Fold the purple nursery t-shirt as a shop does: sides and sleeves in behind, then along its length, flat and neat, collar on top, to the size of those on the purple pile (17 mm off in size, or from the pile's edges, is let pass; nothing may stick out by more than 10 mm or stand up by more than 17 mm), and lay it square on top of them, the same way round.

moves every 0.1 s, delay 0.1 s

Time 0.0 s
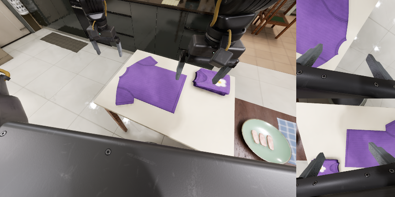C559 R539566307500600500401500515110e591471274 L448587370500600500401500514110e408504325

hold
R500502500500502500500 L501501497500502500500
R499506501500506500495 L503502492500506500495
R498510502500509500500 L504503488500509500500
R498512503500510500496 L504504486500510500491
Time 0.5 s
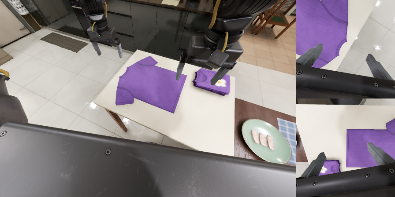C559 R539568308500600500402500522105e590472277 L449588367500600500402500521105e407503324

R498513504500511500500 L505504484500511500500
R498515504500513500496 L505505483500513500496
R498516503500514500500 L505506482500514500500
R498516503500514500495 L505507482500514500495
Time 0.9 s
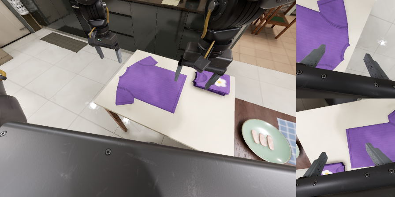C559 R538574309500600500408500538097e589475282 L451590361500600500408500538097e405503323

R498517504500515500500 L506507481500515500500
R498518504500516500496 L506507481499516500496
R498519504501516500500e494508512 L506508481499517500500e499499499
R498519503501517500495e494508512 L506510481500517500495e499499499
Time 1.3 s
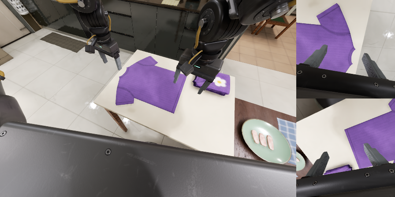C559 R537582311500600500418500558088e587479287 L454593353500600500418500558088e403504323

R497519503500518500500e494510514 L505510481500517500500e499500500
R498520503500518500494e496512515 L505511481500518500494e499502501
R498521503500518500500e495513515 L505511482500518499500e499503501
R498521503500518500495e495513514 L505512482499519500495
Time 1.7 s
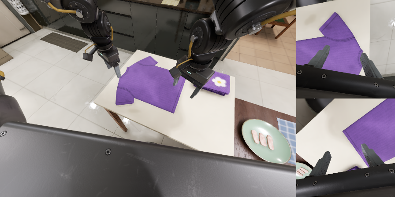C559 R536590312500600500436500577077e585484293 L456598345500600501436500577077e403504323

R498521503500519500500e496513514 L504512483499519500500
R499521503501519500495 L504513484500519500495
R499521503500519500500 L504514485500518500500
R498520502500518500495 L504514486500518500495
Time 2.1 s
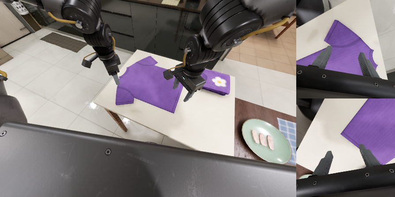C559 R536599314500600500459500591067e583490299 L458603339500600500458500591067e404506325

R498520502500518500500 L503514487500519500500
R499520502501518500495 L502515488500519500495
R499520502501518500500 L502515488499518500500
R499519501500518500496 L502515489499517500496
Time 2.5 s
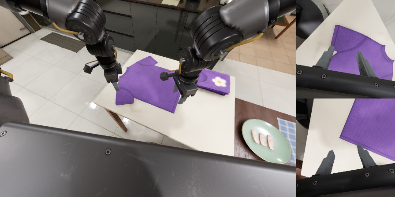C559 R535607314500600500484500599057e581496305 L459609334500600500484500599057e406509327

R499519501500517501500e496513510 L501515490500517500500e504507505
R500518501500516501496 L501515492500517500496e504508506
R500517501500516500500 L501515493500516500500e504508506
R499517500500516500496 L500515493500515500496e503509505
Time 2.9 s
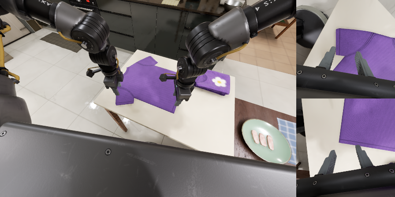C559 R535615315500600500508500600049e580502309 L459616330500600500508500600049e408513330

R499516501500515500500 L500514494500514500500
R500515500500514500497 L500513495500514500497
R500513500500513500500 L500512496500513500500
R500513500501511500500 L500512496500512499500
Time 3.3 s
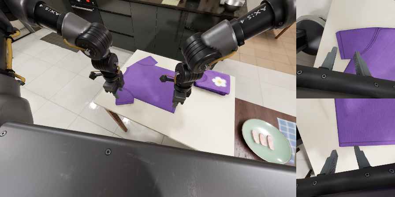C559 R535621315500600500528500596042e579507312 L459621328500600500528500596042e409517331

R500512500500510500500 L500511497500511499500
R500510500500510500500 L499510498500510500500
R500507500500507500500 L499507498500507500500
R500503500500503500497 L500503499500503500497
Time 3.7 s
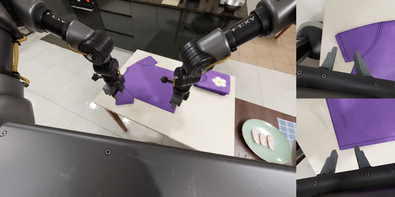C559 R535625315500600500540500591042e578511314 L459625327500600500541500591042e409520333

hold
R500499500
hold
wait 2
R500505500 L500505500
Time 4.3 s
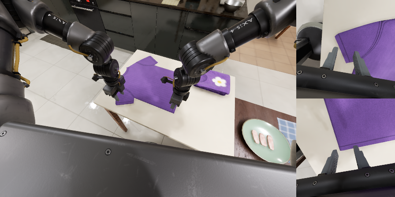C559 R535625315500600500541500591039e578511314 L459625327500600500541500591039e409521333

R500509500e502513505 L500509500
R500513500e505520508 L500513500e501515504
R500515500e504520507 L500515500e498521506
R500517500 L500517500e499521505
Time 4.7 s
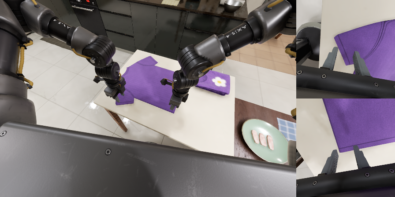C559 R535630315500600500541500591039e580518316 L459630327500600499541500591039e409527334

R500516499 L499516500501500500500e501517504
R500514499501500500500e500514504 L499514500
R501511499e503516504 L500511499
R501507500
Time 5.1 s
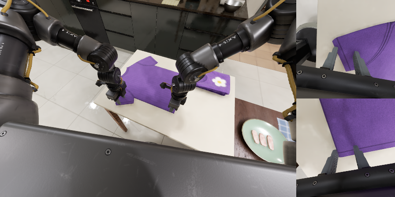C559 R535636315500600500541500591039e580524318 L459636327500600500541500591039e410532336

L501502500
hold
hold
hold
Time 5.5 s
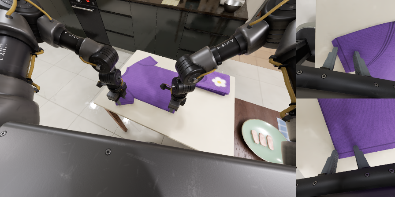C559 R535637315500600500541500591039e580526319 L459637327500600500541500591039e410533336

L500500500
R500501500 L500501500
R500502500 L500502500
R500503500 L500502500
R500503500 L500502500
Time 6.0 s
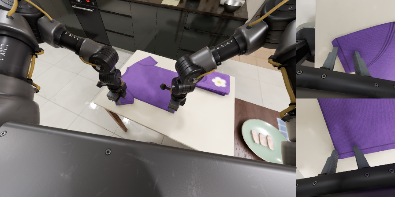C559 R535638315500600500541500591039e580526319 L459638327500600500541500591039e410534336

R500503499 L500503500
R500502499 L500503499
R500502500 L500503499
R500503500 L500502500
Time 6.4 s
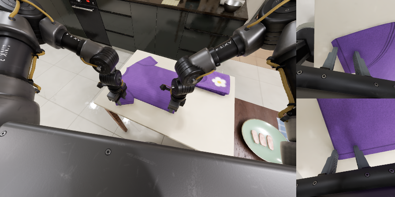C559 R535639315500600500541500591039e580527319 L459639327500600500541500591039e410535336

R500503500 L500502500
L500503500
R500503500
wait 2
R500503500499500500496 L500502500500500500496
R500502501 L500502501
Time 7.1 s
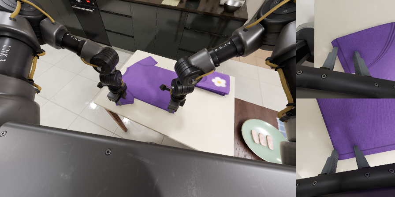C559 R535639316500600501541499591039e580528319 L459639327500600500541500591039e410535337

R501502502500500500490 L501503502500500500490
R501503503500500500500 L501502504
R502502503499500500495 L501502504500500500495
R502502504 L501503504
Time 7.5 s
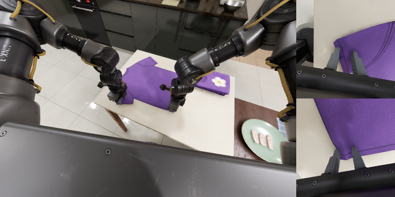C559 R535639316500600501541499591025e580528319 L459639328500600500541500591025e410535337

R502503504500500500495 L502502504500499500495
R502503503 L502502504
R502502503500500500495 L501503503500500500495
R502502504 L501502503
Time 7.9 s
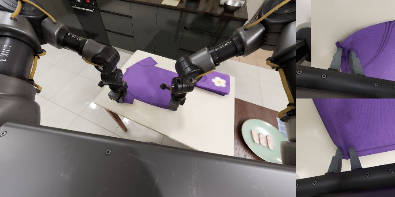C559 R536639317500600501541499591015e581528319 L460639329500600500541500591015e411535337

R502503503499500500496 L501502504500500500495
R502503503 L502503505
R502503503500500500496 L502503504500500500497
R502503504 L502502504
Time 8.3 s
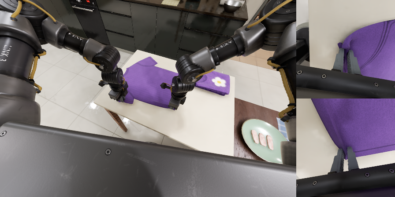C559 R536639319500600500541500591006e581528319 L460639330500600500541500591006e411535337

R502503504
L501503503500500500495
hold
R501502501
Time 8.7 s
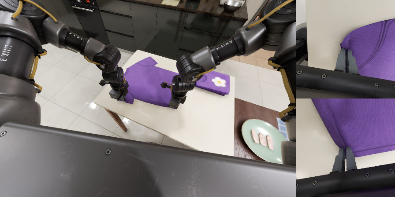C559 R536639319500600501541500591006e582528319 L461639331500600500541500591004e411535337

hold
R501503501 L500502501
hold
hold
L500503501
hold
hold
hold
hold
hold
L500502501
hold
R501502501 L500503501
hold
R501503501
hold
hold
hold
hold
hold
L500502501
hold
L500503501
hold
R501502501
hold
R501503501
hold
hold
hold
hold
hold
hold
hold
L500502501
hold
L500503501
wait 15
R501500501498500500500 L500497501
R501498501497500501500 L500491501499500500500
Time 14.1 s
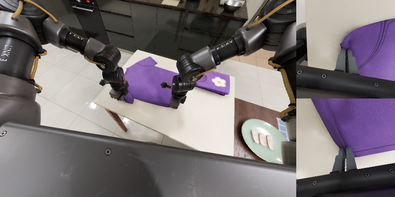C559 R536639319500600500541500591006e582528319 L461639331500600500541500591004e411534337

R501497501497500501500 L501486502498500501500
R501495500498500501500 L501483503498500501500
R501494501498500501495 L503481505498500501500
R501494502497500501500 L503481507498500501500
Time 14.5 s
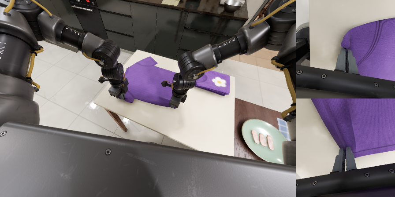C559 R537637319499600497541504591005e584527318 L461633332499600498541503591004e411529336

R501494503496500502500 L504481510497500501500
R501494504496500502500 L505480512497500502500
R502493504496500502500 L508480515497500502500
R503493505497500502500 L509480517497500502500
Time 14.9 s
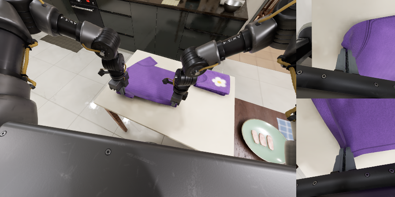C559 R537635321496600491541509591004e587525317 L463625336497600494541507591004e413524335

R503494506496500502500 L509481520497500501500
R503495507496500501500 L510484522497500501500e516487499
R503495508496500501500 L511486525497500502500
R504495508496500502500 L512487528497500502500
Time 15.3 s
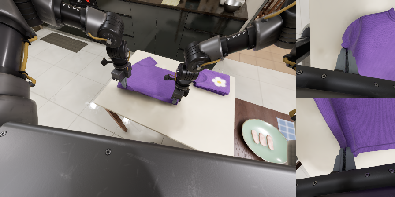C559 R538632323494599486540515590004e589524316 L467617345495599489540512591004e420519335

R505496508496500502500 L514490529497500502500
R505497509495500502500 L514494530497500501500
R504498509495500502500 L514498530497500502500
R503499508496500502500 L512500529497500502500
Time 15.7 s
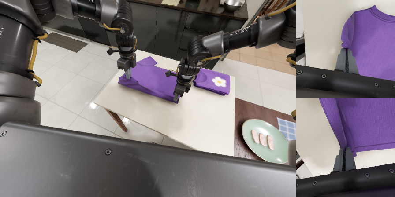C559 R540630327491598480540522589004e590525316 L472613357493599484540517590004e432519336

R502500505 L508501518498500501500
L503500507
hold
hold
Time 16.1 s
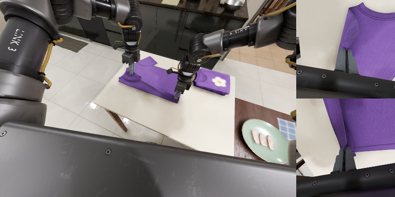C559 R541630329490597477539525588004e590525316 L475614363492598482540520590004e438520337

hold
L501500500
R501500500
hold
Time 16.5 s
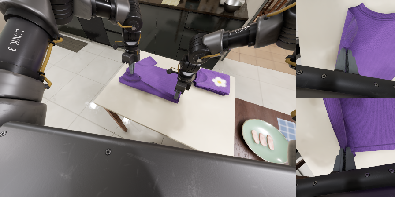C559 R541630329490597477540525588004e591525316 L475614363492598482540520590004e438520337

hold
hold
hold
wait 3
R501499503498500501500 L505502510
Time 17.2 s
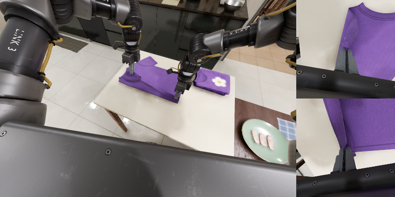C559 R541630329490597477540525588004e591525316 L475614363492598482540520590004e438520337

R502499506496500502500 L510505521499500500500
R504501508495500502500e503510502 L513509526
R504503507495500502500e504512502 L512513525
R503504506496500502500e502511502 L510515522
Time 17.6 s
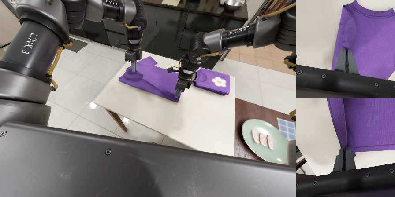C559 R542630331488595473539530587004e591529317 L479616371492598481540521589004e450526337

R502504505496500501500 L508516519
R502504504496500501500 L507517516
R502505504497500502500 L506518514
R502505503497500502500 L505519511
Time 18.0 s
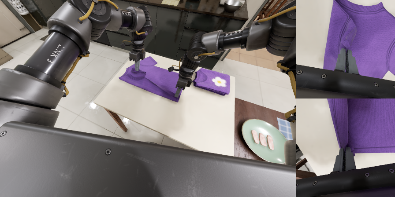C559 R543632333486593467538536585004e591532318 L482623379492598481540521589004e461535337

R501505502497500501500 L504518508
R500505501497500501500 L503518506
R500504501497500501500 L502516505
R501504501497500501500 L501515503
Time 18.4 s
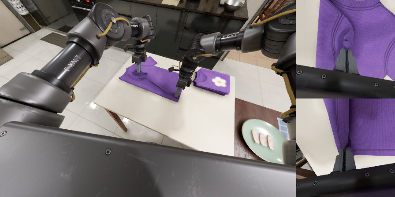C559 R543634334484592463538540584004e589534318 L484630382492598481540521589004e466544337

R501504500498500501500 L501513501e506517498
L500508500e504512499
Le502506499
hold
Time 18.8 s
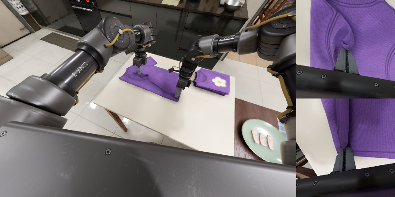C559 R543636334483591461537542583004e589536319 L484635383492598481540520589004e468549336

hold
hold
hold
L499498499
R499499499 L499496497
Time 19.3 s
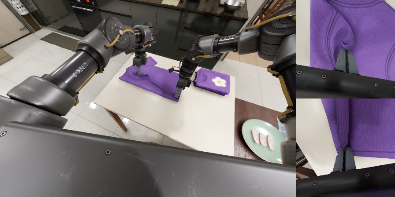C559 R543635334483591461537542583004e589535319 L484635382492598481540520589004e468548336

R499498499 L498494496
R499498498 L497494495
R499499498 L497495494
R499499498 L497496493
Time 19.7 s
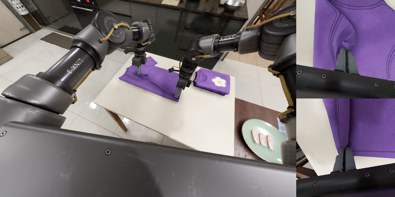C559 R543635334483591461537542583004e589535319 L483633381492598481540520589004e464545337

R499499498 L497498494
R499500497 L497501494
R499501497 L498504494
R499502498 L498506494
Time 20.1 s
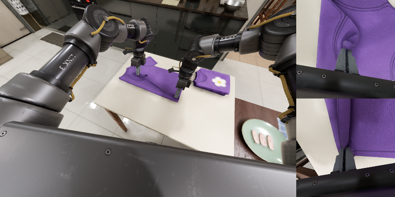C559 R543635333483591461537542583004e590535318 L482633378492598481540520589004e459543338

L498506495
R499501499 L498505496
hold
hold
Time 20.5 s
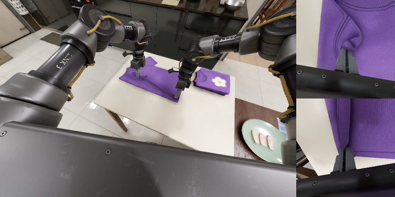C559 R542635332483591461537542583004e589535318 L481635377492598481540520589004e457543339

R500500499 L500500500
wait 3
L499495499
L499489497501500500500
L497483495502500500500
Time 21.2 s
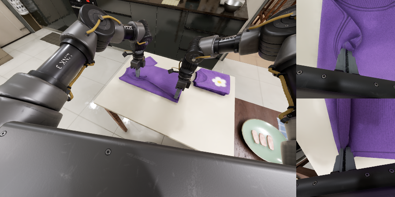C559 R542635332483591461537542583004e589535318 L481634376492598482540520589004e455541339

L497481493502501499500
L495479490503500498500
R500500500 L494479487503500498500
L493479484504500498500
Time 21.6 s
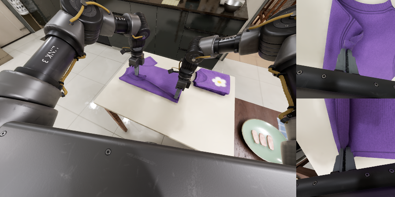C559 R542635332483591461537542583004e589535318 L479626373493599486540516590004e444533340

L492480482504500498500
L491483479504500498500e465482496
L490486477504500498500e467484495
L489490476504500498500e468489495
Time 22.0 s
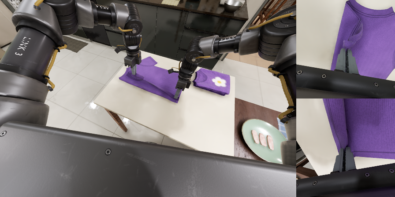C559 R542635332483591461537542583004e589535318 L476618366496600492541509591004e430526338

L489494476503500498500e470493495
L489497478503500498500
L491498480503500498500
L493500483502500499500
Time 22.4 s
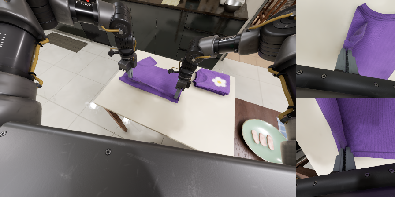C559 R542635332483591461537542583004e590535318 L472616356499600498541503591004e419524336

L494501486501500499500
L497500492
L499500497
hold
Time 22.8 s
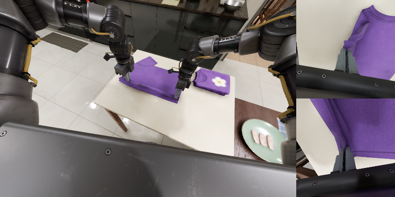C559 R542635332483591461537542583004e590535319 L470616351500600499541501591004e416524336

hold
hold
L500500500501500500500
hold
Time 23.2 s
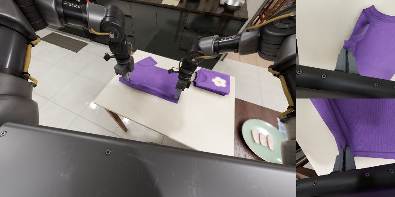C559 R542635332483591461537542583004e589535318 L470616351500600499541501591004e416524336

hold
L501500504500500501500
L502501508499500501500
L504503512498500501500
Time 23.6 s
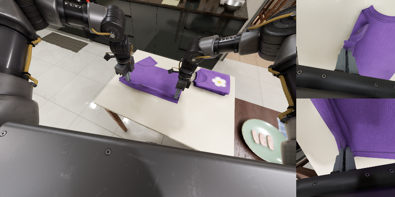C559 R542635332483591461537542583004e590535319 L470616353499600499541501591004e417524336

L506505515497500502500
L507507517497500502500
L507508519496500502500
L507509520496500502500
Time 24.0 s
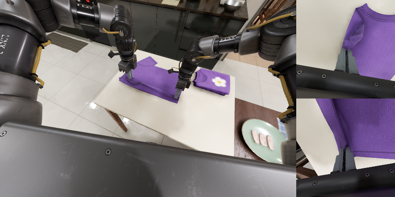C559 R542635332483591461537542583004e589535318 L473619360497600494541507591004e425526338

L508511520496500502500
L508513519495500503500
L508514519495500503500
L507515518495500503500
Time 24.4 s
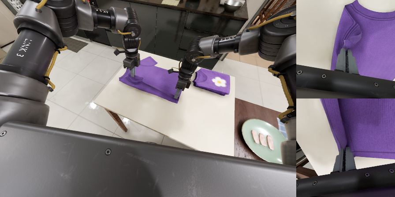C559 R542635332483591461537542583004e590535318 L476624368493599486540515590004e438532340

L506516516496500502500
L505516514496500502500
L505515512496500502500
L504513510496500502500
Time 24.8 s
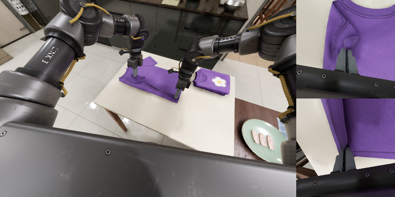C559 R542635332483591461537542583004e590535318 L478630374490597480540522589003e452540340

L504512508497500502500
L503509507498500502500
L502507505498500501500
hold
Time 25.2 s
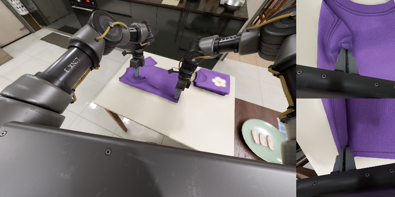C559 R542635332483591461537542583004e589535318 L479634377488596476539527588003e464547337

hold
L500500500
L500500500
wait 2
R501500501502500499510 L501501501502500500510
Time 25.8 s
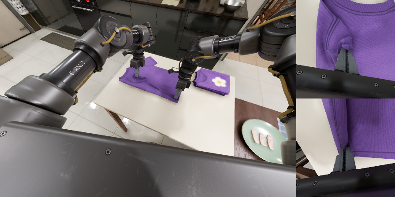C559 R542635332483591461537542583004e589535318 L479635377488596475539527588003e465548337

R502500503506500497514 L501501503504500499514
R502500505508500496500 L501500505505500498500
R502500505509500496512 L502499505505500497511
R502500505510500496500 L503499506506500496500
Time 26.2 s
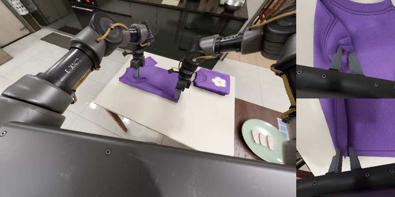C559 R543636334487594469539534586024e590533318 L480635378490598480540522589024e460546339

R502500506511500495509 L503499506507500496509
R502499506511500495500 L503499506507500497500
R503498506511500495508 L503499506507501497508
R503498506511500495500 L503499506507501497500
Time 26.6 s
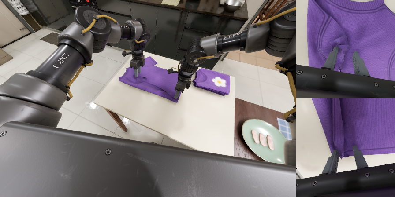C559 R544635336493598484540518590042e591530317 L481635381495599490541512591043e451543340

R503499506510500496506 L503498506506500496506
R502498505509500496500 L502498505505500497500
R502498504507500497500 L502498505505500498500
R501498502504500498500
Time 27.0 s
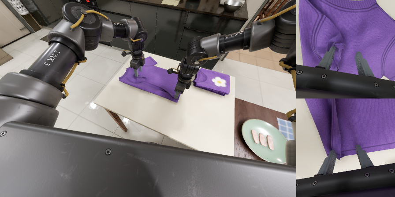C559 R545635338499600497541503591050e590528317 L482634383499600498542502591050e445542341

R501500501 L501500501501500499500
L500500500
hold
hold
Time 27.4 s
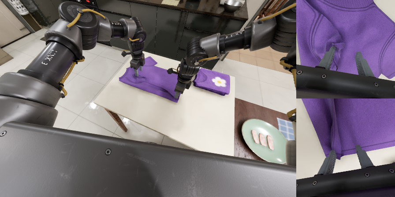C559 R545635339500600499541501591050e589528317 L482634384500600500541500591050e444542341

R500499501 L501499502
R502498503 L502498504501500500500
R503498506 L503498507502500499500
R503498507 L504498508502499499500
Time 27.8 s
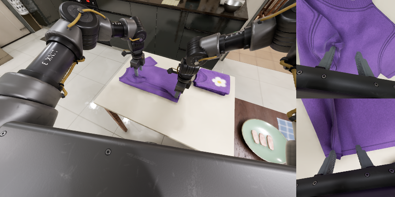C559 R546634340500600499541501591050e590527317 L483634385500600501542499591050e445542341

R503497508 L504498509502499499500
R504497508 L504497510502500499500
R504498508 L504498511503500499500
R504499509 L505499511503500499500
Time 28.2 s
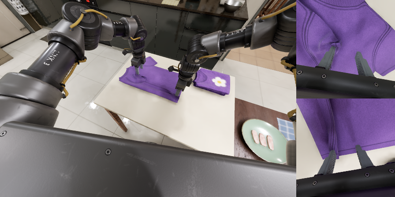C559 R547633343500600499541501591050e590527317 L485633389502600504541496591050e448542341

R504500509e504505500 L505500511502500499500
R504500509e504509501 L504500511502500499500
R504501508 L504500510503500499500
R504501507 L504501509
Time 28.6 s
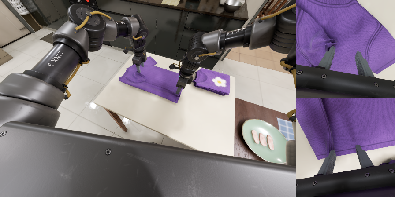C559 R549633347500600499541501591050e591529317 L486633393503600507541492591050e451543340

R503501505 L503501507502500499500
R502500504 L502501506
R501500503 L501500504
hold
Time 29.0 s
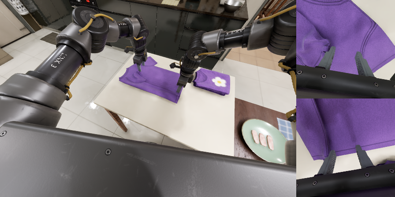C559 R550634349500600499541501591050e591530317 L488633396504599509541490591050e453545340

hold
hold
R500497499501500500496 L500497499499500500496
R500494499501500500492 L500493499498500500492
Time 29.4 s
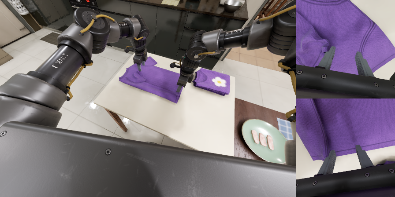C559 R550633349500600500541500591050e591530317 L488633396504600509541490591048e453545340

R500492499 L500491498498500501500
R500491498500500500488 L499491498498500501495
R500491498 L498492497497500502500
R499492498500500500494 L498493497497500502495
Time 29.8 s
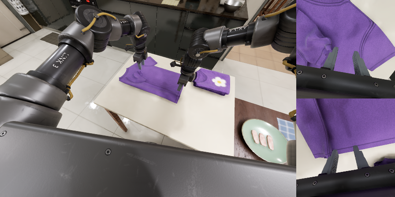C559 R550630349500600500541500591038e592527316 L487629396503600505541494591037e456543339

R499494497 L499494495497500501500
R499496496500500500494 L498495494497500501494
R498497494 L496497493497500501500
R497498492500500500491 L495499491498500501491
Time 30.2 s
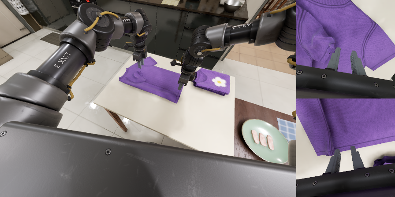C559 R550628347500600500541500591026e592526316 L487627393501600501541499591026e457542339

R495500487 L493500486
R492501482500500500493 L491500481499500500492
R490500478 L489500477
R490500477 L489500476500500500500
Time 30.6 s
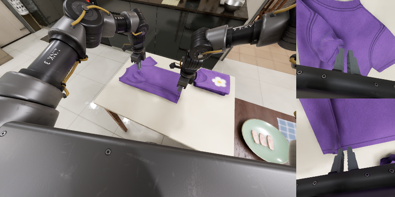C559 R547628340500600500541500591010e593525315 L483628386500600500541500591009e446539340

R492501480 L491500479
R494502484 L493501483
R496504489 L496504489
R497507493500500500503 L497507494500500500503
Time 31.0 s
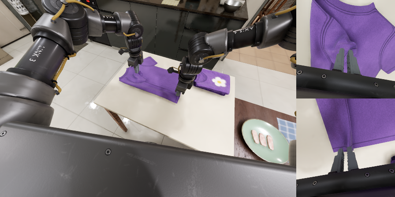C559 R544629334500600501541500591010e593526316 L480628379500600501541499591009e437538341

R498509497500500500503 L498509497500500500503e498501500
R499510499500500500503 L499510498499500500503
R501510500500500500495 L501509501499500500496
R502509502 L502509505500500500500
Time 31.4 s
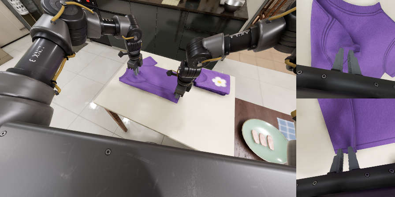C559 R544633333500600501541499591013e592529316 L480632379500600500541500591012e437539341

R503507506 L504508510
R503506508 L504507513
R504505508 L505506513
R504505507 L504506512
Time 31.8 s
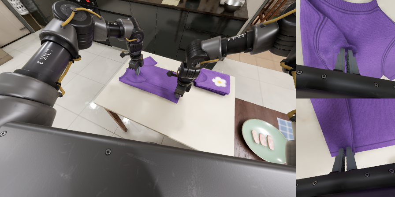C559 R545635336500600501541500591006e592531317 L481635383500600500541500591006e442542341

R503504506 L504505510
R502504505 L502504508
R501503503 L502503507
R501503502 L501503506
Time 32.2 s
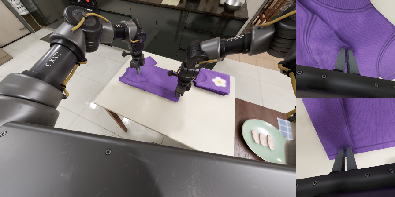C559 R546637338500600500541500591006e592532317 L482637387500600500541500591006e447545341

R501503502 L501503504
L501503503
R500502501
hold
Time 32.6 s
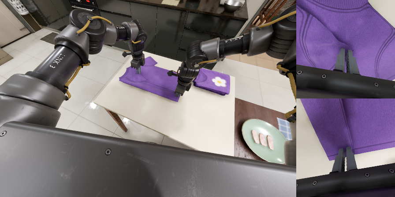C559 R546638338500600501541500591006e592533317 L483638388500600500541500591006e449546341

hold
L500500501
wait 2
R500497500 L500496500
R500493500500499500503 L500491500500500500503
R501489500e499488498 L501487501
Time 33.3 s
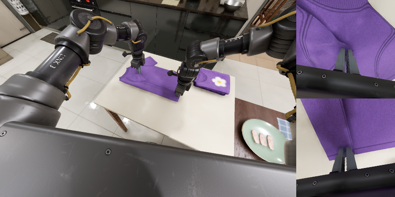C559 R546637338500600500541500591006e592532317 L483637388500600500541500591006e449545341

R501486500500500500505 L501486500500500500505
R501486500 L501486499
R501487500500500500505 L501487500499500500505
R502487501 L503487501
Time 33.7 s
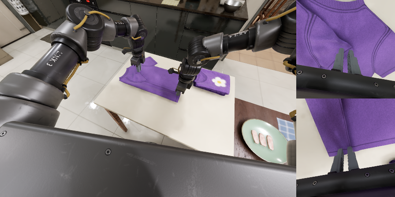C559 R546632338500600500541500591016e593527316 L483632388500600500541500591016e449542340

R504488502499500500507 L506488501500500501507
R508489502 L511489501
R511489504500500500509 L515489502500500500509
R513490505 L518490502
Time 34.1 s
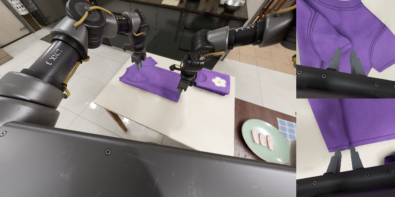C559 R549627339500600500541500591030e595524314 L486627389500600500541500591029e454539339

R515491505500500500508 L520491502500500500508
R515492506 L521493503
R514494505 L519494503
R509497503 L512497502
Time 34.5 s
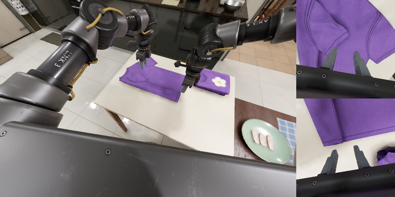C559 R554624342500600500541500591040e599522312 L494623390500600500541500591040e465541336

hold
L500500500
hold
hold
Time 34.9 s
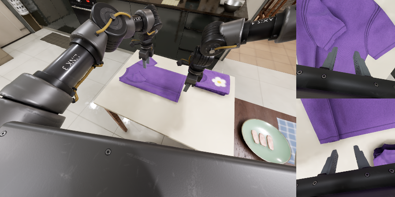C559 R556623342500600500541500591040e600521312 L496623390500600500541500591040e467541336

B504500500
B515500500
B530500499
B542500499
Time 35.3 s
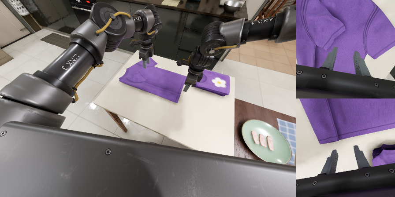C559 R556622343500600501541499591040e600522316 L497622391500600500541500591040e468541340

B550500499
B553500499
B550500498
B542500499
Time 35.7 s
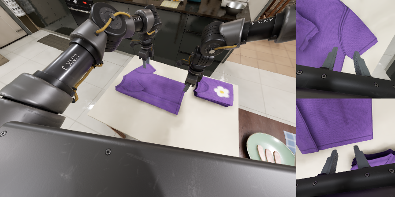C559 R556623342500600500541500591040e600521314 L496623390500600500541500591040e468541338

B529500499
B514500500
hold
hold
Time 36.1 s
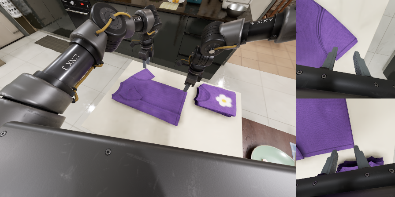C560 R556624341500600499541501591040e599521310 L496623390500600499541501591040e467541334

hold
hold
hold
hold
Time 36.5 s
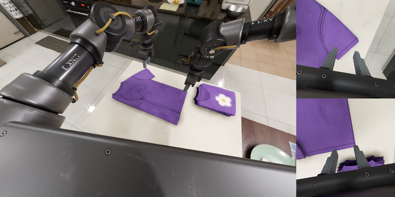C559 R556623342500600500541500591040e600521312 L496623390500600500541500591040e467541336

hold
R500503499 L500503499
R501509500 L501509500
R502514500 L502515501
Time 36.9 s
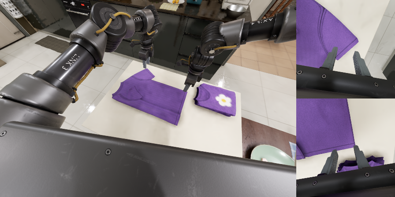C559 R556624342500600500541500591040e600523313 L497624391500600500541500591040e468542336

R503515500 L502516501
R502516500 L502516500
R501516500 L502516499
R500515500 L502516499
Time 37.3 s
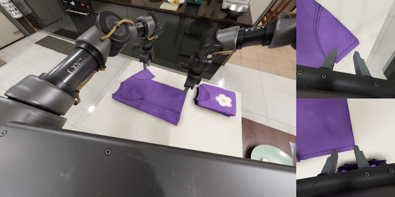C559 R557631342500600500541500591040e600527313 L497630391500600500541500591040e470547335

R501515500 L500515501
R501513500 L500514500
R501510500 L500510500
R500506499 L500505500
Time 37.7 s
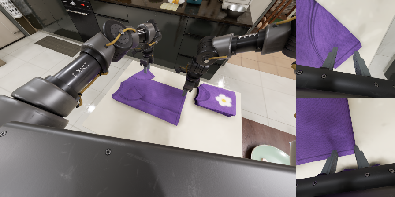C559 R557636342500600500541500591040e600531314 L498636390500600500541500591040e471552335

L500502500
hold
hold
hold
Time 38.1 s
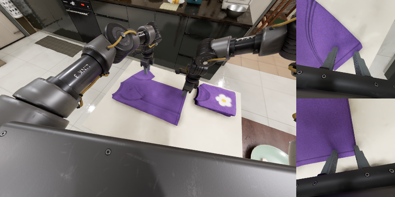C559 R557637342500600500541500591040e600532315 L498637391500600500541500591040e471552335

R500500500 L500500500
R500501500 L500501500
R500502500 L500503500
R500503500 L500503500
R500503500 L500503500
R500503500 L500503500
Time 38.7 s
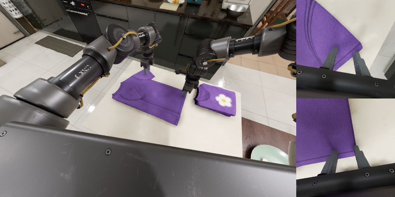C559 R557638342500600500541500591040e599533315 L498638391500600500541500591040e472553335

R500503500 L500503500
R500503500 L500503500
L500504499
R500503500
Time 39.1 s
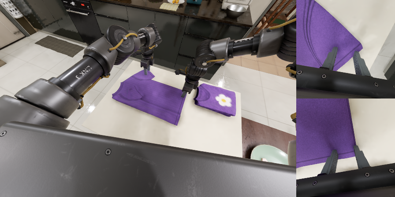C559 R557639342500600500541500591040e599533315 L498639391500600500541500591040e472554335

L500503500500500500500
hold
hold
R500503500500500500494 L499503499500500500494
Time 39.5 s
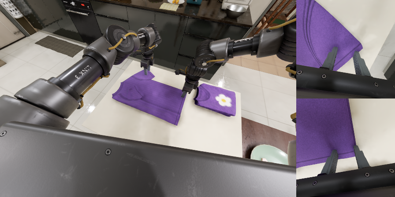C559 R558639342500600500541500591040e599533315 L498639391500600501541499591040e471554335

R499503499
R499503498500500500490 L499504498499500500490
R499503497 L499504497
R499503497500500500495 L498503496500500500494
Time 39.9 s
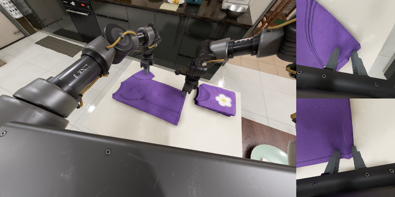C559 R557639342500600500541500591030e600533315 L498639391500600501541499591030e470553336

R499503497 L498503496
R499503497500500500495 L498504497499500500495
R499503497 L499504497
R499503497500500500495 L499503497499500501495
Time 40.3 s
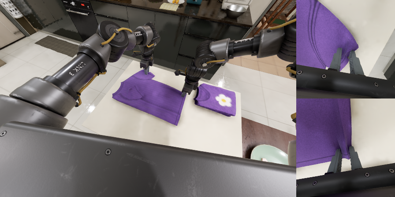C559 R557639341500600500541500591019e600533315 L497639389500600501541499591019e467552337

R499503497 L498503496
R499503497500500500496 L498504496500500500495
R498503497 L498504496
R498503497500500500497 L498503497499500500497
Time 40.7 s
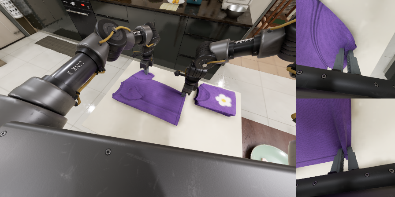C559 R556639340500600501541500591011e600533315 L496639388500600501541499591010e464550338

R499503496 L499503497
R499503497 L499504497
hold
L499503498
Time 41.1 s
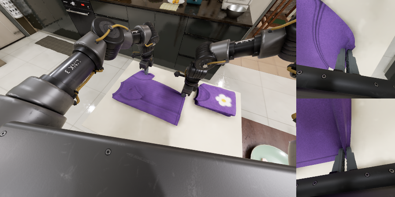C559 R556639339500600501541500591007e600533315 L496639387500600500541500591005e463550338

R500503499
L499504499
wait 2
L499503499
hold
L499504500
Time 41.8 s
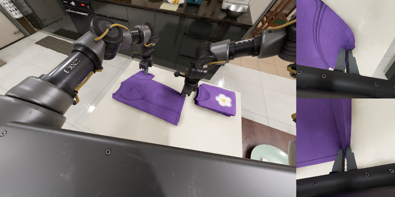C559 R556639338500600501541500591007e600533315 L496639387500600500541500591005e462550338

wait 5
R500504500
hold
R500503499
hold
R500503500
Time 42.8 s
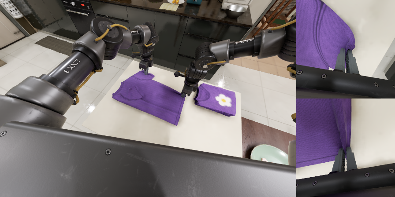C559 R556639338500600501541500591007e600533315 L496639387500600500541500591005e463550338

hold
hold
hold
hold
hold
R500504500
hold
R500503500
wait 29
L499503499
R500502500500500499500 L499499499
R500500500 L499494499501499500500
R500498499501500498500 L499490499502499500500
R500497499502500498500 L499486497502500499495
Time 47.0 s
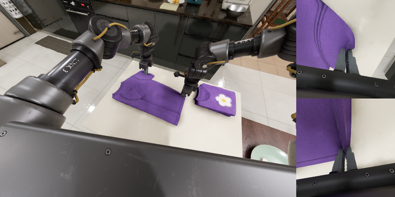C559 R556639338501600501541499591007e599533315 L496637386500600501540499592005e460548338

R499495498503499499495 L498484495502500499500
R499494498503499499500 L497483494502500499500
R499494498503500499500 L496482492502500499500
R499495497503500499500 L495483490502500499500
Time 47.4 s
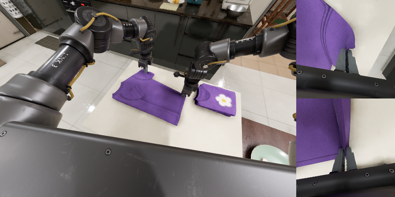C559 R555637338503600505540495592004e599531315 L495631385501600504540496592004e452542340

R498495497503500499500 L494483488503500499500
R498494496503500498500 L493483485503500499500
R498494495503500498500 L492483482502500498500
R498494495504500498500 L491485481502500498500
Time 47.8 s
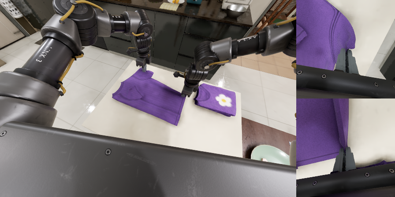C559 R555634336504600509540490591004e598529314 L492624379503600508540491591004e441536340

R497495494504500498500 L489487479503500499500
R497496494504500498500 L489488477503500499500e476484497
R497497493504500499500 L488491475502500499500e476480495
R497497493504500499500 L488493475502500498500e478484495
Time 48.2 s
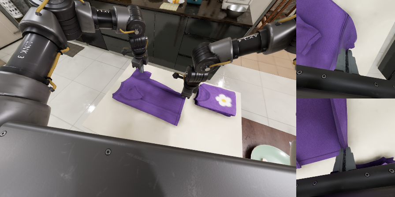C559 R554633334507599515539484591004e596527314 L488619370505599513540486591004e430530339

R498498493504500498500 L488497474502500498500
R497498494503500498500 L488499474503500499500
R497500494503500498500 L487502475503500499500
R497501494504500498500 L489504477503500499500
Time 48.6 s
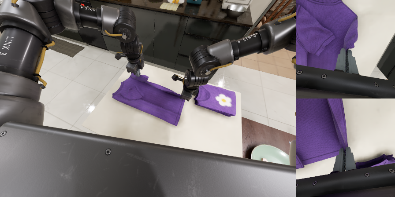C559 R553631331509598519539479590004e593526315 L483617360507598517539482590004e422528338

R498502493504500498500 L489508478502500499500
R498502494504500498500 L490510480502500499500
R498503495503500499500 L491512481503500499500
R498503496503500499500 L492513483503500498500
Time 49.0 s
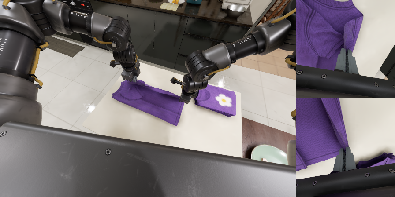C559 R552632329511596525538473588004e589526317 L479620351508597521539478589003e417530337

R498503496503500498500 L494514486
R499504497504500498500 L495515489502500499500
R499505498 L495516491503500499500
R499505498503500499500 L496515493503500499500
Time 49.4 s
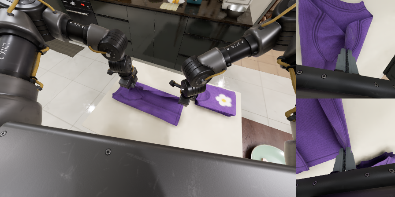C559 R551634327513595529538468587004e586528318 L476626346510597524539474588003e415535338

R500504498503500499500 L498514495502500499500
R500504499503500499500 L498513497502500499500e500508501
R500503500502500499500 L499513498502500499500
R500503500502500499500 L500511498
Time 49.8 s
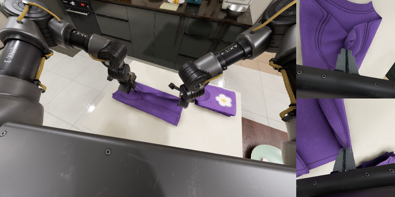C559 R551635327514593533537464586004e582529319 L475632344512596527538470588003e415539338

L500507499501500500500
hold
hold
hold
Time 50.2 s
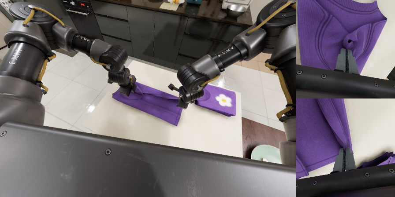C559 R551636327515593534537463585004e582530319 L475635344512595528538469587003e415541339

R500500499497500501510 L499499498498500501510
R499500499495501502506 L498498497496501502506
R499500498494501503500 L498498496494501502500
R499500497493500503500 L498498495494500502500
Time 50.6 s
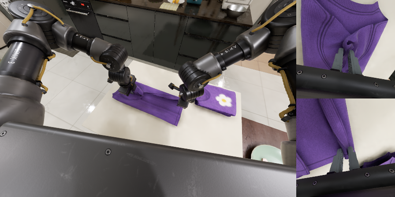C559 R550636326513595529539469587009e585530318 L475634342510597523540475588013e415540338

R499499496492500503507 L497498494493500503500
R498499496492500504520 L497499493492500504518
R497499494491500505500 L497499492492500504500
R496499492490500505518 L496499491492500504529
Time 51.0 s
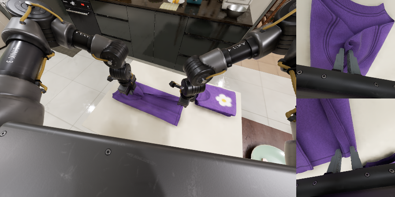C559 R550636324508598517540481590030e592530317 L473634340506599513540486590024e416538339

R497499492490500504500e509498497 L495498491491500504500
R496498491491500504500 L495498491491500504500
R497498493491500504500 L496498492492500503500
R498499495492500504500 L497498493493500503500
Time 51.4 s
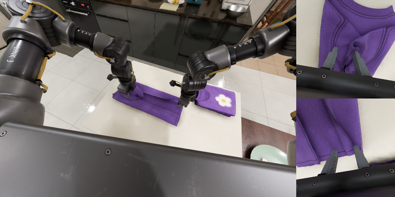C559 R548636321502600504541496591040e596530316 L472634336501600501541499591039e417538339

R498499496493500504500 L497497494494500503500
R498498496493500503500 L497498494494500503500
R497498495493500503500 L496499494495500502500
R497499495494500503500 L496499494495500502500
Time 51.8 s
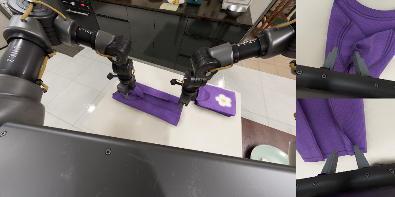C559 R547635320498600494540507591040e598531315 L470633334497600493541508591039e418537339

R498499495495500502500 L496499493495500502500
R499499495495500502500 L497499494496500502500
R499499497 L498499496
L499500498
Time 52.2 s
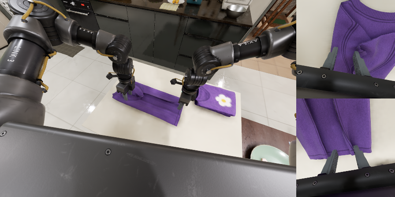C559 R547635318495599487540514591040e600532314 L469632331494599488540514591039e418537339

hold
hold
R500500498499500500500 L499500498499500500500
R499500497499500501497 L497500496498500501497
R499501496498500501500 L496501495498500501500
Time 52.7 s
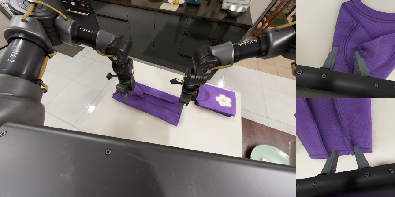C559 R546635317495599486540515590040e600532314 L469632331494599487540514590039e418538339

R498501496498500501500 L496502495498500501500
R498501496498500501497 L497502495498500501500
R498501496497500501497 L497502495497500501500
R499502496497500501500 L497502496497500501500
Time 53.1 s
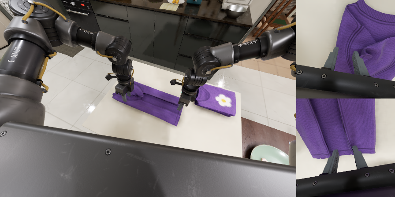C559 R546635316493598484540518590034e601533314 L467633329493598484540518590036e418538339

R499502497498500501500 L497503496497499501497
R499502497499500501500 L497503497498499501500
R499502497500500501497 L498504497498500501496
R499502498 L498504498
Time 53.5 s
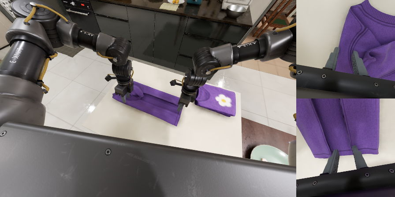C559 R545636315492598481540521589031e601534314 L466634327492598480539522589031e417540339

R499502499500500500500 L499504498499500501500
R500503499 L499504499499500501500
R500503499 L499503499
L499502499499500500500
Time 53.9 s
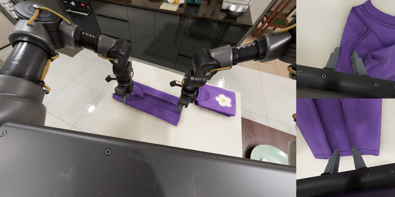C559 R545637314492598481540521589031e601535315 L465636327490597478539524589031e418541339

hold
hold
L501500500500500500497
L501500500500500500509
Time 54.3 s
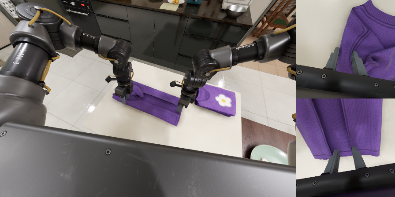C559 R545637314492598481540520589031e601535315 L465636327490597478539524589031e418541339

hold
hold
hold
hold
R500497500501502499500 L500495500501502499500
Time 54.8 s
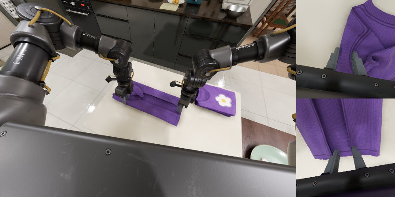C559 R545637314492598481540520589031e601535315 L465636327490597478539524589030e418541339

R500494500501503499500 L500491500502504499500
R500492500502504499500 L500489500502505498500
R500491499502504498500 L500489500502505498500
R500491500502505498500 L501489502502506498500e498487498
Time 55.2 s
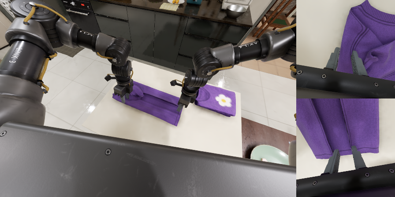C559 R545634314493598484545517588031e601532314 L465632327491598481545521587030e417538339

R500491500502505498500 L501490502502506498500
R501491500502505498500 L501490501502506498500
R500491500502505498500 L501491501502506498500
R500492501503505498500 L501493502503506498500
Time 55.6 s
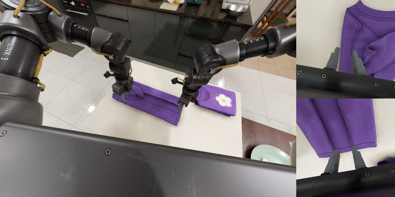C559 R545630314494599488551514585031e601529313 L466628327493599485553517583030e416534338

R500492501503506498500 L502495504503507497500
R501492501502509498500 L504497507503512497500
R500492501501511499500 L506499510503516498500
R500493501500512499500e499492498 L510500517503518498500
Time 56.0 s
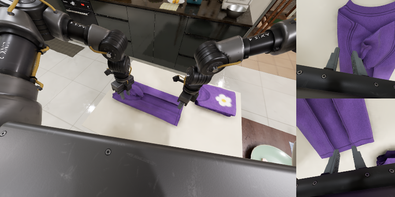C559 R545627315496600491561510578031e601526313 L468627330494599490566511574030e417532338

R500493502500513499500 L514499523503519497500
R499493502500513499500 L516499527503519497500
R499492502501513499500 L517499528503519497500
R499492503501513499500 L517500527503519497500
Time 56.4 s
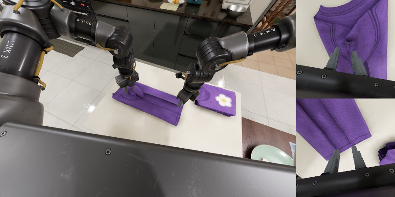C559 R545624315495600493575508566031e601523312 L474626340496600495584506554030e421531339

R499493504501514499503 L516500524503520497500
R498493504500514499500 L511500519503519497500e509495500
R498493505501513498500 L508500513503517498500
R498493505501513498500 L505503507502512498500
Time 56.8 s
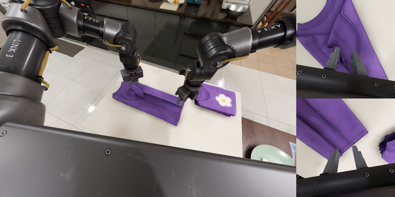C559 R544621317496600494586506550034e600522311 L478627348499600499595501530030e425530339

R498494505501513499500 L503508504501508499500
R497494505500513499500 L502512502501507500500
R497494505500513499503 L502513502500506500500
R498495506501513499500 L501512501500506500500
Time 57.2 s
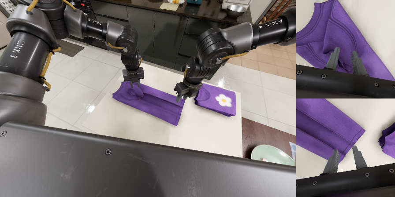C559 R543619319497600496594505533034e599520312 L480631350500600500598500519030e427533339

R498495506501513499505 L500510500500505500500
R497495506501512499500 L500506499
R497495506501512499500e494494500 L499503497
R497496506501512499500 L498501495
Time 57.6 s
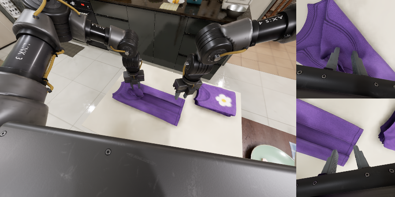C559 R542617322497600498599503516039e597519312 L479634349499600500599501515030e427535340

R497496506500512499503 L497501493
R497497506500511499500 L496501491
R497497507501510499500 L496501489500501500500
R497498506501510499500 L495501489
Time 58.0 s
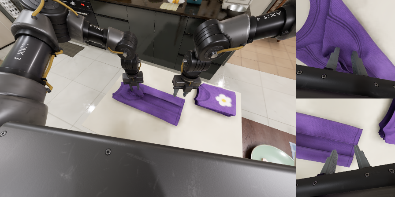C559 R541615324499600499600501500042e595518312 L478634346500600500599500514030e426535340

R497498506501510499503 L494501488
R497498505500509499500 L494500488
R497498505500508499500 L495500489
R498499504500506500500 L497500492
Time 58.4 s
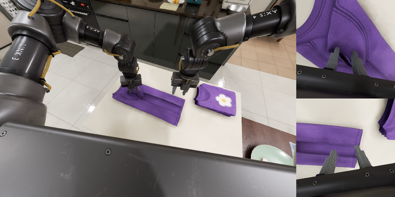C559 R540614327500600499599500487045e593518313 L476634341500600500599500514030e423535339

hold
R501500500500500500500
hold
hold
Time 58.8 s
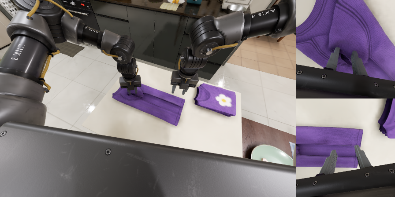C559 R540614327500600499599500485045e593518313 L476634340500600500599500514030e423535339

L499501499
L499502498
L499503496
L498502496
L498502495500500499500
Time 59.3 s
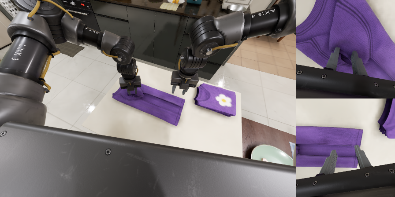C559 R540614327500600499599500485045e593518313 L475635339500600500599500514030e422536339

L497501494
L497501494
L497500494
L497500494
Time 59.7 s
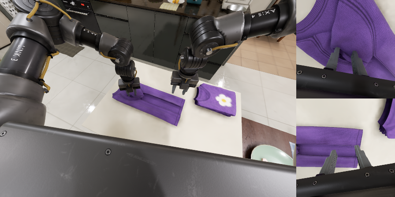C559 R540614327500600499599500485045e593518313 L474636337500600500599500514030e421537339

L497500494
L497500494
L497500494
L498500496
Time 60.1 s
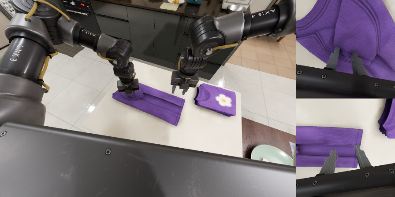C559 R540614327500600499599500485045e593518313 L473636335500600500599500514030e420537339

hold
hold
hold
L499501499
L499502498
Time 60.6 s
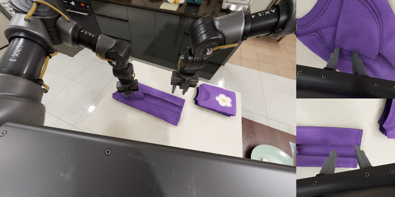C559 R540614327500600499599500485045e593518313 L472636334500600500599500514030e419537339

L499502498
L499502498
L499502498500499501500
L499502498
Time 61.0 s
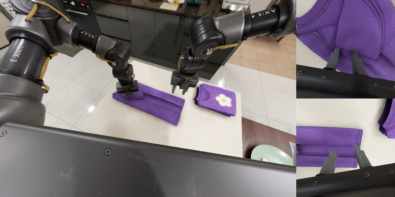C559 R540614327500600499599500485045e593518313 L472637333500600500599500514030e420537339

hold
hold
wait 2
L500498500500502500500
L500495500500504500500
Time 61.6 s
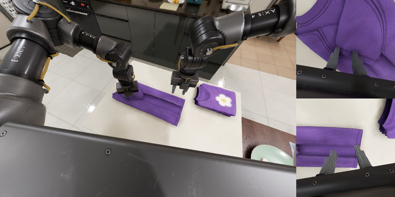C559 R540614327500600499599500485045e593518313 L472637333500600500599500514030e420537339

L500490500500504500500e501488498
L500485500500504500503e498486498
L500482499500505500500e499484497
L500481499500506500500
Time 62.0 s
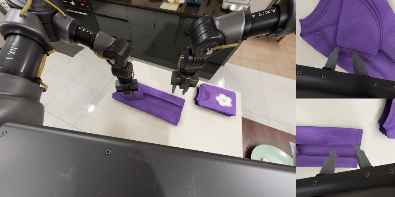C559 R540614327500600499599500485045e593518313 L472632333500600500600500508033e419532338

L500484500500508500500
L501486501500510500500
L501488501500513500500
L501488501500514500504
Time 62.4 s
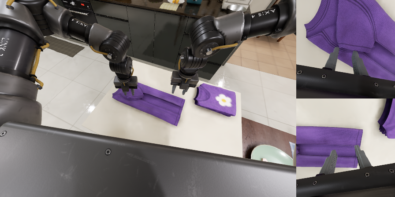C559 R540614327500600499599500485045e593518313 L472625333500600500600500493033e419527337

L502488502500514500500
L502489502500514500506
L503489502499513500500
L503490502499513500500
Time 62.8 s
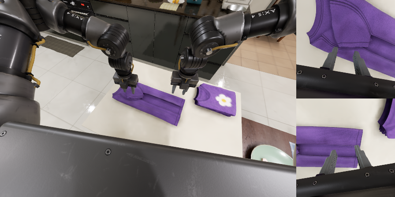C559 R540614327500600499599500485045e593518313 L473621334500600500597500474039e419524336

L503491503500513500500
L504491504500512500504
L504491503500512500500
L504492503500512500500
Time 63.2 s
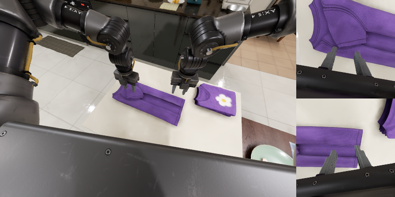C559 R540614327500600499599500485045e593518313 L474617335500600500590500457043e420521336

L504493503500511500500
L504493503500510500500
L502495502500507500500
hold
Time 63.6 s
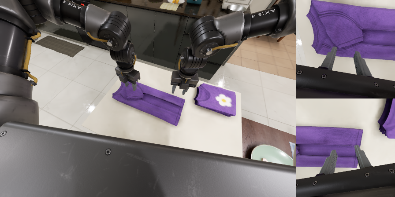C559 R540614327500600499599500485045e593518313 L476614336500600500583500445043e420519335

hold
hold
R501500500500501500500 L508501495501499500500e509498501
R503500500500502500500 L516501489e517497502
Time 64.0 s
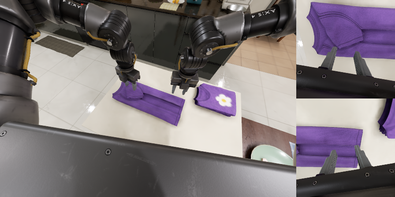C559 R540614327500600499599500484045e593518313 L477615336500600500583500445043e422519335

R505501500499502500500 L523500484501498499500e523498502
R505501500499502501500 L526500481501498499500e526498502
R505501500498503501500 L528501479501498499500
R505501500498504500500 L531501478502498499500
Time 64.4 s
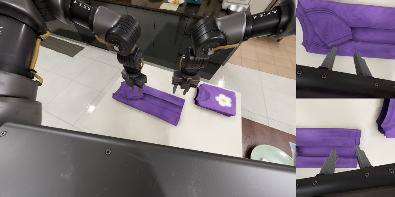C559 R542615327499600498598501481045e595519312 L487615329501600502585500447043e432518336

R506501500498504500500 L533501477502498499500
R507501501499504501500 L534502476502497499500
R507502501498504501500 L534503476502497499500
R506503500498504501500 L535503476502497499500
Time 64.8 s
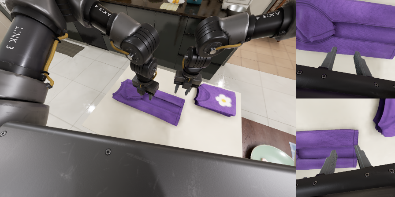C559 R544616328498600495597501475045e598520312 L500616319502600505587501450043e449519336

R505504500498505500500 L534503477502497498500
R505504500498505500500 L533504477502497498500e540501490
R505504500497505501500 L531505478502497498500e539501488
R505505500498504501500 L529505480502497499500
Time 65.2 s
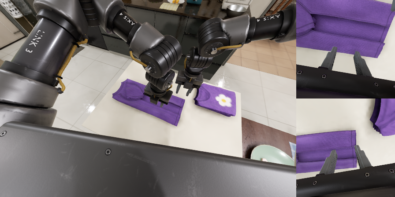C559 R547617328497600492595500469045e600522312 L514617310504600508589501454043e466519332

R504506500498505501500 L527505482502497499500
R504506500498505501500 L525506483502497498500
R503505500498505501500 L522506486502497498500
R502506500498504500500 L520506488502497498500
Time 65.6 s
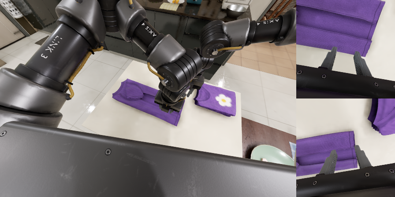C559 R548620328495599489593501462045e602524311 L524620303505599511591500458043e478522327

R501507499498503500500 L517507490502498499500
R501508499 L515508491
R501509499499501500500 L513509493501500500500
R501511500 L511510493501500499500
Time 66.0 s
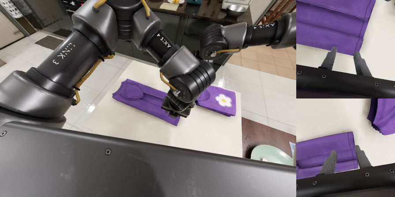C559 R549623328494599487591500459045e603527312 L531623299505599513592500460043e486525323

R501512500 L509512494
R501512500500500501500 L508512496
R500511500e500505501 L506511497
R500510500499500500500 L505510497501500500500
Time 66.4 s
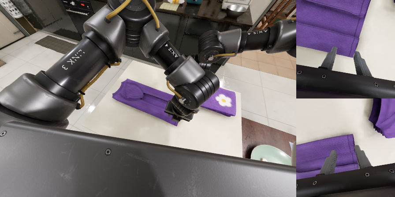C559 R549628327494599487591500459045e603530313 L535628297506599514592500460043e490529322

R499508500 L504509498
R500507499 L502508499e503511501
R500504500
R500502500
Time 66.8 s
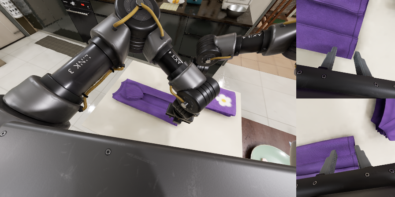C559 R549631327494599486591500459045e602532314 L536631297506599515592500460043e492533321

hold
L500500499
hold
R500501500 L500501500
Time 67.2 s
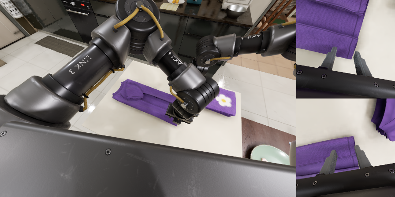C559 R549631327494599486591500459045e602532314 L536631297506599515592500460043e492533321

R500503500 L500503500
R499505500 L499505500
R499507500500500501500 L499507500
R499508500 L499508500
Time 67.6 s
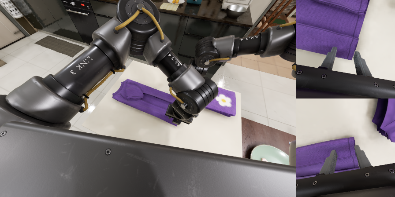C559 R549633327494599486591500459045e602534314 L535633297506599515592500460043e492534322

R499509500 L499509500
R499508500 L499508500
R499507500 L499506500
R499504500 L500504500
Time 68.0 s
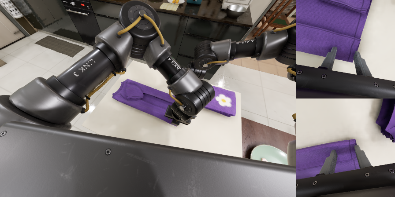C559 R549636327493599486591501459045e601536314 L535636297506599515592500460043e493537322

L500502500
R500500500
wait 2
R500501500
R500502500 L500501500
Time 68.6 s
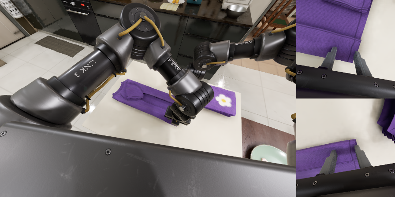C559 R548637328493599486591501459045e601537315 L535637297506599515592500460043e493537322

R500503499 L500502501
R499503499 L500503501
R499503499 L500503500
R500503500 L500503500
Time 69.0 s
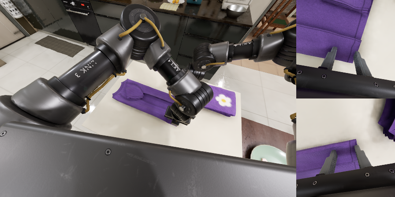C559 R548638327493599486591501459045e601538315 L535638297506599515592500460043e493538322

R500504500 L500503500
hold
L500502500
hold
hold
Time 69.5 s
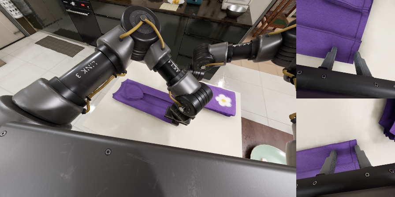C559 R548638328494599486591500459045e601538315 L535638297506599515592500460043e493538322

R500503499499499500495 L500502500499501500497
R499503500 L499502501
R498503501500500500490 L497502501500500500494
R497503501 L497502502
R497503501500500501495 L497503502500500500495
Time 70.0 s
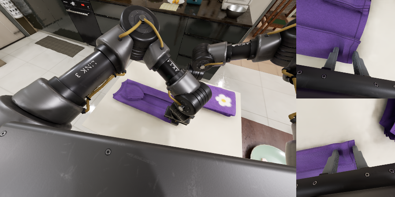C559 R548638328494599486591500460035e600538316 L535638298507599515592500460035e492538323

R496503501 L497503502
R496503502499500500494 L496502502499500500494
L496503502
R497503501500500500495 L497503502500500500495
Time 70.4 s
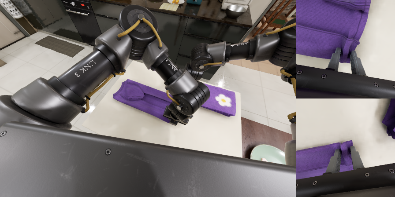C559 R547638328494599486592500460025e599538316 L534638298507599514592499460024e491539324

R497503501 L497502502
R497503501500500501494 L497503501500500501494
R497503502 L496503502
R496503502500500500495 L496503502499500500495
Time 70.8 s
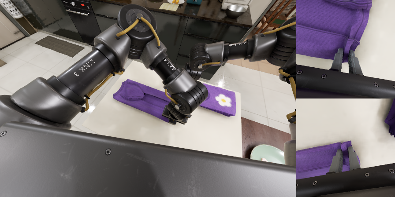C559 R546638329493599486592500460015e598538316 L533639299507599515592500460015e491538324

R496503502500500500500 L496503502
R496503501500500500496 L497502502499500500496
L498503501
R499503501 L499503501500500501495
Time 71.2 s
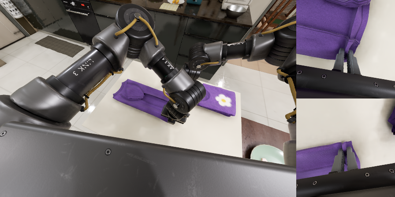C559 R544638329494599486592500460008e597538317 L532638299507599514592499460009e489538325

L499503501500500501495
hold
L499503500
hold
R499504500
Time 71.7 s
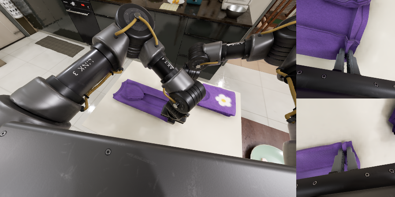C559 R544638329494599486592500460008e597539317 L531639299507599515592500460008e489538325

hold
R499503501
hold
hold
R500503500
hold
L499502500
hold
L500503501
hold
hold
hold
hold
hold
hold
hold
hold
R500504500
hold
R500503500
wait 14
R500504500
hold
R500503500
hold
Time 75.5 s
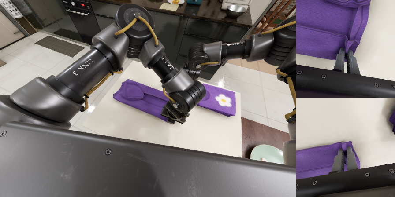C559 R544638329494599486592500460008e597539317 L531638299507599514592500460008e489538325

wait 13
L499502500
R500498501499500500500 L499498500
R499493501498500499500 L499492501499500499500
R498486502 L498486501
R496481501499500499500 L496481502499500498500
R494477502499500498500 L495477502499500498500
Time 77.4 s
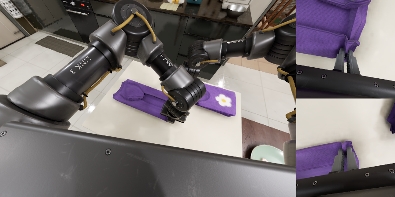C559 R544634329495599485592499460008e596535316 L531634299508599513591498460008e486534326

R492476503499500497500 L492476503499500498500
R488474506499500497500 L488474505499500498500
R485473507499500497500 L485473507499500497500
R481473508498500497500 L481474509498500497500
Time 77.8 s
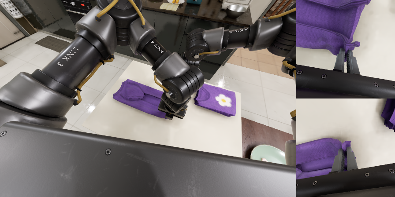C559 R540624331498599483591495460008e589528317 L527624301511599512591495460007e478526329

R477474510498500497500 L477474510498500497500
R474476512499500497500 L474476511498500497500
R472477513499500497500 L472477513499500497500
R470480513499500497500e456483499 L470481513499500497500
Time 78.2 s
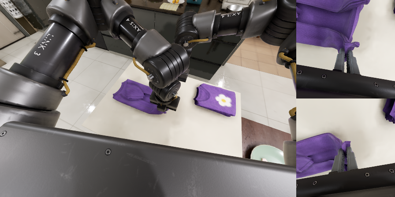C559 R531614335502598481591490460008e576521318 L517614305516598510591490460007e461519333

R469483513499500497500e452481496 L470484513499500498500e454487505
R470487513499500497500e452488496 L470487513498500498500
R471489513499500498500e455494496 L471489513499500498500
R474493512499500498500 L473493512499500498500
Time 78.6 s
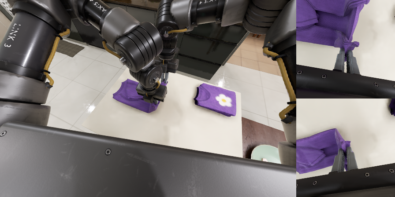C559 R518607341506598480591486460008e557516316 L505607311519598508591486460007e442515335

R476495511499500498500 L476495511499500498500
R481497508 L481497508
R485498507500500499500 L486498506499500499500
R492499504 L492499503
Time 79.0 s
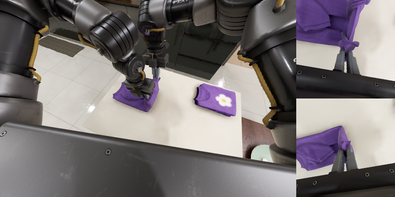C559 R509605345508597478590483460008e544517314 L496605315522597508590483460007e429516335

hold
hold
hold
hold
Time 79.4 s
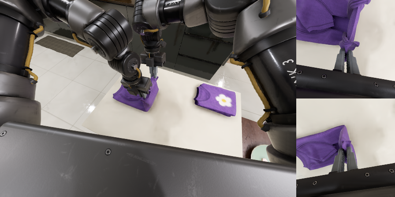C559 R507605346509597478590483460008e542517314 L494605315522597507590482460007e427516335

L500500500
hold
hold
hold
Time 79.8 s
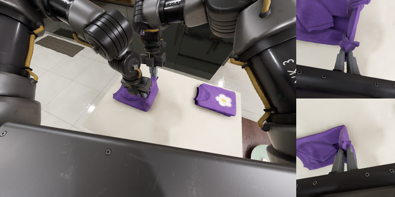C559 R508605346509597478590483460008e542517314 L494605315522597507590482460007e427516335

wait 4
R501500499
R502500499 L501500500 B500500501
R502500499 L502500500500501500500 B501500504
R502500499 L502500499 B501500506
R503500499500501500500 L502500499 B501500509
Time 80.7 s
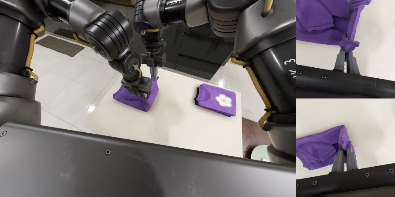C559 R508605345509597478590483460008e542517315 L495605316522597507590483460007e428516335

R505500499 L503500499500501500500 B501500511
R507500498500502500500 L505499499500502500500 B501500513
R509500497 L507500499500502500500 B501500514
R511500497500502500500 L509500498500502500500 B501500516
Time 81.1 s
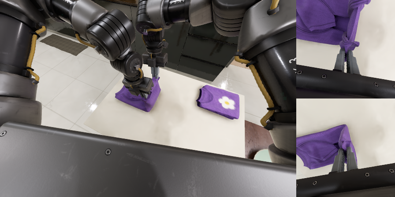C559 R510605345508597478589483458008e546517315 L496605315522597506589483458007e429517335

R512500497500503500500 L510500498500503499500 B501500517
R513500496499504500500 L510499498500503499500 B502500519
R515500496499504499500 L511500498500503500500 B502500520
R516500496500504499500 L512500498500504500500 B502500521
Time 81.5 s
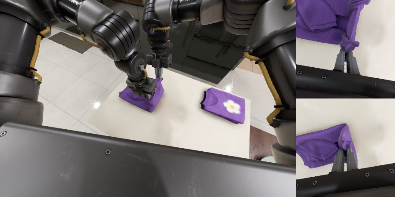C559 R515605343507597478587483454008e553516317 L500605314523597505587482455007e433517335

R517500494500504500500 L513500497500504500500 B502500522
R518499494500504500500 L514499496500504500500 B502500523
R519499493500504500500 L514500496500505500500 B502500523
R519500493500504500500 L515500496500505500500 B502500524
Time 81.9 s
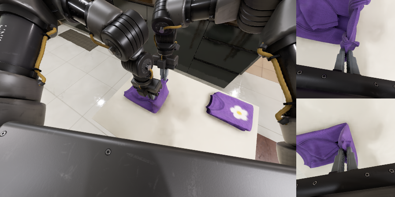C559 R522605341507597477585482450008e562515317 L506605313523597504585483450007e438517335

R519500493500505500500 L515500496500505500500 B502500523
R520500493500505500500 L515500495500504499500e514498498 B502500523
R520499492500505500500 L515500495500505499500 B503500523
R519500492499505500500 L515500495500505500500 B502500522
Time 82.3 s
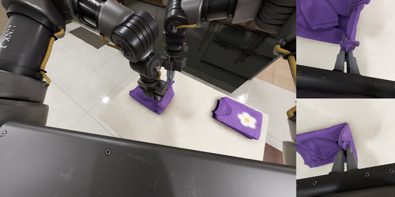C559 R531605338505597477581483444008e573515317 L512605311523597503581482444007e444517335

R519500492499505500500 L515500495500505500500 B502500521
R519500491500504500500 L514499495500504500500 B502500521
R518499491500504500500 L513499495500504500500 B502500519
R516500492500504500500 L513500495500504500500 B501500517
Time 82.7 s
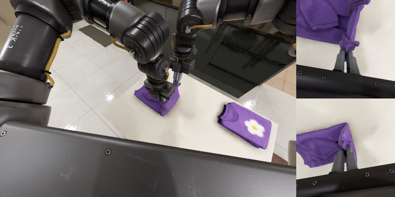C559 R538605335503597477577483439008e583515315 L518605309523597501577483439007e450517334

R515500492500504500500 L513500495500504500500 B501500516
R515500493500504500500 L511500495500504499500 B502500514
R513499494500504500500 L510500496500503499500 B502500512
R512500494499503500500 L509500496500503500500 B501500510
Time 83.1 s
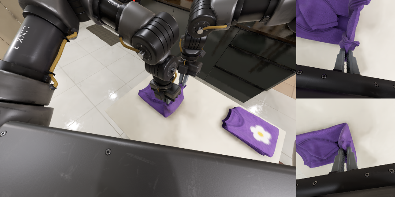C559 R545605332502597477573483434008e591515313 L523605308523597500573482434007e455518334

R510500494499502500500 L508500496 B500500509
R509500494500502500500 L507499497500502500500 B500500506
R507499496 L505500498500502500500 B500500504
R505500497500501500500 L504500498
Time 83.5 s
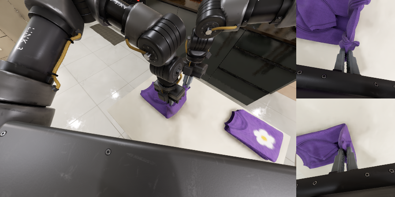C559 R549605330501597476571483432008e595516311 L526605307523597499571483432007e458518333

R504500499500501500500e503496497 L503500499500501500500
R503500499500501500500 L502500499
R502499499500501500500 L502500499500501500500
hold
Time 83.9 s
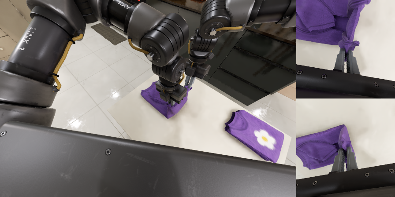C559 R550605329500597476570483431008e597515310 L527605306523597499570483431007e460518333

hold
hold
hold
hold
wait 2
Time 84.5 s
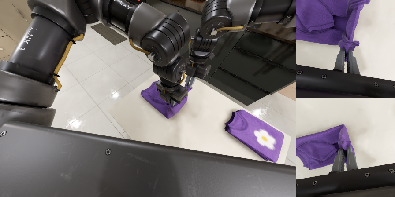C559 R550605329500597476570483431008e597515310 L527605306523597499570483431007e460518333

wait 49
R499500501 L499500501
R496500504 L496500505
R492500508500500499500e484496504 L492500509
R487501513e475492505 L487501513
R484501517e473494506 L483501516500500499500
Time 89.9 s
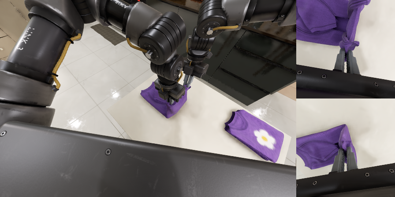C559 R547605332501597476570482431008e591513312 L524605309523597499570483430007e455518334

R481502520500500499500 L480502519
R479504521 L479504521
R477508522 L478507523
R477510523 L477510523
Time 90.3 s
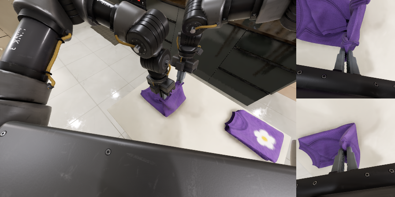C559 R539607341502597476570481431008e579515315 L516607317524597499570482430007e444521337

R477513523 L477513523499500499500
R478516522500500499500 L478516522
R479519520 L479519521
R482521518 L481521518
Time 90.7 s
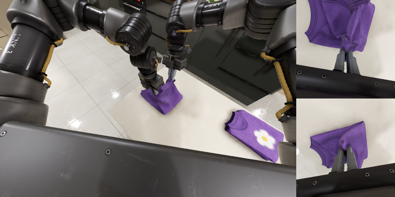C559 R530613350503597475570480431008e563522319 L507613327525597498569481431007e433527339

R486522515500500500500 L485522515
R488523513 L488523513
R490524510 L490523510500500499500
R492523508500500499500 L492522507e493515501
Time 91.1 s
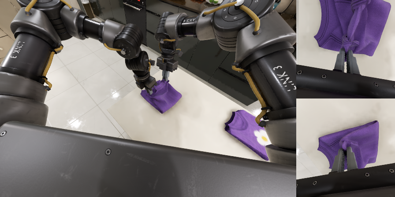C559 R524623355503597475570480431008e552532320 L501623332525597497569480431007e427535340

R495521505 L495521505
R497518503 L497518503499499500500
R499516501 L498516501
R500512501500500500500 L500512501
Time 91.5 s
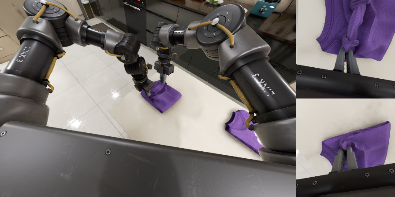C559 R523630357504597475569479431008e548538320 L500630334525597497570479431007e426540340

R500507500 L500507500
hold
hold
hold
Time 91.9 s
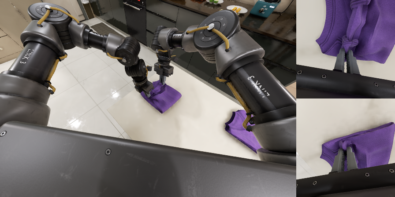C559 R523632357504597474569479431008e547540321 L500632334525597497570479431007e426541341

hold
R499501501501500501505 L500500500501501501503
R498501502502500502500 L499500501503501502506
R498501502503500503500 L498501502503500503500
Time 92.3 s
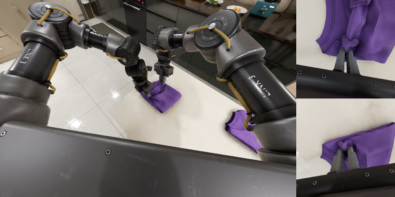C559 R523632357502597476570481431013e549540321 L500632334524597498570482431013e427541341

R498500502504500504506 L498501502504500503507
R497500503504500504500 L497500503504500504500
R497500504505500505512 L497500503504500504511
R495500505505500505500 L496500505505500505500
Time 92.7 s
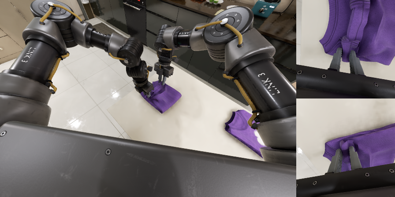C559 R521632359497598482571489430031e555538322 L498632335519598504570489430031e430539341

R494499505505500506508 L495500505506500506508
R494499505506500506500 L495499505506500506500
R495499505506500506500 L494499505506500506500
R496499504505500505500 L495499504505500505500
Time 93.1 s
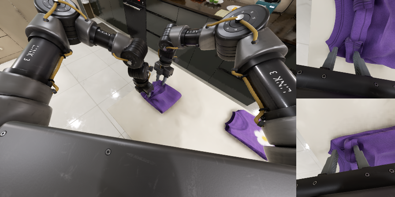C559 R519632361489599489571500430039e563538322 L496632337511599512571500429039e435536341

R497499504504500504500 L496498504504500504500
R496499504504500504500 L497498504504500504500
R496499503504500504500 L496499504504500504500
R496499503504500504500 L496500504504500504500
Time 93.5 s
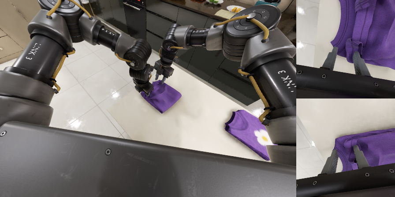C559 R517632362483598495571508430039e568538322 L495631339505598517571509430039e439535340

R496499504503500504500 L496500504503500503500
R496499504503500503500 L496500504503500503500
R496500504503500502500 L496500504503500503500
hold
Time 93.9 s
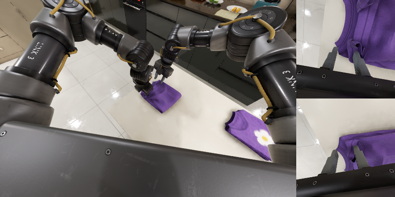C559 R516631364479598499570515431039e570539322 L493632341501598522570515430039e442534340

R499500501 L499499500
R500500501500500501500
R500500500
hold
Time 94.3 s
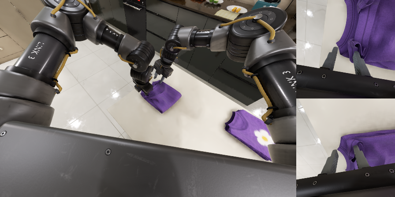C559 R516632364478598500570516431039e571539322 L493631341500598522570516430039e442533340

hold
L500500500
R500498500 L500498500
R499493499 L501494501500500499500
R498489498499500500497 L502490501500500499497
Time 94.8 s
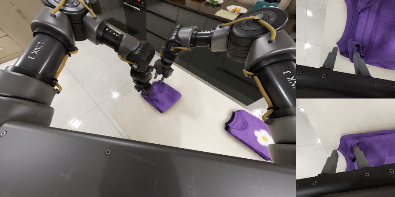C559 R516631364478598500570516431039e571538322 L493631341500598522570515430039e442533340

R498487498498500500497 L502488501500500499497
R499488498498500501496 L502488501501500499496
R500490498 L502490501501500498500
R501493498499500500497 L502493501500500498497
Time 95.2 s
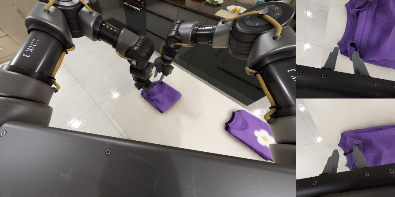C559 R515626363477597498570515430035e572535322 L493626341502597523570515430035e441530339

R501496497498500500500 L502495500
R502498496498499500492 L503498497500500499492
R507499493 L507500493
R511500489499500499491 L511500489499500499491e514497498
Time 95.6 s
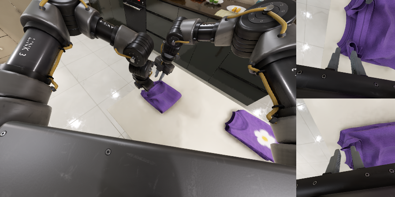C559 R516625362477597496571513430024e573534321 L495625341504597523570513430024e441529339

R515500485 L515500485e518497498
R516500483499500500493 L517500483499500499493
R517500483 L517501482
R516501484499500499500 L516501484
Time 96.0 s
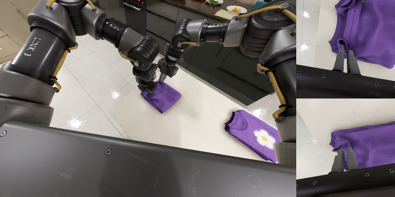C559 R522625356478597495570512430007e581534320 L501625335505597522571512430007e448529338

R514501487 L513501486499500499500
R510502490499500499500 L510502490
R506506493499500499500 L506505493
R504511495499500499503 L504510496499500500503
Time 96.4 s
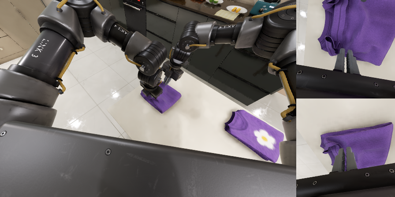C559 R527626351479598494570511430007e586534319 L506626330506598521571510430007e454530338

R503515497499500499503 L503515497499500499503
R503517498499500499503 L503518498499500499503
R502517498 L502517498
R501513498 L501513498500500500497
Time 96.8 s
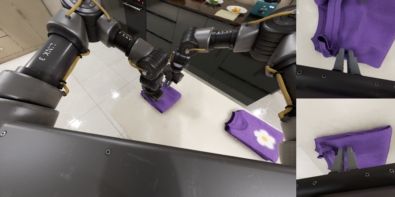C559 R528632350480598493571509430009e586538320 L507632328507598519571509430009e455536339

R500507499500500500497 L500507500
R498503501 L499503501
R496501503500500500505 L497501503
R495501505 L495501504
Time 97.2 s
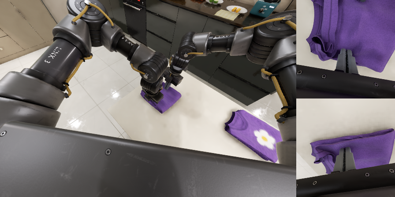C559 R528635350480598493571509430002e585540320 L507635329507598520571509430002e455538339

R494500506 L494501506
R493500507500500500497 L493500507
R492500508 L492500508
R491500508 L491500509
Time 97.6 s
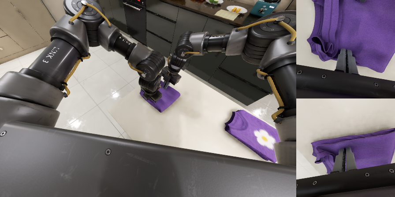C559 R525635352480598492571509430005e581540321 L504635331507598520571509430002e451538340

R491500509 L490500509
R492500508500500500507 L491500508
hold
hold
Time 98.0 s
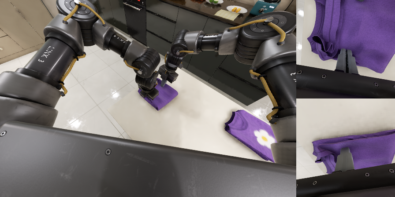C559 R522635356480598492571509430000e577541322 L501635334507598520571509430002e447538340

hold
R500500500
hold
hold
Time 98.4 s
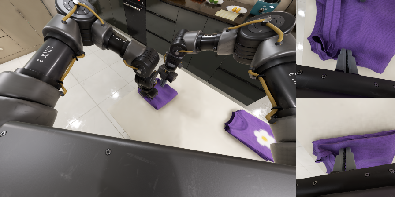C559 R522635356480598492571509430004e577541322 L501635335507598520571509430002e447538340

hold
hold
R501501500502500502500 L500500500501500501500
R500501500504500503500 L500501500503500503500
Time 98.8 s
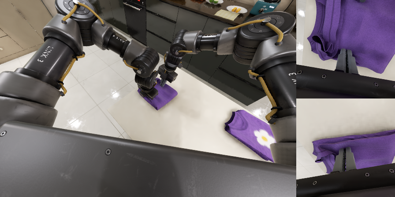C559 R522635356480598493571510430004e578541322 L501635334507598520571510430002e447538340

R500501500505500504500 L500501500505500504500
R501500500504500504500 L501500500504500504500
R500500500503500503500
L499500500501500501500
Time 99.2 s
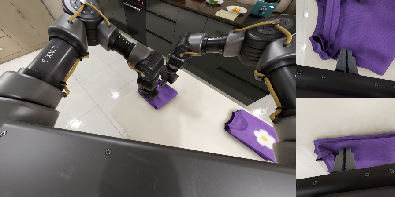C559 R522635356475597499570517431004e583542321 L501635335502597525570516431002e453537339

L499501500
hold
hold
hold
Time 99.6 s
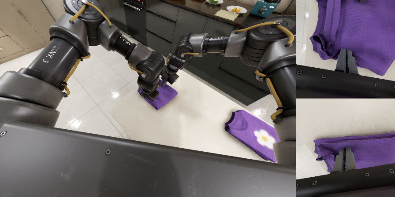C559 R522635356475597499570518431004e584542321 L501635335502597525570517431002e453537339

L500500500
hold
R499501500 L500501500
hold
R500502500
R500502500
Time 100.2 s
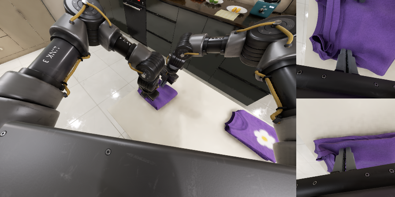C559 R522636356475597499570518431004e584542321 L501636335502597525570517431002e453537339

R499502500 L500501501
hold
hold
R500501500
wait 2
R499501501500499501506 L499500501501500501507
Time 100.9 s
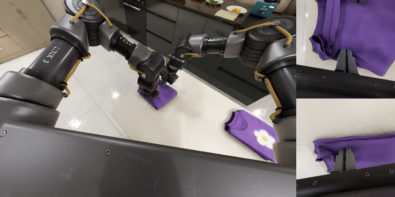C559 R522636356475597499570518431004e583543321 L501636335502597525570517431002e453537339

R498501502501499502511 L498501502502500502512
R498501503502500503500 L497501503503500503500
R498501503502500502517 L497500503502500502519e508492497
R498501502 L497499503
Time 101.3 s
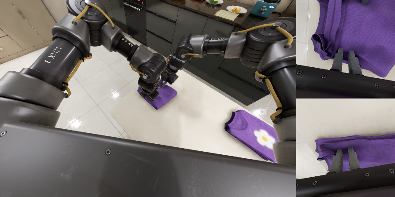C559 R521636357472596501570521432021e585543321 L500636336499596528569521431022e456536339

R497501502500500500508 L497499503500500500507
R497501503499500499500 L497500503499500499500
R497501503498500499507 L497500503498500499507
R497501503498500499500 L497500503498500499500
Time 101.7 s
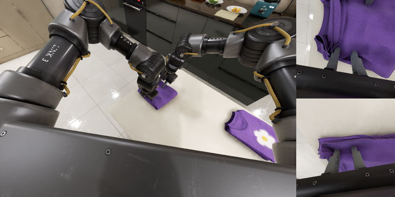C559 R520635358473596500570520431036e582543321 L499635337500596527570520431036e453535339

R497502503498500498507 L497500503499500498507
R497501503 L497500503499500498500
R497501503499500498507 L497500503498500498508
R497501503499500498500 L497500504498500499500
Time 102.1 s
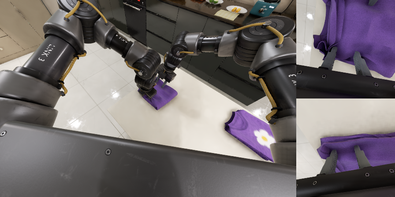C559 R518635359475597498570517431049e578543322 L498635338502597525570516431050e449535340

R497502503498500498500 L497500504498500499500
R498501502 L498500502499500499497
hold
L500501500500500500509
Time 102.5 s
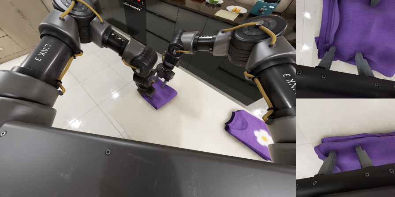C559 R518636360477597496571514431050e575543322 L497635339504597524570514430048e446535340

hold
hold
hold
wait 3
R498501502499501499507 L498501502499500498507
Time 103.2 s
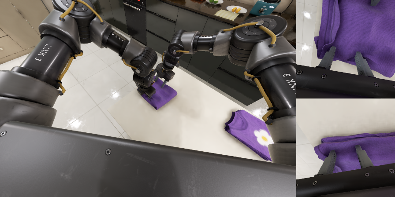C559 R518636360477597496571514431050e575543322 L497635339503597524570514430049e446535340

R497502503498501498514 L497501503497500497514
R496502503497500497500 L496502504496500496500
R497502503497500496509 L497502504496500496511
R497502504497500497500 L497501503497500497500
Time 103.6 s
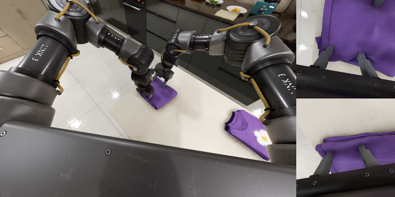C559 R517636361480598493571509430069e568543323 L496636340508598520571509430070e440537341

R497502503497500497507 L497501502497500497507
R497502503497500497500 L497501503497500497500
R497502503497500497507 L497502503497500497506
R497502503498500497500 L497502503498500498500
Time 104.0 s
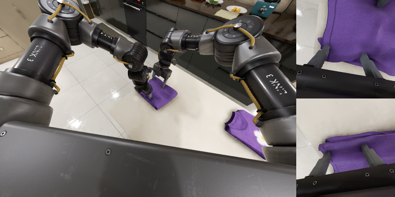C559 R515636362484598488571503430083e560544323 L494636341512598515571503430084e433538341

R497502502498500498503 L498502503498500498503
R498502502498500498500 L498501502498500498500
R498502502498500498500 L498501502498500498500
hold
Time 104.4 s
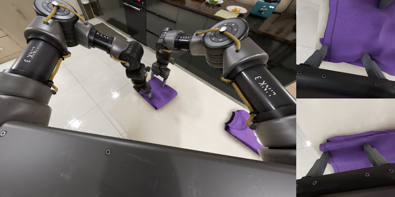C559 R514637363488598485571498430087e553545322 L493636342515598512571498430087e429539341

L500501501499500499500
hold
hold
hold
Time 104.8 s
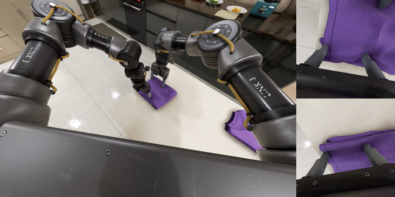C559 R514637363488598484571497430087e552545322 L493637342516598511571496430087e429540341

R500495500 L499495500500500501500
R500488500501500501497 L500489500501500501497
R501483500 L500484499501500501500
R501482500501500501494 L501483498501500501496
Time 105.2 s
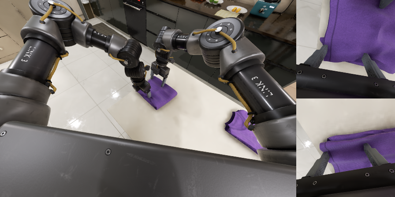C559 R514634363488598485571498430085e554542322 L493634342515598512571498430084e429537340

R501483500 L501483499501500501500
R500485499501500501495 L501485499501500501495
R502489499 L501489498
R504493497500500500490 L503493497500500501490
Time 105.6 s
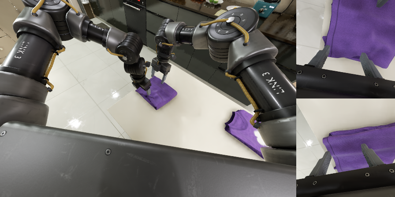C559 R515627363487598487571500430076e558538322 L494627342514598513571499430076e430532340

R507495493500500500500 L507495493
R511495488500500500485 L511496490500500501485
R517496484 L515497486
R520497480500500500482 L518497482500500500482
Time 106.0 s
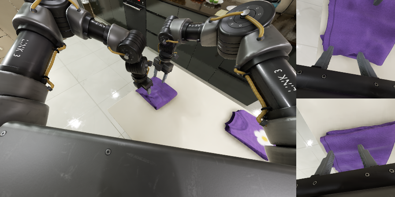C559 R518625360487598487571500430051e566535322 L497625339513598513571500430051e436530339

R523498478 L520498480e525495498
R524498476500500500481 L521498478500500500481
R525498475 L522498477
R525498474499500500486e536493492 L523498477500500500486
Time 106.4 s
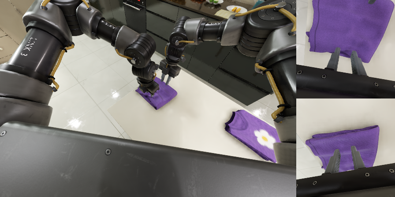C559 R528624351487598487571500429018e582533320 L505624330513598513571500430018e446528338

R524499476 L522499479
R521500479 L519500481
R512500487 L511501488
R504500495
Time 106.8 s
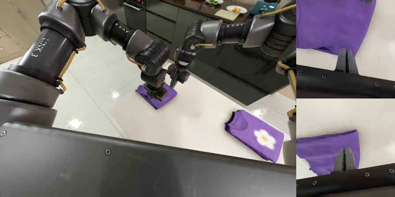C559 R537624342487598487571500429004e592531317 L513624322513598513571500430003e456528337

hold
R499500500500500500500
hold
hold
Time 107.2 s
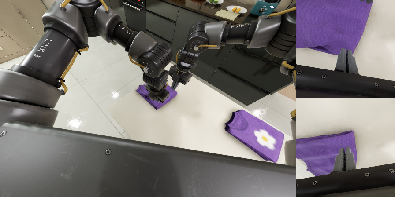C559 R537624341487598487571500429004e593531317 L514624322513598513571500430003e457529337

R501505500 L501504500
R500510501 L500509500
R500513500 L500512500
R500513500 L500513500
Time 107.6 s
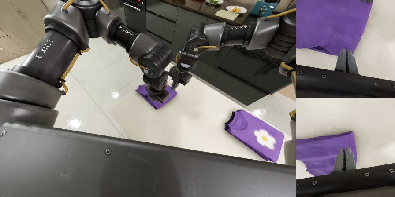C559 R537627341487598487571500429004e593534317 L514626322513598513571500430003e457531337

R500512499 L501513500
R500512499 L500511500
R500511500 L500510500501500499500
R500509500 L500509500
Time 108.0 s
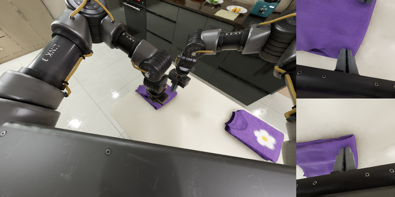C559 R537632341487598487571500429004e592537318 L514631322513598513571500430003e457535338

R500506500500499501500 L500507500
R500504499 L501504500
R501502499500500500500 L501502499
R502501498 L501501498
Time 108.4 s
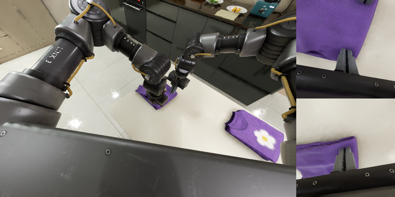C559 R537634341486598486571500430004e593539318 L514634322514598514571500430003e458537338

R502500498 L502500497
R503500497 L503500497
R503500497 L503500497
R504500497 L503500497
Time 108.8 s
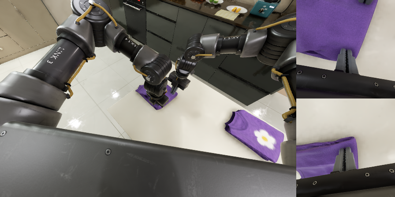C559 R538634340486598486571500430004e594539318 L515634321514598514571500430003e459537338

R503500497 L503500496
R503500497 L503500496
hold
hold
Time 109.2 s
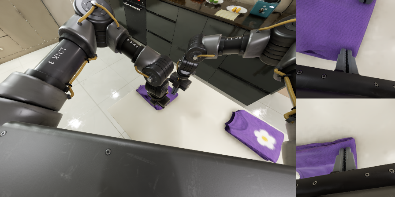C559 R540634339486598487571500430004e595539317 L516634320514598514571500430003e461537337

hold
L500500500
R500499499 L501500500
R502499498 L502500498
R503500497 L503500497
R503500496 L503500496
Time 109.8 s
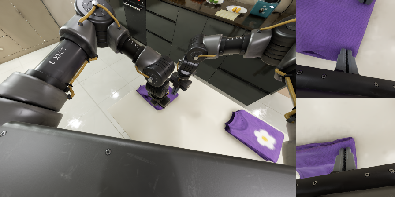C559 R540634338486598486571500430004e596539317 L517634319514598514571500430003e462537337

R503500496 L504500496
R503499497 L504500496
R504499496 L504499496
R504499496 L504499496
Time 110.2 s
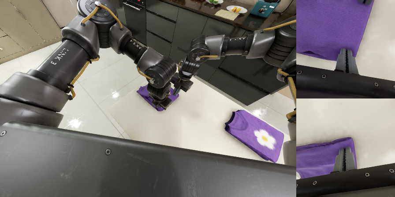C559 R541634337486598486571500430004e598538316 L518634318514598514571500430003e464537337

R504500496 L504500495
R504500496 L504500495
R504500496 L504500495
R503499496 L504500496
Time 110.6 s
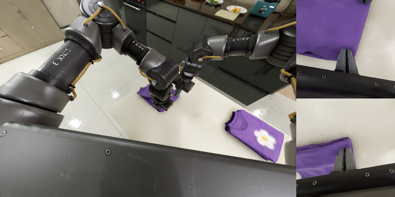C559 R543634335486598487571500430004e600538315 L520634316514598514571500430003e466538336

R503499496 L504500497
R502499497 L503500497499500500500
R502500498 L502499497
hold
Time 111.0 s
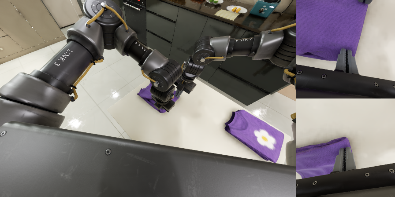C559 R544634334486598487571500430004e601538315 L521634314514598513571500430003e468538335

R500500499 L501500500
hold
hold
R500495500e497494500 L499495500
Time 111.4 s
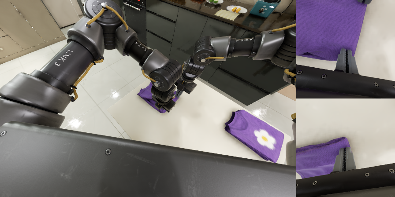C559 R544634334486598486571500430004e601538315 L522634314514598513571500430003e468538335

R499491501500500500504 L499490500500500500504
R498487502 L499487500
R497487503500500499505 L499487500500500501505
R496487504 L499487501e500485497
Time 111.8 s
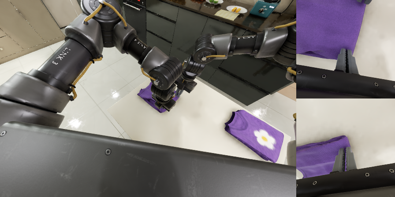C559 R544630334486598487571500430007e601535315 L521630314513598513571500430007e467534335

R494489505500500500503 L499488502501500500504
R493491507 L497491502
R492494508500500500506 L495494504500500500505
R489495511500500499500 L492496507499500501500
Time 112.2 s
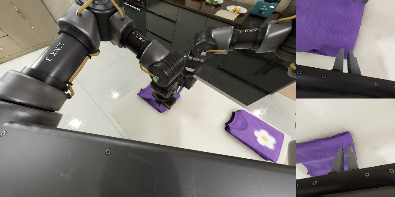C559 R541626337487598487571500430016e597532315 L520626315513598514571501430015e466530335

R486496514501500499507 L488496510499500501508
R482496517 L483496513
R480497518501500500509 L479496517499500500509
R477498521 L476497520
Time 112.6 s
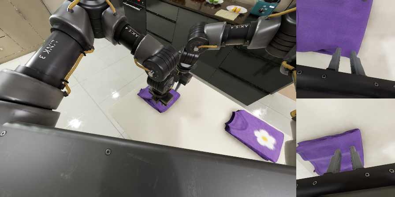C559 R535624343488598487571500430030e589532318 L515624320512598513571500430030e457529337

R476498523500500499510 L473498522500500501510
R475498524501500499500 L471498523500500501500
R474498525501500499510 L470498524499500501509
R474499524 L470499523
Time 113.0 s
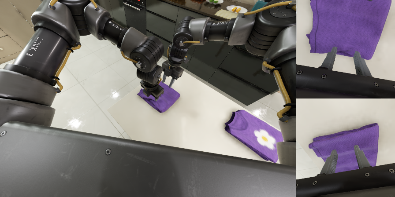C559 R526623352489599488571500430049e574533321 L504623329512599512571500430049e443528339

R474499524501500500507 L470499523500500501508
R476500523 L472499523e469496499
R479500520501500499500 L476499520
R487500512 L486500512
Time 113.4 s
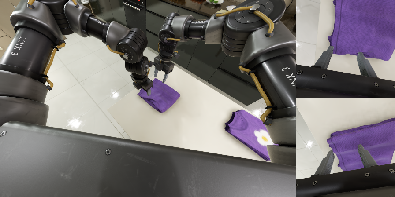C559 R515623361489599488571499430060e557535321 L492623338511599512571501429060e430528339

R495500505
L500500500
hold
hold
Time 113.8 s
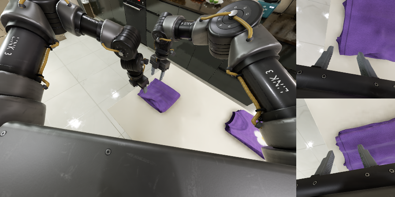C559 R513623364490599489571499430060e554536321 L490623340511599512571501429060e428528339

R499499500501494501500 L498499498498493499500
R500499500502488502500 L497499497497487498500
R502499500502485503500 L497499496497484498500
R502499500502484502500 L498499496498484498500
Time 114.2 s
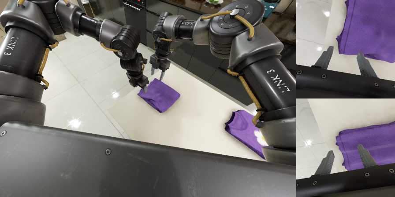C559 R513623364489599489578502438060e555535321 L489623339511599510579498438060e427528339

R501499500502483502500 L498499496498483498500
R501499500502483502500 L497500496498483498500
R501499500502483502500 L497500495498483498500
R501499500502483502500 L497499496498483498500
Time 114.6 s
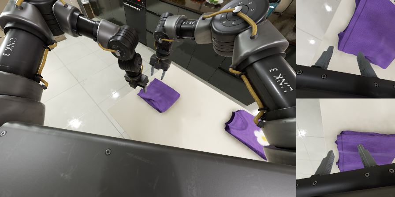C559 R514623364489599489591506459060e556533321 L488623338511599510591494459060e425529339

R501500500502483502500 L497499496498483498500
R502500500502482502500 L497500496498482498500
R501499500502482502500 L498500496498482498500
R501499499501482501500 L498499496497482498500e500498499
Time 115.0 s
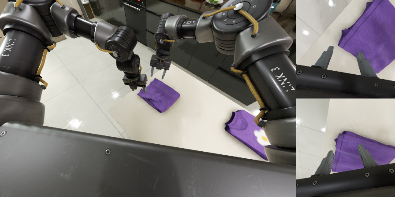C559 R514623364489599489598509483060e555531320 L487622336512599510598490483060e424530339

R501500499501482502500 L498499496497482498500
R501500500502482502500 L497500497498482498500
R501499500502482502500e502500500 L498500497498482498500
R501500500502481502500 L498500497497481498500
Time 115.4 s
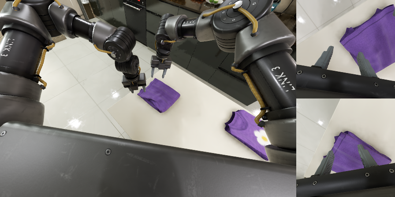C559 R515623364489599488599512509060e555530320 L486622335512599510599487509060e423530338

R501500500502481502500 L499500497497481498500
R501500499502481502500e501500500 L499500497498481498500
R501500499502481502500 L499500497498481498500
R501501500502481502500 L499501498497481498500
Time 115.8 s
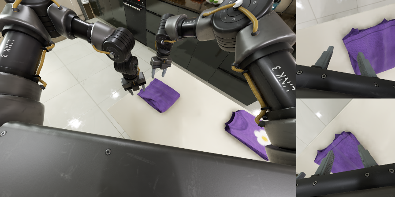C559 R515623364490599488592514536060e555530320 L485622334512599510592485536060e422531338

R501500500502481502500e500503501 L499501498497481498500
R500500500502481502497 L499501498497481499497
R501501499501481502497 L500501498497481499500
R501502499501481502500e500501500 L501501499498481498500
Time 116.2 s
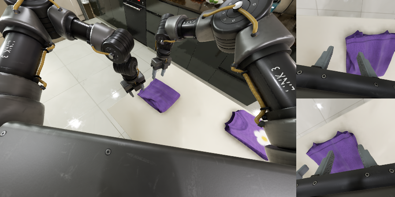C559 R515623364490599488579515560060e554530320 L485623333512599509578485561060e422532339

R501501499502481503500 L501501499498481498500
R501501499502481503500 L501501500497481498500
R501501499502481502500e501502500 L501502500497481498500e501500500
R500501499502481502500 L501502500498481498500
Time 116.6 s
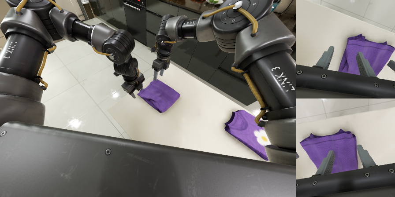C559 R516624363490599487559516579057e555531320 L485623333512599509558486580057e422533339

R500502499502481502500 L502502500498481498500
R501502499501481502500e501504501 L502501501497481498500
R501502499501481502500 L502502501497481498500
R500502500501481502500 L502502501497481498500
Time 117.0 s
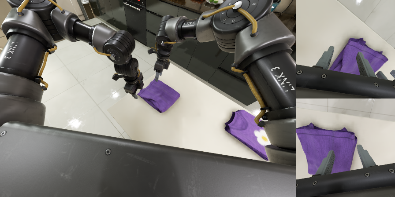C559 R516624363490599487534515593057e555532321 L486624333513599509534487593057e422534339

R500502499502482502500e500501500 L503503501497482498500
R500502499502482503500 L503502502498482498500
R501503499502481503500 L503502502498481498500
R501503499501481502500e501504501 L504502502497481499500
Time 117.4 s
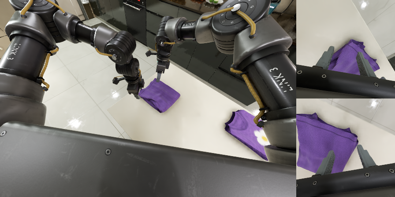C559 R516625363491599487508514599057e555531320 L487625334513599509507490599057e423535339

R500502498501482502500 L504503502497482499500
R500503499501482502500 L504503503498482498500
R500502500502482502500e500501500 L504503503498482498500
R500502499502482502500 L504502502497482498500
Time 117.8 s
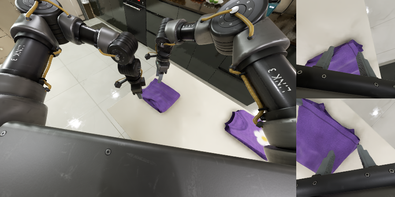C559 R516627362491599486481512598057e555533321 L488626335513599508481494598057e424537340

R500502499501483502500 L504502502497483498500
R500503499501483502500 L504503503498483498500e504500500
R500503499501483502500 L503503503498483499500e503502501
R501503498502483503500 L504502503498483499500
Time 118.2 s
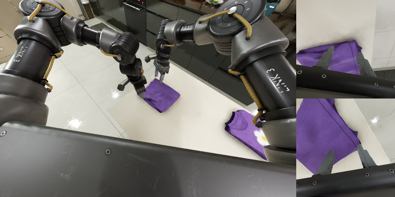C559 R516627362492599486458509590057e554532320 L490627336514599508457498590057e425538340

R500502499502484503500 L504502503497483498500
R501503499501484502500e500502500 L504503503497484498497
R500503499501484502500 L504503503498484499500
R499503499501485502500 L504503502498485499497
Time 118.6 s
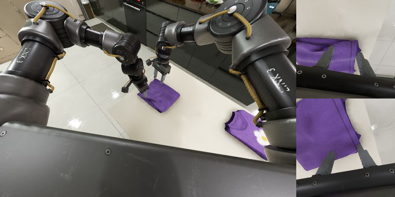C559 R516629362491599486437505578057e554532321 L492628337514599507437503578054e426541341

R500501499501491501500 L503501502499491499500
R500500499
L499500500
R500500500500500500500
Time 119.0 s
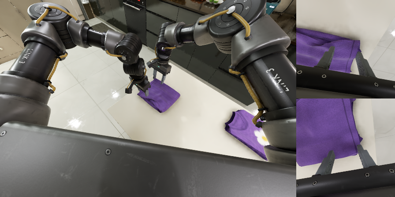C559 R516629361492599486429504570057e554531320 L493629338514599508429505570054e426541341

hold
hold
hold
R500501500 L501502499e503497500
R500503500 L501504499e504498500
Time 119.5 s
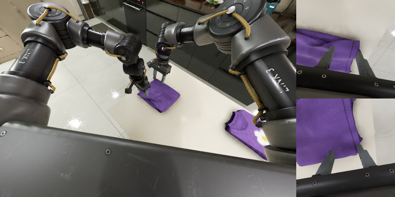C559 R516629361492599486429504570057e554532320 L492629338514599508429505570054e426541341

R501506500 L502505500e501503501
R501507500 L502507500e500506501
R500508500 L501508499
R500508499 L501509499
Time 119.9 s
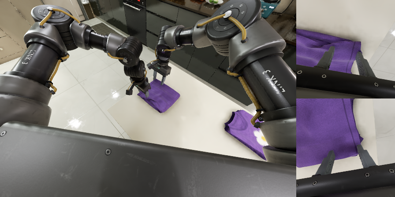C559 R516632361492599486429504570057e553534321 L493632337514599508429505570054e427543341

R500507500 L502507499
R501507500 L502507499
R500507500500500500497 L501506500
R500505500500500500496 L501505500
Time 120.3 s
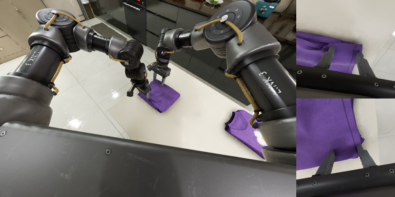C559 R516635361492599486429504570055e553536321 L494635337514599508429504570054e428545341

hold
hold
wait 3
R500501500500500500503 L500501500
R500502499 L500502500
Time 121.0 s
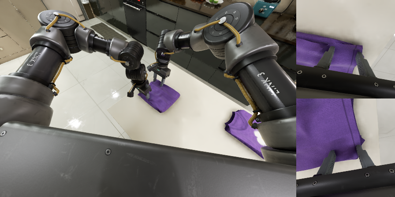C559 R516636361492599486429504570053e553537321 L494636337514599508429505570054e428546341

R500503499 L500503500
R500504499
R500504500500500500497 L501502500
R500503500500500500490 L501503500
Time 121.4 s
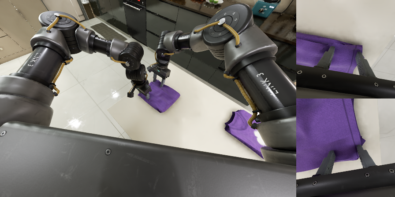C559 R516637361492599486429504570055e553537321 L494637337514599508429504570054e429546341

R500503499500500500490
R500503499500500500506
hold
R500504500 L500503501
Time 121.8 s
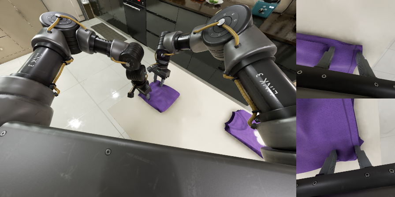C559 R516637361492599486429504570048e553538321 L494637337514599508429504570054e429547341

hold
hold
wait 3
R500503499499500500495 L501502500500500500496
R501504498 L502503499
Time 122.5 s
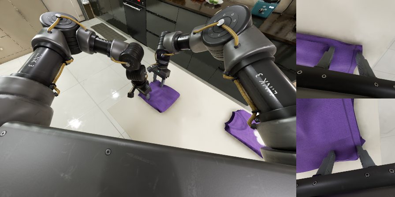C559 R516637362492599486429504570055e553538322 L494637338514599508429504570054e429547342

R502504497499500499490 L502503498499500499490
R503503497 L502503498
R502504497499499499494 L502503498499500499496
R503504497 L503503498
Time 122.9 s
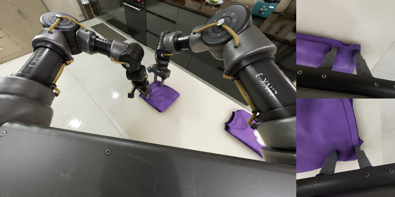C559 R517637361493599485429505570040e553537322 L495637337515599508429505570041e429547341

R503504498499500500495 L503503497498501499494
R503503497 L503503497
R503504497499500499494 L503503498499500500494
R503504497 L503503498499500500500
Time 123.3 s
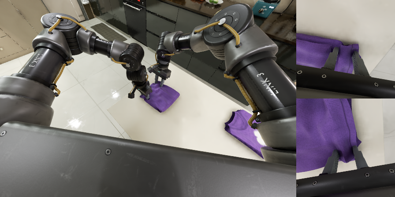C559 R518637360493599485429506570031e554537322 L495637336516599507429506571031e429548342

R503504498499500499494 L503503497499500499494
R503504497 L503503497
R503503497499500499493 L503503497498500499494
R504503497 L503503497
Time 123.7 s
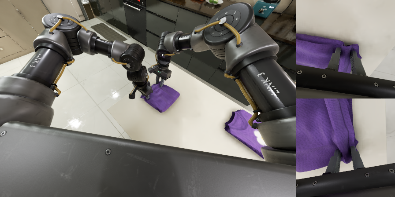C559 R518637359494599484429507570021e554536322 L496637335516598507429507570021e430548342

R503504498499499499492 L503503498499500499492
R503504498 L503504498
R502504498499500500492 L502504498499500500493
R502503499
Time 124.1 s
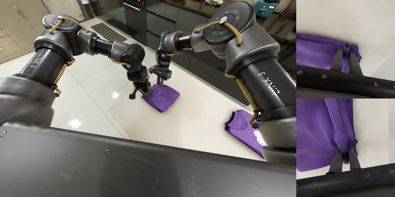C559 R519637358495598483428508569013e554536322 L498637335517598506429508570010e430548342

hold
hold
R501504499500500499494 L500503499499501500495
hold
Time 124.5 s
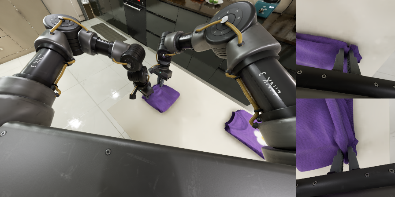C559 R519637358495598483429508570012e554536322 L498637334517598506429508570008e430548342

L500504500
R501504500499500500500
hold
hold
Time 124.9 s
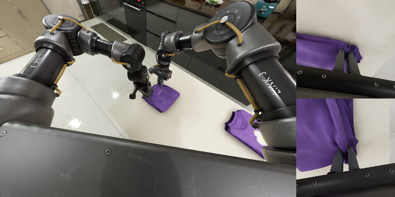C559 R519637358495598483429508570012e554536322 L498637335518598505430509571008e430548342

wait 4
R502502499 L500502499
R502500499 L500500499
R502498499 L500498499
R501495499 L500495499
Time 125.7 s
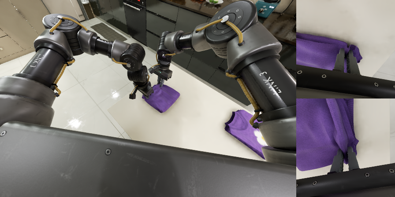C559 R520637358495598483429509570012e554535321 L498636334517598505430509571007e430548341

R501492499 L501493499
R501491499 L501492499
R501491499 L501491499
R501491499 L501491499
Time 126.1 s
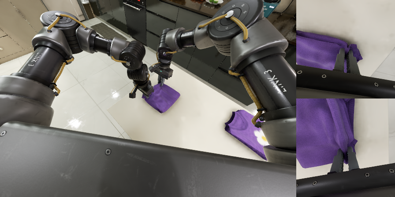C559 R520633357495598483429509570012e555533321 L498633334517598505430509571007e430545341

R501491499 L501491499
R500492499 L500492499
R500494500 L500494499
R501495500 L500495500
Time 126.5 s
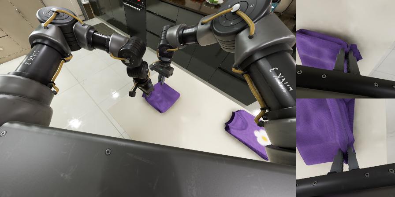C559 R520630357495598483429509570012e556530320 L498630333517598505430509571007e430543341

R501497500
hold
hold
hold
R501495499 L502495498
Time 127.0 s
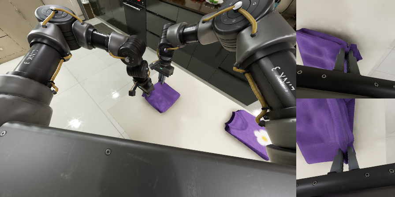C559 R520629357495598483429509570012e556530320 L498629333517598505430509571007e430543341

R503490497 L503490497
R504486496 L504486496501500501500
R505485495501500501500 L504485495
R505482494 L505482494
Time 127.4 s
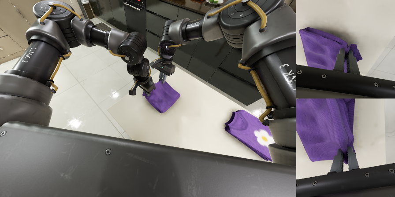C559 R522624356495598483429508570012e559525319 L500624332517598506430508571007e432539341

R506481494501501501500 L506481494
R507479493 L506480494501501501500
R507479492500501501500 L506479493e511478496
R508478492500501501500 L507478492501501501500e512471494
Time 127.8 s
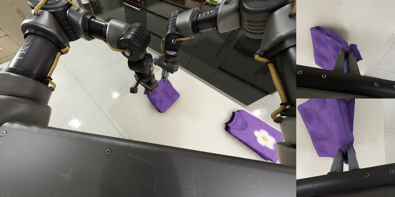C559 R524616353493599485429506570012e565518317 L502616329516599506430506571007e435532340

R509478492501501501500 L508478492501501501500e513468492
R509478491501501501500 L508479492501502502500e512473493
R510478491501502501500 L508479493e511478493
R511479491501504501500 L508479493501503501500
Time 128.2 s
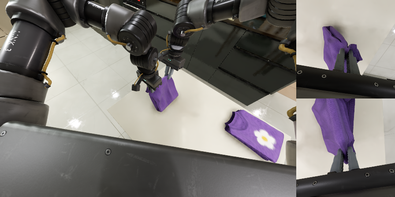C559 R528607349491599486430504572012e572510314 L505607327514599508431504573007e440520337

R511480490501505501500 L508479494501505501500
R511480490501505501500 L508480494501506501500
R512481490501505501500 L508482495501506501500
R512483491501505501500 L507484495501505501500
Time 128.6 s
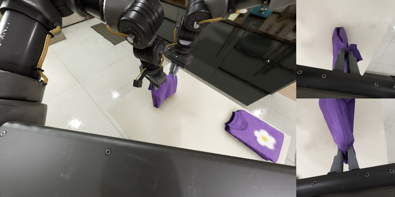C559 R533599345489599489436502576012e581504310 L509599324514599508437502578007e443514334

R511485492500505501500 L507485496501505501500
R509487493500505501500 L506487497501505501500
R507490493501505500500 L505489497501504501500
R504493496 L503493498
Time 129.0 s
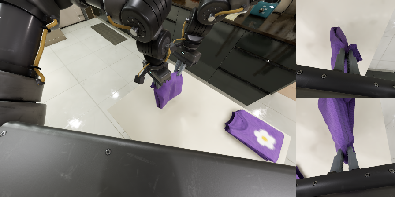C559 R537594342487599491441500581012e588501306 L511594323513599509442500581007e445510332

R502497498500501500500
hold
hold
hold
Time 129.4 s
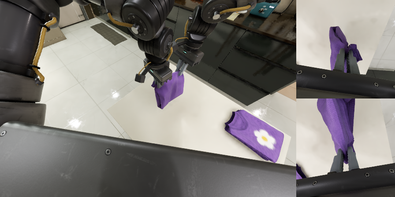C559 R537593342487599491442500581012e589500305 L511593323513599509442500582007e446509332

hold
hold
hold
hold
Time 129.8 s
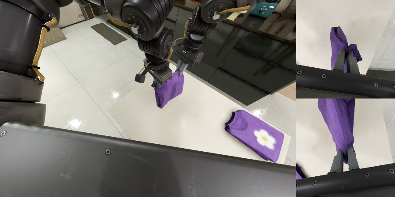C559 R537593342487599491442500581012e589500306 L511593323513599509442500582007e446509332

hold
R500497500500503500500 L498498502500504500500
R501494500500506500500 L497495504500507500500
R502492499500508500500 L496493506500509500500
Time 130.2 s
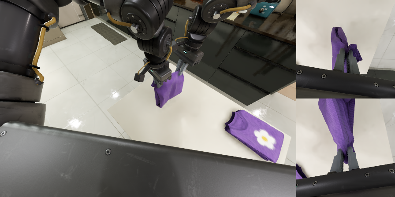C559 R537592342487599491445500583012e589500305 L511592323513599508446500584007e444509332

R503493498500509500500 L497493507500509500500
R504492498500510500500 L498492508500510500500
R503492498500511500500 L498492508500511500500
R503491497500512500500 L497491508500511500500
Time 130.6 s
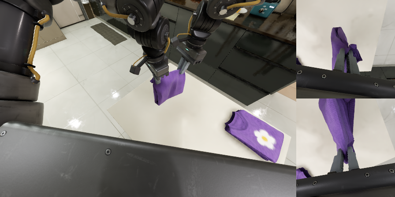C559 R538589341486599493457500590012e592499303 L510589327514599506459500591007e441508332

R503491497500512500500 L497491509500511500500
R502490497500512500500 L497491510500512501500e494493497
R502491497500513500500 L498491510500513501500e494493497
R503491496499514500500 L498491511500514500500e495494497
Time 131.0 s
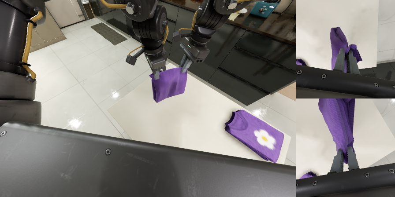C559 R539585340485599496473500596012e596497301 L509586331515599504475500597007e438506331

R502492496499514500500 L499492511500514500500
R501493496500514500500 L499493512500514500500
R500494496500515500500 L498494513500515500500
R500495496500516500500 L499495513500515500500
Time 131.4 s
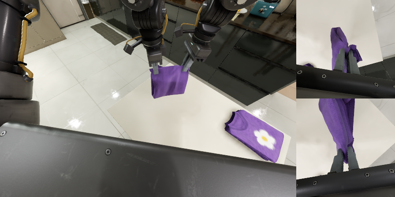C559 R540583338484599499493500600012e599497299 L508583336515599500495500600007e436504330

R500496496500516500500 L499497513500515500500
R499497496500516500500 L500498513501516500500
R498497496500516500500 L500498514501516500500
R498498496500516500500 L500498514500516500500
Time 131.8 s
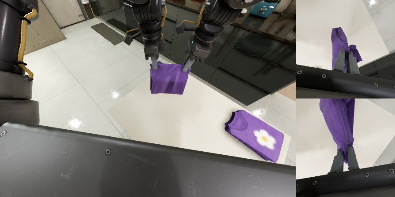C559 R540581337484599502516500599011e600497298 L508582341515599497518500598007e437504330

R498498496500516499500 L501498514500516500500
R496498497500516499500 L502498514501517500500
R495498497500516500500 L502498513501516500500
R495498497501516500500 L502498513501516500500
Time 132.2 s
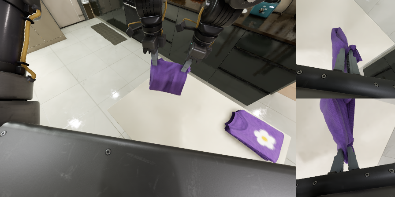C559 R538581335486599506538500593011e600496298 L508581347514599494540500592007e440503329

R495498497501516500500 L502498513501516500500
R495498497501516500500e493495499 L503498513501516499500e512494496
R494499498500516500500 L503498513501516499500
R493499498500516499500 L503499512501516500500
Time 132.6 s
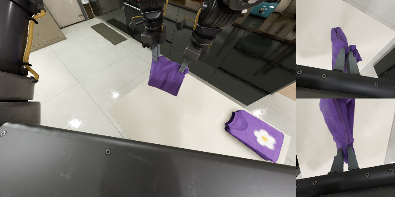C559 R536580334488599510558499582011e598495298 L510580352513599492560499580007e445502328

R493499498500515499500 L503499512501515500500
R493499499501515499500 L504499512501514499500
R493499499501515500500 L504499511501514499500
R492499499501514499500 L504499510501514499500
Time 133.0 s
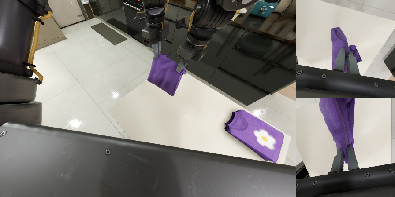C559 R533580334491599513574498567011e594494299 L511580357512599490575497566007e450501327

R492499500500513499500 L504499509501514500500
R492499501500513499500 L504500509501513500500
R493500501501513500500 L504500509501512499500
R493500501501512500500 L504500508500511499500
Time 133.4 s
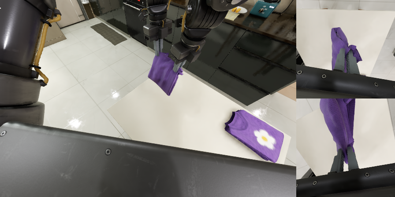C559 R530579334495599515585496552011e589494301 L513580361511599489586496551007e456501326

R493499501500511499500 L504499507500511499500
R493499501500510499500 L503499506501511500500
R494499501501510499500 L503499506501510500500
R494500501501509500500 L503500505500509499500
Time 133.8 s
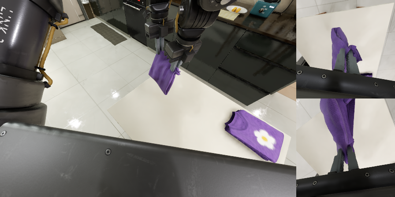C559 R527579335498599516592495539011e584493302 L514580364510599488593495537006e462501324

R495500501500508500500 L503500504500507499500
L502500503
hold
L500499500500501500500
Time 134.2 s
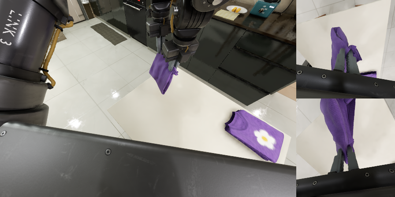C559 R526579335500599516594495533011e582493302 L515580365510599487595495531006e464502324

hold
hold
L499500500
hold
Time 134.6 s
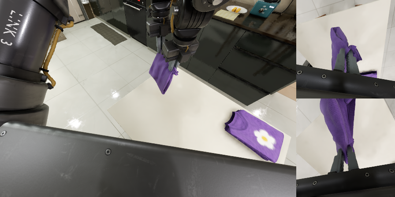C559 R526579335499599516594495533011e582493302 L515580365510599487595495530006e464502324

hold
hold
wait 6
B500500496
B501500488
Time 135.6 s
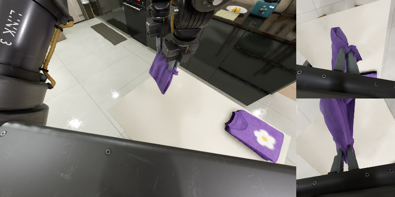C559 R526579335499599516594495533011e582493302 L515580365510599487595495530006e464502324

B501500478
R501500500500501500500 L502500500 B502500469
B502500461
L502500500 B503500454
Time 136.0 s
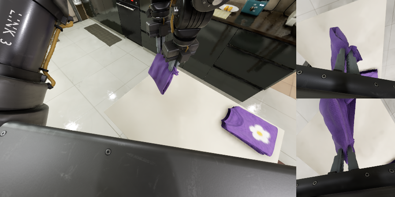C559 R526579335500599516594495532011e583493301 L515580365510599487595495530006e466502325

R501499499 B503500447
L501500499 B504500441
B504500435
B504500430
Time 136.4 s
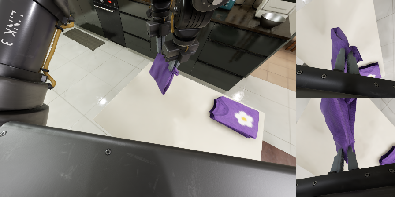C559 R526579335500599516594495532011e584493300 L515580365510599487595495530006e467502325

L501499500 B504500426
R501500499 B505500423
B505500420
B505500419
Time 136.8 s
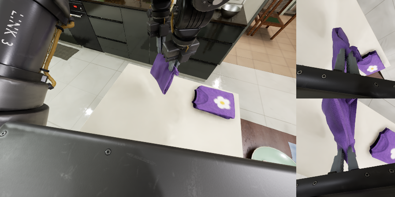C559 R526579335500599516594495532011e585493300 L516580365510599487595495530006e468502325

B505500419
B505500420
B504500421
B504500425
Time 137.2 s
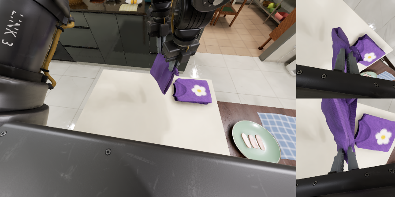C559 R526580335500599516594495532011e584493300 L515580365510599486595495530006e468502325

B504500429
B505500432
B504500438
B503500444
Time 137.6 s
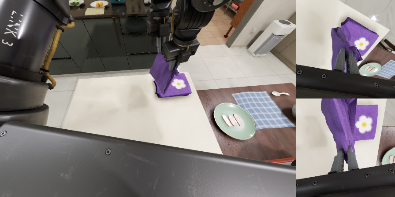C559 R526579335500599516594495532011e584493301 L515580365510599487595495530006e467502325

B503500451
R499499499 B503500459
L498500500 B502500467
B502500475
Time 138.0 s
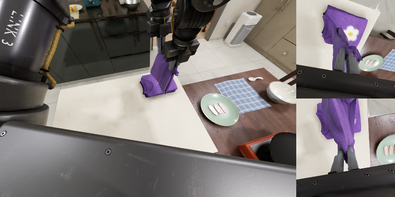C559 R526579335500599516594495532011e583493302 L515580365509599487595495530006e465502324

R498499500 B501500484
L498499500 B500500493
hold
hold
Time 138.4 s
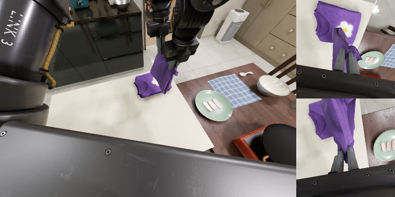C559 R526579335500599516594495532011e581493302 L515580365509599487595495530006e464502324

R499500500
hold
hold
hold
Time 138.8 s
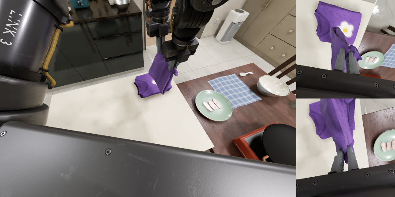C559 R526579335500599516594495532011e581493302 L515580365510599487595495530006e464502324

hold
hold
hold
hold
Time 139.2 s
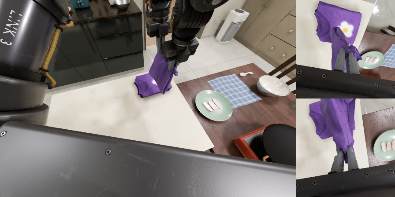C559 R526579335500599516594495532011e582493302 L515580365510599487595495530006e464502324

hold
hold
hold
hold
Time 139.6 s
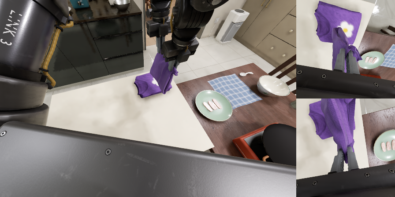C559 R526579335500599516594495532011e582493303 L515580365510599487595495530006e464502324

hold
hold
hold
hold
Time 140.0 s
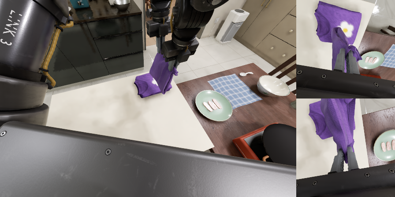C559 R526579335500599516594495532011e582493302 L515580365510599487595495530006e464502324

R503500503501501498500 L503500504501500498500
R506500508502501496500 L506500508502501496500
R508500512502501495500 L509500512502501495500
R510500514502501494500 L511501514502500494500
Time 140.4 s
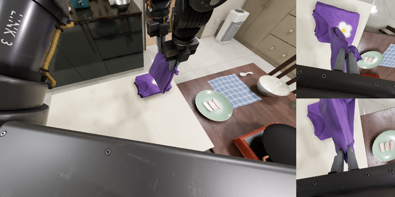C559 R527579337503598518594491532011e579493303 L516579367513598488595491530006e464503325

R513501515502500492500 L513502516502500492500
R514502517503500491500e483494498 L513502517503500491500
R513503517503500491500e479491495 L513503518503500491500
R513502517503500491500e481493497 L513503518503500491500
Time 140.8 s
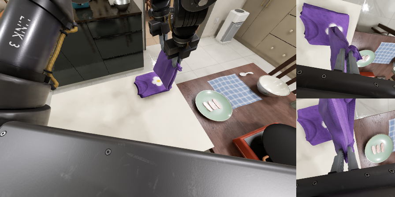C559 R533580344514597521593480531010e573491302 L522580374523597491593480530006e463508328

R513503516503500491500e484499501 L513504516503500491500
R513504515504500492500e485502503 L513504515503500492500
R512506513503500492500 L511506513503499492500
R510505511503500493500 L511505511503499493500
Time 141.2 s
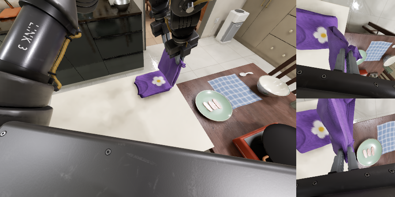C559 R538582350525594525590468530010e567491303 L527582380534594495590468529006e461513330

R508506508502500494500 L508506508502500493500
R506506505502500494500 L507506506502500494500
R506508504502500495500 L506508504502500495500
R505508503502500496500 L505508503502500496500
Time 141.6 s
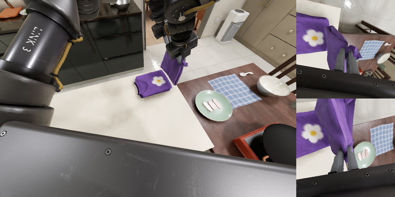C559 R541584354533590528587460529010e563493304 L530585384543590498587460528006e458517333

R504509502501500497500 L504509502501500497500
R503508501501500497500 L503509501501500497500
R502507501 L502507501
R501505500 L500505501
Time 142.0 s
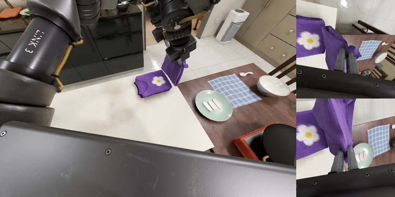C559 R543588354537588529585455529010e561496306 L532589385547588499585455527006e456520334

R500503500500500499500 L500503500500500499500
hold
hold
hold
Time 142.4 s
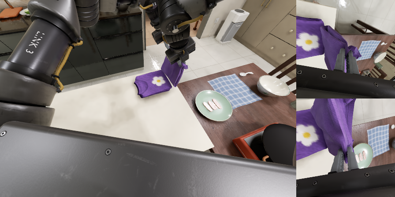C559 R543589355537588529584455529010e560496306 L532590385547588499585455527006e456521335

hold
hold
hold
hold
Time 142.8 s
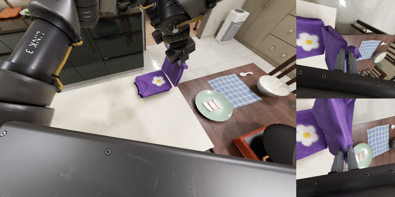C559 R543589355537588529584455529010e560496306 L532590385547588499585455527006e456521335

hold
R500501500 L501501500501500500500
R501503500501500499500 L501503500
R501505500 L501505500
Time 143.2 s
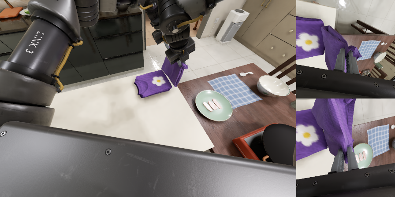C559 R543590355538588529584454529010e560497307 L532590385547588500585454527006e456521335

R500506499 L501506500500500499500
R500506500 L500506500
R500506500500500499500 L500506500501500499500
R501506500 L500506500
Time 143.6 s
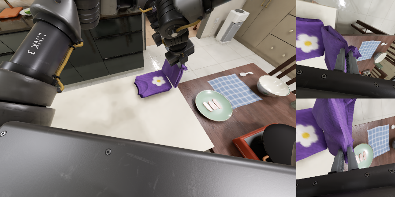C559 R543592355538587530584454529010e560498307 L532593385548588500584454527006e455523336

R500506499 L500506500
R499505499 L499505500
R498504499 L498504499
R494503498 L493503498
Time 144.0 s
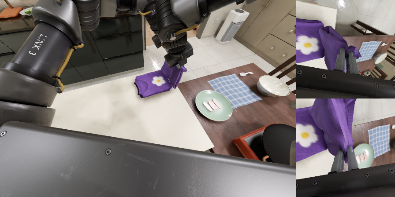C559 R543595354539587530584453529010e559500308 L532595385548588500584453527006e454524336

R488503496 L488503496
R483503494500501501500 L483502495500500501500
R480503493 L480502493
R478503493500500502500 L478503493499500502500
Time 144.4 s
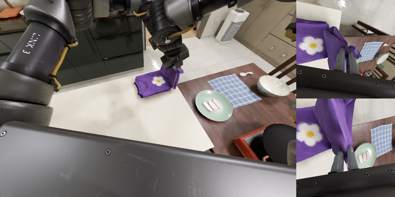C559 R537596353538588529584454528010e555501309 L526596383548588500585454527006e447523337

R477504492 L478504493
R480504493499500502500 L479504493499501502500
R481506494499500502500 L480506493
R481507494499500502500 L481508494499500502500
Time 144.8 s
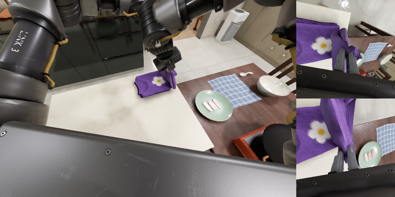C559 R528598350535589529585457529010e550503309 L517598380545589499586456527006e439522337

R481509493500500502500e487505500 L482509494499500502500
R481511493500500502500e487506500 L481510494499500503500
R482512494499500503500e489508502 L481511494499500503500
R483513495499500503500 L483512494499500503500
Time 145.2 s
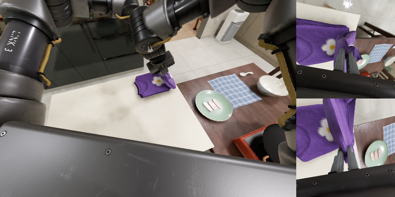C559 R520602347533590528587460529010e545505309 L510602378542591498587460528006e433523338

R485512495499500503500 L485513495499500503500
R486513495499500503500 L486513495
R487513495 L487513496499500502500
R488513496500500502500 L487513496499500503500e496501500
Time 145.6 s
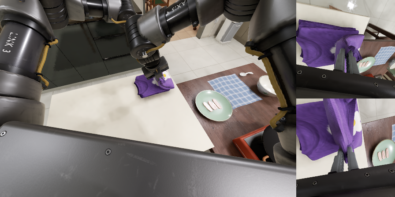C559 R514608345529592526588463530010e542509311 L504608376539592497589463528006e429524338

R488513496500500503500 L488514496e498501500
R489513496499500503500 L490513496500500502500e497504501
R491513497499500502500 L491513496499500503500e497505501
R492513497499500502500 L492513497e498504501
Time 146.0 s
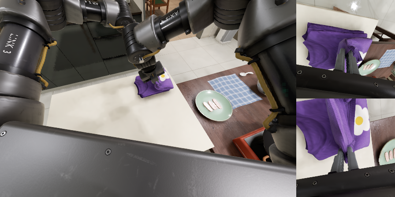C559 R510613344526593526589466530010e539513312 L499613374536593496590467529006e428526338

R492513497499500502500 L492513498499500502500e499505501
R493512498500500502500 L493512498500500502500
R494512498500500502500 L494511498500500502500
R495511498500500502500 L494511498499500502500
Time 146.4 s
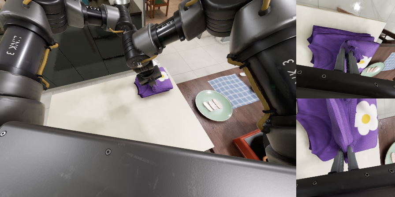C559 R507618343524594525590469530010e538517313 L496618373534594495591469529006e428527338

R496509498499500502500 L495510498499500502500
R498506499
hold
R500500500 L500500500
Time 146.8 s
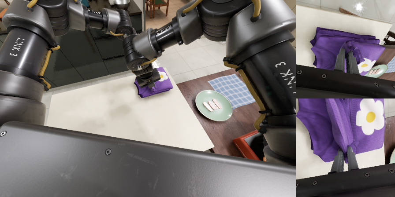C559 R506621343522594524591471531010e538519314 L495621373532595494591471529006e428529339

hold
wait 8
R501497501500499500500 L500497501500499500500
R502494502500498500500 L500495502500497500500
R503492502500497500500 L500493502500496500500
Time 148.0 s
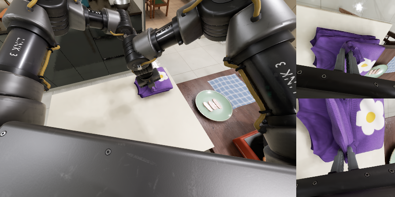C559 R506620343522594525590470531010e539518314 L495620373532595495591471530006e428528339

R503492502500496500500 L500492502500496500500
R503493503500496500500 L500492502501497500500
R503494503 L499494501501497500500
R502495502500498500500 L499496500
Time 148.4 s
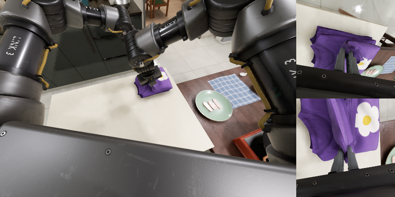C559 R507617344521594526589470536010e541516313 L495617374533595497589470534006e426527338

R501497501
hold
R500502499500500501500 L500501500499500501500
R500504499 L500503500
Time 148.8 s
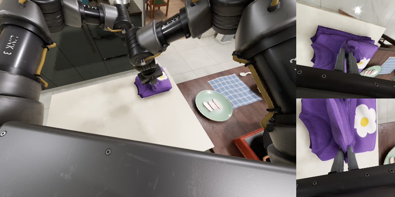C559 R508616344521594526588470537010e542516313 L495617374533595497589470535006e427527338

R499505498499501501500 L500505499
R499506498499501502500 L500507498500501502500
R498507498499501502500 L499508498
R498507497499502501500 L500508498499502502500
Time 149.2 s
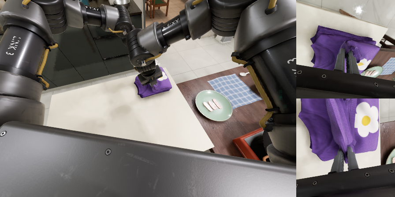C559 R507618344519595525589473536010e543517314 L495619373531595496590473535006e428528339

R498507497499502501500 L500507498
R499505498500501501500 L500504499500501501500
hold
hold
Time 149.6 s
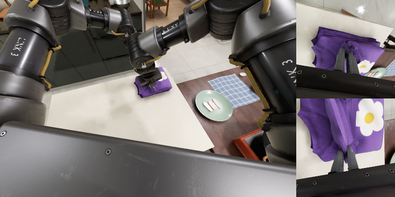C559 R507621343518595524590474535010e542519315 L495621373529596495591474534006e429529339

hold
R498500499499501501510 L499501499499500501509
R496501499499501502517 L497501499499501502519
R496501498499501503500 L495501499499501503500
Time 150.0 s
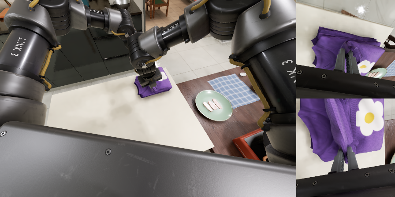C559 R506621343518596523590475534021e543519315 L494621373528596494591475534006e430529339

R496501498499501503508 L495501498499500503522
R496500498499501503500 L495501498498500503500
R496500499498500503504 L495500498498500503505
R497500499498500503500 L496500499498501503500
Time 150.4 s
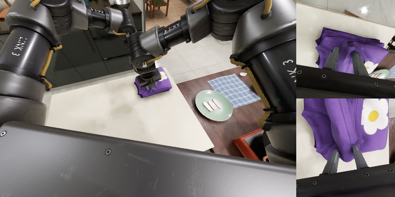C559 R504621342514597522592479534039e544520316 L492622372524597492592480533039e431528339

R498500499498501503500 L498499499498501504500
R499499499499501504500 L500498499498501504500
R500497500499501504500 L500497500499500504500
R501493500499501504500 L501494500499501504500
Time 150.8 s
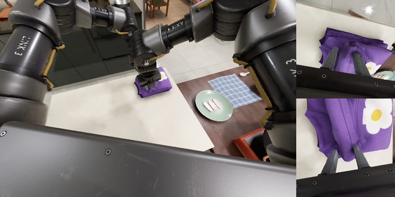C559 R504621342509598520593484533039e548520316 L491621372519598489593485533039e435527339

R501490500498501505500 L501490500499501505500
R501487501498501505500 L501486500499501505500
R501486501499501505500 L502485500499501504500
R502488500499501504500 L501487500498501504500
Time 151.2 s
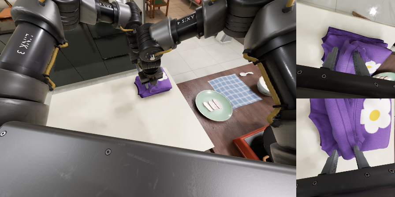C559 R504617342503598517594491532039e554517316 L492617372513598488594491532039e441523338

R502490500499501504497e513493499 L501489501499501504500
R504493502498501504497e514494499 L504492502499501504500
R507495503498500504500 L509495503499500504491
R512497503499500504494 L514497504499500504500
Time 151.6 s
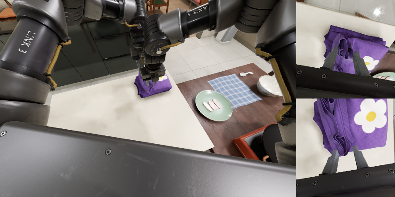C559 R505613343498599515595497531036e560515316 L493613372508599486595497531039e449521336

R516497505499500504484 L519498506499500504485
R519498506499500503500 L522499507499500503500
R520499506499500503492 L524499507499500503492
R520499506499500503500 L524499507499500503500
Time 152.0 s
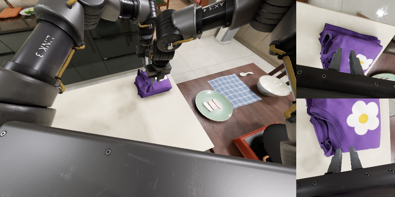C559 R512612345493599514595502531014e570515316 L500612375503599484595502531014e464525334

R519499506 L523499507
R513500504 L515500504500500501500
R505500501500500501500 L505500502e513509496
Le505506499
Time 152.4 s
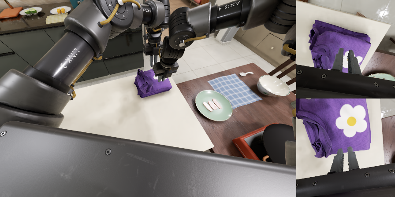C559 R518612347490599513595505531012e575516316 L508612377500599483595505531012e475530331

R498499500500500500500 L499500500500500500500
R499500500
hold
R499501500500500500503 L498501499500500501503
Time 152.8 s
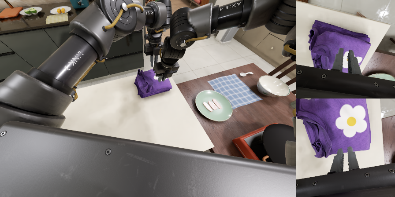C559 R518612347490599513595505531012e576516316 L508612377500599483595505531012e476531331

R495503499500500501500 L495502498
R492505498500500502496 L493504497499500501496
R491506498500500502500 L491506496499500502500
R491508498500500502493 L491508495499500503492
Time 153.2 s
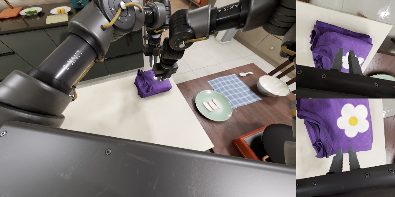C559 R516613346488598513595507531007e575518317 L506613376499598482595507531015e475531331

R492509499500500503500 L491509496498500503500
R493510499500500503500 L492510496498500503500
R495510499499500503500 L494510497
R496511498499500503500 L496511498499500502500
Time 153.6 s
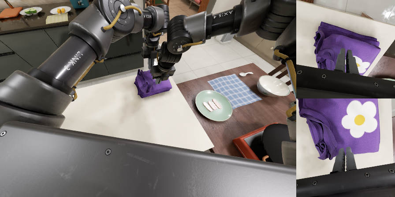C559 R513617346485598513594511531005e575522318 L503617375495598480595511531005e474533332

R497511499 L497511499499499502500
R498511499500500502500 L499511499499500502500
R499511499500500502500 L499511499500500502500
R499510499500500502500 L499511500500500502500
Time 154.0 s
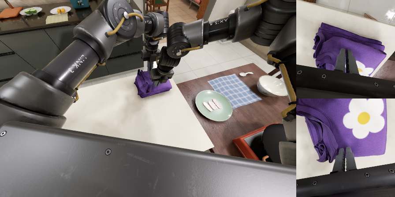C559 R512622345482598512594514531005e576526319 L502622374492597479594514531005e476537332

R499509500 L499509500e509518497
R500506500 L499506500500500501497e510519497
R500503500500500501497 L500503499e505509498
hold
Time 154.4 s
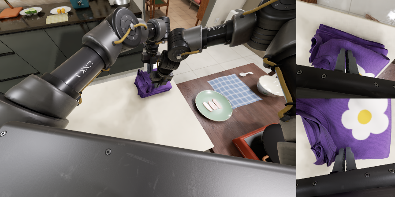C559 R511625345480597512594515531005e577528319 L501625374491597479594516531005e479542331

R500499499500500500500 L500500500500500500507
hold
R499500500500500500507
hold
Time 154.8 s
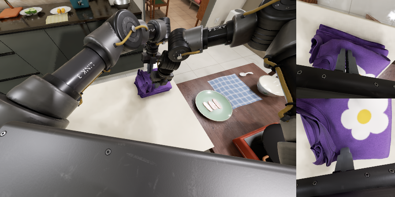C559 R512625345480597512594515531000e577528320 L501625374490597479594516531004e479542331

hold
hold
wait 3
R500501500 L500501499
L500502499
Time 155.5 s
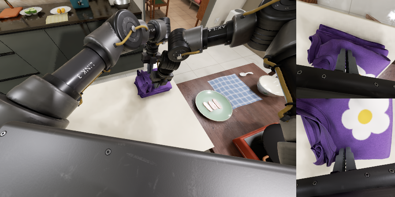C559 R511625345480597512594516531004e577528320 L501625374490597479594516531004e479542331

R500502500
L499502500
hold
R500501500 L500502499
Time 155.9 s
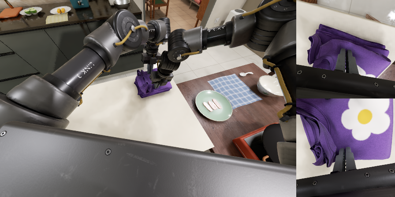C559 R511626345480597512594516531004e577529320 L501626374491597479594516531004e479542331

hold
R500502500
L500501500
hold
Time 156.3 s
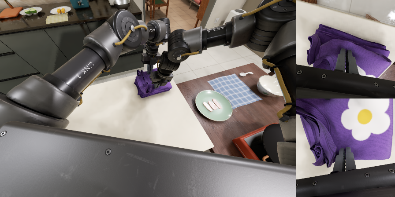C559 R511626345480597512594516531004e577529320 L501626374491597479594516531004e479542331

hold
R499500500499500500506 L499501500500500500506
R497501500499500500511 L497501499499500500511
R496501499 L496501499
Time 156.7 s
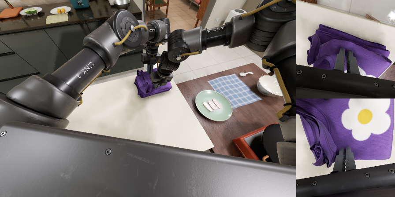C559 R511626345480597511594516531007e576529320 L501626374491597479594516531014e478542332

R496500499500500500515 L496501499500500500507
R497500499 L496500499
R497500500500500500507 L496500499500500500508
R497500499 L496501499
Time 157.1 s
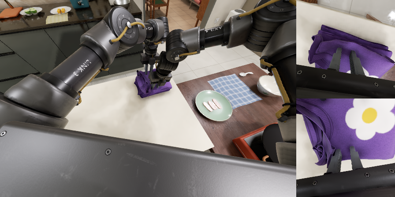C559 R509626345480597511594516531029e575529320 L499626374491597479594516531029e476541333

R497501499500500499507 L496501499500500500507
R496501499 L496500498500500499500
R496501499501500498508 L496500498500500498508
R496500499501500498500 L495501499
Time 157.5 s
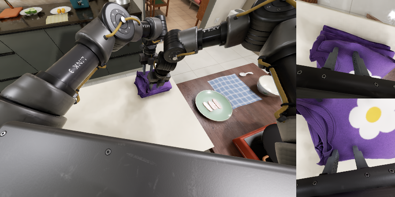C559 R507625344481597512594515531043e573529320 L498625373492597479594514531043e472539334

R497500499501500498507 L496501499501500498507
R496501499500500498500 L496501499
R496501499500500498508 L496500499501500498507
R496501499501500498500 L495501499
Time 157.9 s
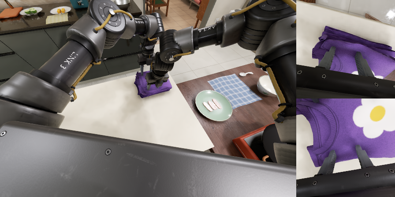C559 R506625344484598512594511531057e569528320 L496625372495598480594512531056e466537336

R497500499501500498506 L496501499500500498507
R496501499 L496501498500500498500
R497501500500500499500 L497500499
R498501500
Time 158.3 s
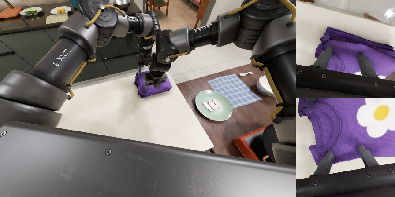C559 R505626343486598513595509531063e566528320 L495625372497598480595509531063e460536338

L499501500500500500500
hold
hold
hold
hold
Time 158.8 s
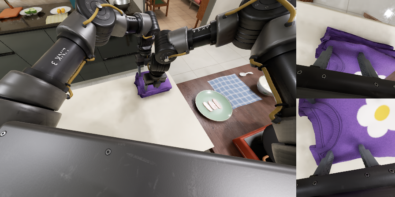C559 R504625343487598513595509531063e566528320 L494625372497598480595509531063e460536338

R498501499501500498506 L498502499501500498506
R496502499502501496512 L496502499502500496512
R495502499503501494500 L495502498502500494500
R495502499502500494513 L495503498502500494518
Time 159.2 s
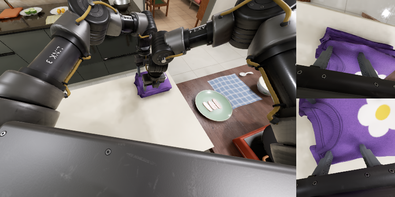C559 R503626343492598516595503531075e561527320 L493626372502598483595503531063e452536339

R497503499502500495500 L496503499502500495500
R498503499501500495505 L497502499501500496522
R497503499501500495500 L498502499501500495500
R497503499501500495505 L497503499501500495504
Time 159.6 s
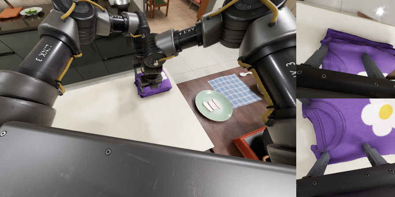C559 R502627343499598518595495531085e554526319 L492627371509598485595496531085e443536340

R497503499501500496500 L497503499501500496500
R497503499501500497500 L498503499501500497500
hold
hold
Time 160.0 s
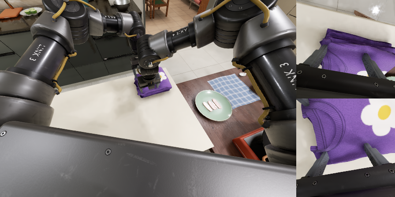C559 R501626343503598519595491530089e550526319 L491626371513598486595491531088e438536341

hold
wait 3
R498500499 L498500500
R498495499500499499500 L498495501
R499491499500499499497 L499490501
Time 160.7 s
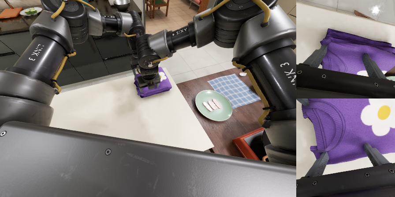C559 R501625342503598519595491531090e550525318 L491626371513598486595492531089e438535340

R500487499 L500486501500500499497
R501485498 L501484501
R502484498 L501484502
R503484500 L502484502
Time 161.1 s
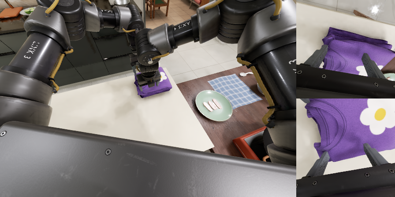C559 R501620342503598519595491531087e551521317 L491620372514598486595491531086e438532340

R503485500500499499494 L504485501500500500495
R507485502 L508486502501500499500
R513486503500500498489 L514486505501500499489
R521487506 L521487507501500498500
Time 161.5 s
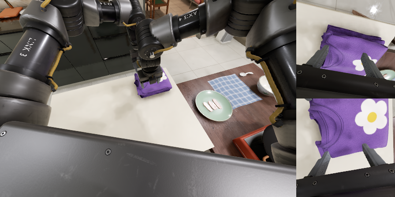C559 R505614342504598520594489532070e554516316 L494614373515598487594490531070e441529339

R526489508500500498489e516488497 L526489508501500498489
R529491509499500498500e518489497 L529490509
R528491508500500498492 L529491509502500499491
R526492508500500498500 L526493509
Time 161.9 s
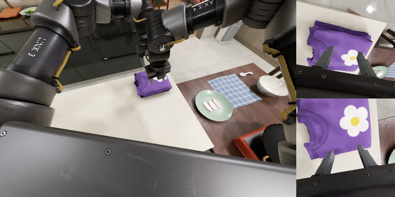C559 R515609345507598519594487532050e561512315 L505609376517598488594487531050e452528338

R522494507 L522495507501500499500
R513497504 L514497504
hold
hold
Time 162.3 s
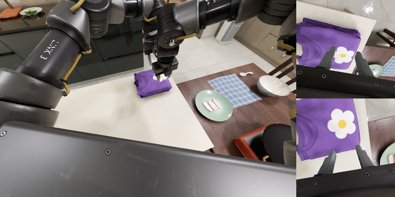C559 R521608347508598519594486532050e566511315 L511608378518598489594487531050e460528336

hold
hold
L493500498501500498500
L486501495502499496497
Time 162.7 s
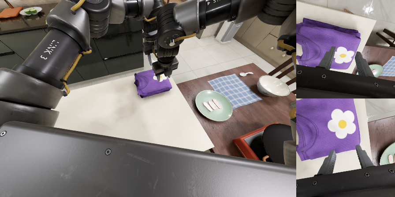C559 R521608347508598519594486532050e565511315 L510608378519598490594485531050e457528337

L480500493503499495500
L477500492503500495500
L477499491503500494500
L477500490503500494500
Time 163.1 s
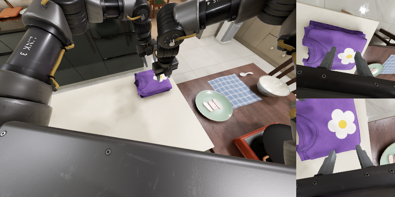C559 R521608347508598519594486532050e566511315 L502608375526596494592477531047e437528339

L476500489503499493500
L475500489504499493496
L474500489504500492500
L476500488504500492500
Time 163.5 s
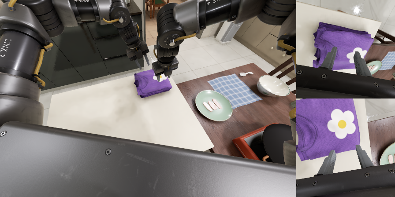C559 R521608347508598519594486532050e566511314 L492608371535594500589466530043e416531337

L478501488504500492500
L480500488504499492496
L481500488504499491500
L482501488505499491500e459510483
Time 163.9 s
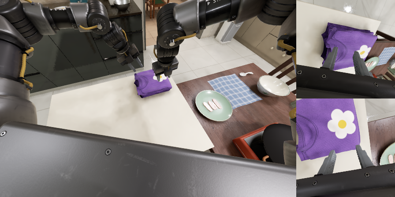C559 R521608347508598519594486532050e566511315 L483608366546589506584454528039e397535332

L484503488505499491500
L486505487505499491496
L487508486504499491500
L489509486504499491500
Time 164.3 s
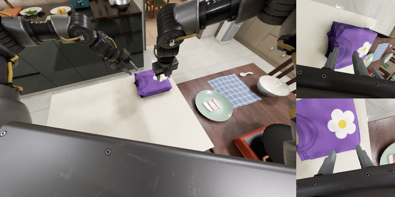C559 R521608348508598519594486532050e566511315 L477610360557581513577442526035e383541325

L490511486504499491500
L492512485504498492497
L493512486504499492500
L495512487504499493500
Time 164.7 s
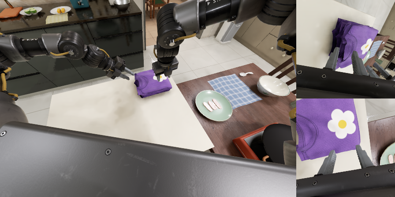C559 R521608347508598519594486532050e566511315 L474615355565573519569432523032e373549317

L496512488504499493500
L498511488503499494500
L499510489503499494500
L499509491502499495497
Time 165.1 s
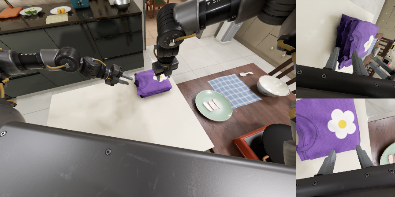C559 R521608347508598519594486532050e566511315 L472620350571566523563425521032e367556311

L500505495502500497500
L500502498501500499497
L500500500
hold
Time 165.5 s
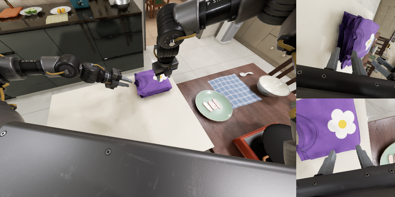C559 R521608347508598519594486532050e566511315 L472621349573564525561423520029e366558309

hold
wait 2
L502500501500500498500
L504501502501500496500
L506502502502500495500
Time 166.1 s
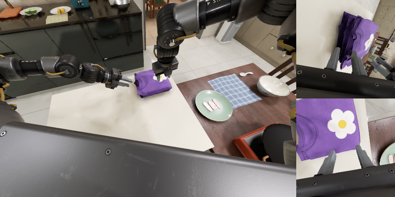C559 R521608347508598519594486532050e566511315 L473621349574562525559421520029e365559309

L507502502502500494497
L508501503502500493500
L508502503502500492500
L509502503502500492500
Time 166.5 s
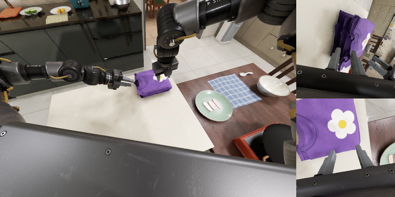C559 R521608347508598519594486532050e566511315 L476622350580554526551416517026e366563308

L510501503503500492500
L511501504503500492500
L511502504502500493500e505510503
L512501504501500495500e507506506
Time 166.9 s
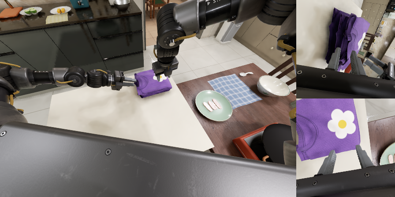C559 R521608347508598519594486532050e566511315 L480623352585544528542410514026e367568309

L513501504501500498500
L513501504
L513501503
L511501503
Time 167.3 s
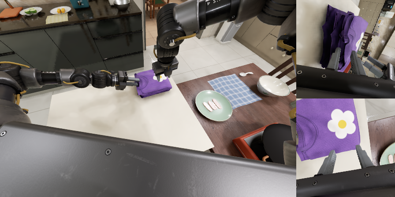C559 R521608347508598519594486532050e566511315 L485623354586542528540409513026e371570312

L510501503
L509501504
L508501503
L506501501
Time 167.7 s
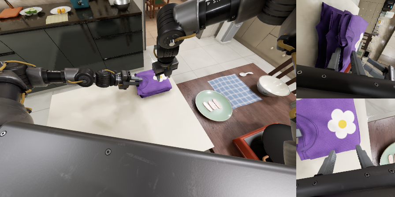C559 R521608348508598519594486532050e566511315 L489624355586542528540409513026e374571315

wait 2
L500500500
hold
L500500500500500500496
hold
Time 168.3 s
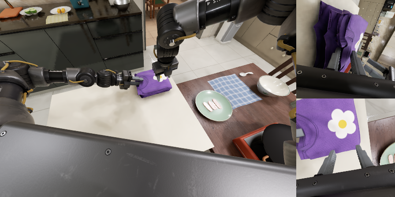C559 R521608347508598519594486532050e566511315 L490624355586542528540409513026e374571315

L499501500500500500493
L499502500
L499502500500500500494
L499501499
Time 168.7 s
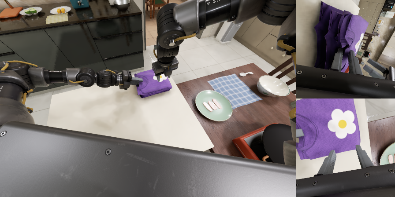C559 R521608347508598519594486532050e566511315 L489624355586542528540409513010e374572315

L498501499500500500497
L498502499
L499502500
L499501500
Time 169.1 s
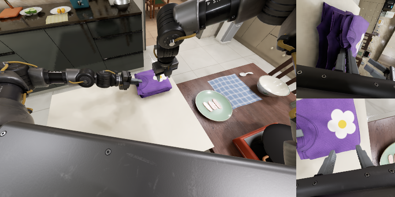C559 R521608347508598519594486532050e566511315 L489625355586542528540409513004e374572314

L500501500
hold
L500500500
hold
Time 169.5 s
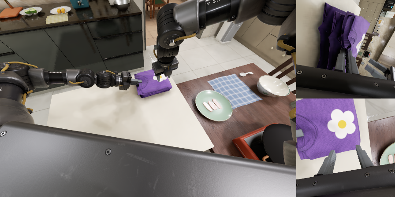C559 R521608347508598519594486532050e566511315 L488625355586542528540409513004e374572314

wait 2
L500497500
L500494500
L500491499
L500490499
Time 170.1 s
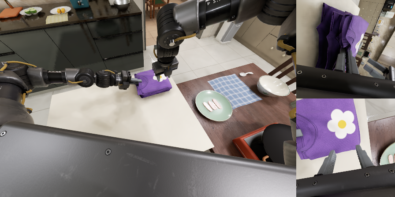C559 R521608347508598519594486532050e566511315 L488623355586542528540409514004e373571314

L499490499
L499491499
L499492499
L498492499
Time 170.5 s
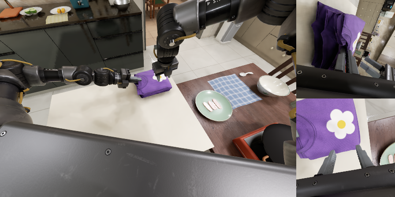C559 R521608347508598519594486532050e566511315 L488620354586542528540409513004e372569314

L497493499
L497494499
L496496498
L495497498
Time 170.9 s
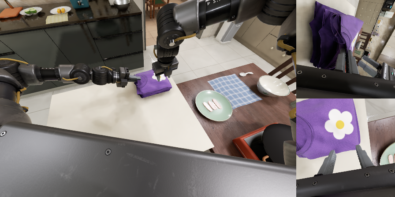C559 R521608347508598519594486532050e566511315 L487617354586542528540409513004e371568313

L495497498
L496498499
hold
hold
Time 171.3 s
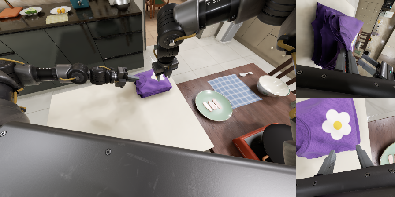C559 R521608347508598519594486532050e566511315 L485617353586542528540409513004e369567312

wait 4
L501502500
L501505500
L501507500501500500500
L501509500e503503502
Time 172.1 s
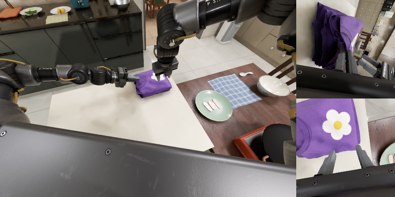C559 R521608347508598519594486532050e566511315 L485618354586542528540409513004e370568312

L501509500
L502509501
L502508501
L502506500500500499508
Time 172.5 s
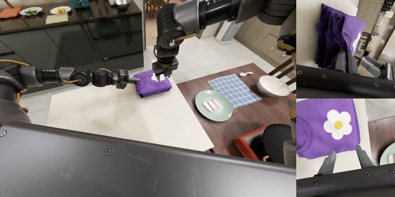C559 R521608347508598519594486532050e566511315 L486622354586542528540409513004e371570313

L501502500
L501498500500499500515
L501496500
L501496500
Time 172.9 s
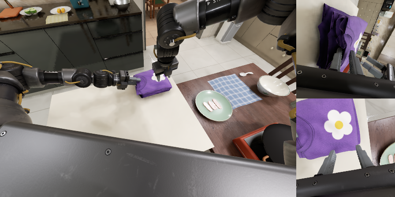C559 R521608347508598519594486532050e566511315 L486622354586542529540409513020e372570313

L499497500
L497498499
L496499498
L496500498
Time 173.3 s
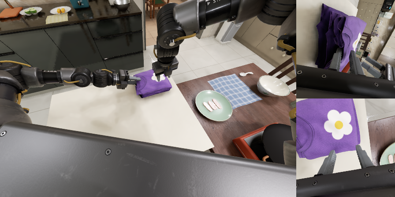C559 R521608347508598519594486532050e566511315 L486621354586542529540409513020e371569312

L496500498
L496500499
hold
hold
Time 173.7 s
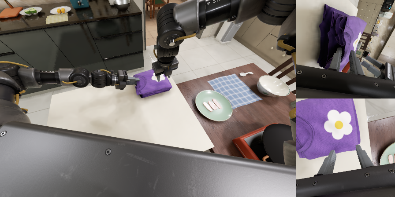C559 R521608347508598519594486532050e566511315 L484621353586542529540409513020e369569311

hold
L500498500
L500497500500501500495
L500497500
L501497500499501501491
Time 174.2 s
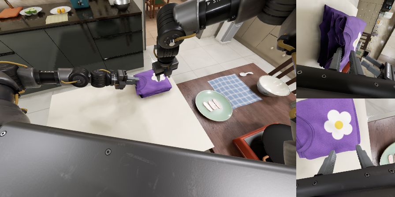C559 R521608347508598519594486532050e566511315 L484621353586542529540409513020e369569311

hold
L501498499500500500500
hold
hold
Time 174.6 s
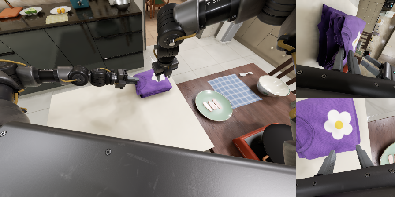C559 R521608347508598519594486532050e566511315 L484620353586542528540409513011e369568311

hold
L500500500500500500497
L501501500
hold
hold
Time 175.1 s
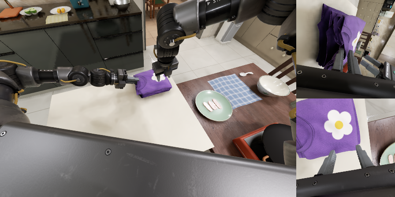C559 R521608347508598519594486532050e566511315 L484620353586542528540409513011e370568311

hold
hold
L500500500500500500495
L499502500
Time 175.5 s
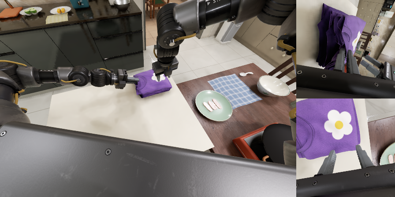C559 R521608347508598519594486532050e566511315 L484620353586542528540409513003e370568311

hold
L499502500
hold
hold
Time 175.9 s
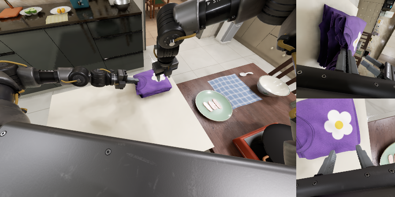C559 R521608347508598519594486532050e566511315 L484621353586542528540409513003e370569311

hold
L500497499
L500494499
L501492500
L501493500
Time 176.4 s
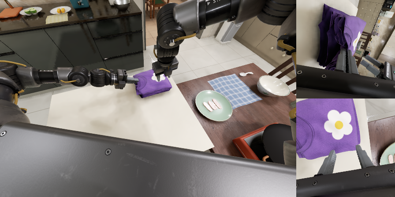C559 R521608347508598519594486532050e566511315 L484619353586542528540409513003e369568311

L500493500
L500492500
L500492500
L500493499
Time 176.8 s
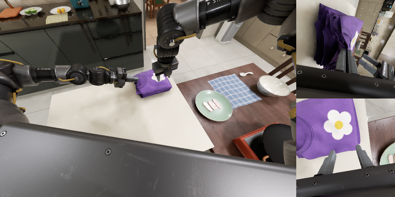C559 R521608347508598519594486532050e566511315 L484616353586542528540409513003e369566311

hold
hold
hold
hold
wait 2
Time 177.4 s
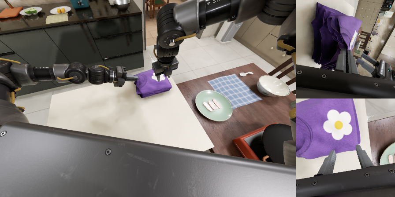C559 R521608347508598519594486532050e566511315 L484615353586542528540409513003e368566311

L500503500
L500507500
L500510500
L500511500
L500511500
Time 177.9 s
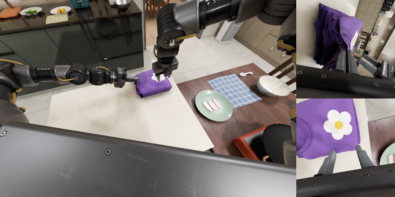C559 R521608347508598519594486532050e566511315 L484618353586542528540409513003e369568311

L499511500500499500500
L499511500e502503501
L500511500
L500510500
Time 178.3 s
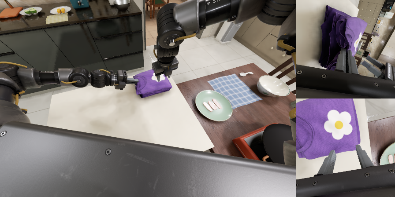C559 R521608348508598519594486532050e566511315 L484623353586542529540409513003e370570311

L500509499500500500510
L500503500500500500509
L501498501500500500521
L502496501
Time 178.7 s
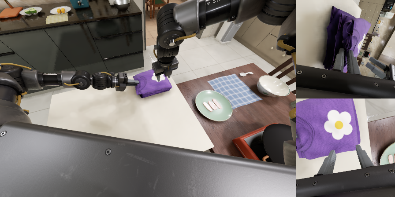C559 R521608348508598519594486532050e566511315 L484625353586542529540409513013e370571311

L503495501500500500514
L501499500
L499499499
L495500498
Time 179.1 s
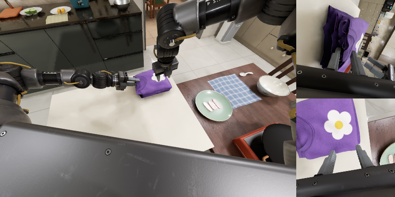C559 R521608347508598519594486532050e566511315 L484624353586542529540409514026e370570311

L493500497
L491499497
L491498497
L493497497
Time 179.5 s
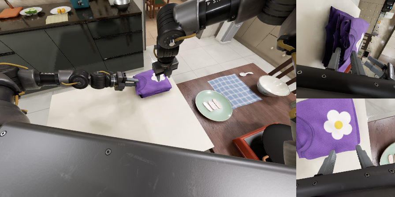C559 R521608347508598519594486532050e566511315 L481624352586542529540409514026e368570309

L495497498
hold
hold
L500500500
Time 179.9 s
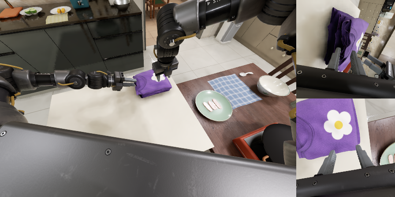C559 R521608347508598519594486532050e566511315 L479623352586542529540409514026e367569308

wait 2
L498499503
L496498506
L495497509
L496497510500500501497
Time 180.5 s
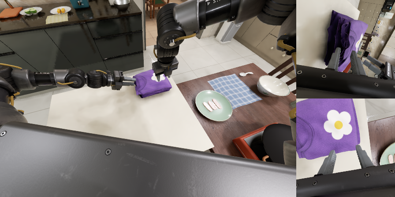C559 R521608347508598519594486532050e566511315 L478622354586542529540409514026e366568308

L497498511
L498499511
L500500510
L502500509
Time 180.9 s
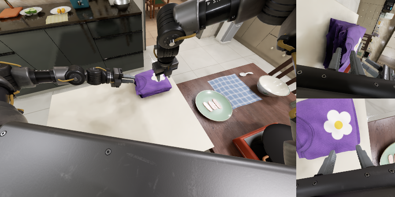C559 R521608347508598519594486532050e566511315 L477622358586543529541410514023e367567309

L504500505
L505500503500500500496
L505500502
L504500502500500500497
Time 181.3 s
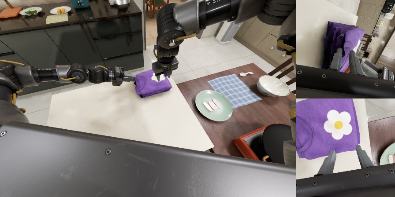C559 R521608347508598519594486532050e566511315 L479622360586543529541410514019e369568311

L504500501
L503500501500500500493
L502501500
L500502500500500500495
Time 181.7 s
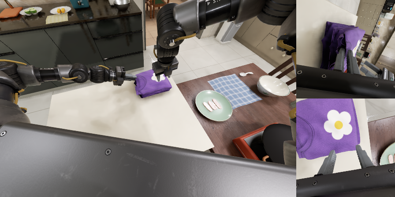C559 R521608347508598519594486532050e566511315 L480622361586543528541410514008e370568311

L499502499
L498502499
hold
hold
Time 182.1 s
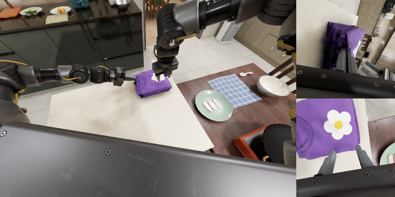C559 R521608347508598519594486532050e566511315 L480623360586543528541410514003e369569311

hold
L502498500501501499510
L503496501501501499515
L502496501
hold
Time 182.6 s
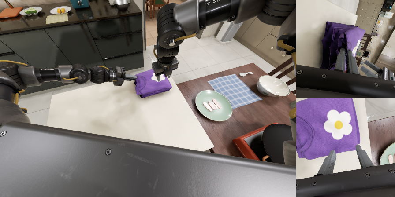C559 R521608347508598519594486532050e566511315 L480622361586542528540409513018e370568311

L498500502
L496500503
L495500503
L496499503
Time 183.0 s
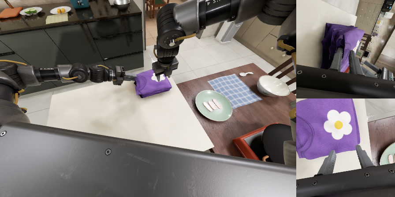C559 R521608347508598519594486532050e566511315 L479622362586542528540409513018e369568311

L498497502
L499495500
L501494499
L502492500e500493502
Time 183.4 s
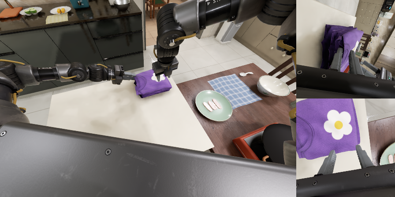C559 R521608347508598519594486532050e566511315 L478620362586542528540409513018e369567311

L502492500
L502493500
L502495500
hold
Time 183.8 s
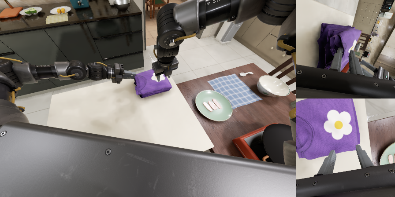C559 R521608347508598519594486532050e566511315 L479617362586542528540409513018e369565311

hold
hold
L502500500
L503501500
L504501500
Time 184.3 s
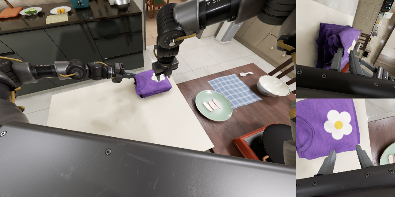C559 R521608347508598519594486532050e566511315 L480617362586542528540409513018e369565312

L504501500500499500500
L504501501
L503501500
L503501498
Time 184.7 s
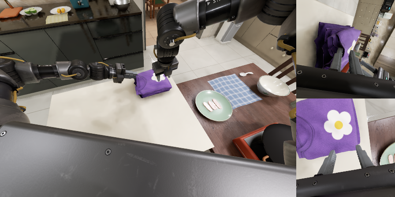C559 R521608347508598519594486532050e566511315 L481618362586542529540409513018e370566313

L504501495
L505501493
L505500492
L504500492
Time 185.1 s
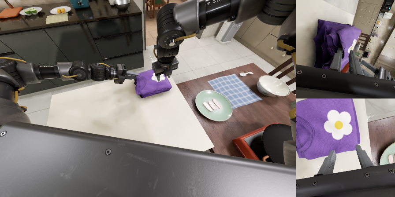C559 R521608347508598519594486532050e566511315 L483618360586542529540409513018e371567313

L504500491
L504500491
L504499490
L504499491
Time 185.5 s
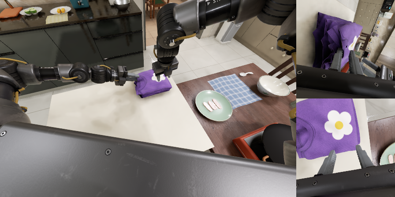C559 R521608347508598519594486532050e566511315 L485618357586542529540409513018e370567312

L503499493
L502499494
L502499495
L501500496
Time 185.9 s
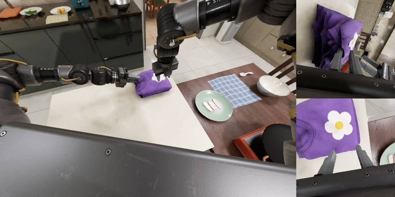C559 R521608347508598519594486532050e566511315 L486618354586542529540409513018e370568312

hold
hold
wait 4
L499501500499500500491
L498502500499500500482
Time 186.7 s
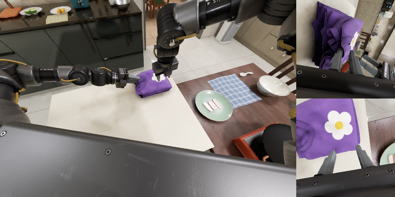C559 R521608347508598519594486532050e566511315 L486618353586542529540409513018e370568312

L498503499
L499503499
hold
L500501500
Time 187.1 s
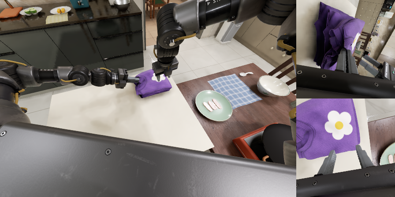C559 R521608347508598519594486532050e566511315 L485619353586542528540409514002e370568312

hold
hold
hold
L498498503
L496496506
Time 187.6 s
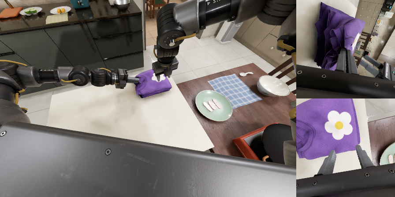C559 R521608347508598519594486532050e566511315 L485619353586542528540409514002e370568312

L494495508
L494494509500501501500
L495493509
L496492508
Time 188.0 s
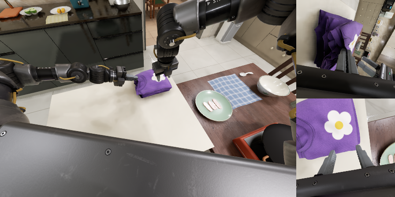C559 R521608347508598519594486532050e566511315 L482617357586543528541410513002e369566311

L497492507
L497491507
L497491506
L498491506
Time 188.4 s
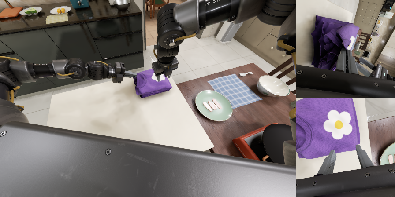C559 R521608347508598519594486532050e566511315 L481613360586543528541410513002e369564311

L499490505e499492501
L500489505e500491502
L500489504e501493502
L501489503e500494501
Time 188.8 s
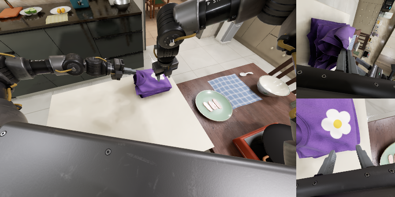C559 R521608347508598519594486532050e566511315 L481609362586543528541410513002e369561312

L501490502e500495501
L501491502e500495501
L501494501
hold
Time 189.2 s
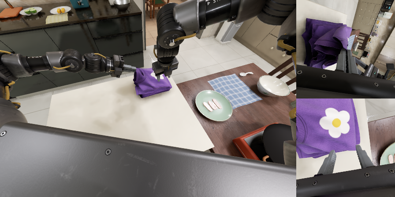C559 R521608347508598519594486532050e566511314 L481606363586543528541410513002e369559312

hold
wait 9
L501502498500500501500
L502504495500500503500
L503505493499500505500
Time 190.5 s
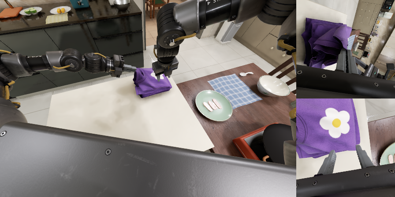C559 R521608347508598519594486532050e566511314 L481606362585545528542410514002e369559313

L504506493499499505500
L504507493498500505500
L503508492498500506500
L503509492498500506500
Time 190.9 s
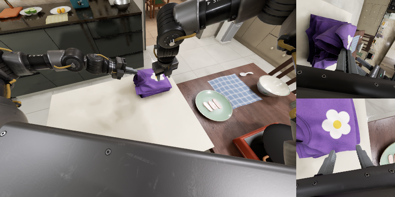C559 R521608347508598519594486532050e566511315 L483609359582551527549414516002e371557315

L504510493498500507500
L504511493498500507500
L503511493498500507500
L502512493498500507500
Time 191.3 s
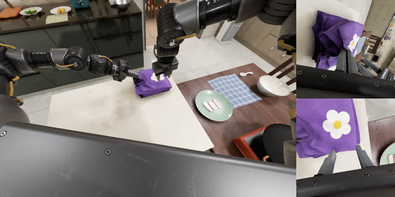C559 R521608347508598519594486532050e566511314 L484614356576559525557420518002e374556318

L503511494498500506500
L503510494498500506500
L502509495498500505512
L501506497
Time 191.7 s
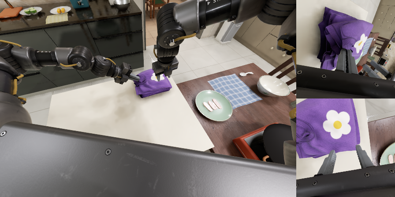C559 R521608347508598519594486532050e566511314 L485618354571566524563425520002e377556321

L499503499500500501518
L498501499
L496501498
L493501497
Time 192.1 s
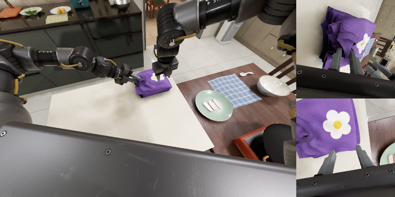C559 R521608347508598519594486532050e566511315 L485619353571567524563425520020e377556320

L490500497
L488498498
L486497500
L484496504
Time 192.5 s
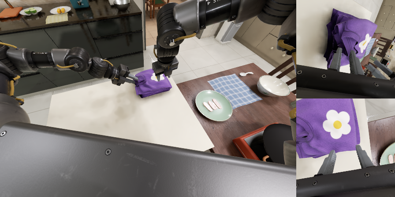C559 R521608347508598519594486532050e566511315 L480619352571567524563425521020e373556317

L484495507e489492491
L485496511
L488497511
L493498508
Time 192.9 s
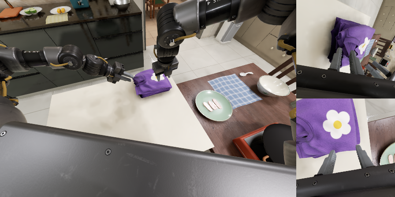C559 R521608348508598519594486532050e566511315 L474617356571567523563425521020e370553314

hold
hold
hold
hold
L500503501500500498503
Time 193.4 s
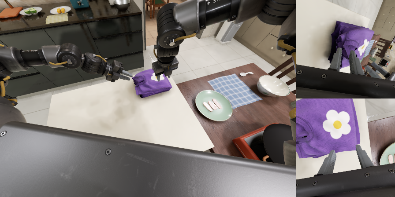C559 R521608347508598519594486532050e566511315 L473617357571567523563425520020e370553314

L500506502501500496505
L500508503502500495500
L500508503502500494500
L500508503502499494500
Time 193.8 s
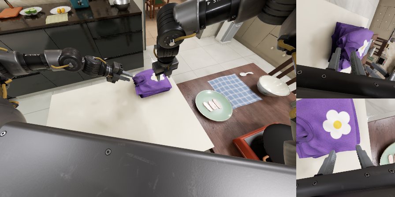C559 R521608347508598519594486532050e566511315 L473620358575561525558421519025e368557312

L499508503502499494504
L500508502502500494500
L500507502502500494500
L502506503501500496500
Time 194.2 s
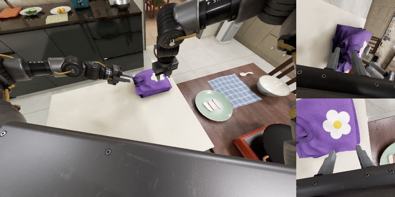C559 R521608347508598519594486532050e566511315 L473623359580554527551416517029e367562310

L503506503501500497500
L505505502501500497500
L504504502501500497500
L503502501
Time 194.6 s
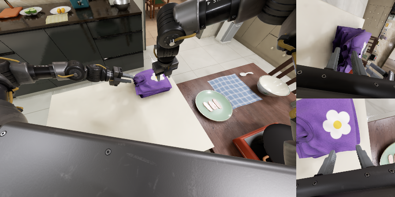C559 R521608347508598519594486532050e566511315 L474625360582550527548414516029e368565310

hold
hold
L500500500500500500506
L502499501
L504498501
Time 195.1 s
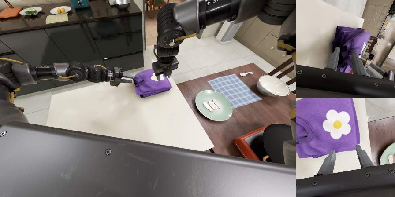C559 R521608347508598519594486532050e566511315 L475625361582550527547413516031e368566311

L506498502
L507499502
L506500502
L506500501
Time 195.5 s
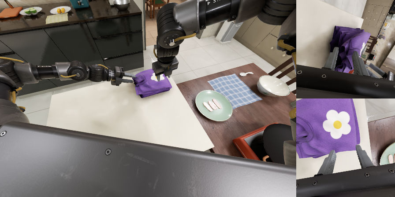C559 R521608347508598519594486532050e566511315 L477625361582550527547413516035e370566312

L505501501500500500497
L505501501500500500496
L503501501500500500509
hold
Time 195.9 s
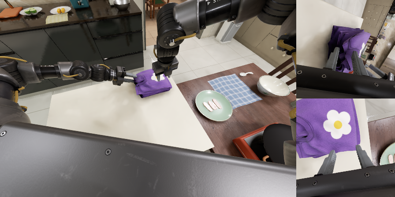C559 R521608348508598519594486532050e566511315 L479625362582550527547413516031e371566314

L501500500
L500500500
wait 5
L500499499500500500494
L499498499500500501490
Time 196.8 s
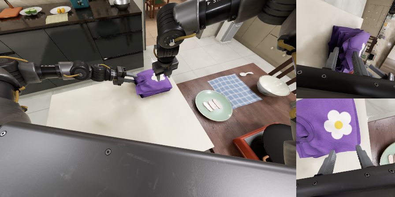C559 R521608347508598519594486532050e566511315 L479625362582550527547413516034e371566313

L499498499500500501490
L499499500500500500490
L500500500
hold
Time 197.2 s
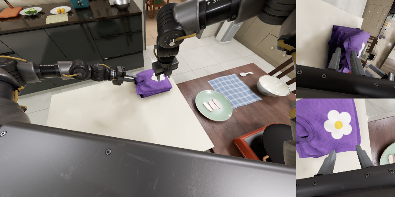C559 R521608347508598519594486532050e566511315 L479625362582550527548414516023e371566313

hold
hold
hold
L500500500500500500492
L500501500
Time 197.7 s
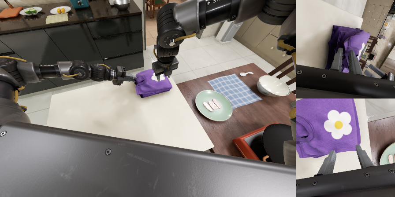C559 R521608347508598519594486532050e566511315 L479625362582550527548414516006e371566313

L500503500500500500495
L500503500
L499503499
hold
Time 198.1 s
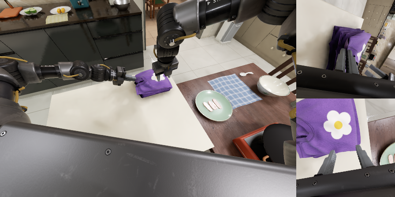C559 R521608347508598519594486532050e566511315 L478626362582550527548413516004e371567313

hold
L500500501
L499499504
L498499505
L498498506
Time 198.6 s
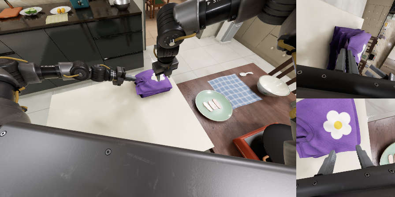C559 R521608347508598519594486532050e566511315 L478626363582550527548414516004e371566313

L498499506
L498499507
L498499506
L499500506
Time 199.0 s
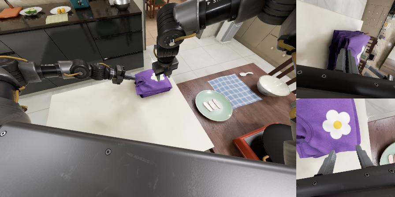C559 R521608347508598519594486532050e566511315 L477625365582550527548414516004e371566314

L498501506
L498501506
L498501506
L499501505
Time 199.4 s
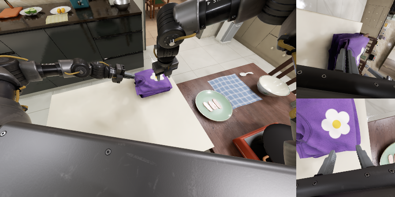C559 R521608347508598519594486532050e566511315 L476626367582550527548414516004e372566314

L499501503
hold
hold
L500499500501499500510
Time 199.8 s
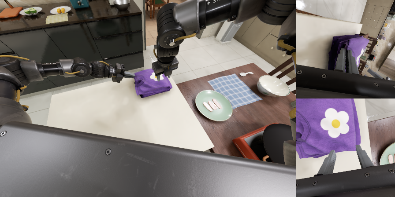C559 R521608348508598519594486532050e566511315 L476626368582550527548413516004e372566315

L501497501501499500518
L502496501
L501496500500500500516
L498498499
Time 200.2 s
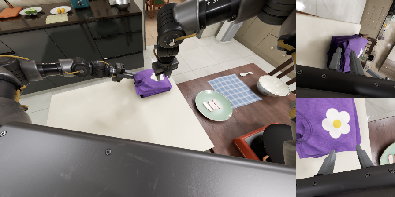C559 R521608347508598519594486532050e566511314 L477625369582550528547413515024e372566314

L494499498
L491500496
L490499493
L491496488500500499500
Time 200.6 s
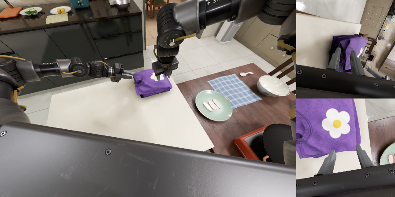C559 R521608347508598519594486532050e566511314 L473624367582550528547413515024e370565312

L493493482
L498492478500500498500
L502492477501500498500
L506493475
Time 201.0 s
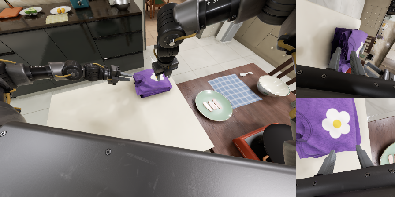C559 R521608348508598519594486532050e566511315 L472621359583548528545412515024e365565307

L508493474500501498503
L508495475500501498500e496499495
L508497478501500498500
L510498481
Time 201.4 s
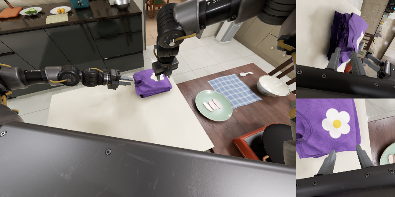C559 R521608348508598519594486532050e566511315 L475620349584546528544411514027e363565305

L511499483500500498500
L511499487
L511500490501500499500
L511500494501500499500
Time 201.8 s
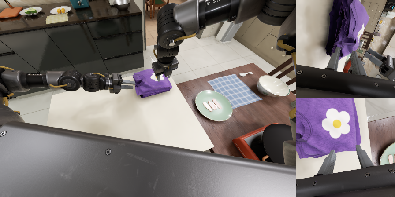C559 R521608347508598519594486532050e566511315 L480619343585544529542410514027e364567305

L510501496
L509502498500500499500
L508502499
L505501500500500499500
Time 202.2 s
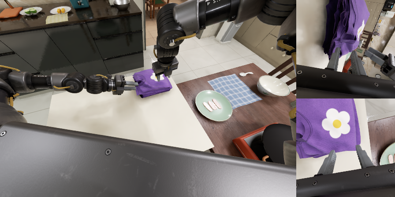C559 R521608347508598519594486532050e566511315 L483620342585543529541410514027e366570307

hold
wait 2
L501500499
L502501497
L504502496
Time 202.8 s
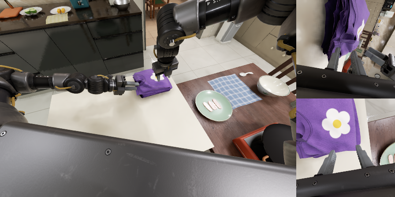C559 R521608347508598519594486532050e566511315 L484620342586542529540409514027e367570307

L504503496
L504503496
L505503497500501500500
L505502498
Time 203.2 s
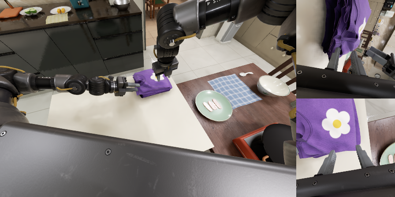C559 R521608347508598519594486532050e566511315 L486621341586543529540410514027e368572308

L505502499
L505502499
L506502500
L506502501501500500497
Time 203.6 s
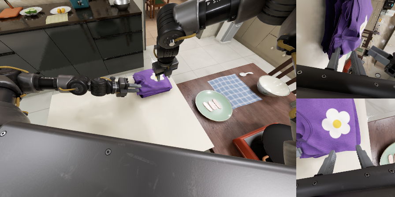C559 R521608347508598519594486532050e566511315 L488622340586542528540409513027e369573309

L506501501
L506501501
L506501502
L506501502
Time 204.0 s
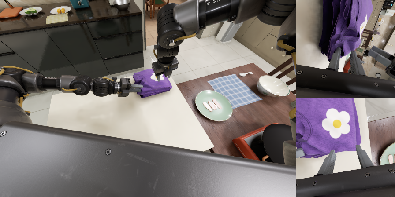C559 R521608347508598519594486532050e566511315 L490623341586542529540409512024e371574311

L505500501
L504500501
L503500501
hold
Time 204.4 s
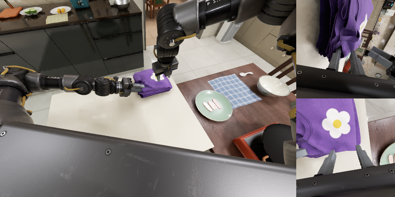C559 R521608347508598519594486532050e566511315 L492623341586542528540409512024e372574312

hold
hold
L500499501499500499495
L500497501499500499485e500495502
L501498501
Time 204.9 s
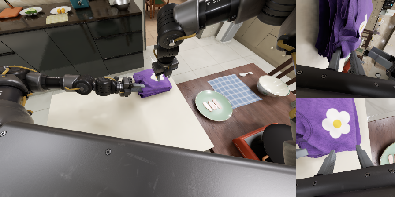C559 R521608347508598519594486532050e566511315 L492622342586542528540409513024e372574312

L501499500500500500482
L500501500
L500502500
hold
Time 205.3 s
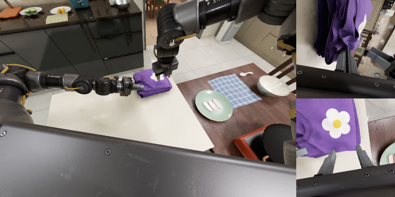C559 R521608347508598519594486532050e566511315 L492622342586542528540409513003e373573313

L500501499
hold
hold
hold
L500496499
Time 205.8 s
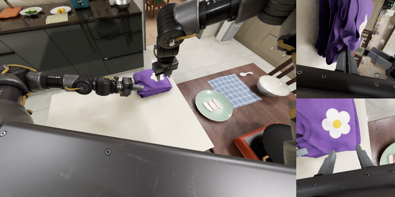C559 R521608348508598519594486532050e566511315 L492623342586542528540409513003e373574313

L500493497
L500492496
L500492496
L500492495
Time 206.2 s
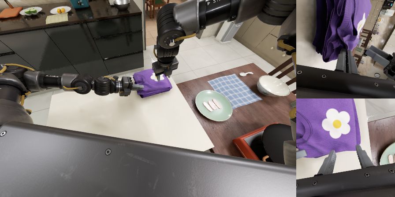C559 R521608348508598519594486532050e566511315 L492620340586542528540409513003e372572312

L500493495500500501500
L500494494
L500495493
L499497493
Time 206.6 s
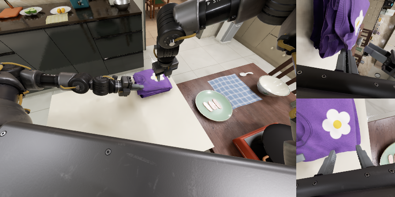C559 R521608347508598519594486532050e566511315 L492617338586543528541410513003e371571312

L499497493
L498498493
L498498493
L498499493
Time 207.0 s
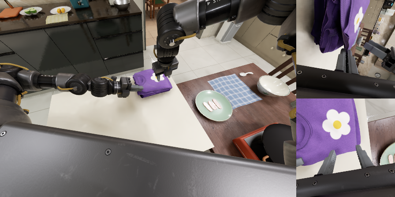C559 R521608347508598519594486532050e566511315 L491616335586543528540410513003e370571311

L498499493
hold
hold
hold
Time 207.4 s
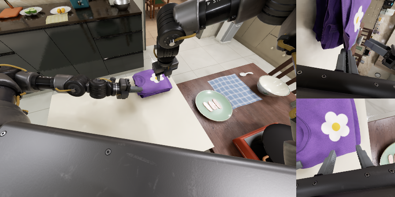C559 R521608347508598519594486532050e566511315 L491616333586543528540410513003e369571310

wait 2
L498500499
L496500498
L495500497
L495500496
L494501497
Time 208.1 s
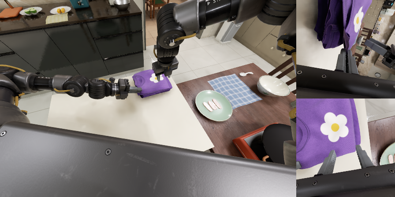C559 R521608347508598519594486532050e566511315 L489616333586543528540409513003e368571308

L494501497
L495501497
L496501498
L497503498
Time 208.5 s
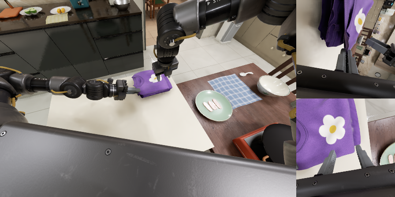C559 R521608347508598519594486532050e566511315 L487617331586543528540410513003e366571306

L497504498
L498506499
L498508499
L498509499
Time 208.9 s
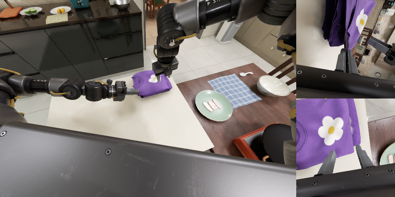C559 R521608347508598519594486532050e566511315 L486619331586543528540410513003e365572305

L499508499
hold
L500502499
hold
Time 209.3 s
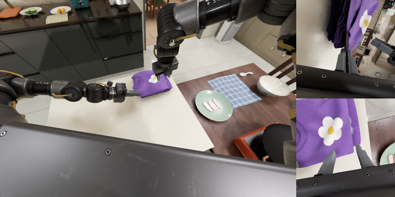C559 R521608347508598519594486532050e566511315 L486621331586543528540409513003e365573305

hold
hold
L500501501
L499503502500499499500
L499505503
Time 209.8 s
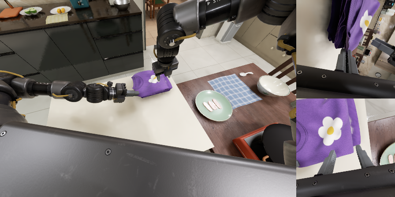C559 R521608347508598519594486532050e566511315 L485622331586542528540409514003e365574305

L498506503
L499505502
L500503501500500500511
L501500501
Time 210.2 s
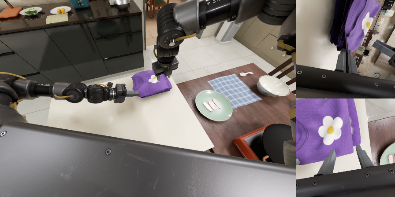C559 R521608347508598519594486532050e566511315 L485624332586542529539409514006e365575304

L502497501500500500518
L501497500
L499498499
L496499498
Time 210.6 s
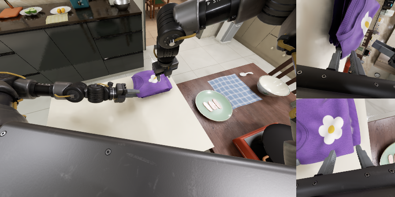C559 R521608347508598519594486532050e566511315 L485623332586542529539409514024e365575304

L493500498
L488500497
L484499497500500500503
L480497501e487488487
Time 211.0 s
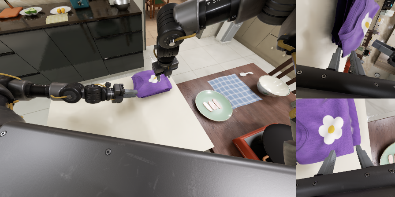C559 R521608347508598519594486532050e566511315 L481623331586542529539409514024e362573300

L478496507e487485488
L479496515
L483496521
L487497528
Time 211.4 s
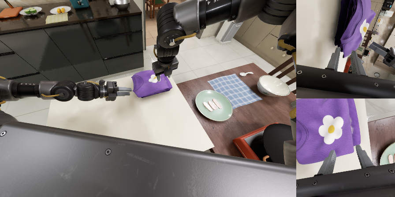C559 R521608347508598519594486532050e566511315 L472621336586542529539409514027e358567297

L488497532
L490498531
L491499529
L494500528
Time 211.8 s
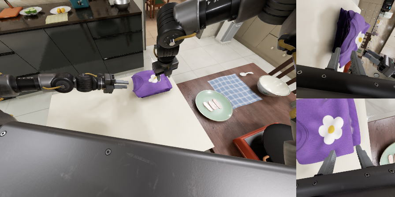C559 R521608347508598519594486532050e566511314 L468621349586542529539409514027e359566298

L497501527
L500501523
L501501519
L503501515
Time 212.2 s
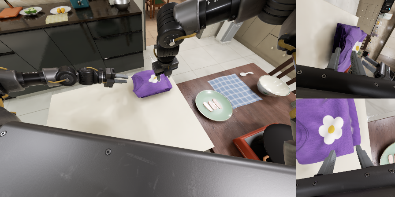C559 R521608347508598519594486532050e566511314 L467621358586542529539409514027e361566302

L505501512e508499510
L506501509
L506501507
L504501503
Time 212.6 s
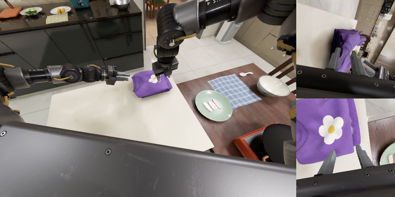C559 R521608347508598519594486532050e566511315 L469622363586542529539409514027e364567306

hold
L500500500
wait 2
L502503501500501501500
L504505503501501501497
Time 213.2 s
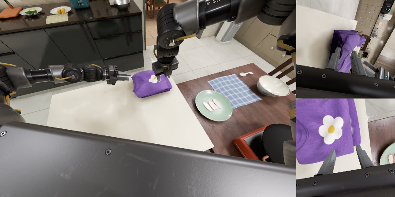C559 R521608347508598519594486532050e566511315 L470622363586542528540409513027e365567307

L506506504
L506506504
L507504504
L508503503500500500495
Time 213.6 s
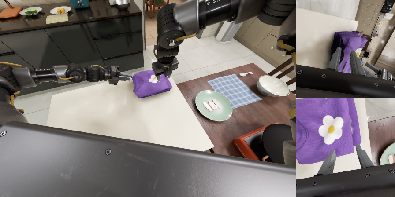C559 R521608347508598519594486532050e566511315 L472625365586542528540409512024e367568309

L507501502
L505500501500500500497
L503498501
L501497500500500500493
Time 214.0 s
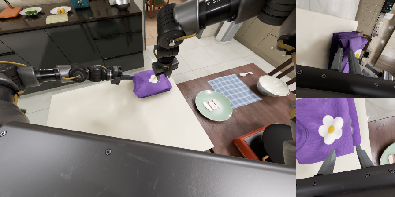C559 R521608347508598519594486532050e566511315 L475625366586542528540409513016e369569310

L500496500
L499497500500500500495
hold
L499500499
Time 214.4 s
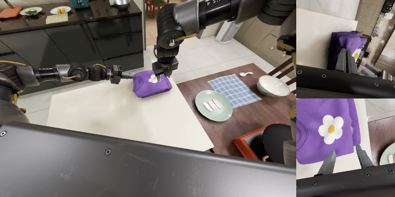C559 R521608347508598519594486532050e566511315 L474624366586542528540409513002e369569310

hold
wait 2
L500498500
L500495500499499500500
L500493500
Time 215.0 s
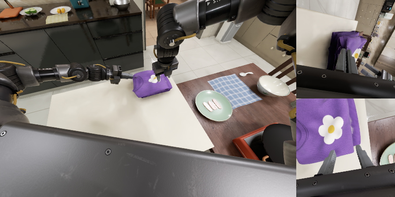C559 R521608347508598519594486532050e566511315 L474624365586542528540409513002e368568310

L500493500
L500493500
L500493500
L500493500
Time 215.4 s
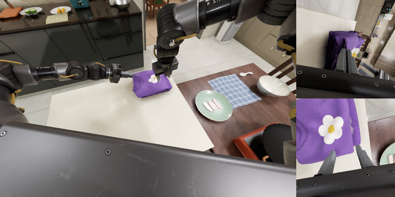C559 R521608347508598519594486532050e566511315 L474621366586542529540409514002e368567310

L500494499
L500496499
L501498500
hold
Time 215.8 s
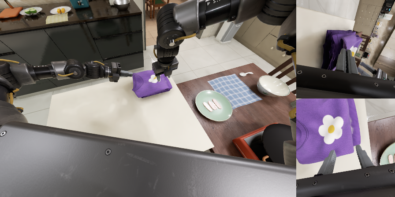C559 R521608348508598519594486532050e566511315 L474619365586542529540409514002e367566309

hold
hold
L497499499
L495499498
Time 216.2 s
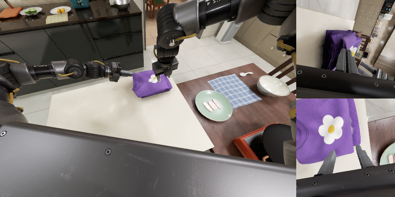C559 R521608347508598519594486532050e566511315 L474619365586542529540409514002e367566309

L494499497
L494499497
L494499498
L494499498
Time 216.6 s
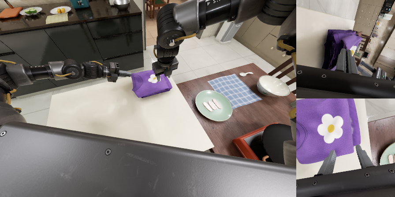C559 R521608347508598519594486532050e566511315 L471618364586542529540409514002e365565307

L495499498
L496500498
L497502498
L497503498
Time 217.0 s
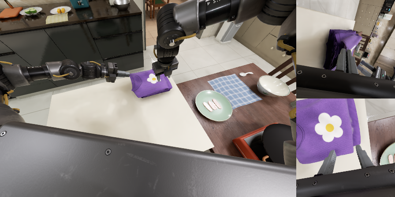C559 R521608347508598519594486532050e566511315 L470618364586542529540409514002e364565306

L497505498501500500500
L498507499
L499509499
L500509499
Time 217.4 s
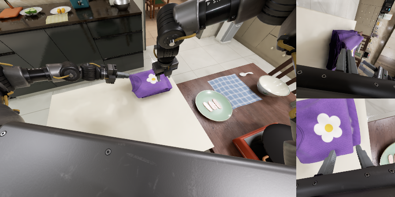C559 R521608347508598519594486532050e566511315 L469621363586542529540409513002e364566306

hold
L500502500
hold
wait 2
L499498502
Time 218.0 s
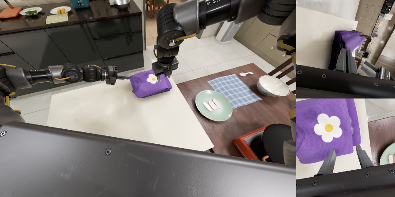C559 R521608347508598519594486532050e566511315 L469623363586542529540409513002e364567306

L498496504
L498496505
L498498505499501500500
L499499505
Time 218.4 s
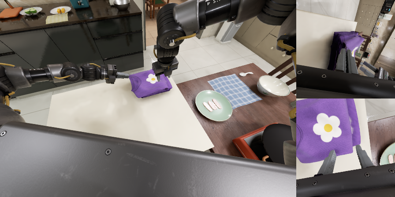C559 R521608348508598519594486532050e566511315 L468622365586542528540409513002e364567306

L499500504
L499503502
L499505501e501498502
L500507501e502499503
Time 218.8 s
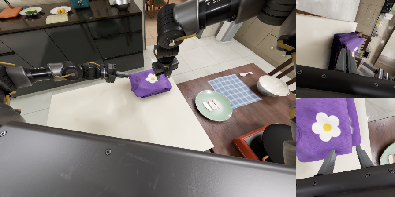C559 R521608347508598519594486532050e566511315 L467622366586542528540409513002e365566307

L500507501e502502502
L500505500
hold
L500500500
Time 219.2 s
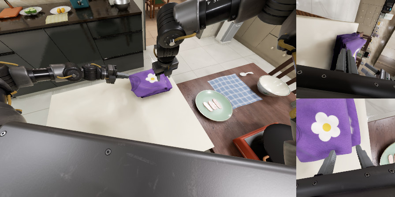C559 R521608347508598519594486532050e566511314 L467624366586542528540409513002e366567307

hold
hold
R500500502500504501503 L501501499
R499501503500509501507 L502502498501499501500
R499501504499512501500 L502502498
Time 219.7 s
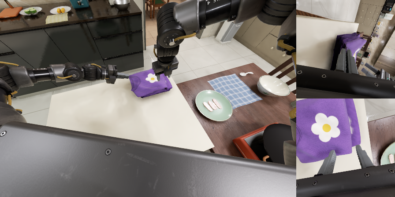C559 R521608348509598519595487526050e566511315 L468625366586543528540410513002e366567307

R499501504499513502510 L502502498500500500512
R499501504499513502500 L502500499
R500502504499514502514 L502499500500500500522
R499502505500514502500 L501498500
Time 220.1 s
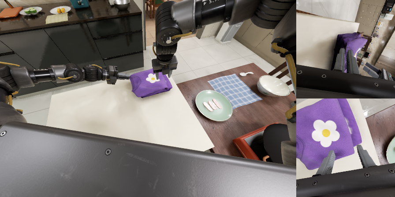C559 R521608350509598515599489508064e565514316 L468625366586543528541410513021e366567308

R499501505500515502505 L499498499500500500504
R499501505499515502500 L495499498
R499501505499516502504 L491499497
R499501506499516502500 L488498495499500502500
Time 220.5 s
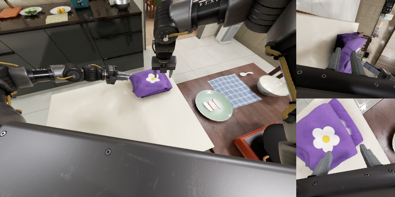C559 R520609352509599512599492487073e564516317 L467624365586543528541410513025e365567306

R499501506499516502505 L487496493498500505500
R499501505499517502500 L488494492498500506500
R499502505500517503504 L491492491498500507500
R499502506500517503500 L493490489498500506500
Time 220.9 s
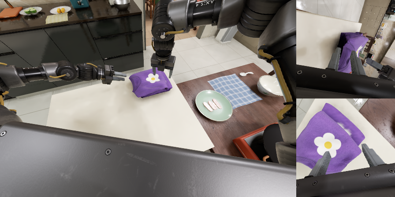C559 R520610354509599509593495464082e563519318 L462622362582550527547413516025e362562303

R500501506499517502505 L496488488498500506500
R499501505499517502500e494500500 L498487486498500506500
R499502505499516502504e494497499 L499486485498500506500
R499501506499516502500e495498499 L500486484498500506500
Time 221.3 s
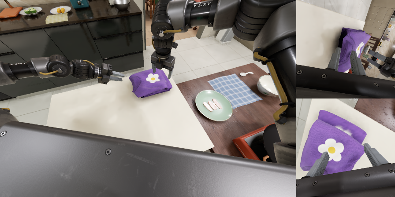C559 R519610357507600506582497443091e561520318 L461617356578557526554418518025e359558301

R499501506499516503504 L502486484498500505500
R500501506499517503500 L504487486498500505500
R500502506499516502504 L504489488499500505500
R499502506500516502500 L505490488499501505500
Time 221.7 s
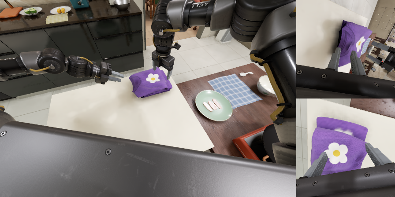C559 R519611359505600503566499425099e560523319 L462612350573563525560423520025e359554301

R498501505500515502504 L504491488498501504500
R499501505499515502500 L504492488498500504500
R499501504499514502504e498504501 L504493489499500504500
R499501504499513502500e498501500 L504494490499500504500
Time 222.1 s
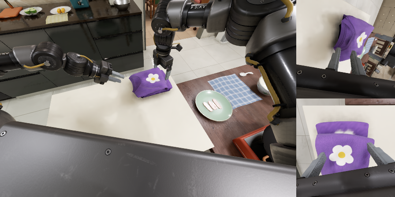C559 R518612361502600501549500413107e560525319 L463609346570568524564427521025e360551302

R500500505500512502503 L504495491499500503500
R500500504500512501500 L503496492499500502500
R500501504500511501500 L502496494499500502500
L501498497
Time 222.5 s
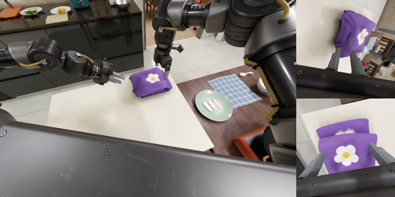C559 R518612363501600500533500406110e559526320 L464607343567571523567429522025e361549304

R499501501500502501500
R500500500
hold
hold
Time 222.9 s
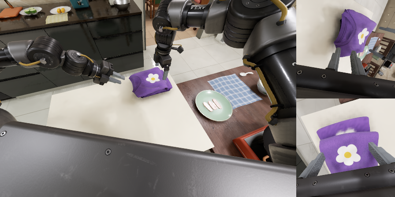C559 R518612363500600500531500405110e560526320 L464607342567571523567430523025e361548304

R500507498
R500514497499500499500
R500519496
R500519498
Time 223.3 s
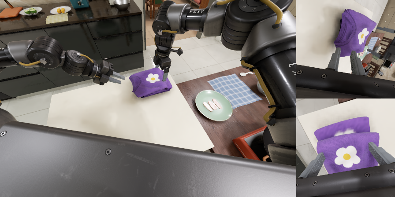C559 R518616363501600499531499405110e559529320 L464607342567571523567430523025e361548304

R500518498
R501515499
R501509499
R500503500
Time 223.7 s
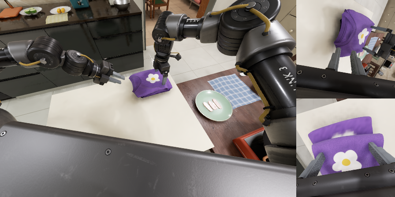C559 R518623362501600499531499405110e559534321 L464607342567571523567430523025e361548304

hold
hold
hold
R500501500
R500503501501499501500
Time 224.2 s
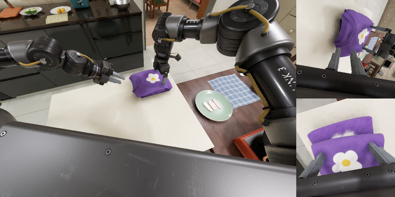C559 R518623362501600499531499405110e559534321 L464607342567571523567430523025e361548304

R500504501
R501504500
R501503500
R501504500
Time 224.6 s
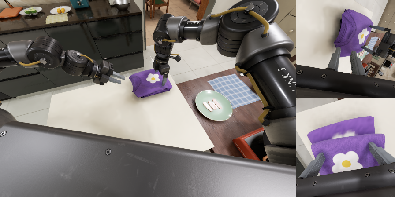C559 R518624362500600500532500405110e560535321 L464607342567571523567430523025e361548304

R500504500
R500504499
R500504499
R500504500
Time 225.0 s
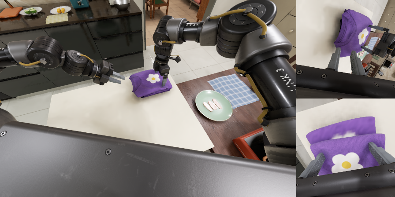C559 R518626362500600500532500405110e560536322 L464607342567571523567430523025e361548304

R500504500
R500499500
hold
hold
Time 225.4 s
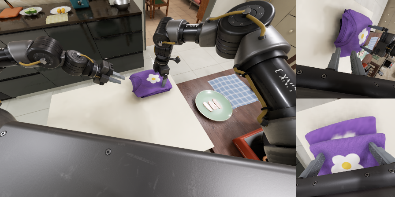C559 R518626363500600501532501405110e560536322 L464607342567571523567430523025e361548304

hold
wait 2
R502501501499501500500
R504501502
R505501502
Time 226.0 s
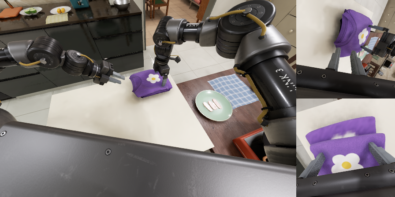C559 R518626363500600500531500405110e560536322 L464607342567571523567430523025e361548304

R505501503
R506501504
R506501504
R506501503
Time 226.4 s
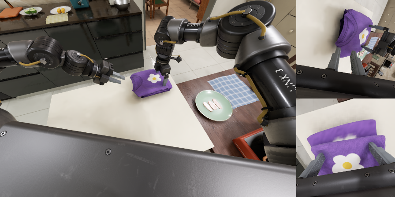C559 R520626364500600500531500405110e561536322 L464607342567571523567430523025e361548304

R505500503
R505500503
R504501503
R503501502
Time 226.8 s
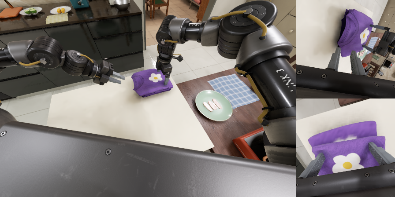C559 R522626365500600500531500405110e562536322 L464607342567571523567430523025e361548304

hold
hold
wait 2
R499500499500500499500
R498500499
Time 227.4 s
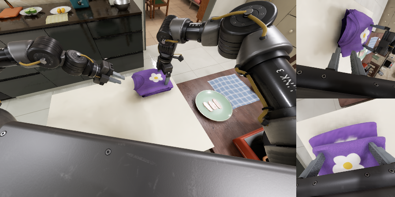C559 R523626365500600500531500405110e562536322 L464607342567571523567430523025e361548304

R497500498
R497498498
R498494499
R499489499
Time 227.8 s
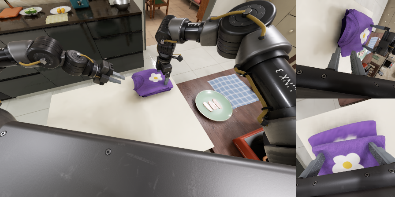C559 R522625365500600500531500405110e561535322 L464607342567571523567430523025e361548304

R500486500501498501500
R501485500502496503500
R503487500503493505500
R503488500504491507493
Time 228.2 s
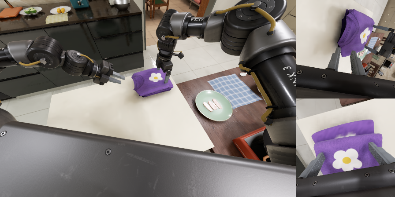C559 R522620365498600502535502406110e566531321 L465607342567571523567430523025e361548304

R503491501504490507500
R503493501504490507485
R503496501504490508500
R504498501504489508493
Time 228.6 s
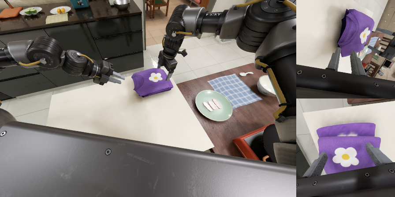C559 R523616365487599506547512412095e577530320 L464607342567571523567430523025e361548304

R506499502504488509500
R506499502505488509492
R507500502505489509500
R507500502505489509493
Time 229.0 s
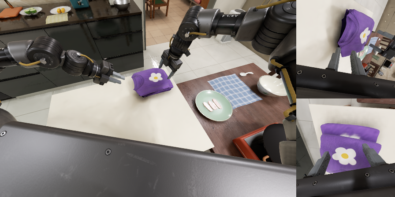C559 R525616366474596510559523423080e588532318 L464607342567571523567430523025e361548304

R508500502505488509500
R508499502505488509492
R508500502505488509500
R507500502505488509493
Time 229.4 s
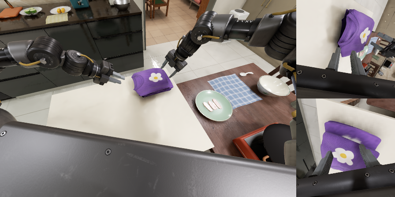C559 R528616367461591511567536435065e598535316 L464607342567571523567430523025e361548304

R506500502505487509500e517507494
R506499503505487509492e516506494
R506500502505487509500e513507495
R504500501505488509493
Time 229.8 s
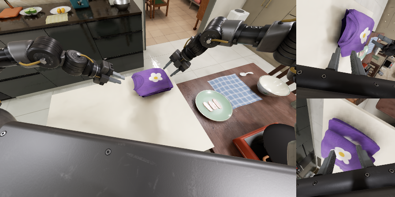C559 R531616368448585508572549451050e605538313 L464607342567571523567430523025e361548304

R503500501505488509500
R502500501505488509493
R501500501505488509500
R500501500505488509500
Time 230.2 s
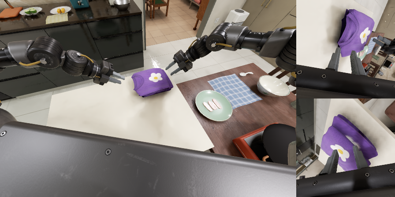C559 R532616368436577504572561468036e608542312 L464607342567571523567430523025e361548304

R500502500505488509500
R500504500505489509500
R500505500505489508500
R500505500505489508500
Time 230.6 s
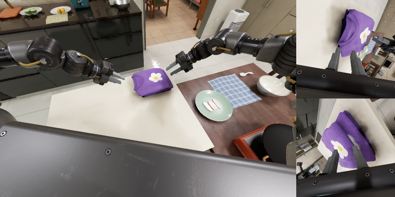C559 R532617368427568498568572484036e608547312 L464607342567571523567430523025e361548304

R499506500504489508500
R499506500504489508500
R499506500504490507500
R500506499504491507500
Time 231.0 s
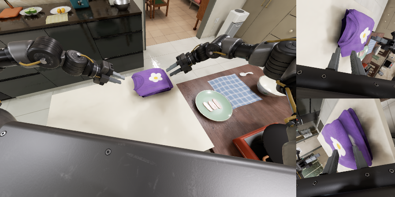C559 R531619368421560489561580499036e605552314 L464607342567571523567430523025e361548304

R500506499504491507500
R500506500504492506500
R499503500502495504500
hold
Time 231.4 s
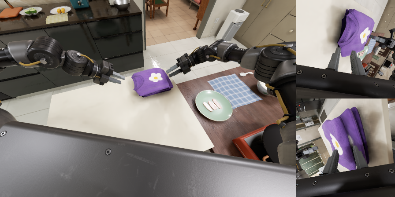C559 R531622368417554483553584511036e602556315 L464607342567571523567430523025e361548304

hold
hold
R499500500
R497501500
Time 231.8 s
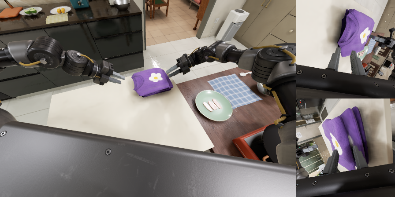C559 R531622368417553482552585511036e602556315 L464607342567571523567430523025e361548304

R496503499
R495503498501499500500
R495502498
R495502498500500500500
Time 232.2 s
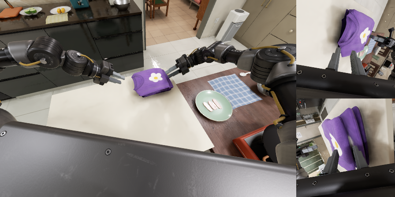C559 R529623368417553482552585512036e601557315 L464607342567571523567430523025e361548304

R494502498
R500500500500500500500
hold
hold
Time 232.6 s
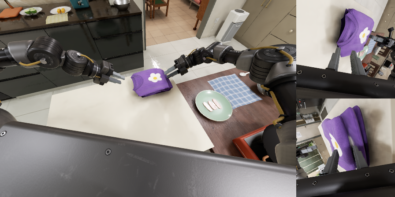C559 R529623368417553482552585512036e601557315 L464607342567571523567430523025e361548304

hold
hold
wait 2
R499500499501500496507 L501505502501500498500
R497498499501500492514 L503510504502500495500
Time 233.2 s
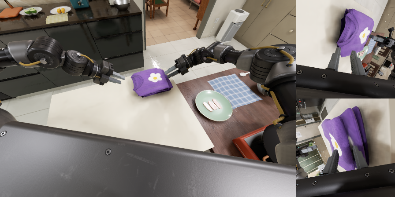C559 R529623368417554482552584512036e601556316 L465607342567571523567429522025e361549304

R496497499502500489500 L503514506502500493500
R496499499502500488508 L502515507502500493500
R496497499503500488500 L503514507502500493500
R496498499502500488507 L504514506503500492500
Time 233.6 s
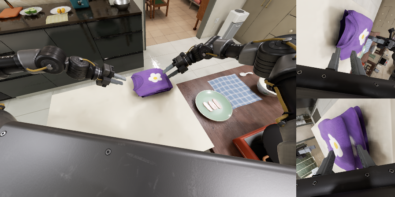C559 R527622367427566484564575514058e598548317 L466613345573564524561423520025e360555302

R495498499503500487500 L505513506503500492500
R494499499503500486507 L505513506503500491500
R494500498503500486500 L506511506503500491500
R494501498503500486505 L506510505502500492500
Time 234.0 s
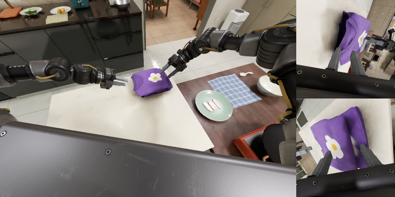C559 R525621367440579487577561517072e592539318 L468618348580554527551416517025e359562301

R494502499503500487500 L506508505502500494500
R494503499502500487505 L506508505502500496500
R494504498502500488500 L506507505502500496500
R493504498503500488503 L506506504501500496500
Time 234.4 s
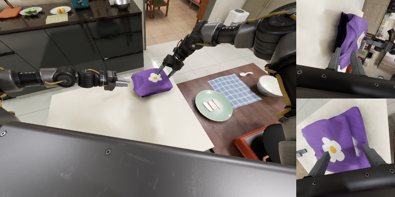C559 R522623366456589490587545519082e582533320 L470622350584547528544412514025e361566302

R494505498503500489500 L506505504501500497500
R495504498502500490500 L506503503501500497500
R498502499501500494500
hold
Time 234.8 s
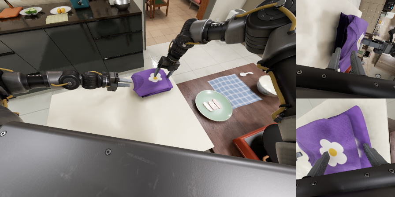C559 R520624365469595493593532520085e575530320 L473624351586542528540409513025e362569303

hold
R500500500
hold
L501502501
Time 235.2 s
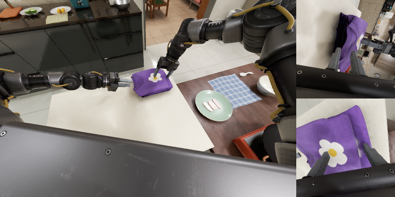C559 R520624366470595493593531520085e574530320 L473624351586542528540409513025e362569303

L502505503
L505507504
L507507506
L508506506
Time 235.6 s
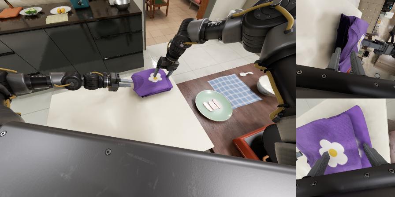C559 R520625366470595493593531520085e574530320 L474626353586542528540409513025e364571305

L509504505
L509503504500500500496
L507501503
L505499501500500501496
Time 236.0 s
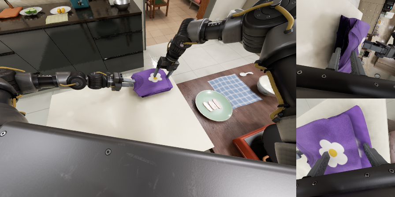C559 R520625366470595493593531520085e574530320 L477627355586542528540409513021e367572307

L502496500
L500494500500499500496
L500493500e499494501
L500493500500500500495
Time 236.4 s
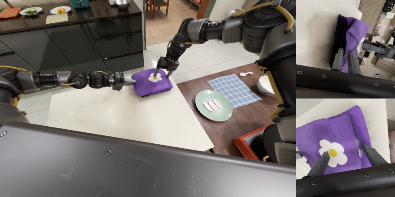C559 R520625366470595493593531520085e574530320 L478626355586542529540409514013e367571308

L500494500
hold
hold
hold
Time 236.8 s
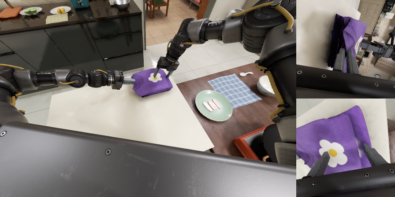C559 R520625366470595493593531520085e574530320 L478624355586543529540410513007e367570308

L500499500500500500493
hold
hold
L500500499
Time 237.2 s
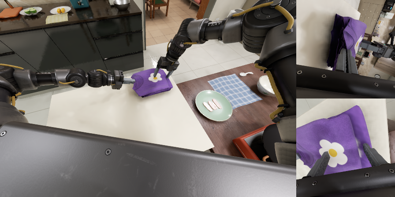C559 R520625366470595493593531520085e574530320 L478624355586543529540410513002e367570308

hold
L500498500
L500496500
L500494500
L500495499
hold
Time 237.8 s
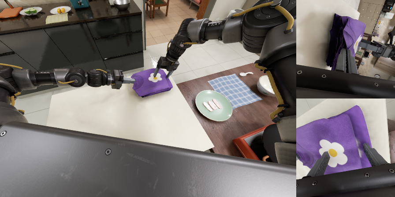C559 R520625366470595493593531520085e574530320 L478622355586543529540410513002e366569308

hold
hold
R498500499
R495500499
R493500498 L500500500
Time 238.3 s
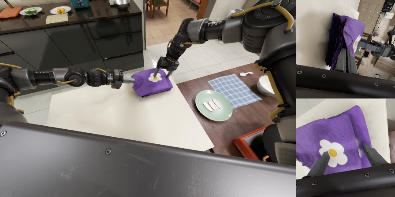C559 R520625365470595493593531520085e574531320 L478622355586543529540410513002e366569308

R492500497
R491500497
R492499497500500501493
R496498498499500505500
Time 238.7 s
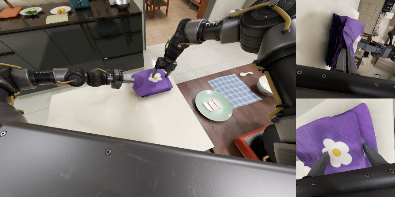C559 R516625364470595493593531520085e572531321 L478622355586543529540410513002e366569308

R500496499498500509480
R505496500497500513500
R507496501496500516488
R508496501496500517500
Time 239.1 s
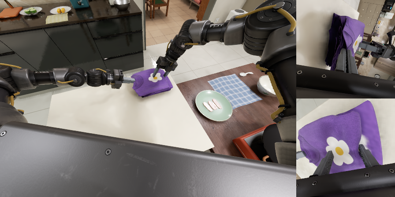C559 R517623364457590491588544519058e582535320 L478622355586543529540410513002e366569308

R507496502497500517489
R506497501497500517500
R506498501496500517491
R506498501496500517500
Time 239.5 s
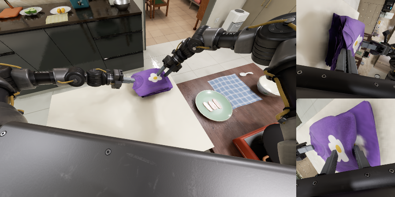C559 R519622365437577486575564516035e593544318 L478622355586543529540410513002e366569308

R505499501497500516494
R504500501497500514500
R503500500498500511500
R502500500499500507500
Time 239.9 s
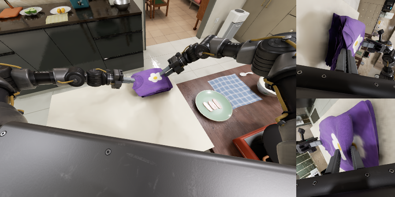C559 R521622365423561483560579513026e599553317 L478622355586543529540410514002e366569308

hold
hold
hold
R500501499500500500492
R501502499499500500483
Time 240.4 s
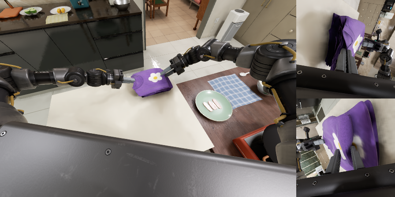C559 R522622365420558483556582512026e599554316 L478622355586543529540410513002e366569308

R502503500
R502503500500500500476
R502502500
R502502500
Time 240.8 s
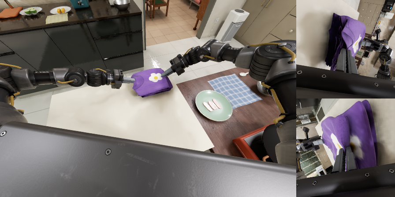C559 R522623365420557482556582512004e599555316 L478622355586543529540410514002e366569308

R502501500
hold
hold
R500499500
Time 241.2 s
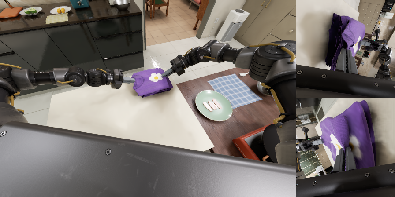C559 R523623365420557482556582512004e600555316 L478622355586543529540410513002e366569308

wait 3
R502498501 L503499501
R504496501 L505499502
R505495502 L507499502
R506495502 L508499502
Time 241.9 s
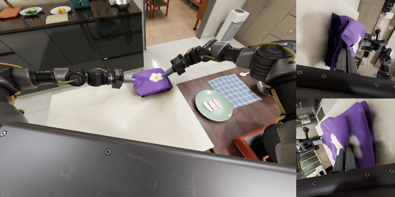C559 R524622366420557482556582512004e600554316 L479622355586543528540410513002e368569309

R506495502 L508499502
R506494502 L507499503
R506494502 L507499502
R507494502 L507499502
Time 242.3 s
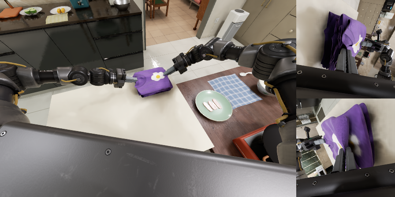C559 R526620367420557482556582512004e601552316 L482621356586543529540410514002e370570311

R507496502 L507499502
R506498502 L506499502
R506499502 L506499502
R506499502 L506499502
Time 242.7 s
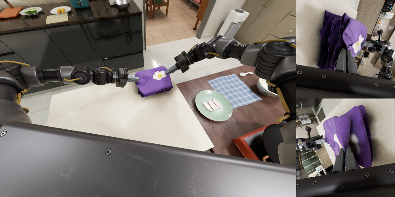C559 R529618367420557482556582512004e601552316 L485621357586543529540410513002e372570313

R505500502 L506499501
R505500501 L504500501
L502500501
hold
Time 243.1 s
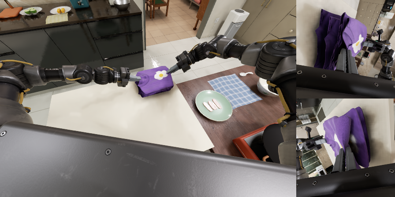C559 R531618368420557482556582512004e602552315 L487621358586543529540410513002e373570314

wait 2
R500500500
R501501500 L501499500500501499500
R502501500501501500500 L502499500
R503502501 L503500501
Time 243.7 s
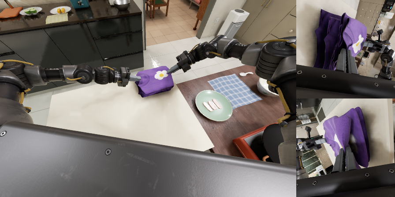C559 R531619368420557482556582512004e602552315 L487621358586542528540409513002e373571314

R504503501 L504500501
R504505501 L505500501
R504507501 L504500501
R504507502 L504500501
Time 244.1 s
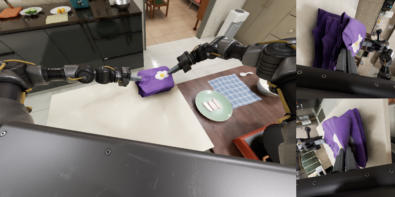C559 R532620369420557483556582512004e602553315 L489621358586542528540409513002e374571315

R504507502 L503500501
R503507501 L503500501
R501508500
R500505500500500500510
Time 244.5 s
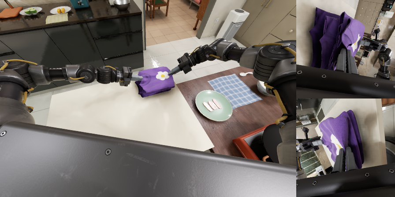C559 R534623369420557483556582512004e601555315 L490621359586542528540409513002e375571316

R498501499
R497498499500500500518
R497497499
R500497500500500500504
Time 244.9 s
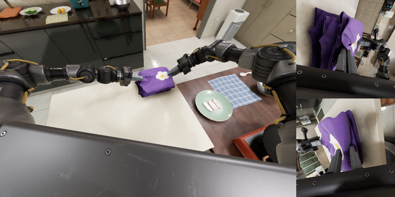C559 R533624369420557483556582512026e601555315 L490621359586542528540409513002e375571316

R503498501
R507498503
R510498503
R512496503
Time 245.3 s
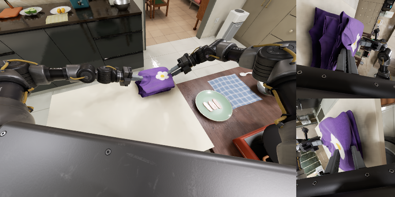C559 R535623370420557483556582512030e601555315 L490621359586542528540409513002e375571316

R513493502
R511490502
R507489500
R504492500
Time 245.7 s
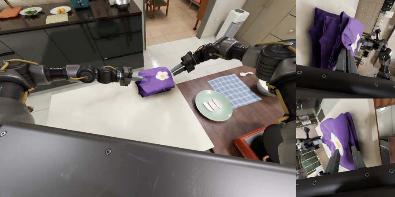C559 R539620371420557483556582512030e603552315 L490621359586542528540409513002e375571316

hold
hold
hold
L498498498
L495497497
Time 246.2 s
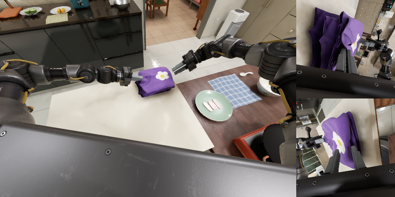C559 R540618371420557483556582512030e603552315 L490621359586542528540409513002e375571316

R500499499 L494496497
L494497497
L494498497
L494498497
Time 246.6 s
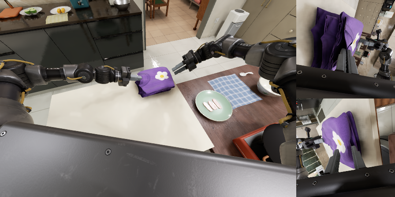C559 R540618370420557483556582512030e604552315 L488620358586542528540409513002e373570314

R500500500 L495499497
L495499498501499500500
L496501498
L497502498
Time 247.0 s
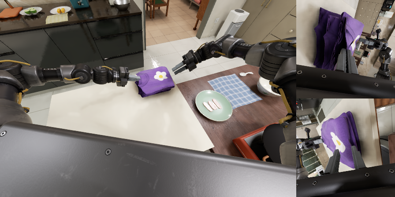C559 R540618370420557483556582512030e604552315 L486619357586542529540409513002e371570312

L498505498
L498507498
L498508499
L499507500
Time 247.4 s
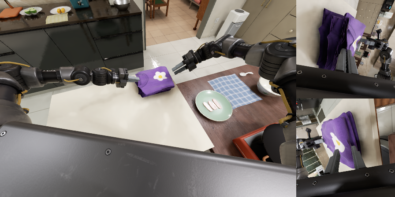C559 R540618370420557483556582512030e604552315 L485622356586542529540409513002e371571311

hold
hold
hold
L500500499
hold
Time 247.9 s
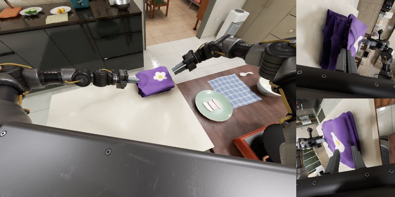C559 R540618370420557483556582512030e604552315 L485623356586542529540409513002e371572311

L499502501499500501500
L499503502e502496503
L500503502
L500503501500500500512
L501501500
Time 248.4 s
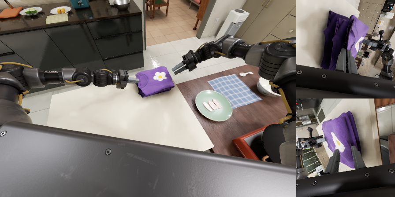C559 R540619370420557483556582512030e604552315 L484624357586543528540410514002e371571312

L501498500500500500519
L501496500
L499498500500500500505
L496497499
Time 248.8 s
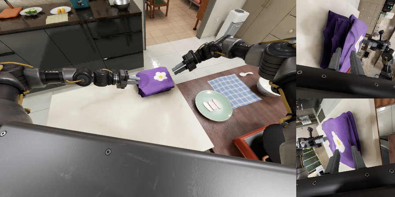C559 R540619370420557483556582512030e604552315 L485624357586542528540409513028e371571312

L492498498
L490497496
L489495495500500501510
L488491493498500506500
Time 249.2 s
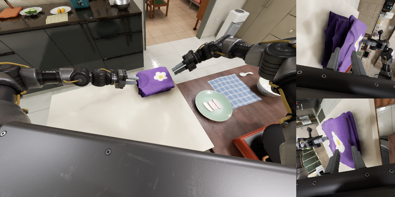C559 R540619370420557483556582512030e604552315 L482623356586543529540410513035e368570310

L488488492496501510507
L489486493496500513500
L492484493496500514507
L496482491496500514500
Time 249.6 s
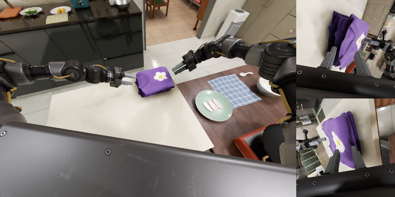C559 R540619370420557483556582512030e604552315 L477618353579555526553417518052e367560310

L498482491495501513507
L500482491495500512500
L501482491496500512506
L502483491496500512500
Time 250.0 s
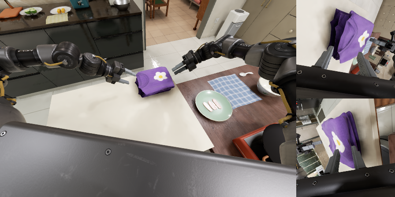C559 R540619370420557483556582512030e604552315 L476611349568570522566428522065e371550315

L502484492496501512506e520468516
L503485494496500511500
L503487495497500511505
L503488495497500510500
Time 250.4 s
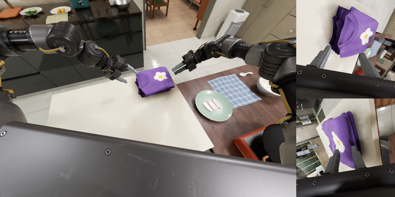C559 R540619370420557483556582512030e604552315 L477604346556581518577441526076e379538321

L504490495497500509503
L504492496498500507500
L503493497498500506500
L501496499499500504500
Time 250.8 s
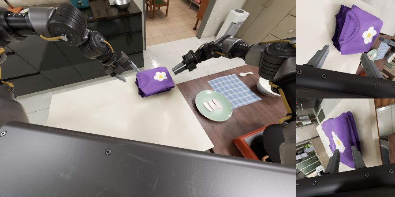C559 R540619370420557483556582512030e603552315 L478600344546587516583451528079e386530325

hold
hold
R499497500498503498503 L503501501498496500504
R499493500497506496507 L506501503496491501508
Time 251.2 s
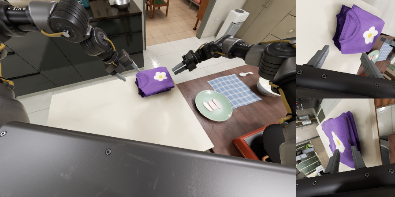C559 R540619370420557483556582512030e604551314 L478600344544589515584454529079e388529326

R500491500497507495500 L508501505495488502500
R500491499496508495510 L508502505495487502504
R499491499496509494500 L508503505494486502500
R498491499496509494504 L507504505494486502504
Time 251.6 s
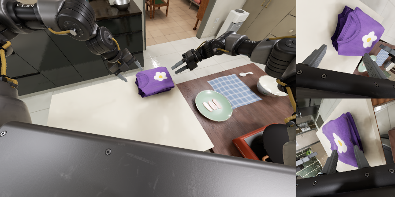C559 R539615370422562489562578501040e607547313 L481601346539591516579458546091e395528329

R499492500496509494500 L507504506494485502500
R499492500495509494504 L507504505494485502504
R498494499495509493500 L507504505494485502500e518495506
R497495499495510493504 L507505505494484502503e518496506
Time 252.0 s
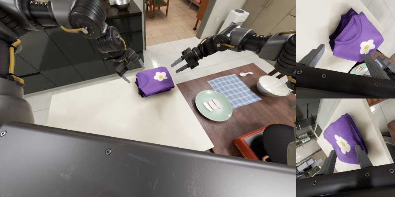C559 R539612370427568494568572488048e609542312 L484602348534593515568465565099e402527332

R497496499495511493500 L507506506494484502500e519498506
R498499499494512492504 L507507505494484502503
R498500500494513491500e495489501 L507507505494484502500
R497499500493514490505 L507507505494484502500
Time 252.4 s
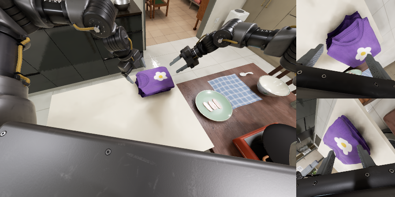C559 R538611370435576500572562471056e609538311 L487605351528595514552473581105e410526335

R496500499493515490500 L506507504493483502500
R495500498493515490504 L506507504493483502504
R496500499493515490500 L506508504493484502500
R497500499493515490504 L505508504494484502500
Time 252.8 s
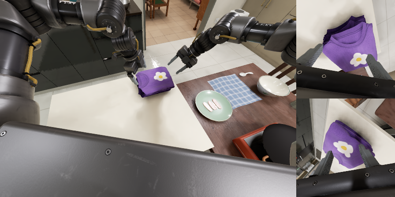C559 R536611370447584505572548450065e605535313 L490608353522597510531483594109e417528337

R496501499493515490500 L505508504494483502500
R495500499493514490503 L505508504494484502500
R494500499493514491500 L504509503495485502500
R495501499494514491504 L504509503496486502500
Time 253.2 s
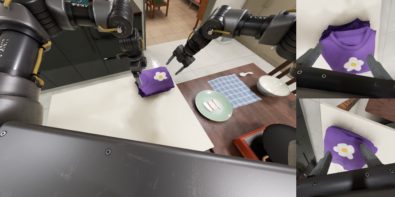C559 R535611369460592506565533431072e597531315 L492611354517598506509493599109e422531339

R495502498494514490500 L504510503497487502500e512503502
R495502498493514490504e472491506 L503510503498488502500e512499501
R495502499493513491500 L503510502498489502500e511500501
R495501499494513491503 L503510502498489501500
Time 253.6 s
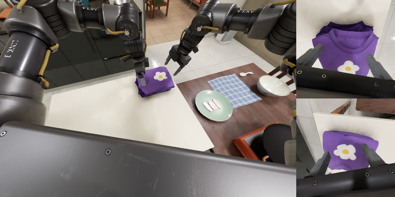C559 R533612369474596504552518417080e586528318 L493615356514599504491497600109e427531339

R495502499494512492500 L503511501498489501500
R495503499495512492500 L502511502498490501500
R496503499495511492500 L502511502498490502500
R496502498495510493500 L501510501499491502500
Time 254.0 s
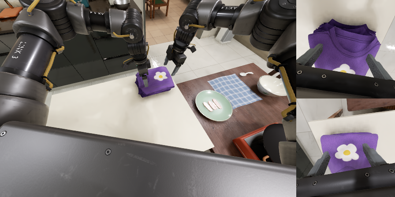C559 R531613368485599500538505408083e575528320 L494620356511599503476500597109e430535340

R497501499497506496500 L501506500499494501500
R499501499499503498503 L500502500500498500500
hold
R500500500500500500500
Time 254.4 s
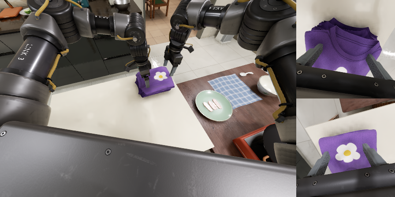C559 R530613368490599497531500405083e571528320 L495622357510599503469500595109e431536340

hold
hold
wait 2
L500501500
L500503501500499500500
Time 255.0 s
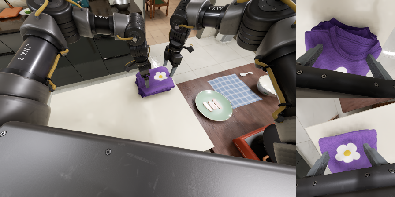C559 R530613368490599497531500405086e571528320 L495622357510599503469500595109e431536340

L500504501
L500503500
L500503499
L500503499
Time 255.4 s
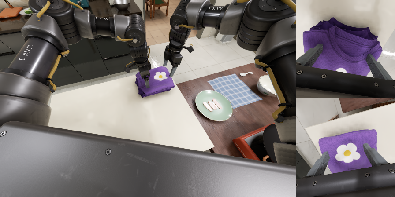C559 R530613368490599497531500405086e571528320 L495624357510599503468500595109e431537340

L500503500
L500502500
L500502500
L500503500
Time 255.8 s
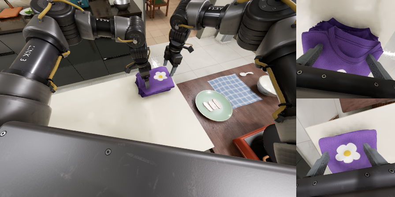C559 R530613368490599497531500405086e571528320 L495625357510599503468500595109e431538341

L500503500
L500503500
L500499500
hold
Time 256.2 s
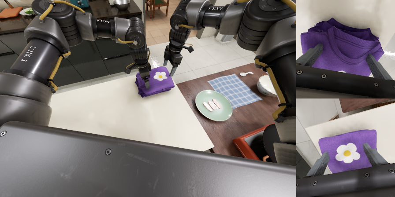C559 R530613368490599497531500405086e571528320 L495625357510599503468500595109e432538341

hold
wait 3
L500501500
L500502500500500500497
L499501500
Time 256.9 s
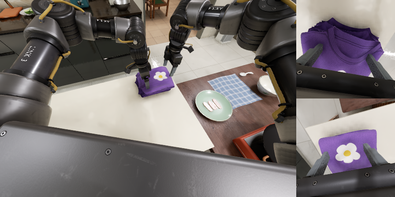C559 R530613368490599497531500405086e571528320 L495625357510599503468500595109e431538341

L498500501500499500494
L497500501500497500500
L497500501500497500497
L497500501499497500500
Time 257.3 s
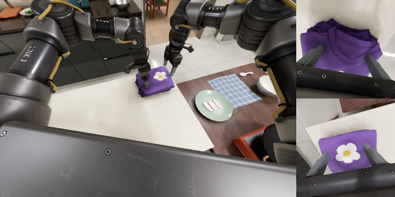C559 R530613368490599497531500405086e571528320 L494625357510599503466500594100e431539341

L497500502499497500497
L497501502500497500500
L497501501500498500500
hold
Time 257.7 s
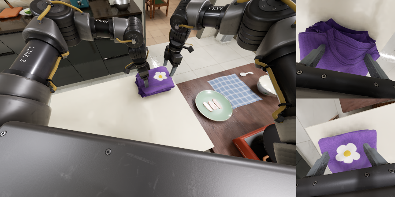C559 R530613368490599497531500405086e571528320 L492626358510599503462501593097e430539341

hold
hold
L501490499e501486498
L501481498500500500490e502477497
L502479496500500500490e502479497
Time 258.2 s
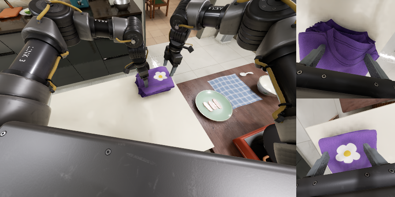C559 R530613368490599497531500405086e571528320 L493623358510599503462501593097e430534340

L504485492500500500465e502487498
L506491486500501500500
L508492482500501500460
L509494476500501500469
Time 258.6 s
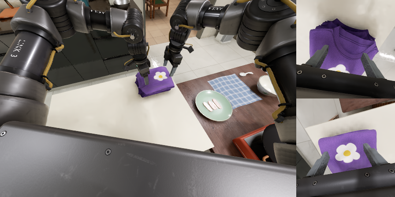C559 R530613368490599497531500405086e571529320 L494618354510599503463501593068e431530339

L510496472500501500466
L511498471500501500500
L511499472500501500477
L511502471
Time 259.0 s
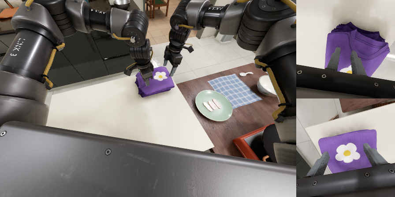C559 R530613368490599497531500405086e571529320 L498616343510599504464500593020e434530339

L511504470500501500487
L510506472500502500500
L508508477e514502500
L505510485499501500500
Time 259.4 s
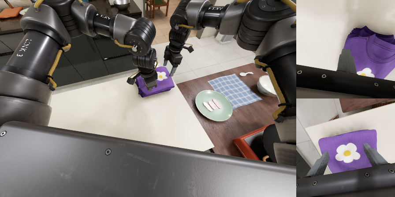C559 R530613368490599497531500405086e571528320 L503618331510599504466500594000e440531340

L503513491
L502515495500501500500
L501516497500502500500
L500514501
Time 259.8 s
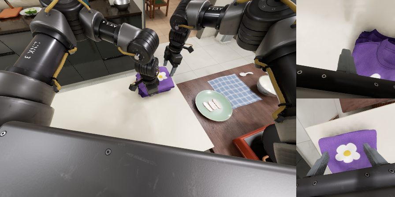C559 R530613368490599497531500405086e571529320 L504624328510599503467500594000e442535340

L498512504500501500500
L497507508
L497502509
L497499509
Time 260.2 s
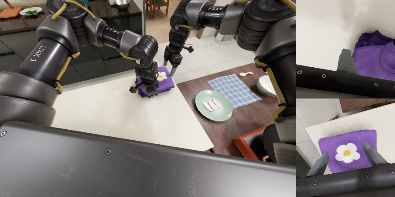C559 R530613368490599497531500405086e571529320 L503628330510599503468500595000e441538341

L497499508
L498500507
L498500506
hold
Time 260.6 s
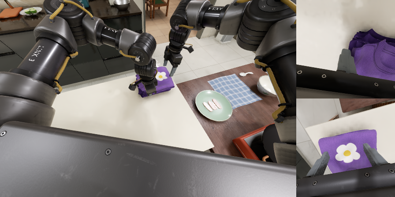C559 R530613368490599497531500405086e571529320 L502628333510599503468500595000e439538341

L499500502
hold
hold
hold
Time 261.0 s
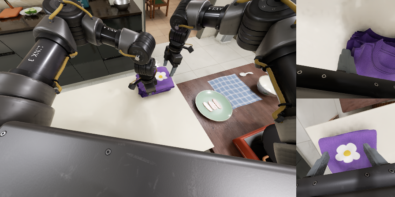C559 R530613368490599497531500405086e571529320 L502628334510599503468500595000e439538341

L502500496
L505500492
L509500490501501500500
L514499491
L520499495
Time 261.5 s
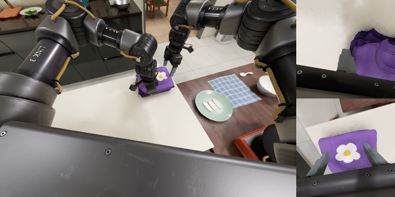C559 R530613368490599497531500405086e571529320 L505628331510599504469500595000e443538341

L525500499
L525501505
L522500509e521497496
L514500512e513496497
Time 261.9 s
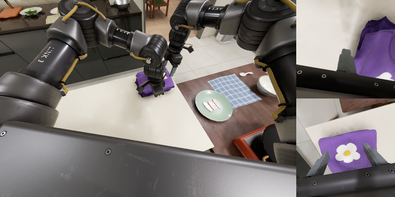C559 R530613368490599497531500405086e571529320 L514628332510599504469500595000e452538339

L506499512500500500500e504498499
L501499511
L498500509
L498500507
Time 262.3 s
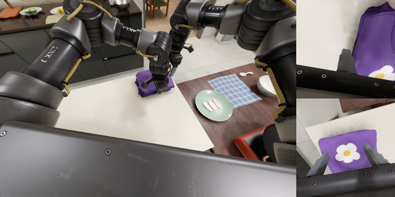C559 R530613368490599497531500405086e571528320 L517627336510599503469500595000e453538339

L498500504
L500499498
L501498493
L500496488
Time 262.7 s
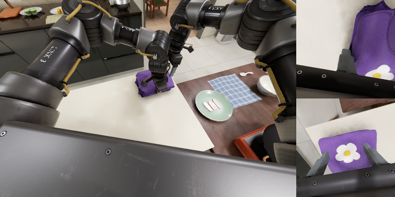C559 R530613368490599497531500405086e571528320 L516627337510599503469500595000e453538339

L497494485
L489487484
L480480486e482482500
L471474490e475468497
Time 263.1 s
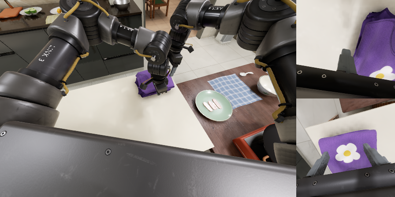C559 R530613368490599497531500405086e570528320 L513623331510599504469499595000e449534339

L465471494e468464495
L463471500
L466475504
L473482508
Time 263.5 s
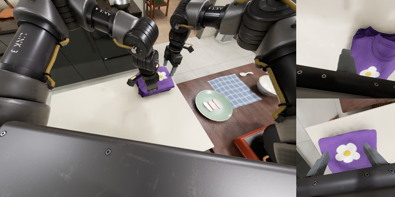C559 R530613368490599497531500405086e571529320 L500612330510599504469499595000e435522337

L481488508
L491494505
hold
L500499500
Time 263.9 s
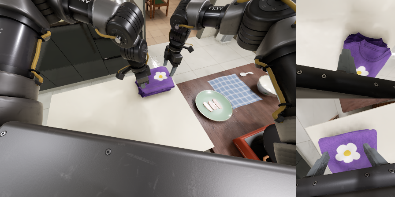C559 R530613368490599497531500405086e571528320 L493608332510599504469500595000e429520336

hold
hold
L495501504503504499514
L491501508507508497516
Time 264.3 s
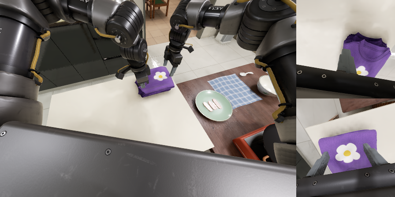C559 R530613368490599497531500405086e571528320 L493608332510599504469499595000e428520336

L488500510509510496500
L488500510509510496513
L488501510509511496500
L488502511509511496500
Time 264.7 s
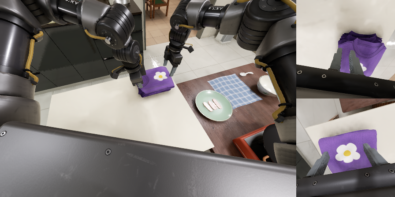C559 R530613368490599497531500405086e571528320 L488608336516598514483489598019e419521335

L488502512510511496500
L488501512511512496505
L489501511511512496500
L490502511511512496500e471511494
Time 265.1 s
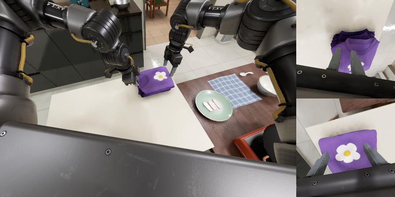C559 R530613368490599497531500405086e571528320 L483608341525594525498475597024e408525334

L491503512511512496500e470513493
L491503513511513495500
L492503512511513495500
L493503512511513495500
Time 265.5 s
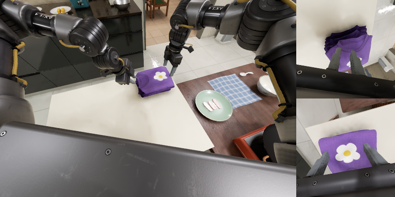C559 R530613368490599497531500405086e571528320 L479610346536587533513460591024e395532330

L495504513511513495500
L496504513511513495500
L496505513511513495500
L496506514512513495500
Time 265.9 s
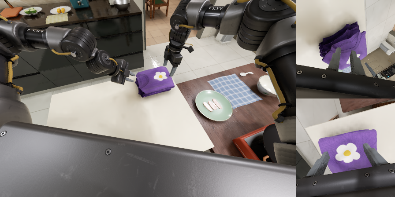C559 R530613368490599497531500405086e571528320 L477611351548579538526446580024e382543324

L495508514512514495500
L495508513511513495500
L496508512511513495500
L497509512512513495500
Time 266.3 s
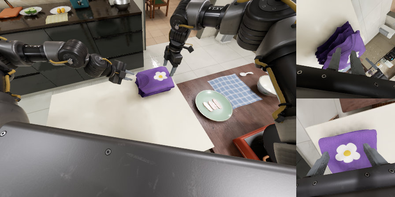C559 R530613368490599497531500405086e571528320 L475615357560569540536432564024e373554317

L497509510512513495500
L497508509511513495500
L498507507511512495500
L500507506511512495500e495511493
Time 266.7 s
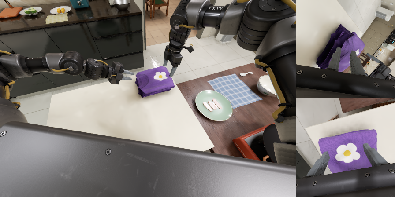C559 R530613368490599497531500405086e571528320 L474618361572559538541421545024e368561311

L501506505510512495500e498509496
L502506505510512495500e500509498
L504506504509511496500
L505506504509510496500
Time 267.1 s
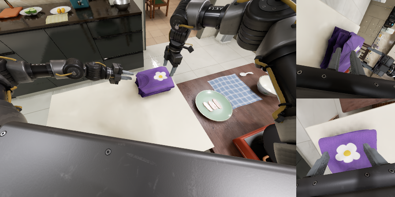C559 R530613368490599497531500405086e571529320 L474621363581548533542413526024e368565311

L506506504507508497500
L505505503505505498500
L504503502
L502501500
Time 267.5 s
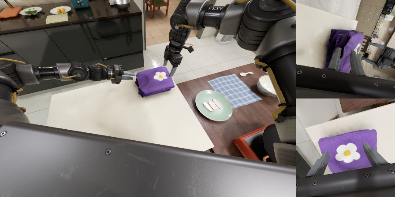C559 R530613368490599497531500405086e571528320 L477623365586543528540409514024e370567312

hold
hold
L501500504
L504500508
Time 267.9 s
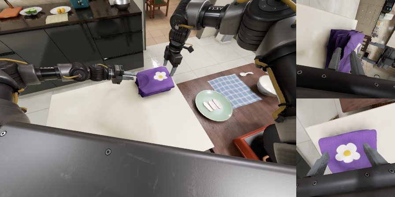C559 R530613368490599497531500405086e571528320 L477623366586542529540409514024e370568312

L506501509
L508501507500501500497
L508501505
L507500503
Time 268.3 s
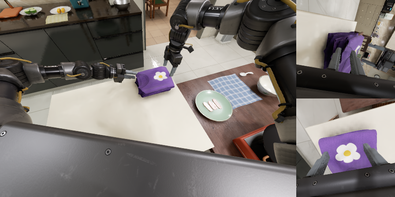C559 R530613368490599497531500405086e571528320 L480624369586542528540409513024e373568315

L506500502500499500495
L505500501500499500494
L503499500
L500498500500500500494
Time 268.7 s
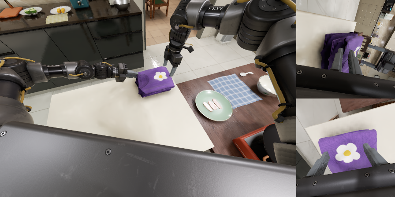C559 R530613368490599497531500405086e571528320 L482624369586542528540409514015e374569316

L499498500
L499498500500500500495
L499500499
hold
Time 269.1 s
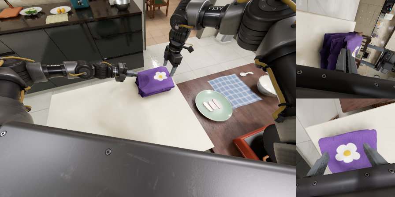C559 R530613368490599497531500405086e571528320 L481623369586542528540409514002e374568316

hold
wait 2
L499498499
L497496499501500500500
L497495499
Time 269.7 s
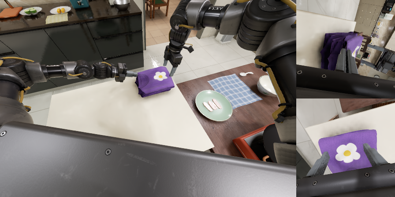C559 R530613368490599497531500405086e571528320 L481623369586542529540409513002e373568315

L497496499
L497498498
L496500498
L496502498
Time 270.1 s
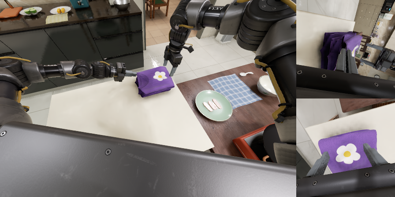C559 R530613368490599497531500405086e571528320 L479622368586542529540409513002e372568314

L497504499
L497504499
L497503499
hold
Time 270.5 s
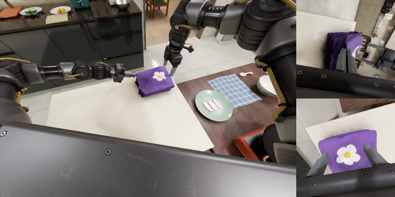C559 R530613368490599497531500405086e571528320 L478623368586542529540409513002e371568313

hold
hold
L500500502
L500501503499501500500
L499501504
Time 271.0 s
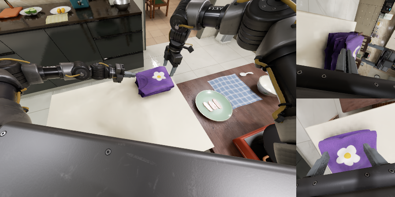C559 R530613368490599497531500405086e571528320 L478623368586542529540409513002e372568314

L499502504
L499503504
L500503502500500500511
L501501501
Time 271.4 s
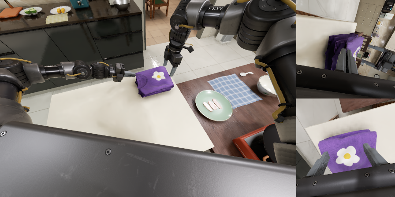C559 R530613368490599497531500405086e571528320 L478624370586542528540409513002e373569314

L502499501500500500518
L501498500
L498498499
L494499498
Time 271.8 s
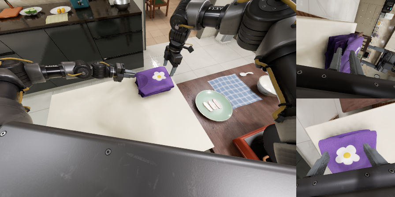C559 R530613368490599497531500405086e571528320 L478624370586542527540409513020e372569314

L491499498
L488500501
L487499505500500500494
L489500512
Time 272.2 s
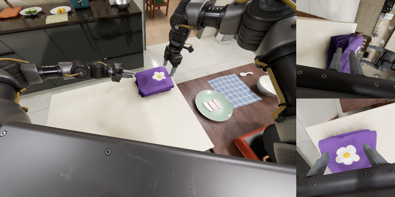C559 R530613368490599497531500405086e571528320 L474624370586542528540409513020e370568312

L492501519500499500488
L498503523e511499511
L505504524500500500494
L514503521
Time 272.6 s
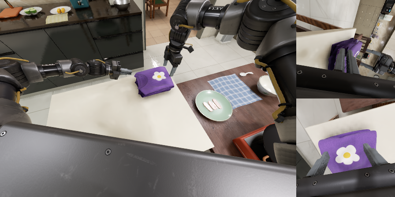C559 R530613368490599497531500405086e571528320 L472625378586542528540409514000e374568316

L521502516
L523502511
L521502507
L516501502
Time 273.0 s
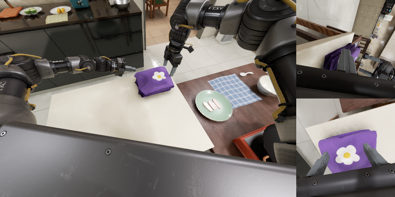C559 R530613368490599497531500405086e571528320 L479626384586542528540409513000e381570321

L511501499
hold
L502500499
hold
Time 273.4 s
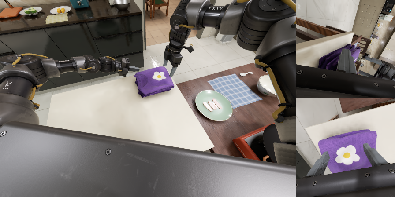C559 R530613368490599497531500405086e571528320 L483626384586542528540409514000e383570322

hold
R499504499500500500509 L502499498
R498509498 L503499496501500500500
R497514498 L504499494
R497515499 L504499492
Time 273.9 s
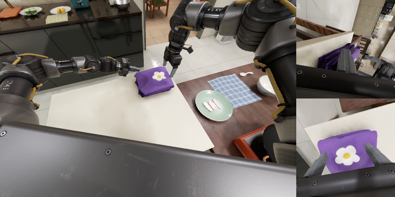C559 R529615368490599497531500405095e571531321 L484626383586542528540409513000e383570322

R498516499 L504499491
R498516499 L504499491
R499514499 L503500493
R499511500 L502500494
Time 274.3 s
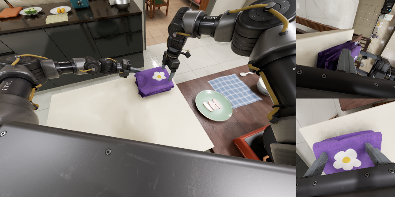C559 R528622367490599497531500405095e570535322 L486626380586542528540409513000e382571321

R500509500 L501500495
R500507500 L501500496
R500504500
R500502500
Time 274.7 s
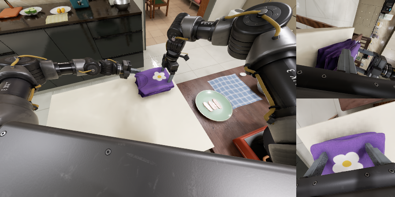C559 R528625367490599497531500405095e570537322 L486626378586542528540409513000e381571321

hold
hold
R500501500
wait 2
R500499500 L499500503
R500497499 L498500506499500501500
R500493500 L496499510
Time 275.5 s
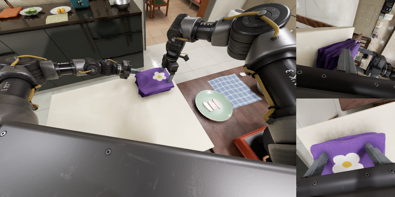C559 R528625367490599497531500405095e570537322 L486626379586542528540409513000e382571321

R500489500 L493497511
R500484500 L488494508
R500481500 L482492504500499500512
R500480500 L477489496
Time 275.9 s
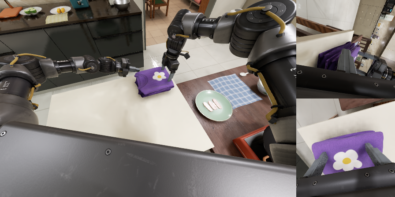C559 R528620367490599497531500405095e570533321 L482624382586543528541410514000e380569320

R500479500 L475487488500500500524e478488485
R500480499 L476488479e475488481
R500481499 L479490472500500500523e474490478
R501484500 L484493468e476493478
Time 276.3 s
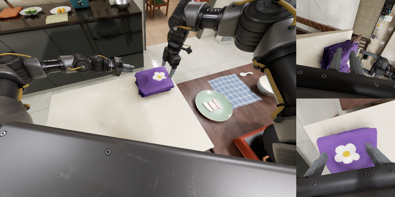C559 R528612367490599497531500405095e570528320 L473620376586543529541410514031e370565313

R500487500 L489495469500501500509e481495481
R500490500 L494497475e486497485
R500493500 L497499481e491498490
L500500489500500499500
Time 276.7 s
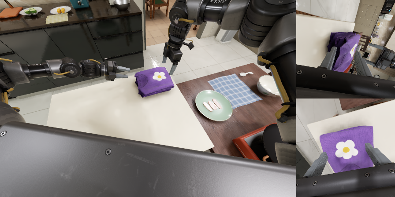C559 R528607367490599497531500405095e570525320 L468618365586543528541410514045e364563306

hold
hold
hold
R502494497 L497496496500500502504
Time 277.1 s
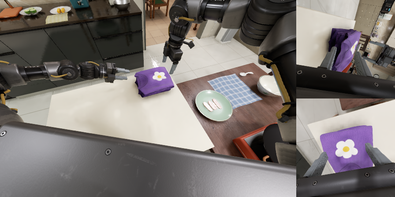C559 R528607367490599497531500405095e570525319 L468618363586542529540409514045e363563306

R503487495 L493491491499500503508
R503482492e508482494 L491486487499500504500
R503482490500499501500e508479493 L490485486499500504505
R505483488e512480492 L489485486499500505500
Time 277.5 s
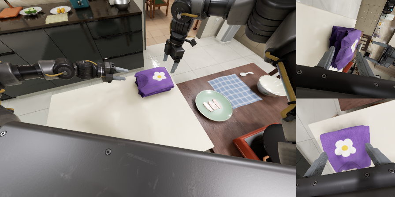C559 R529602365490599497531500405095e573519317 L465614359584546528544411515058e360559302

R506484486e515485493 L488485486498500505504
R507485484 L489484485498501505500
R508486483 L489484484498501505505
R509487480 L488483484498500505500
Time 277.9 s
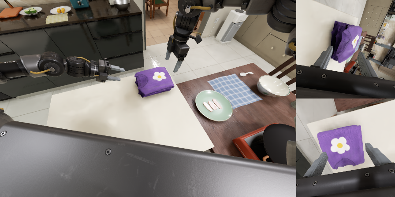C559 R532595359490599497532500405095e580513314 L461608353581553527550415516067e356554296

R510487477 L488483485498500505505
R511488475e522483487 L488484485498500505500
R512490473e521482485 L489484485499501505504
R512491472 L490485485499501504500
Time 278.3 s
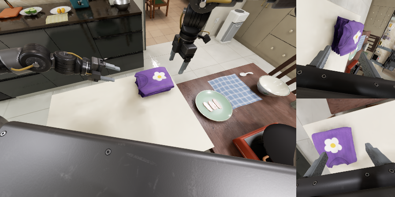C559 R536590350490599497532501405095e589507309 L456601347577559526556419519076e352550291

R512492472 L490486486498500504504
R512494473 L491487488498500504500
R511496476 L492489490499500504500
R507497485 L495494494
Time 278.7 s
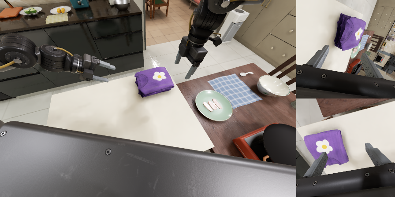C559 R541587339490599497532501405095e599505305 L451595342573563524560423520080e350547286

R503499494
L499500500
hold
hold
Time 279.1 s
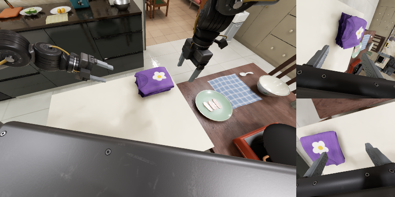C559 R542587336490599497532500405095e600505304 L451594340573564524561424520080e350547286

hold
hold
hold
hold
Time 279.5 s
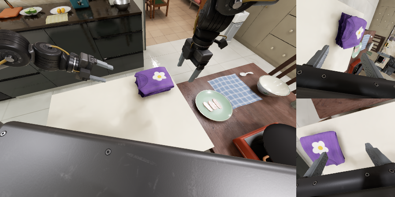C559 R542587336490599497532500405095e600505304 L450594341573564524561424520080e350547286

hold
hold
hold
hold
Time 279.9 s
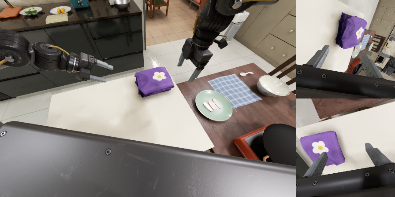C559 R542587336490599497532500405095e600505304 L450594340573564524561424520080e350547286

hold
hold
hold
hold
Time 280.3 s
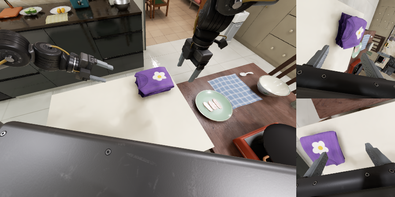C559 R542587336490599497532500405095e600505304 L451594340573564524561424520080e350547286

done
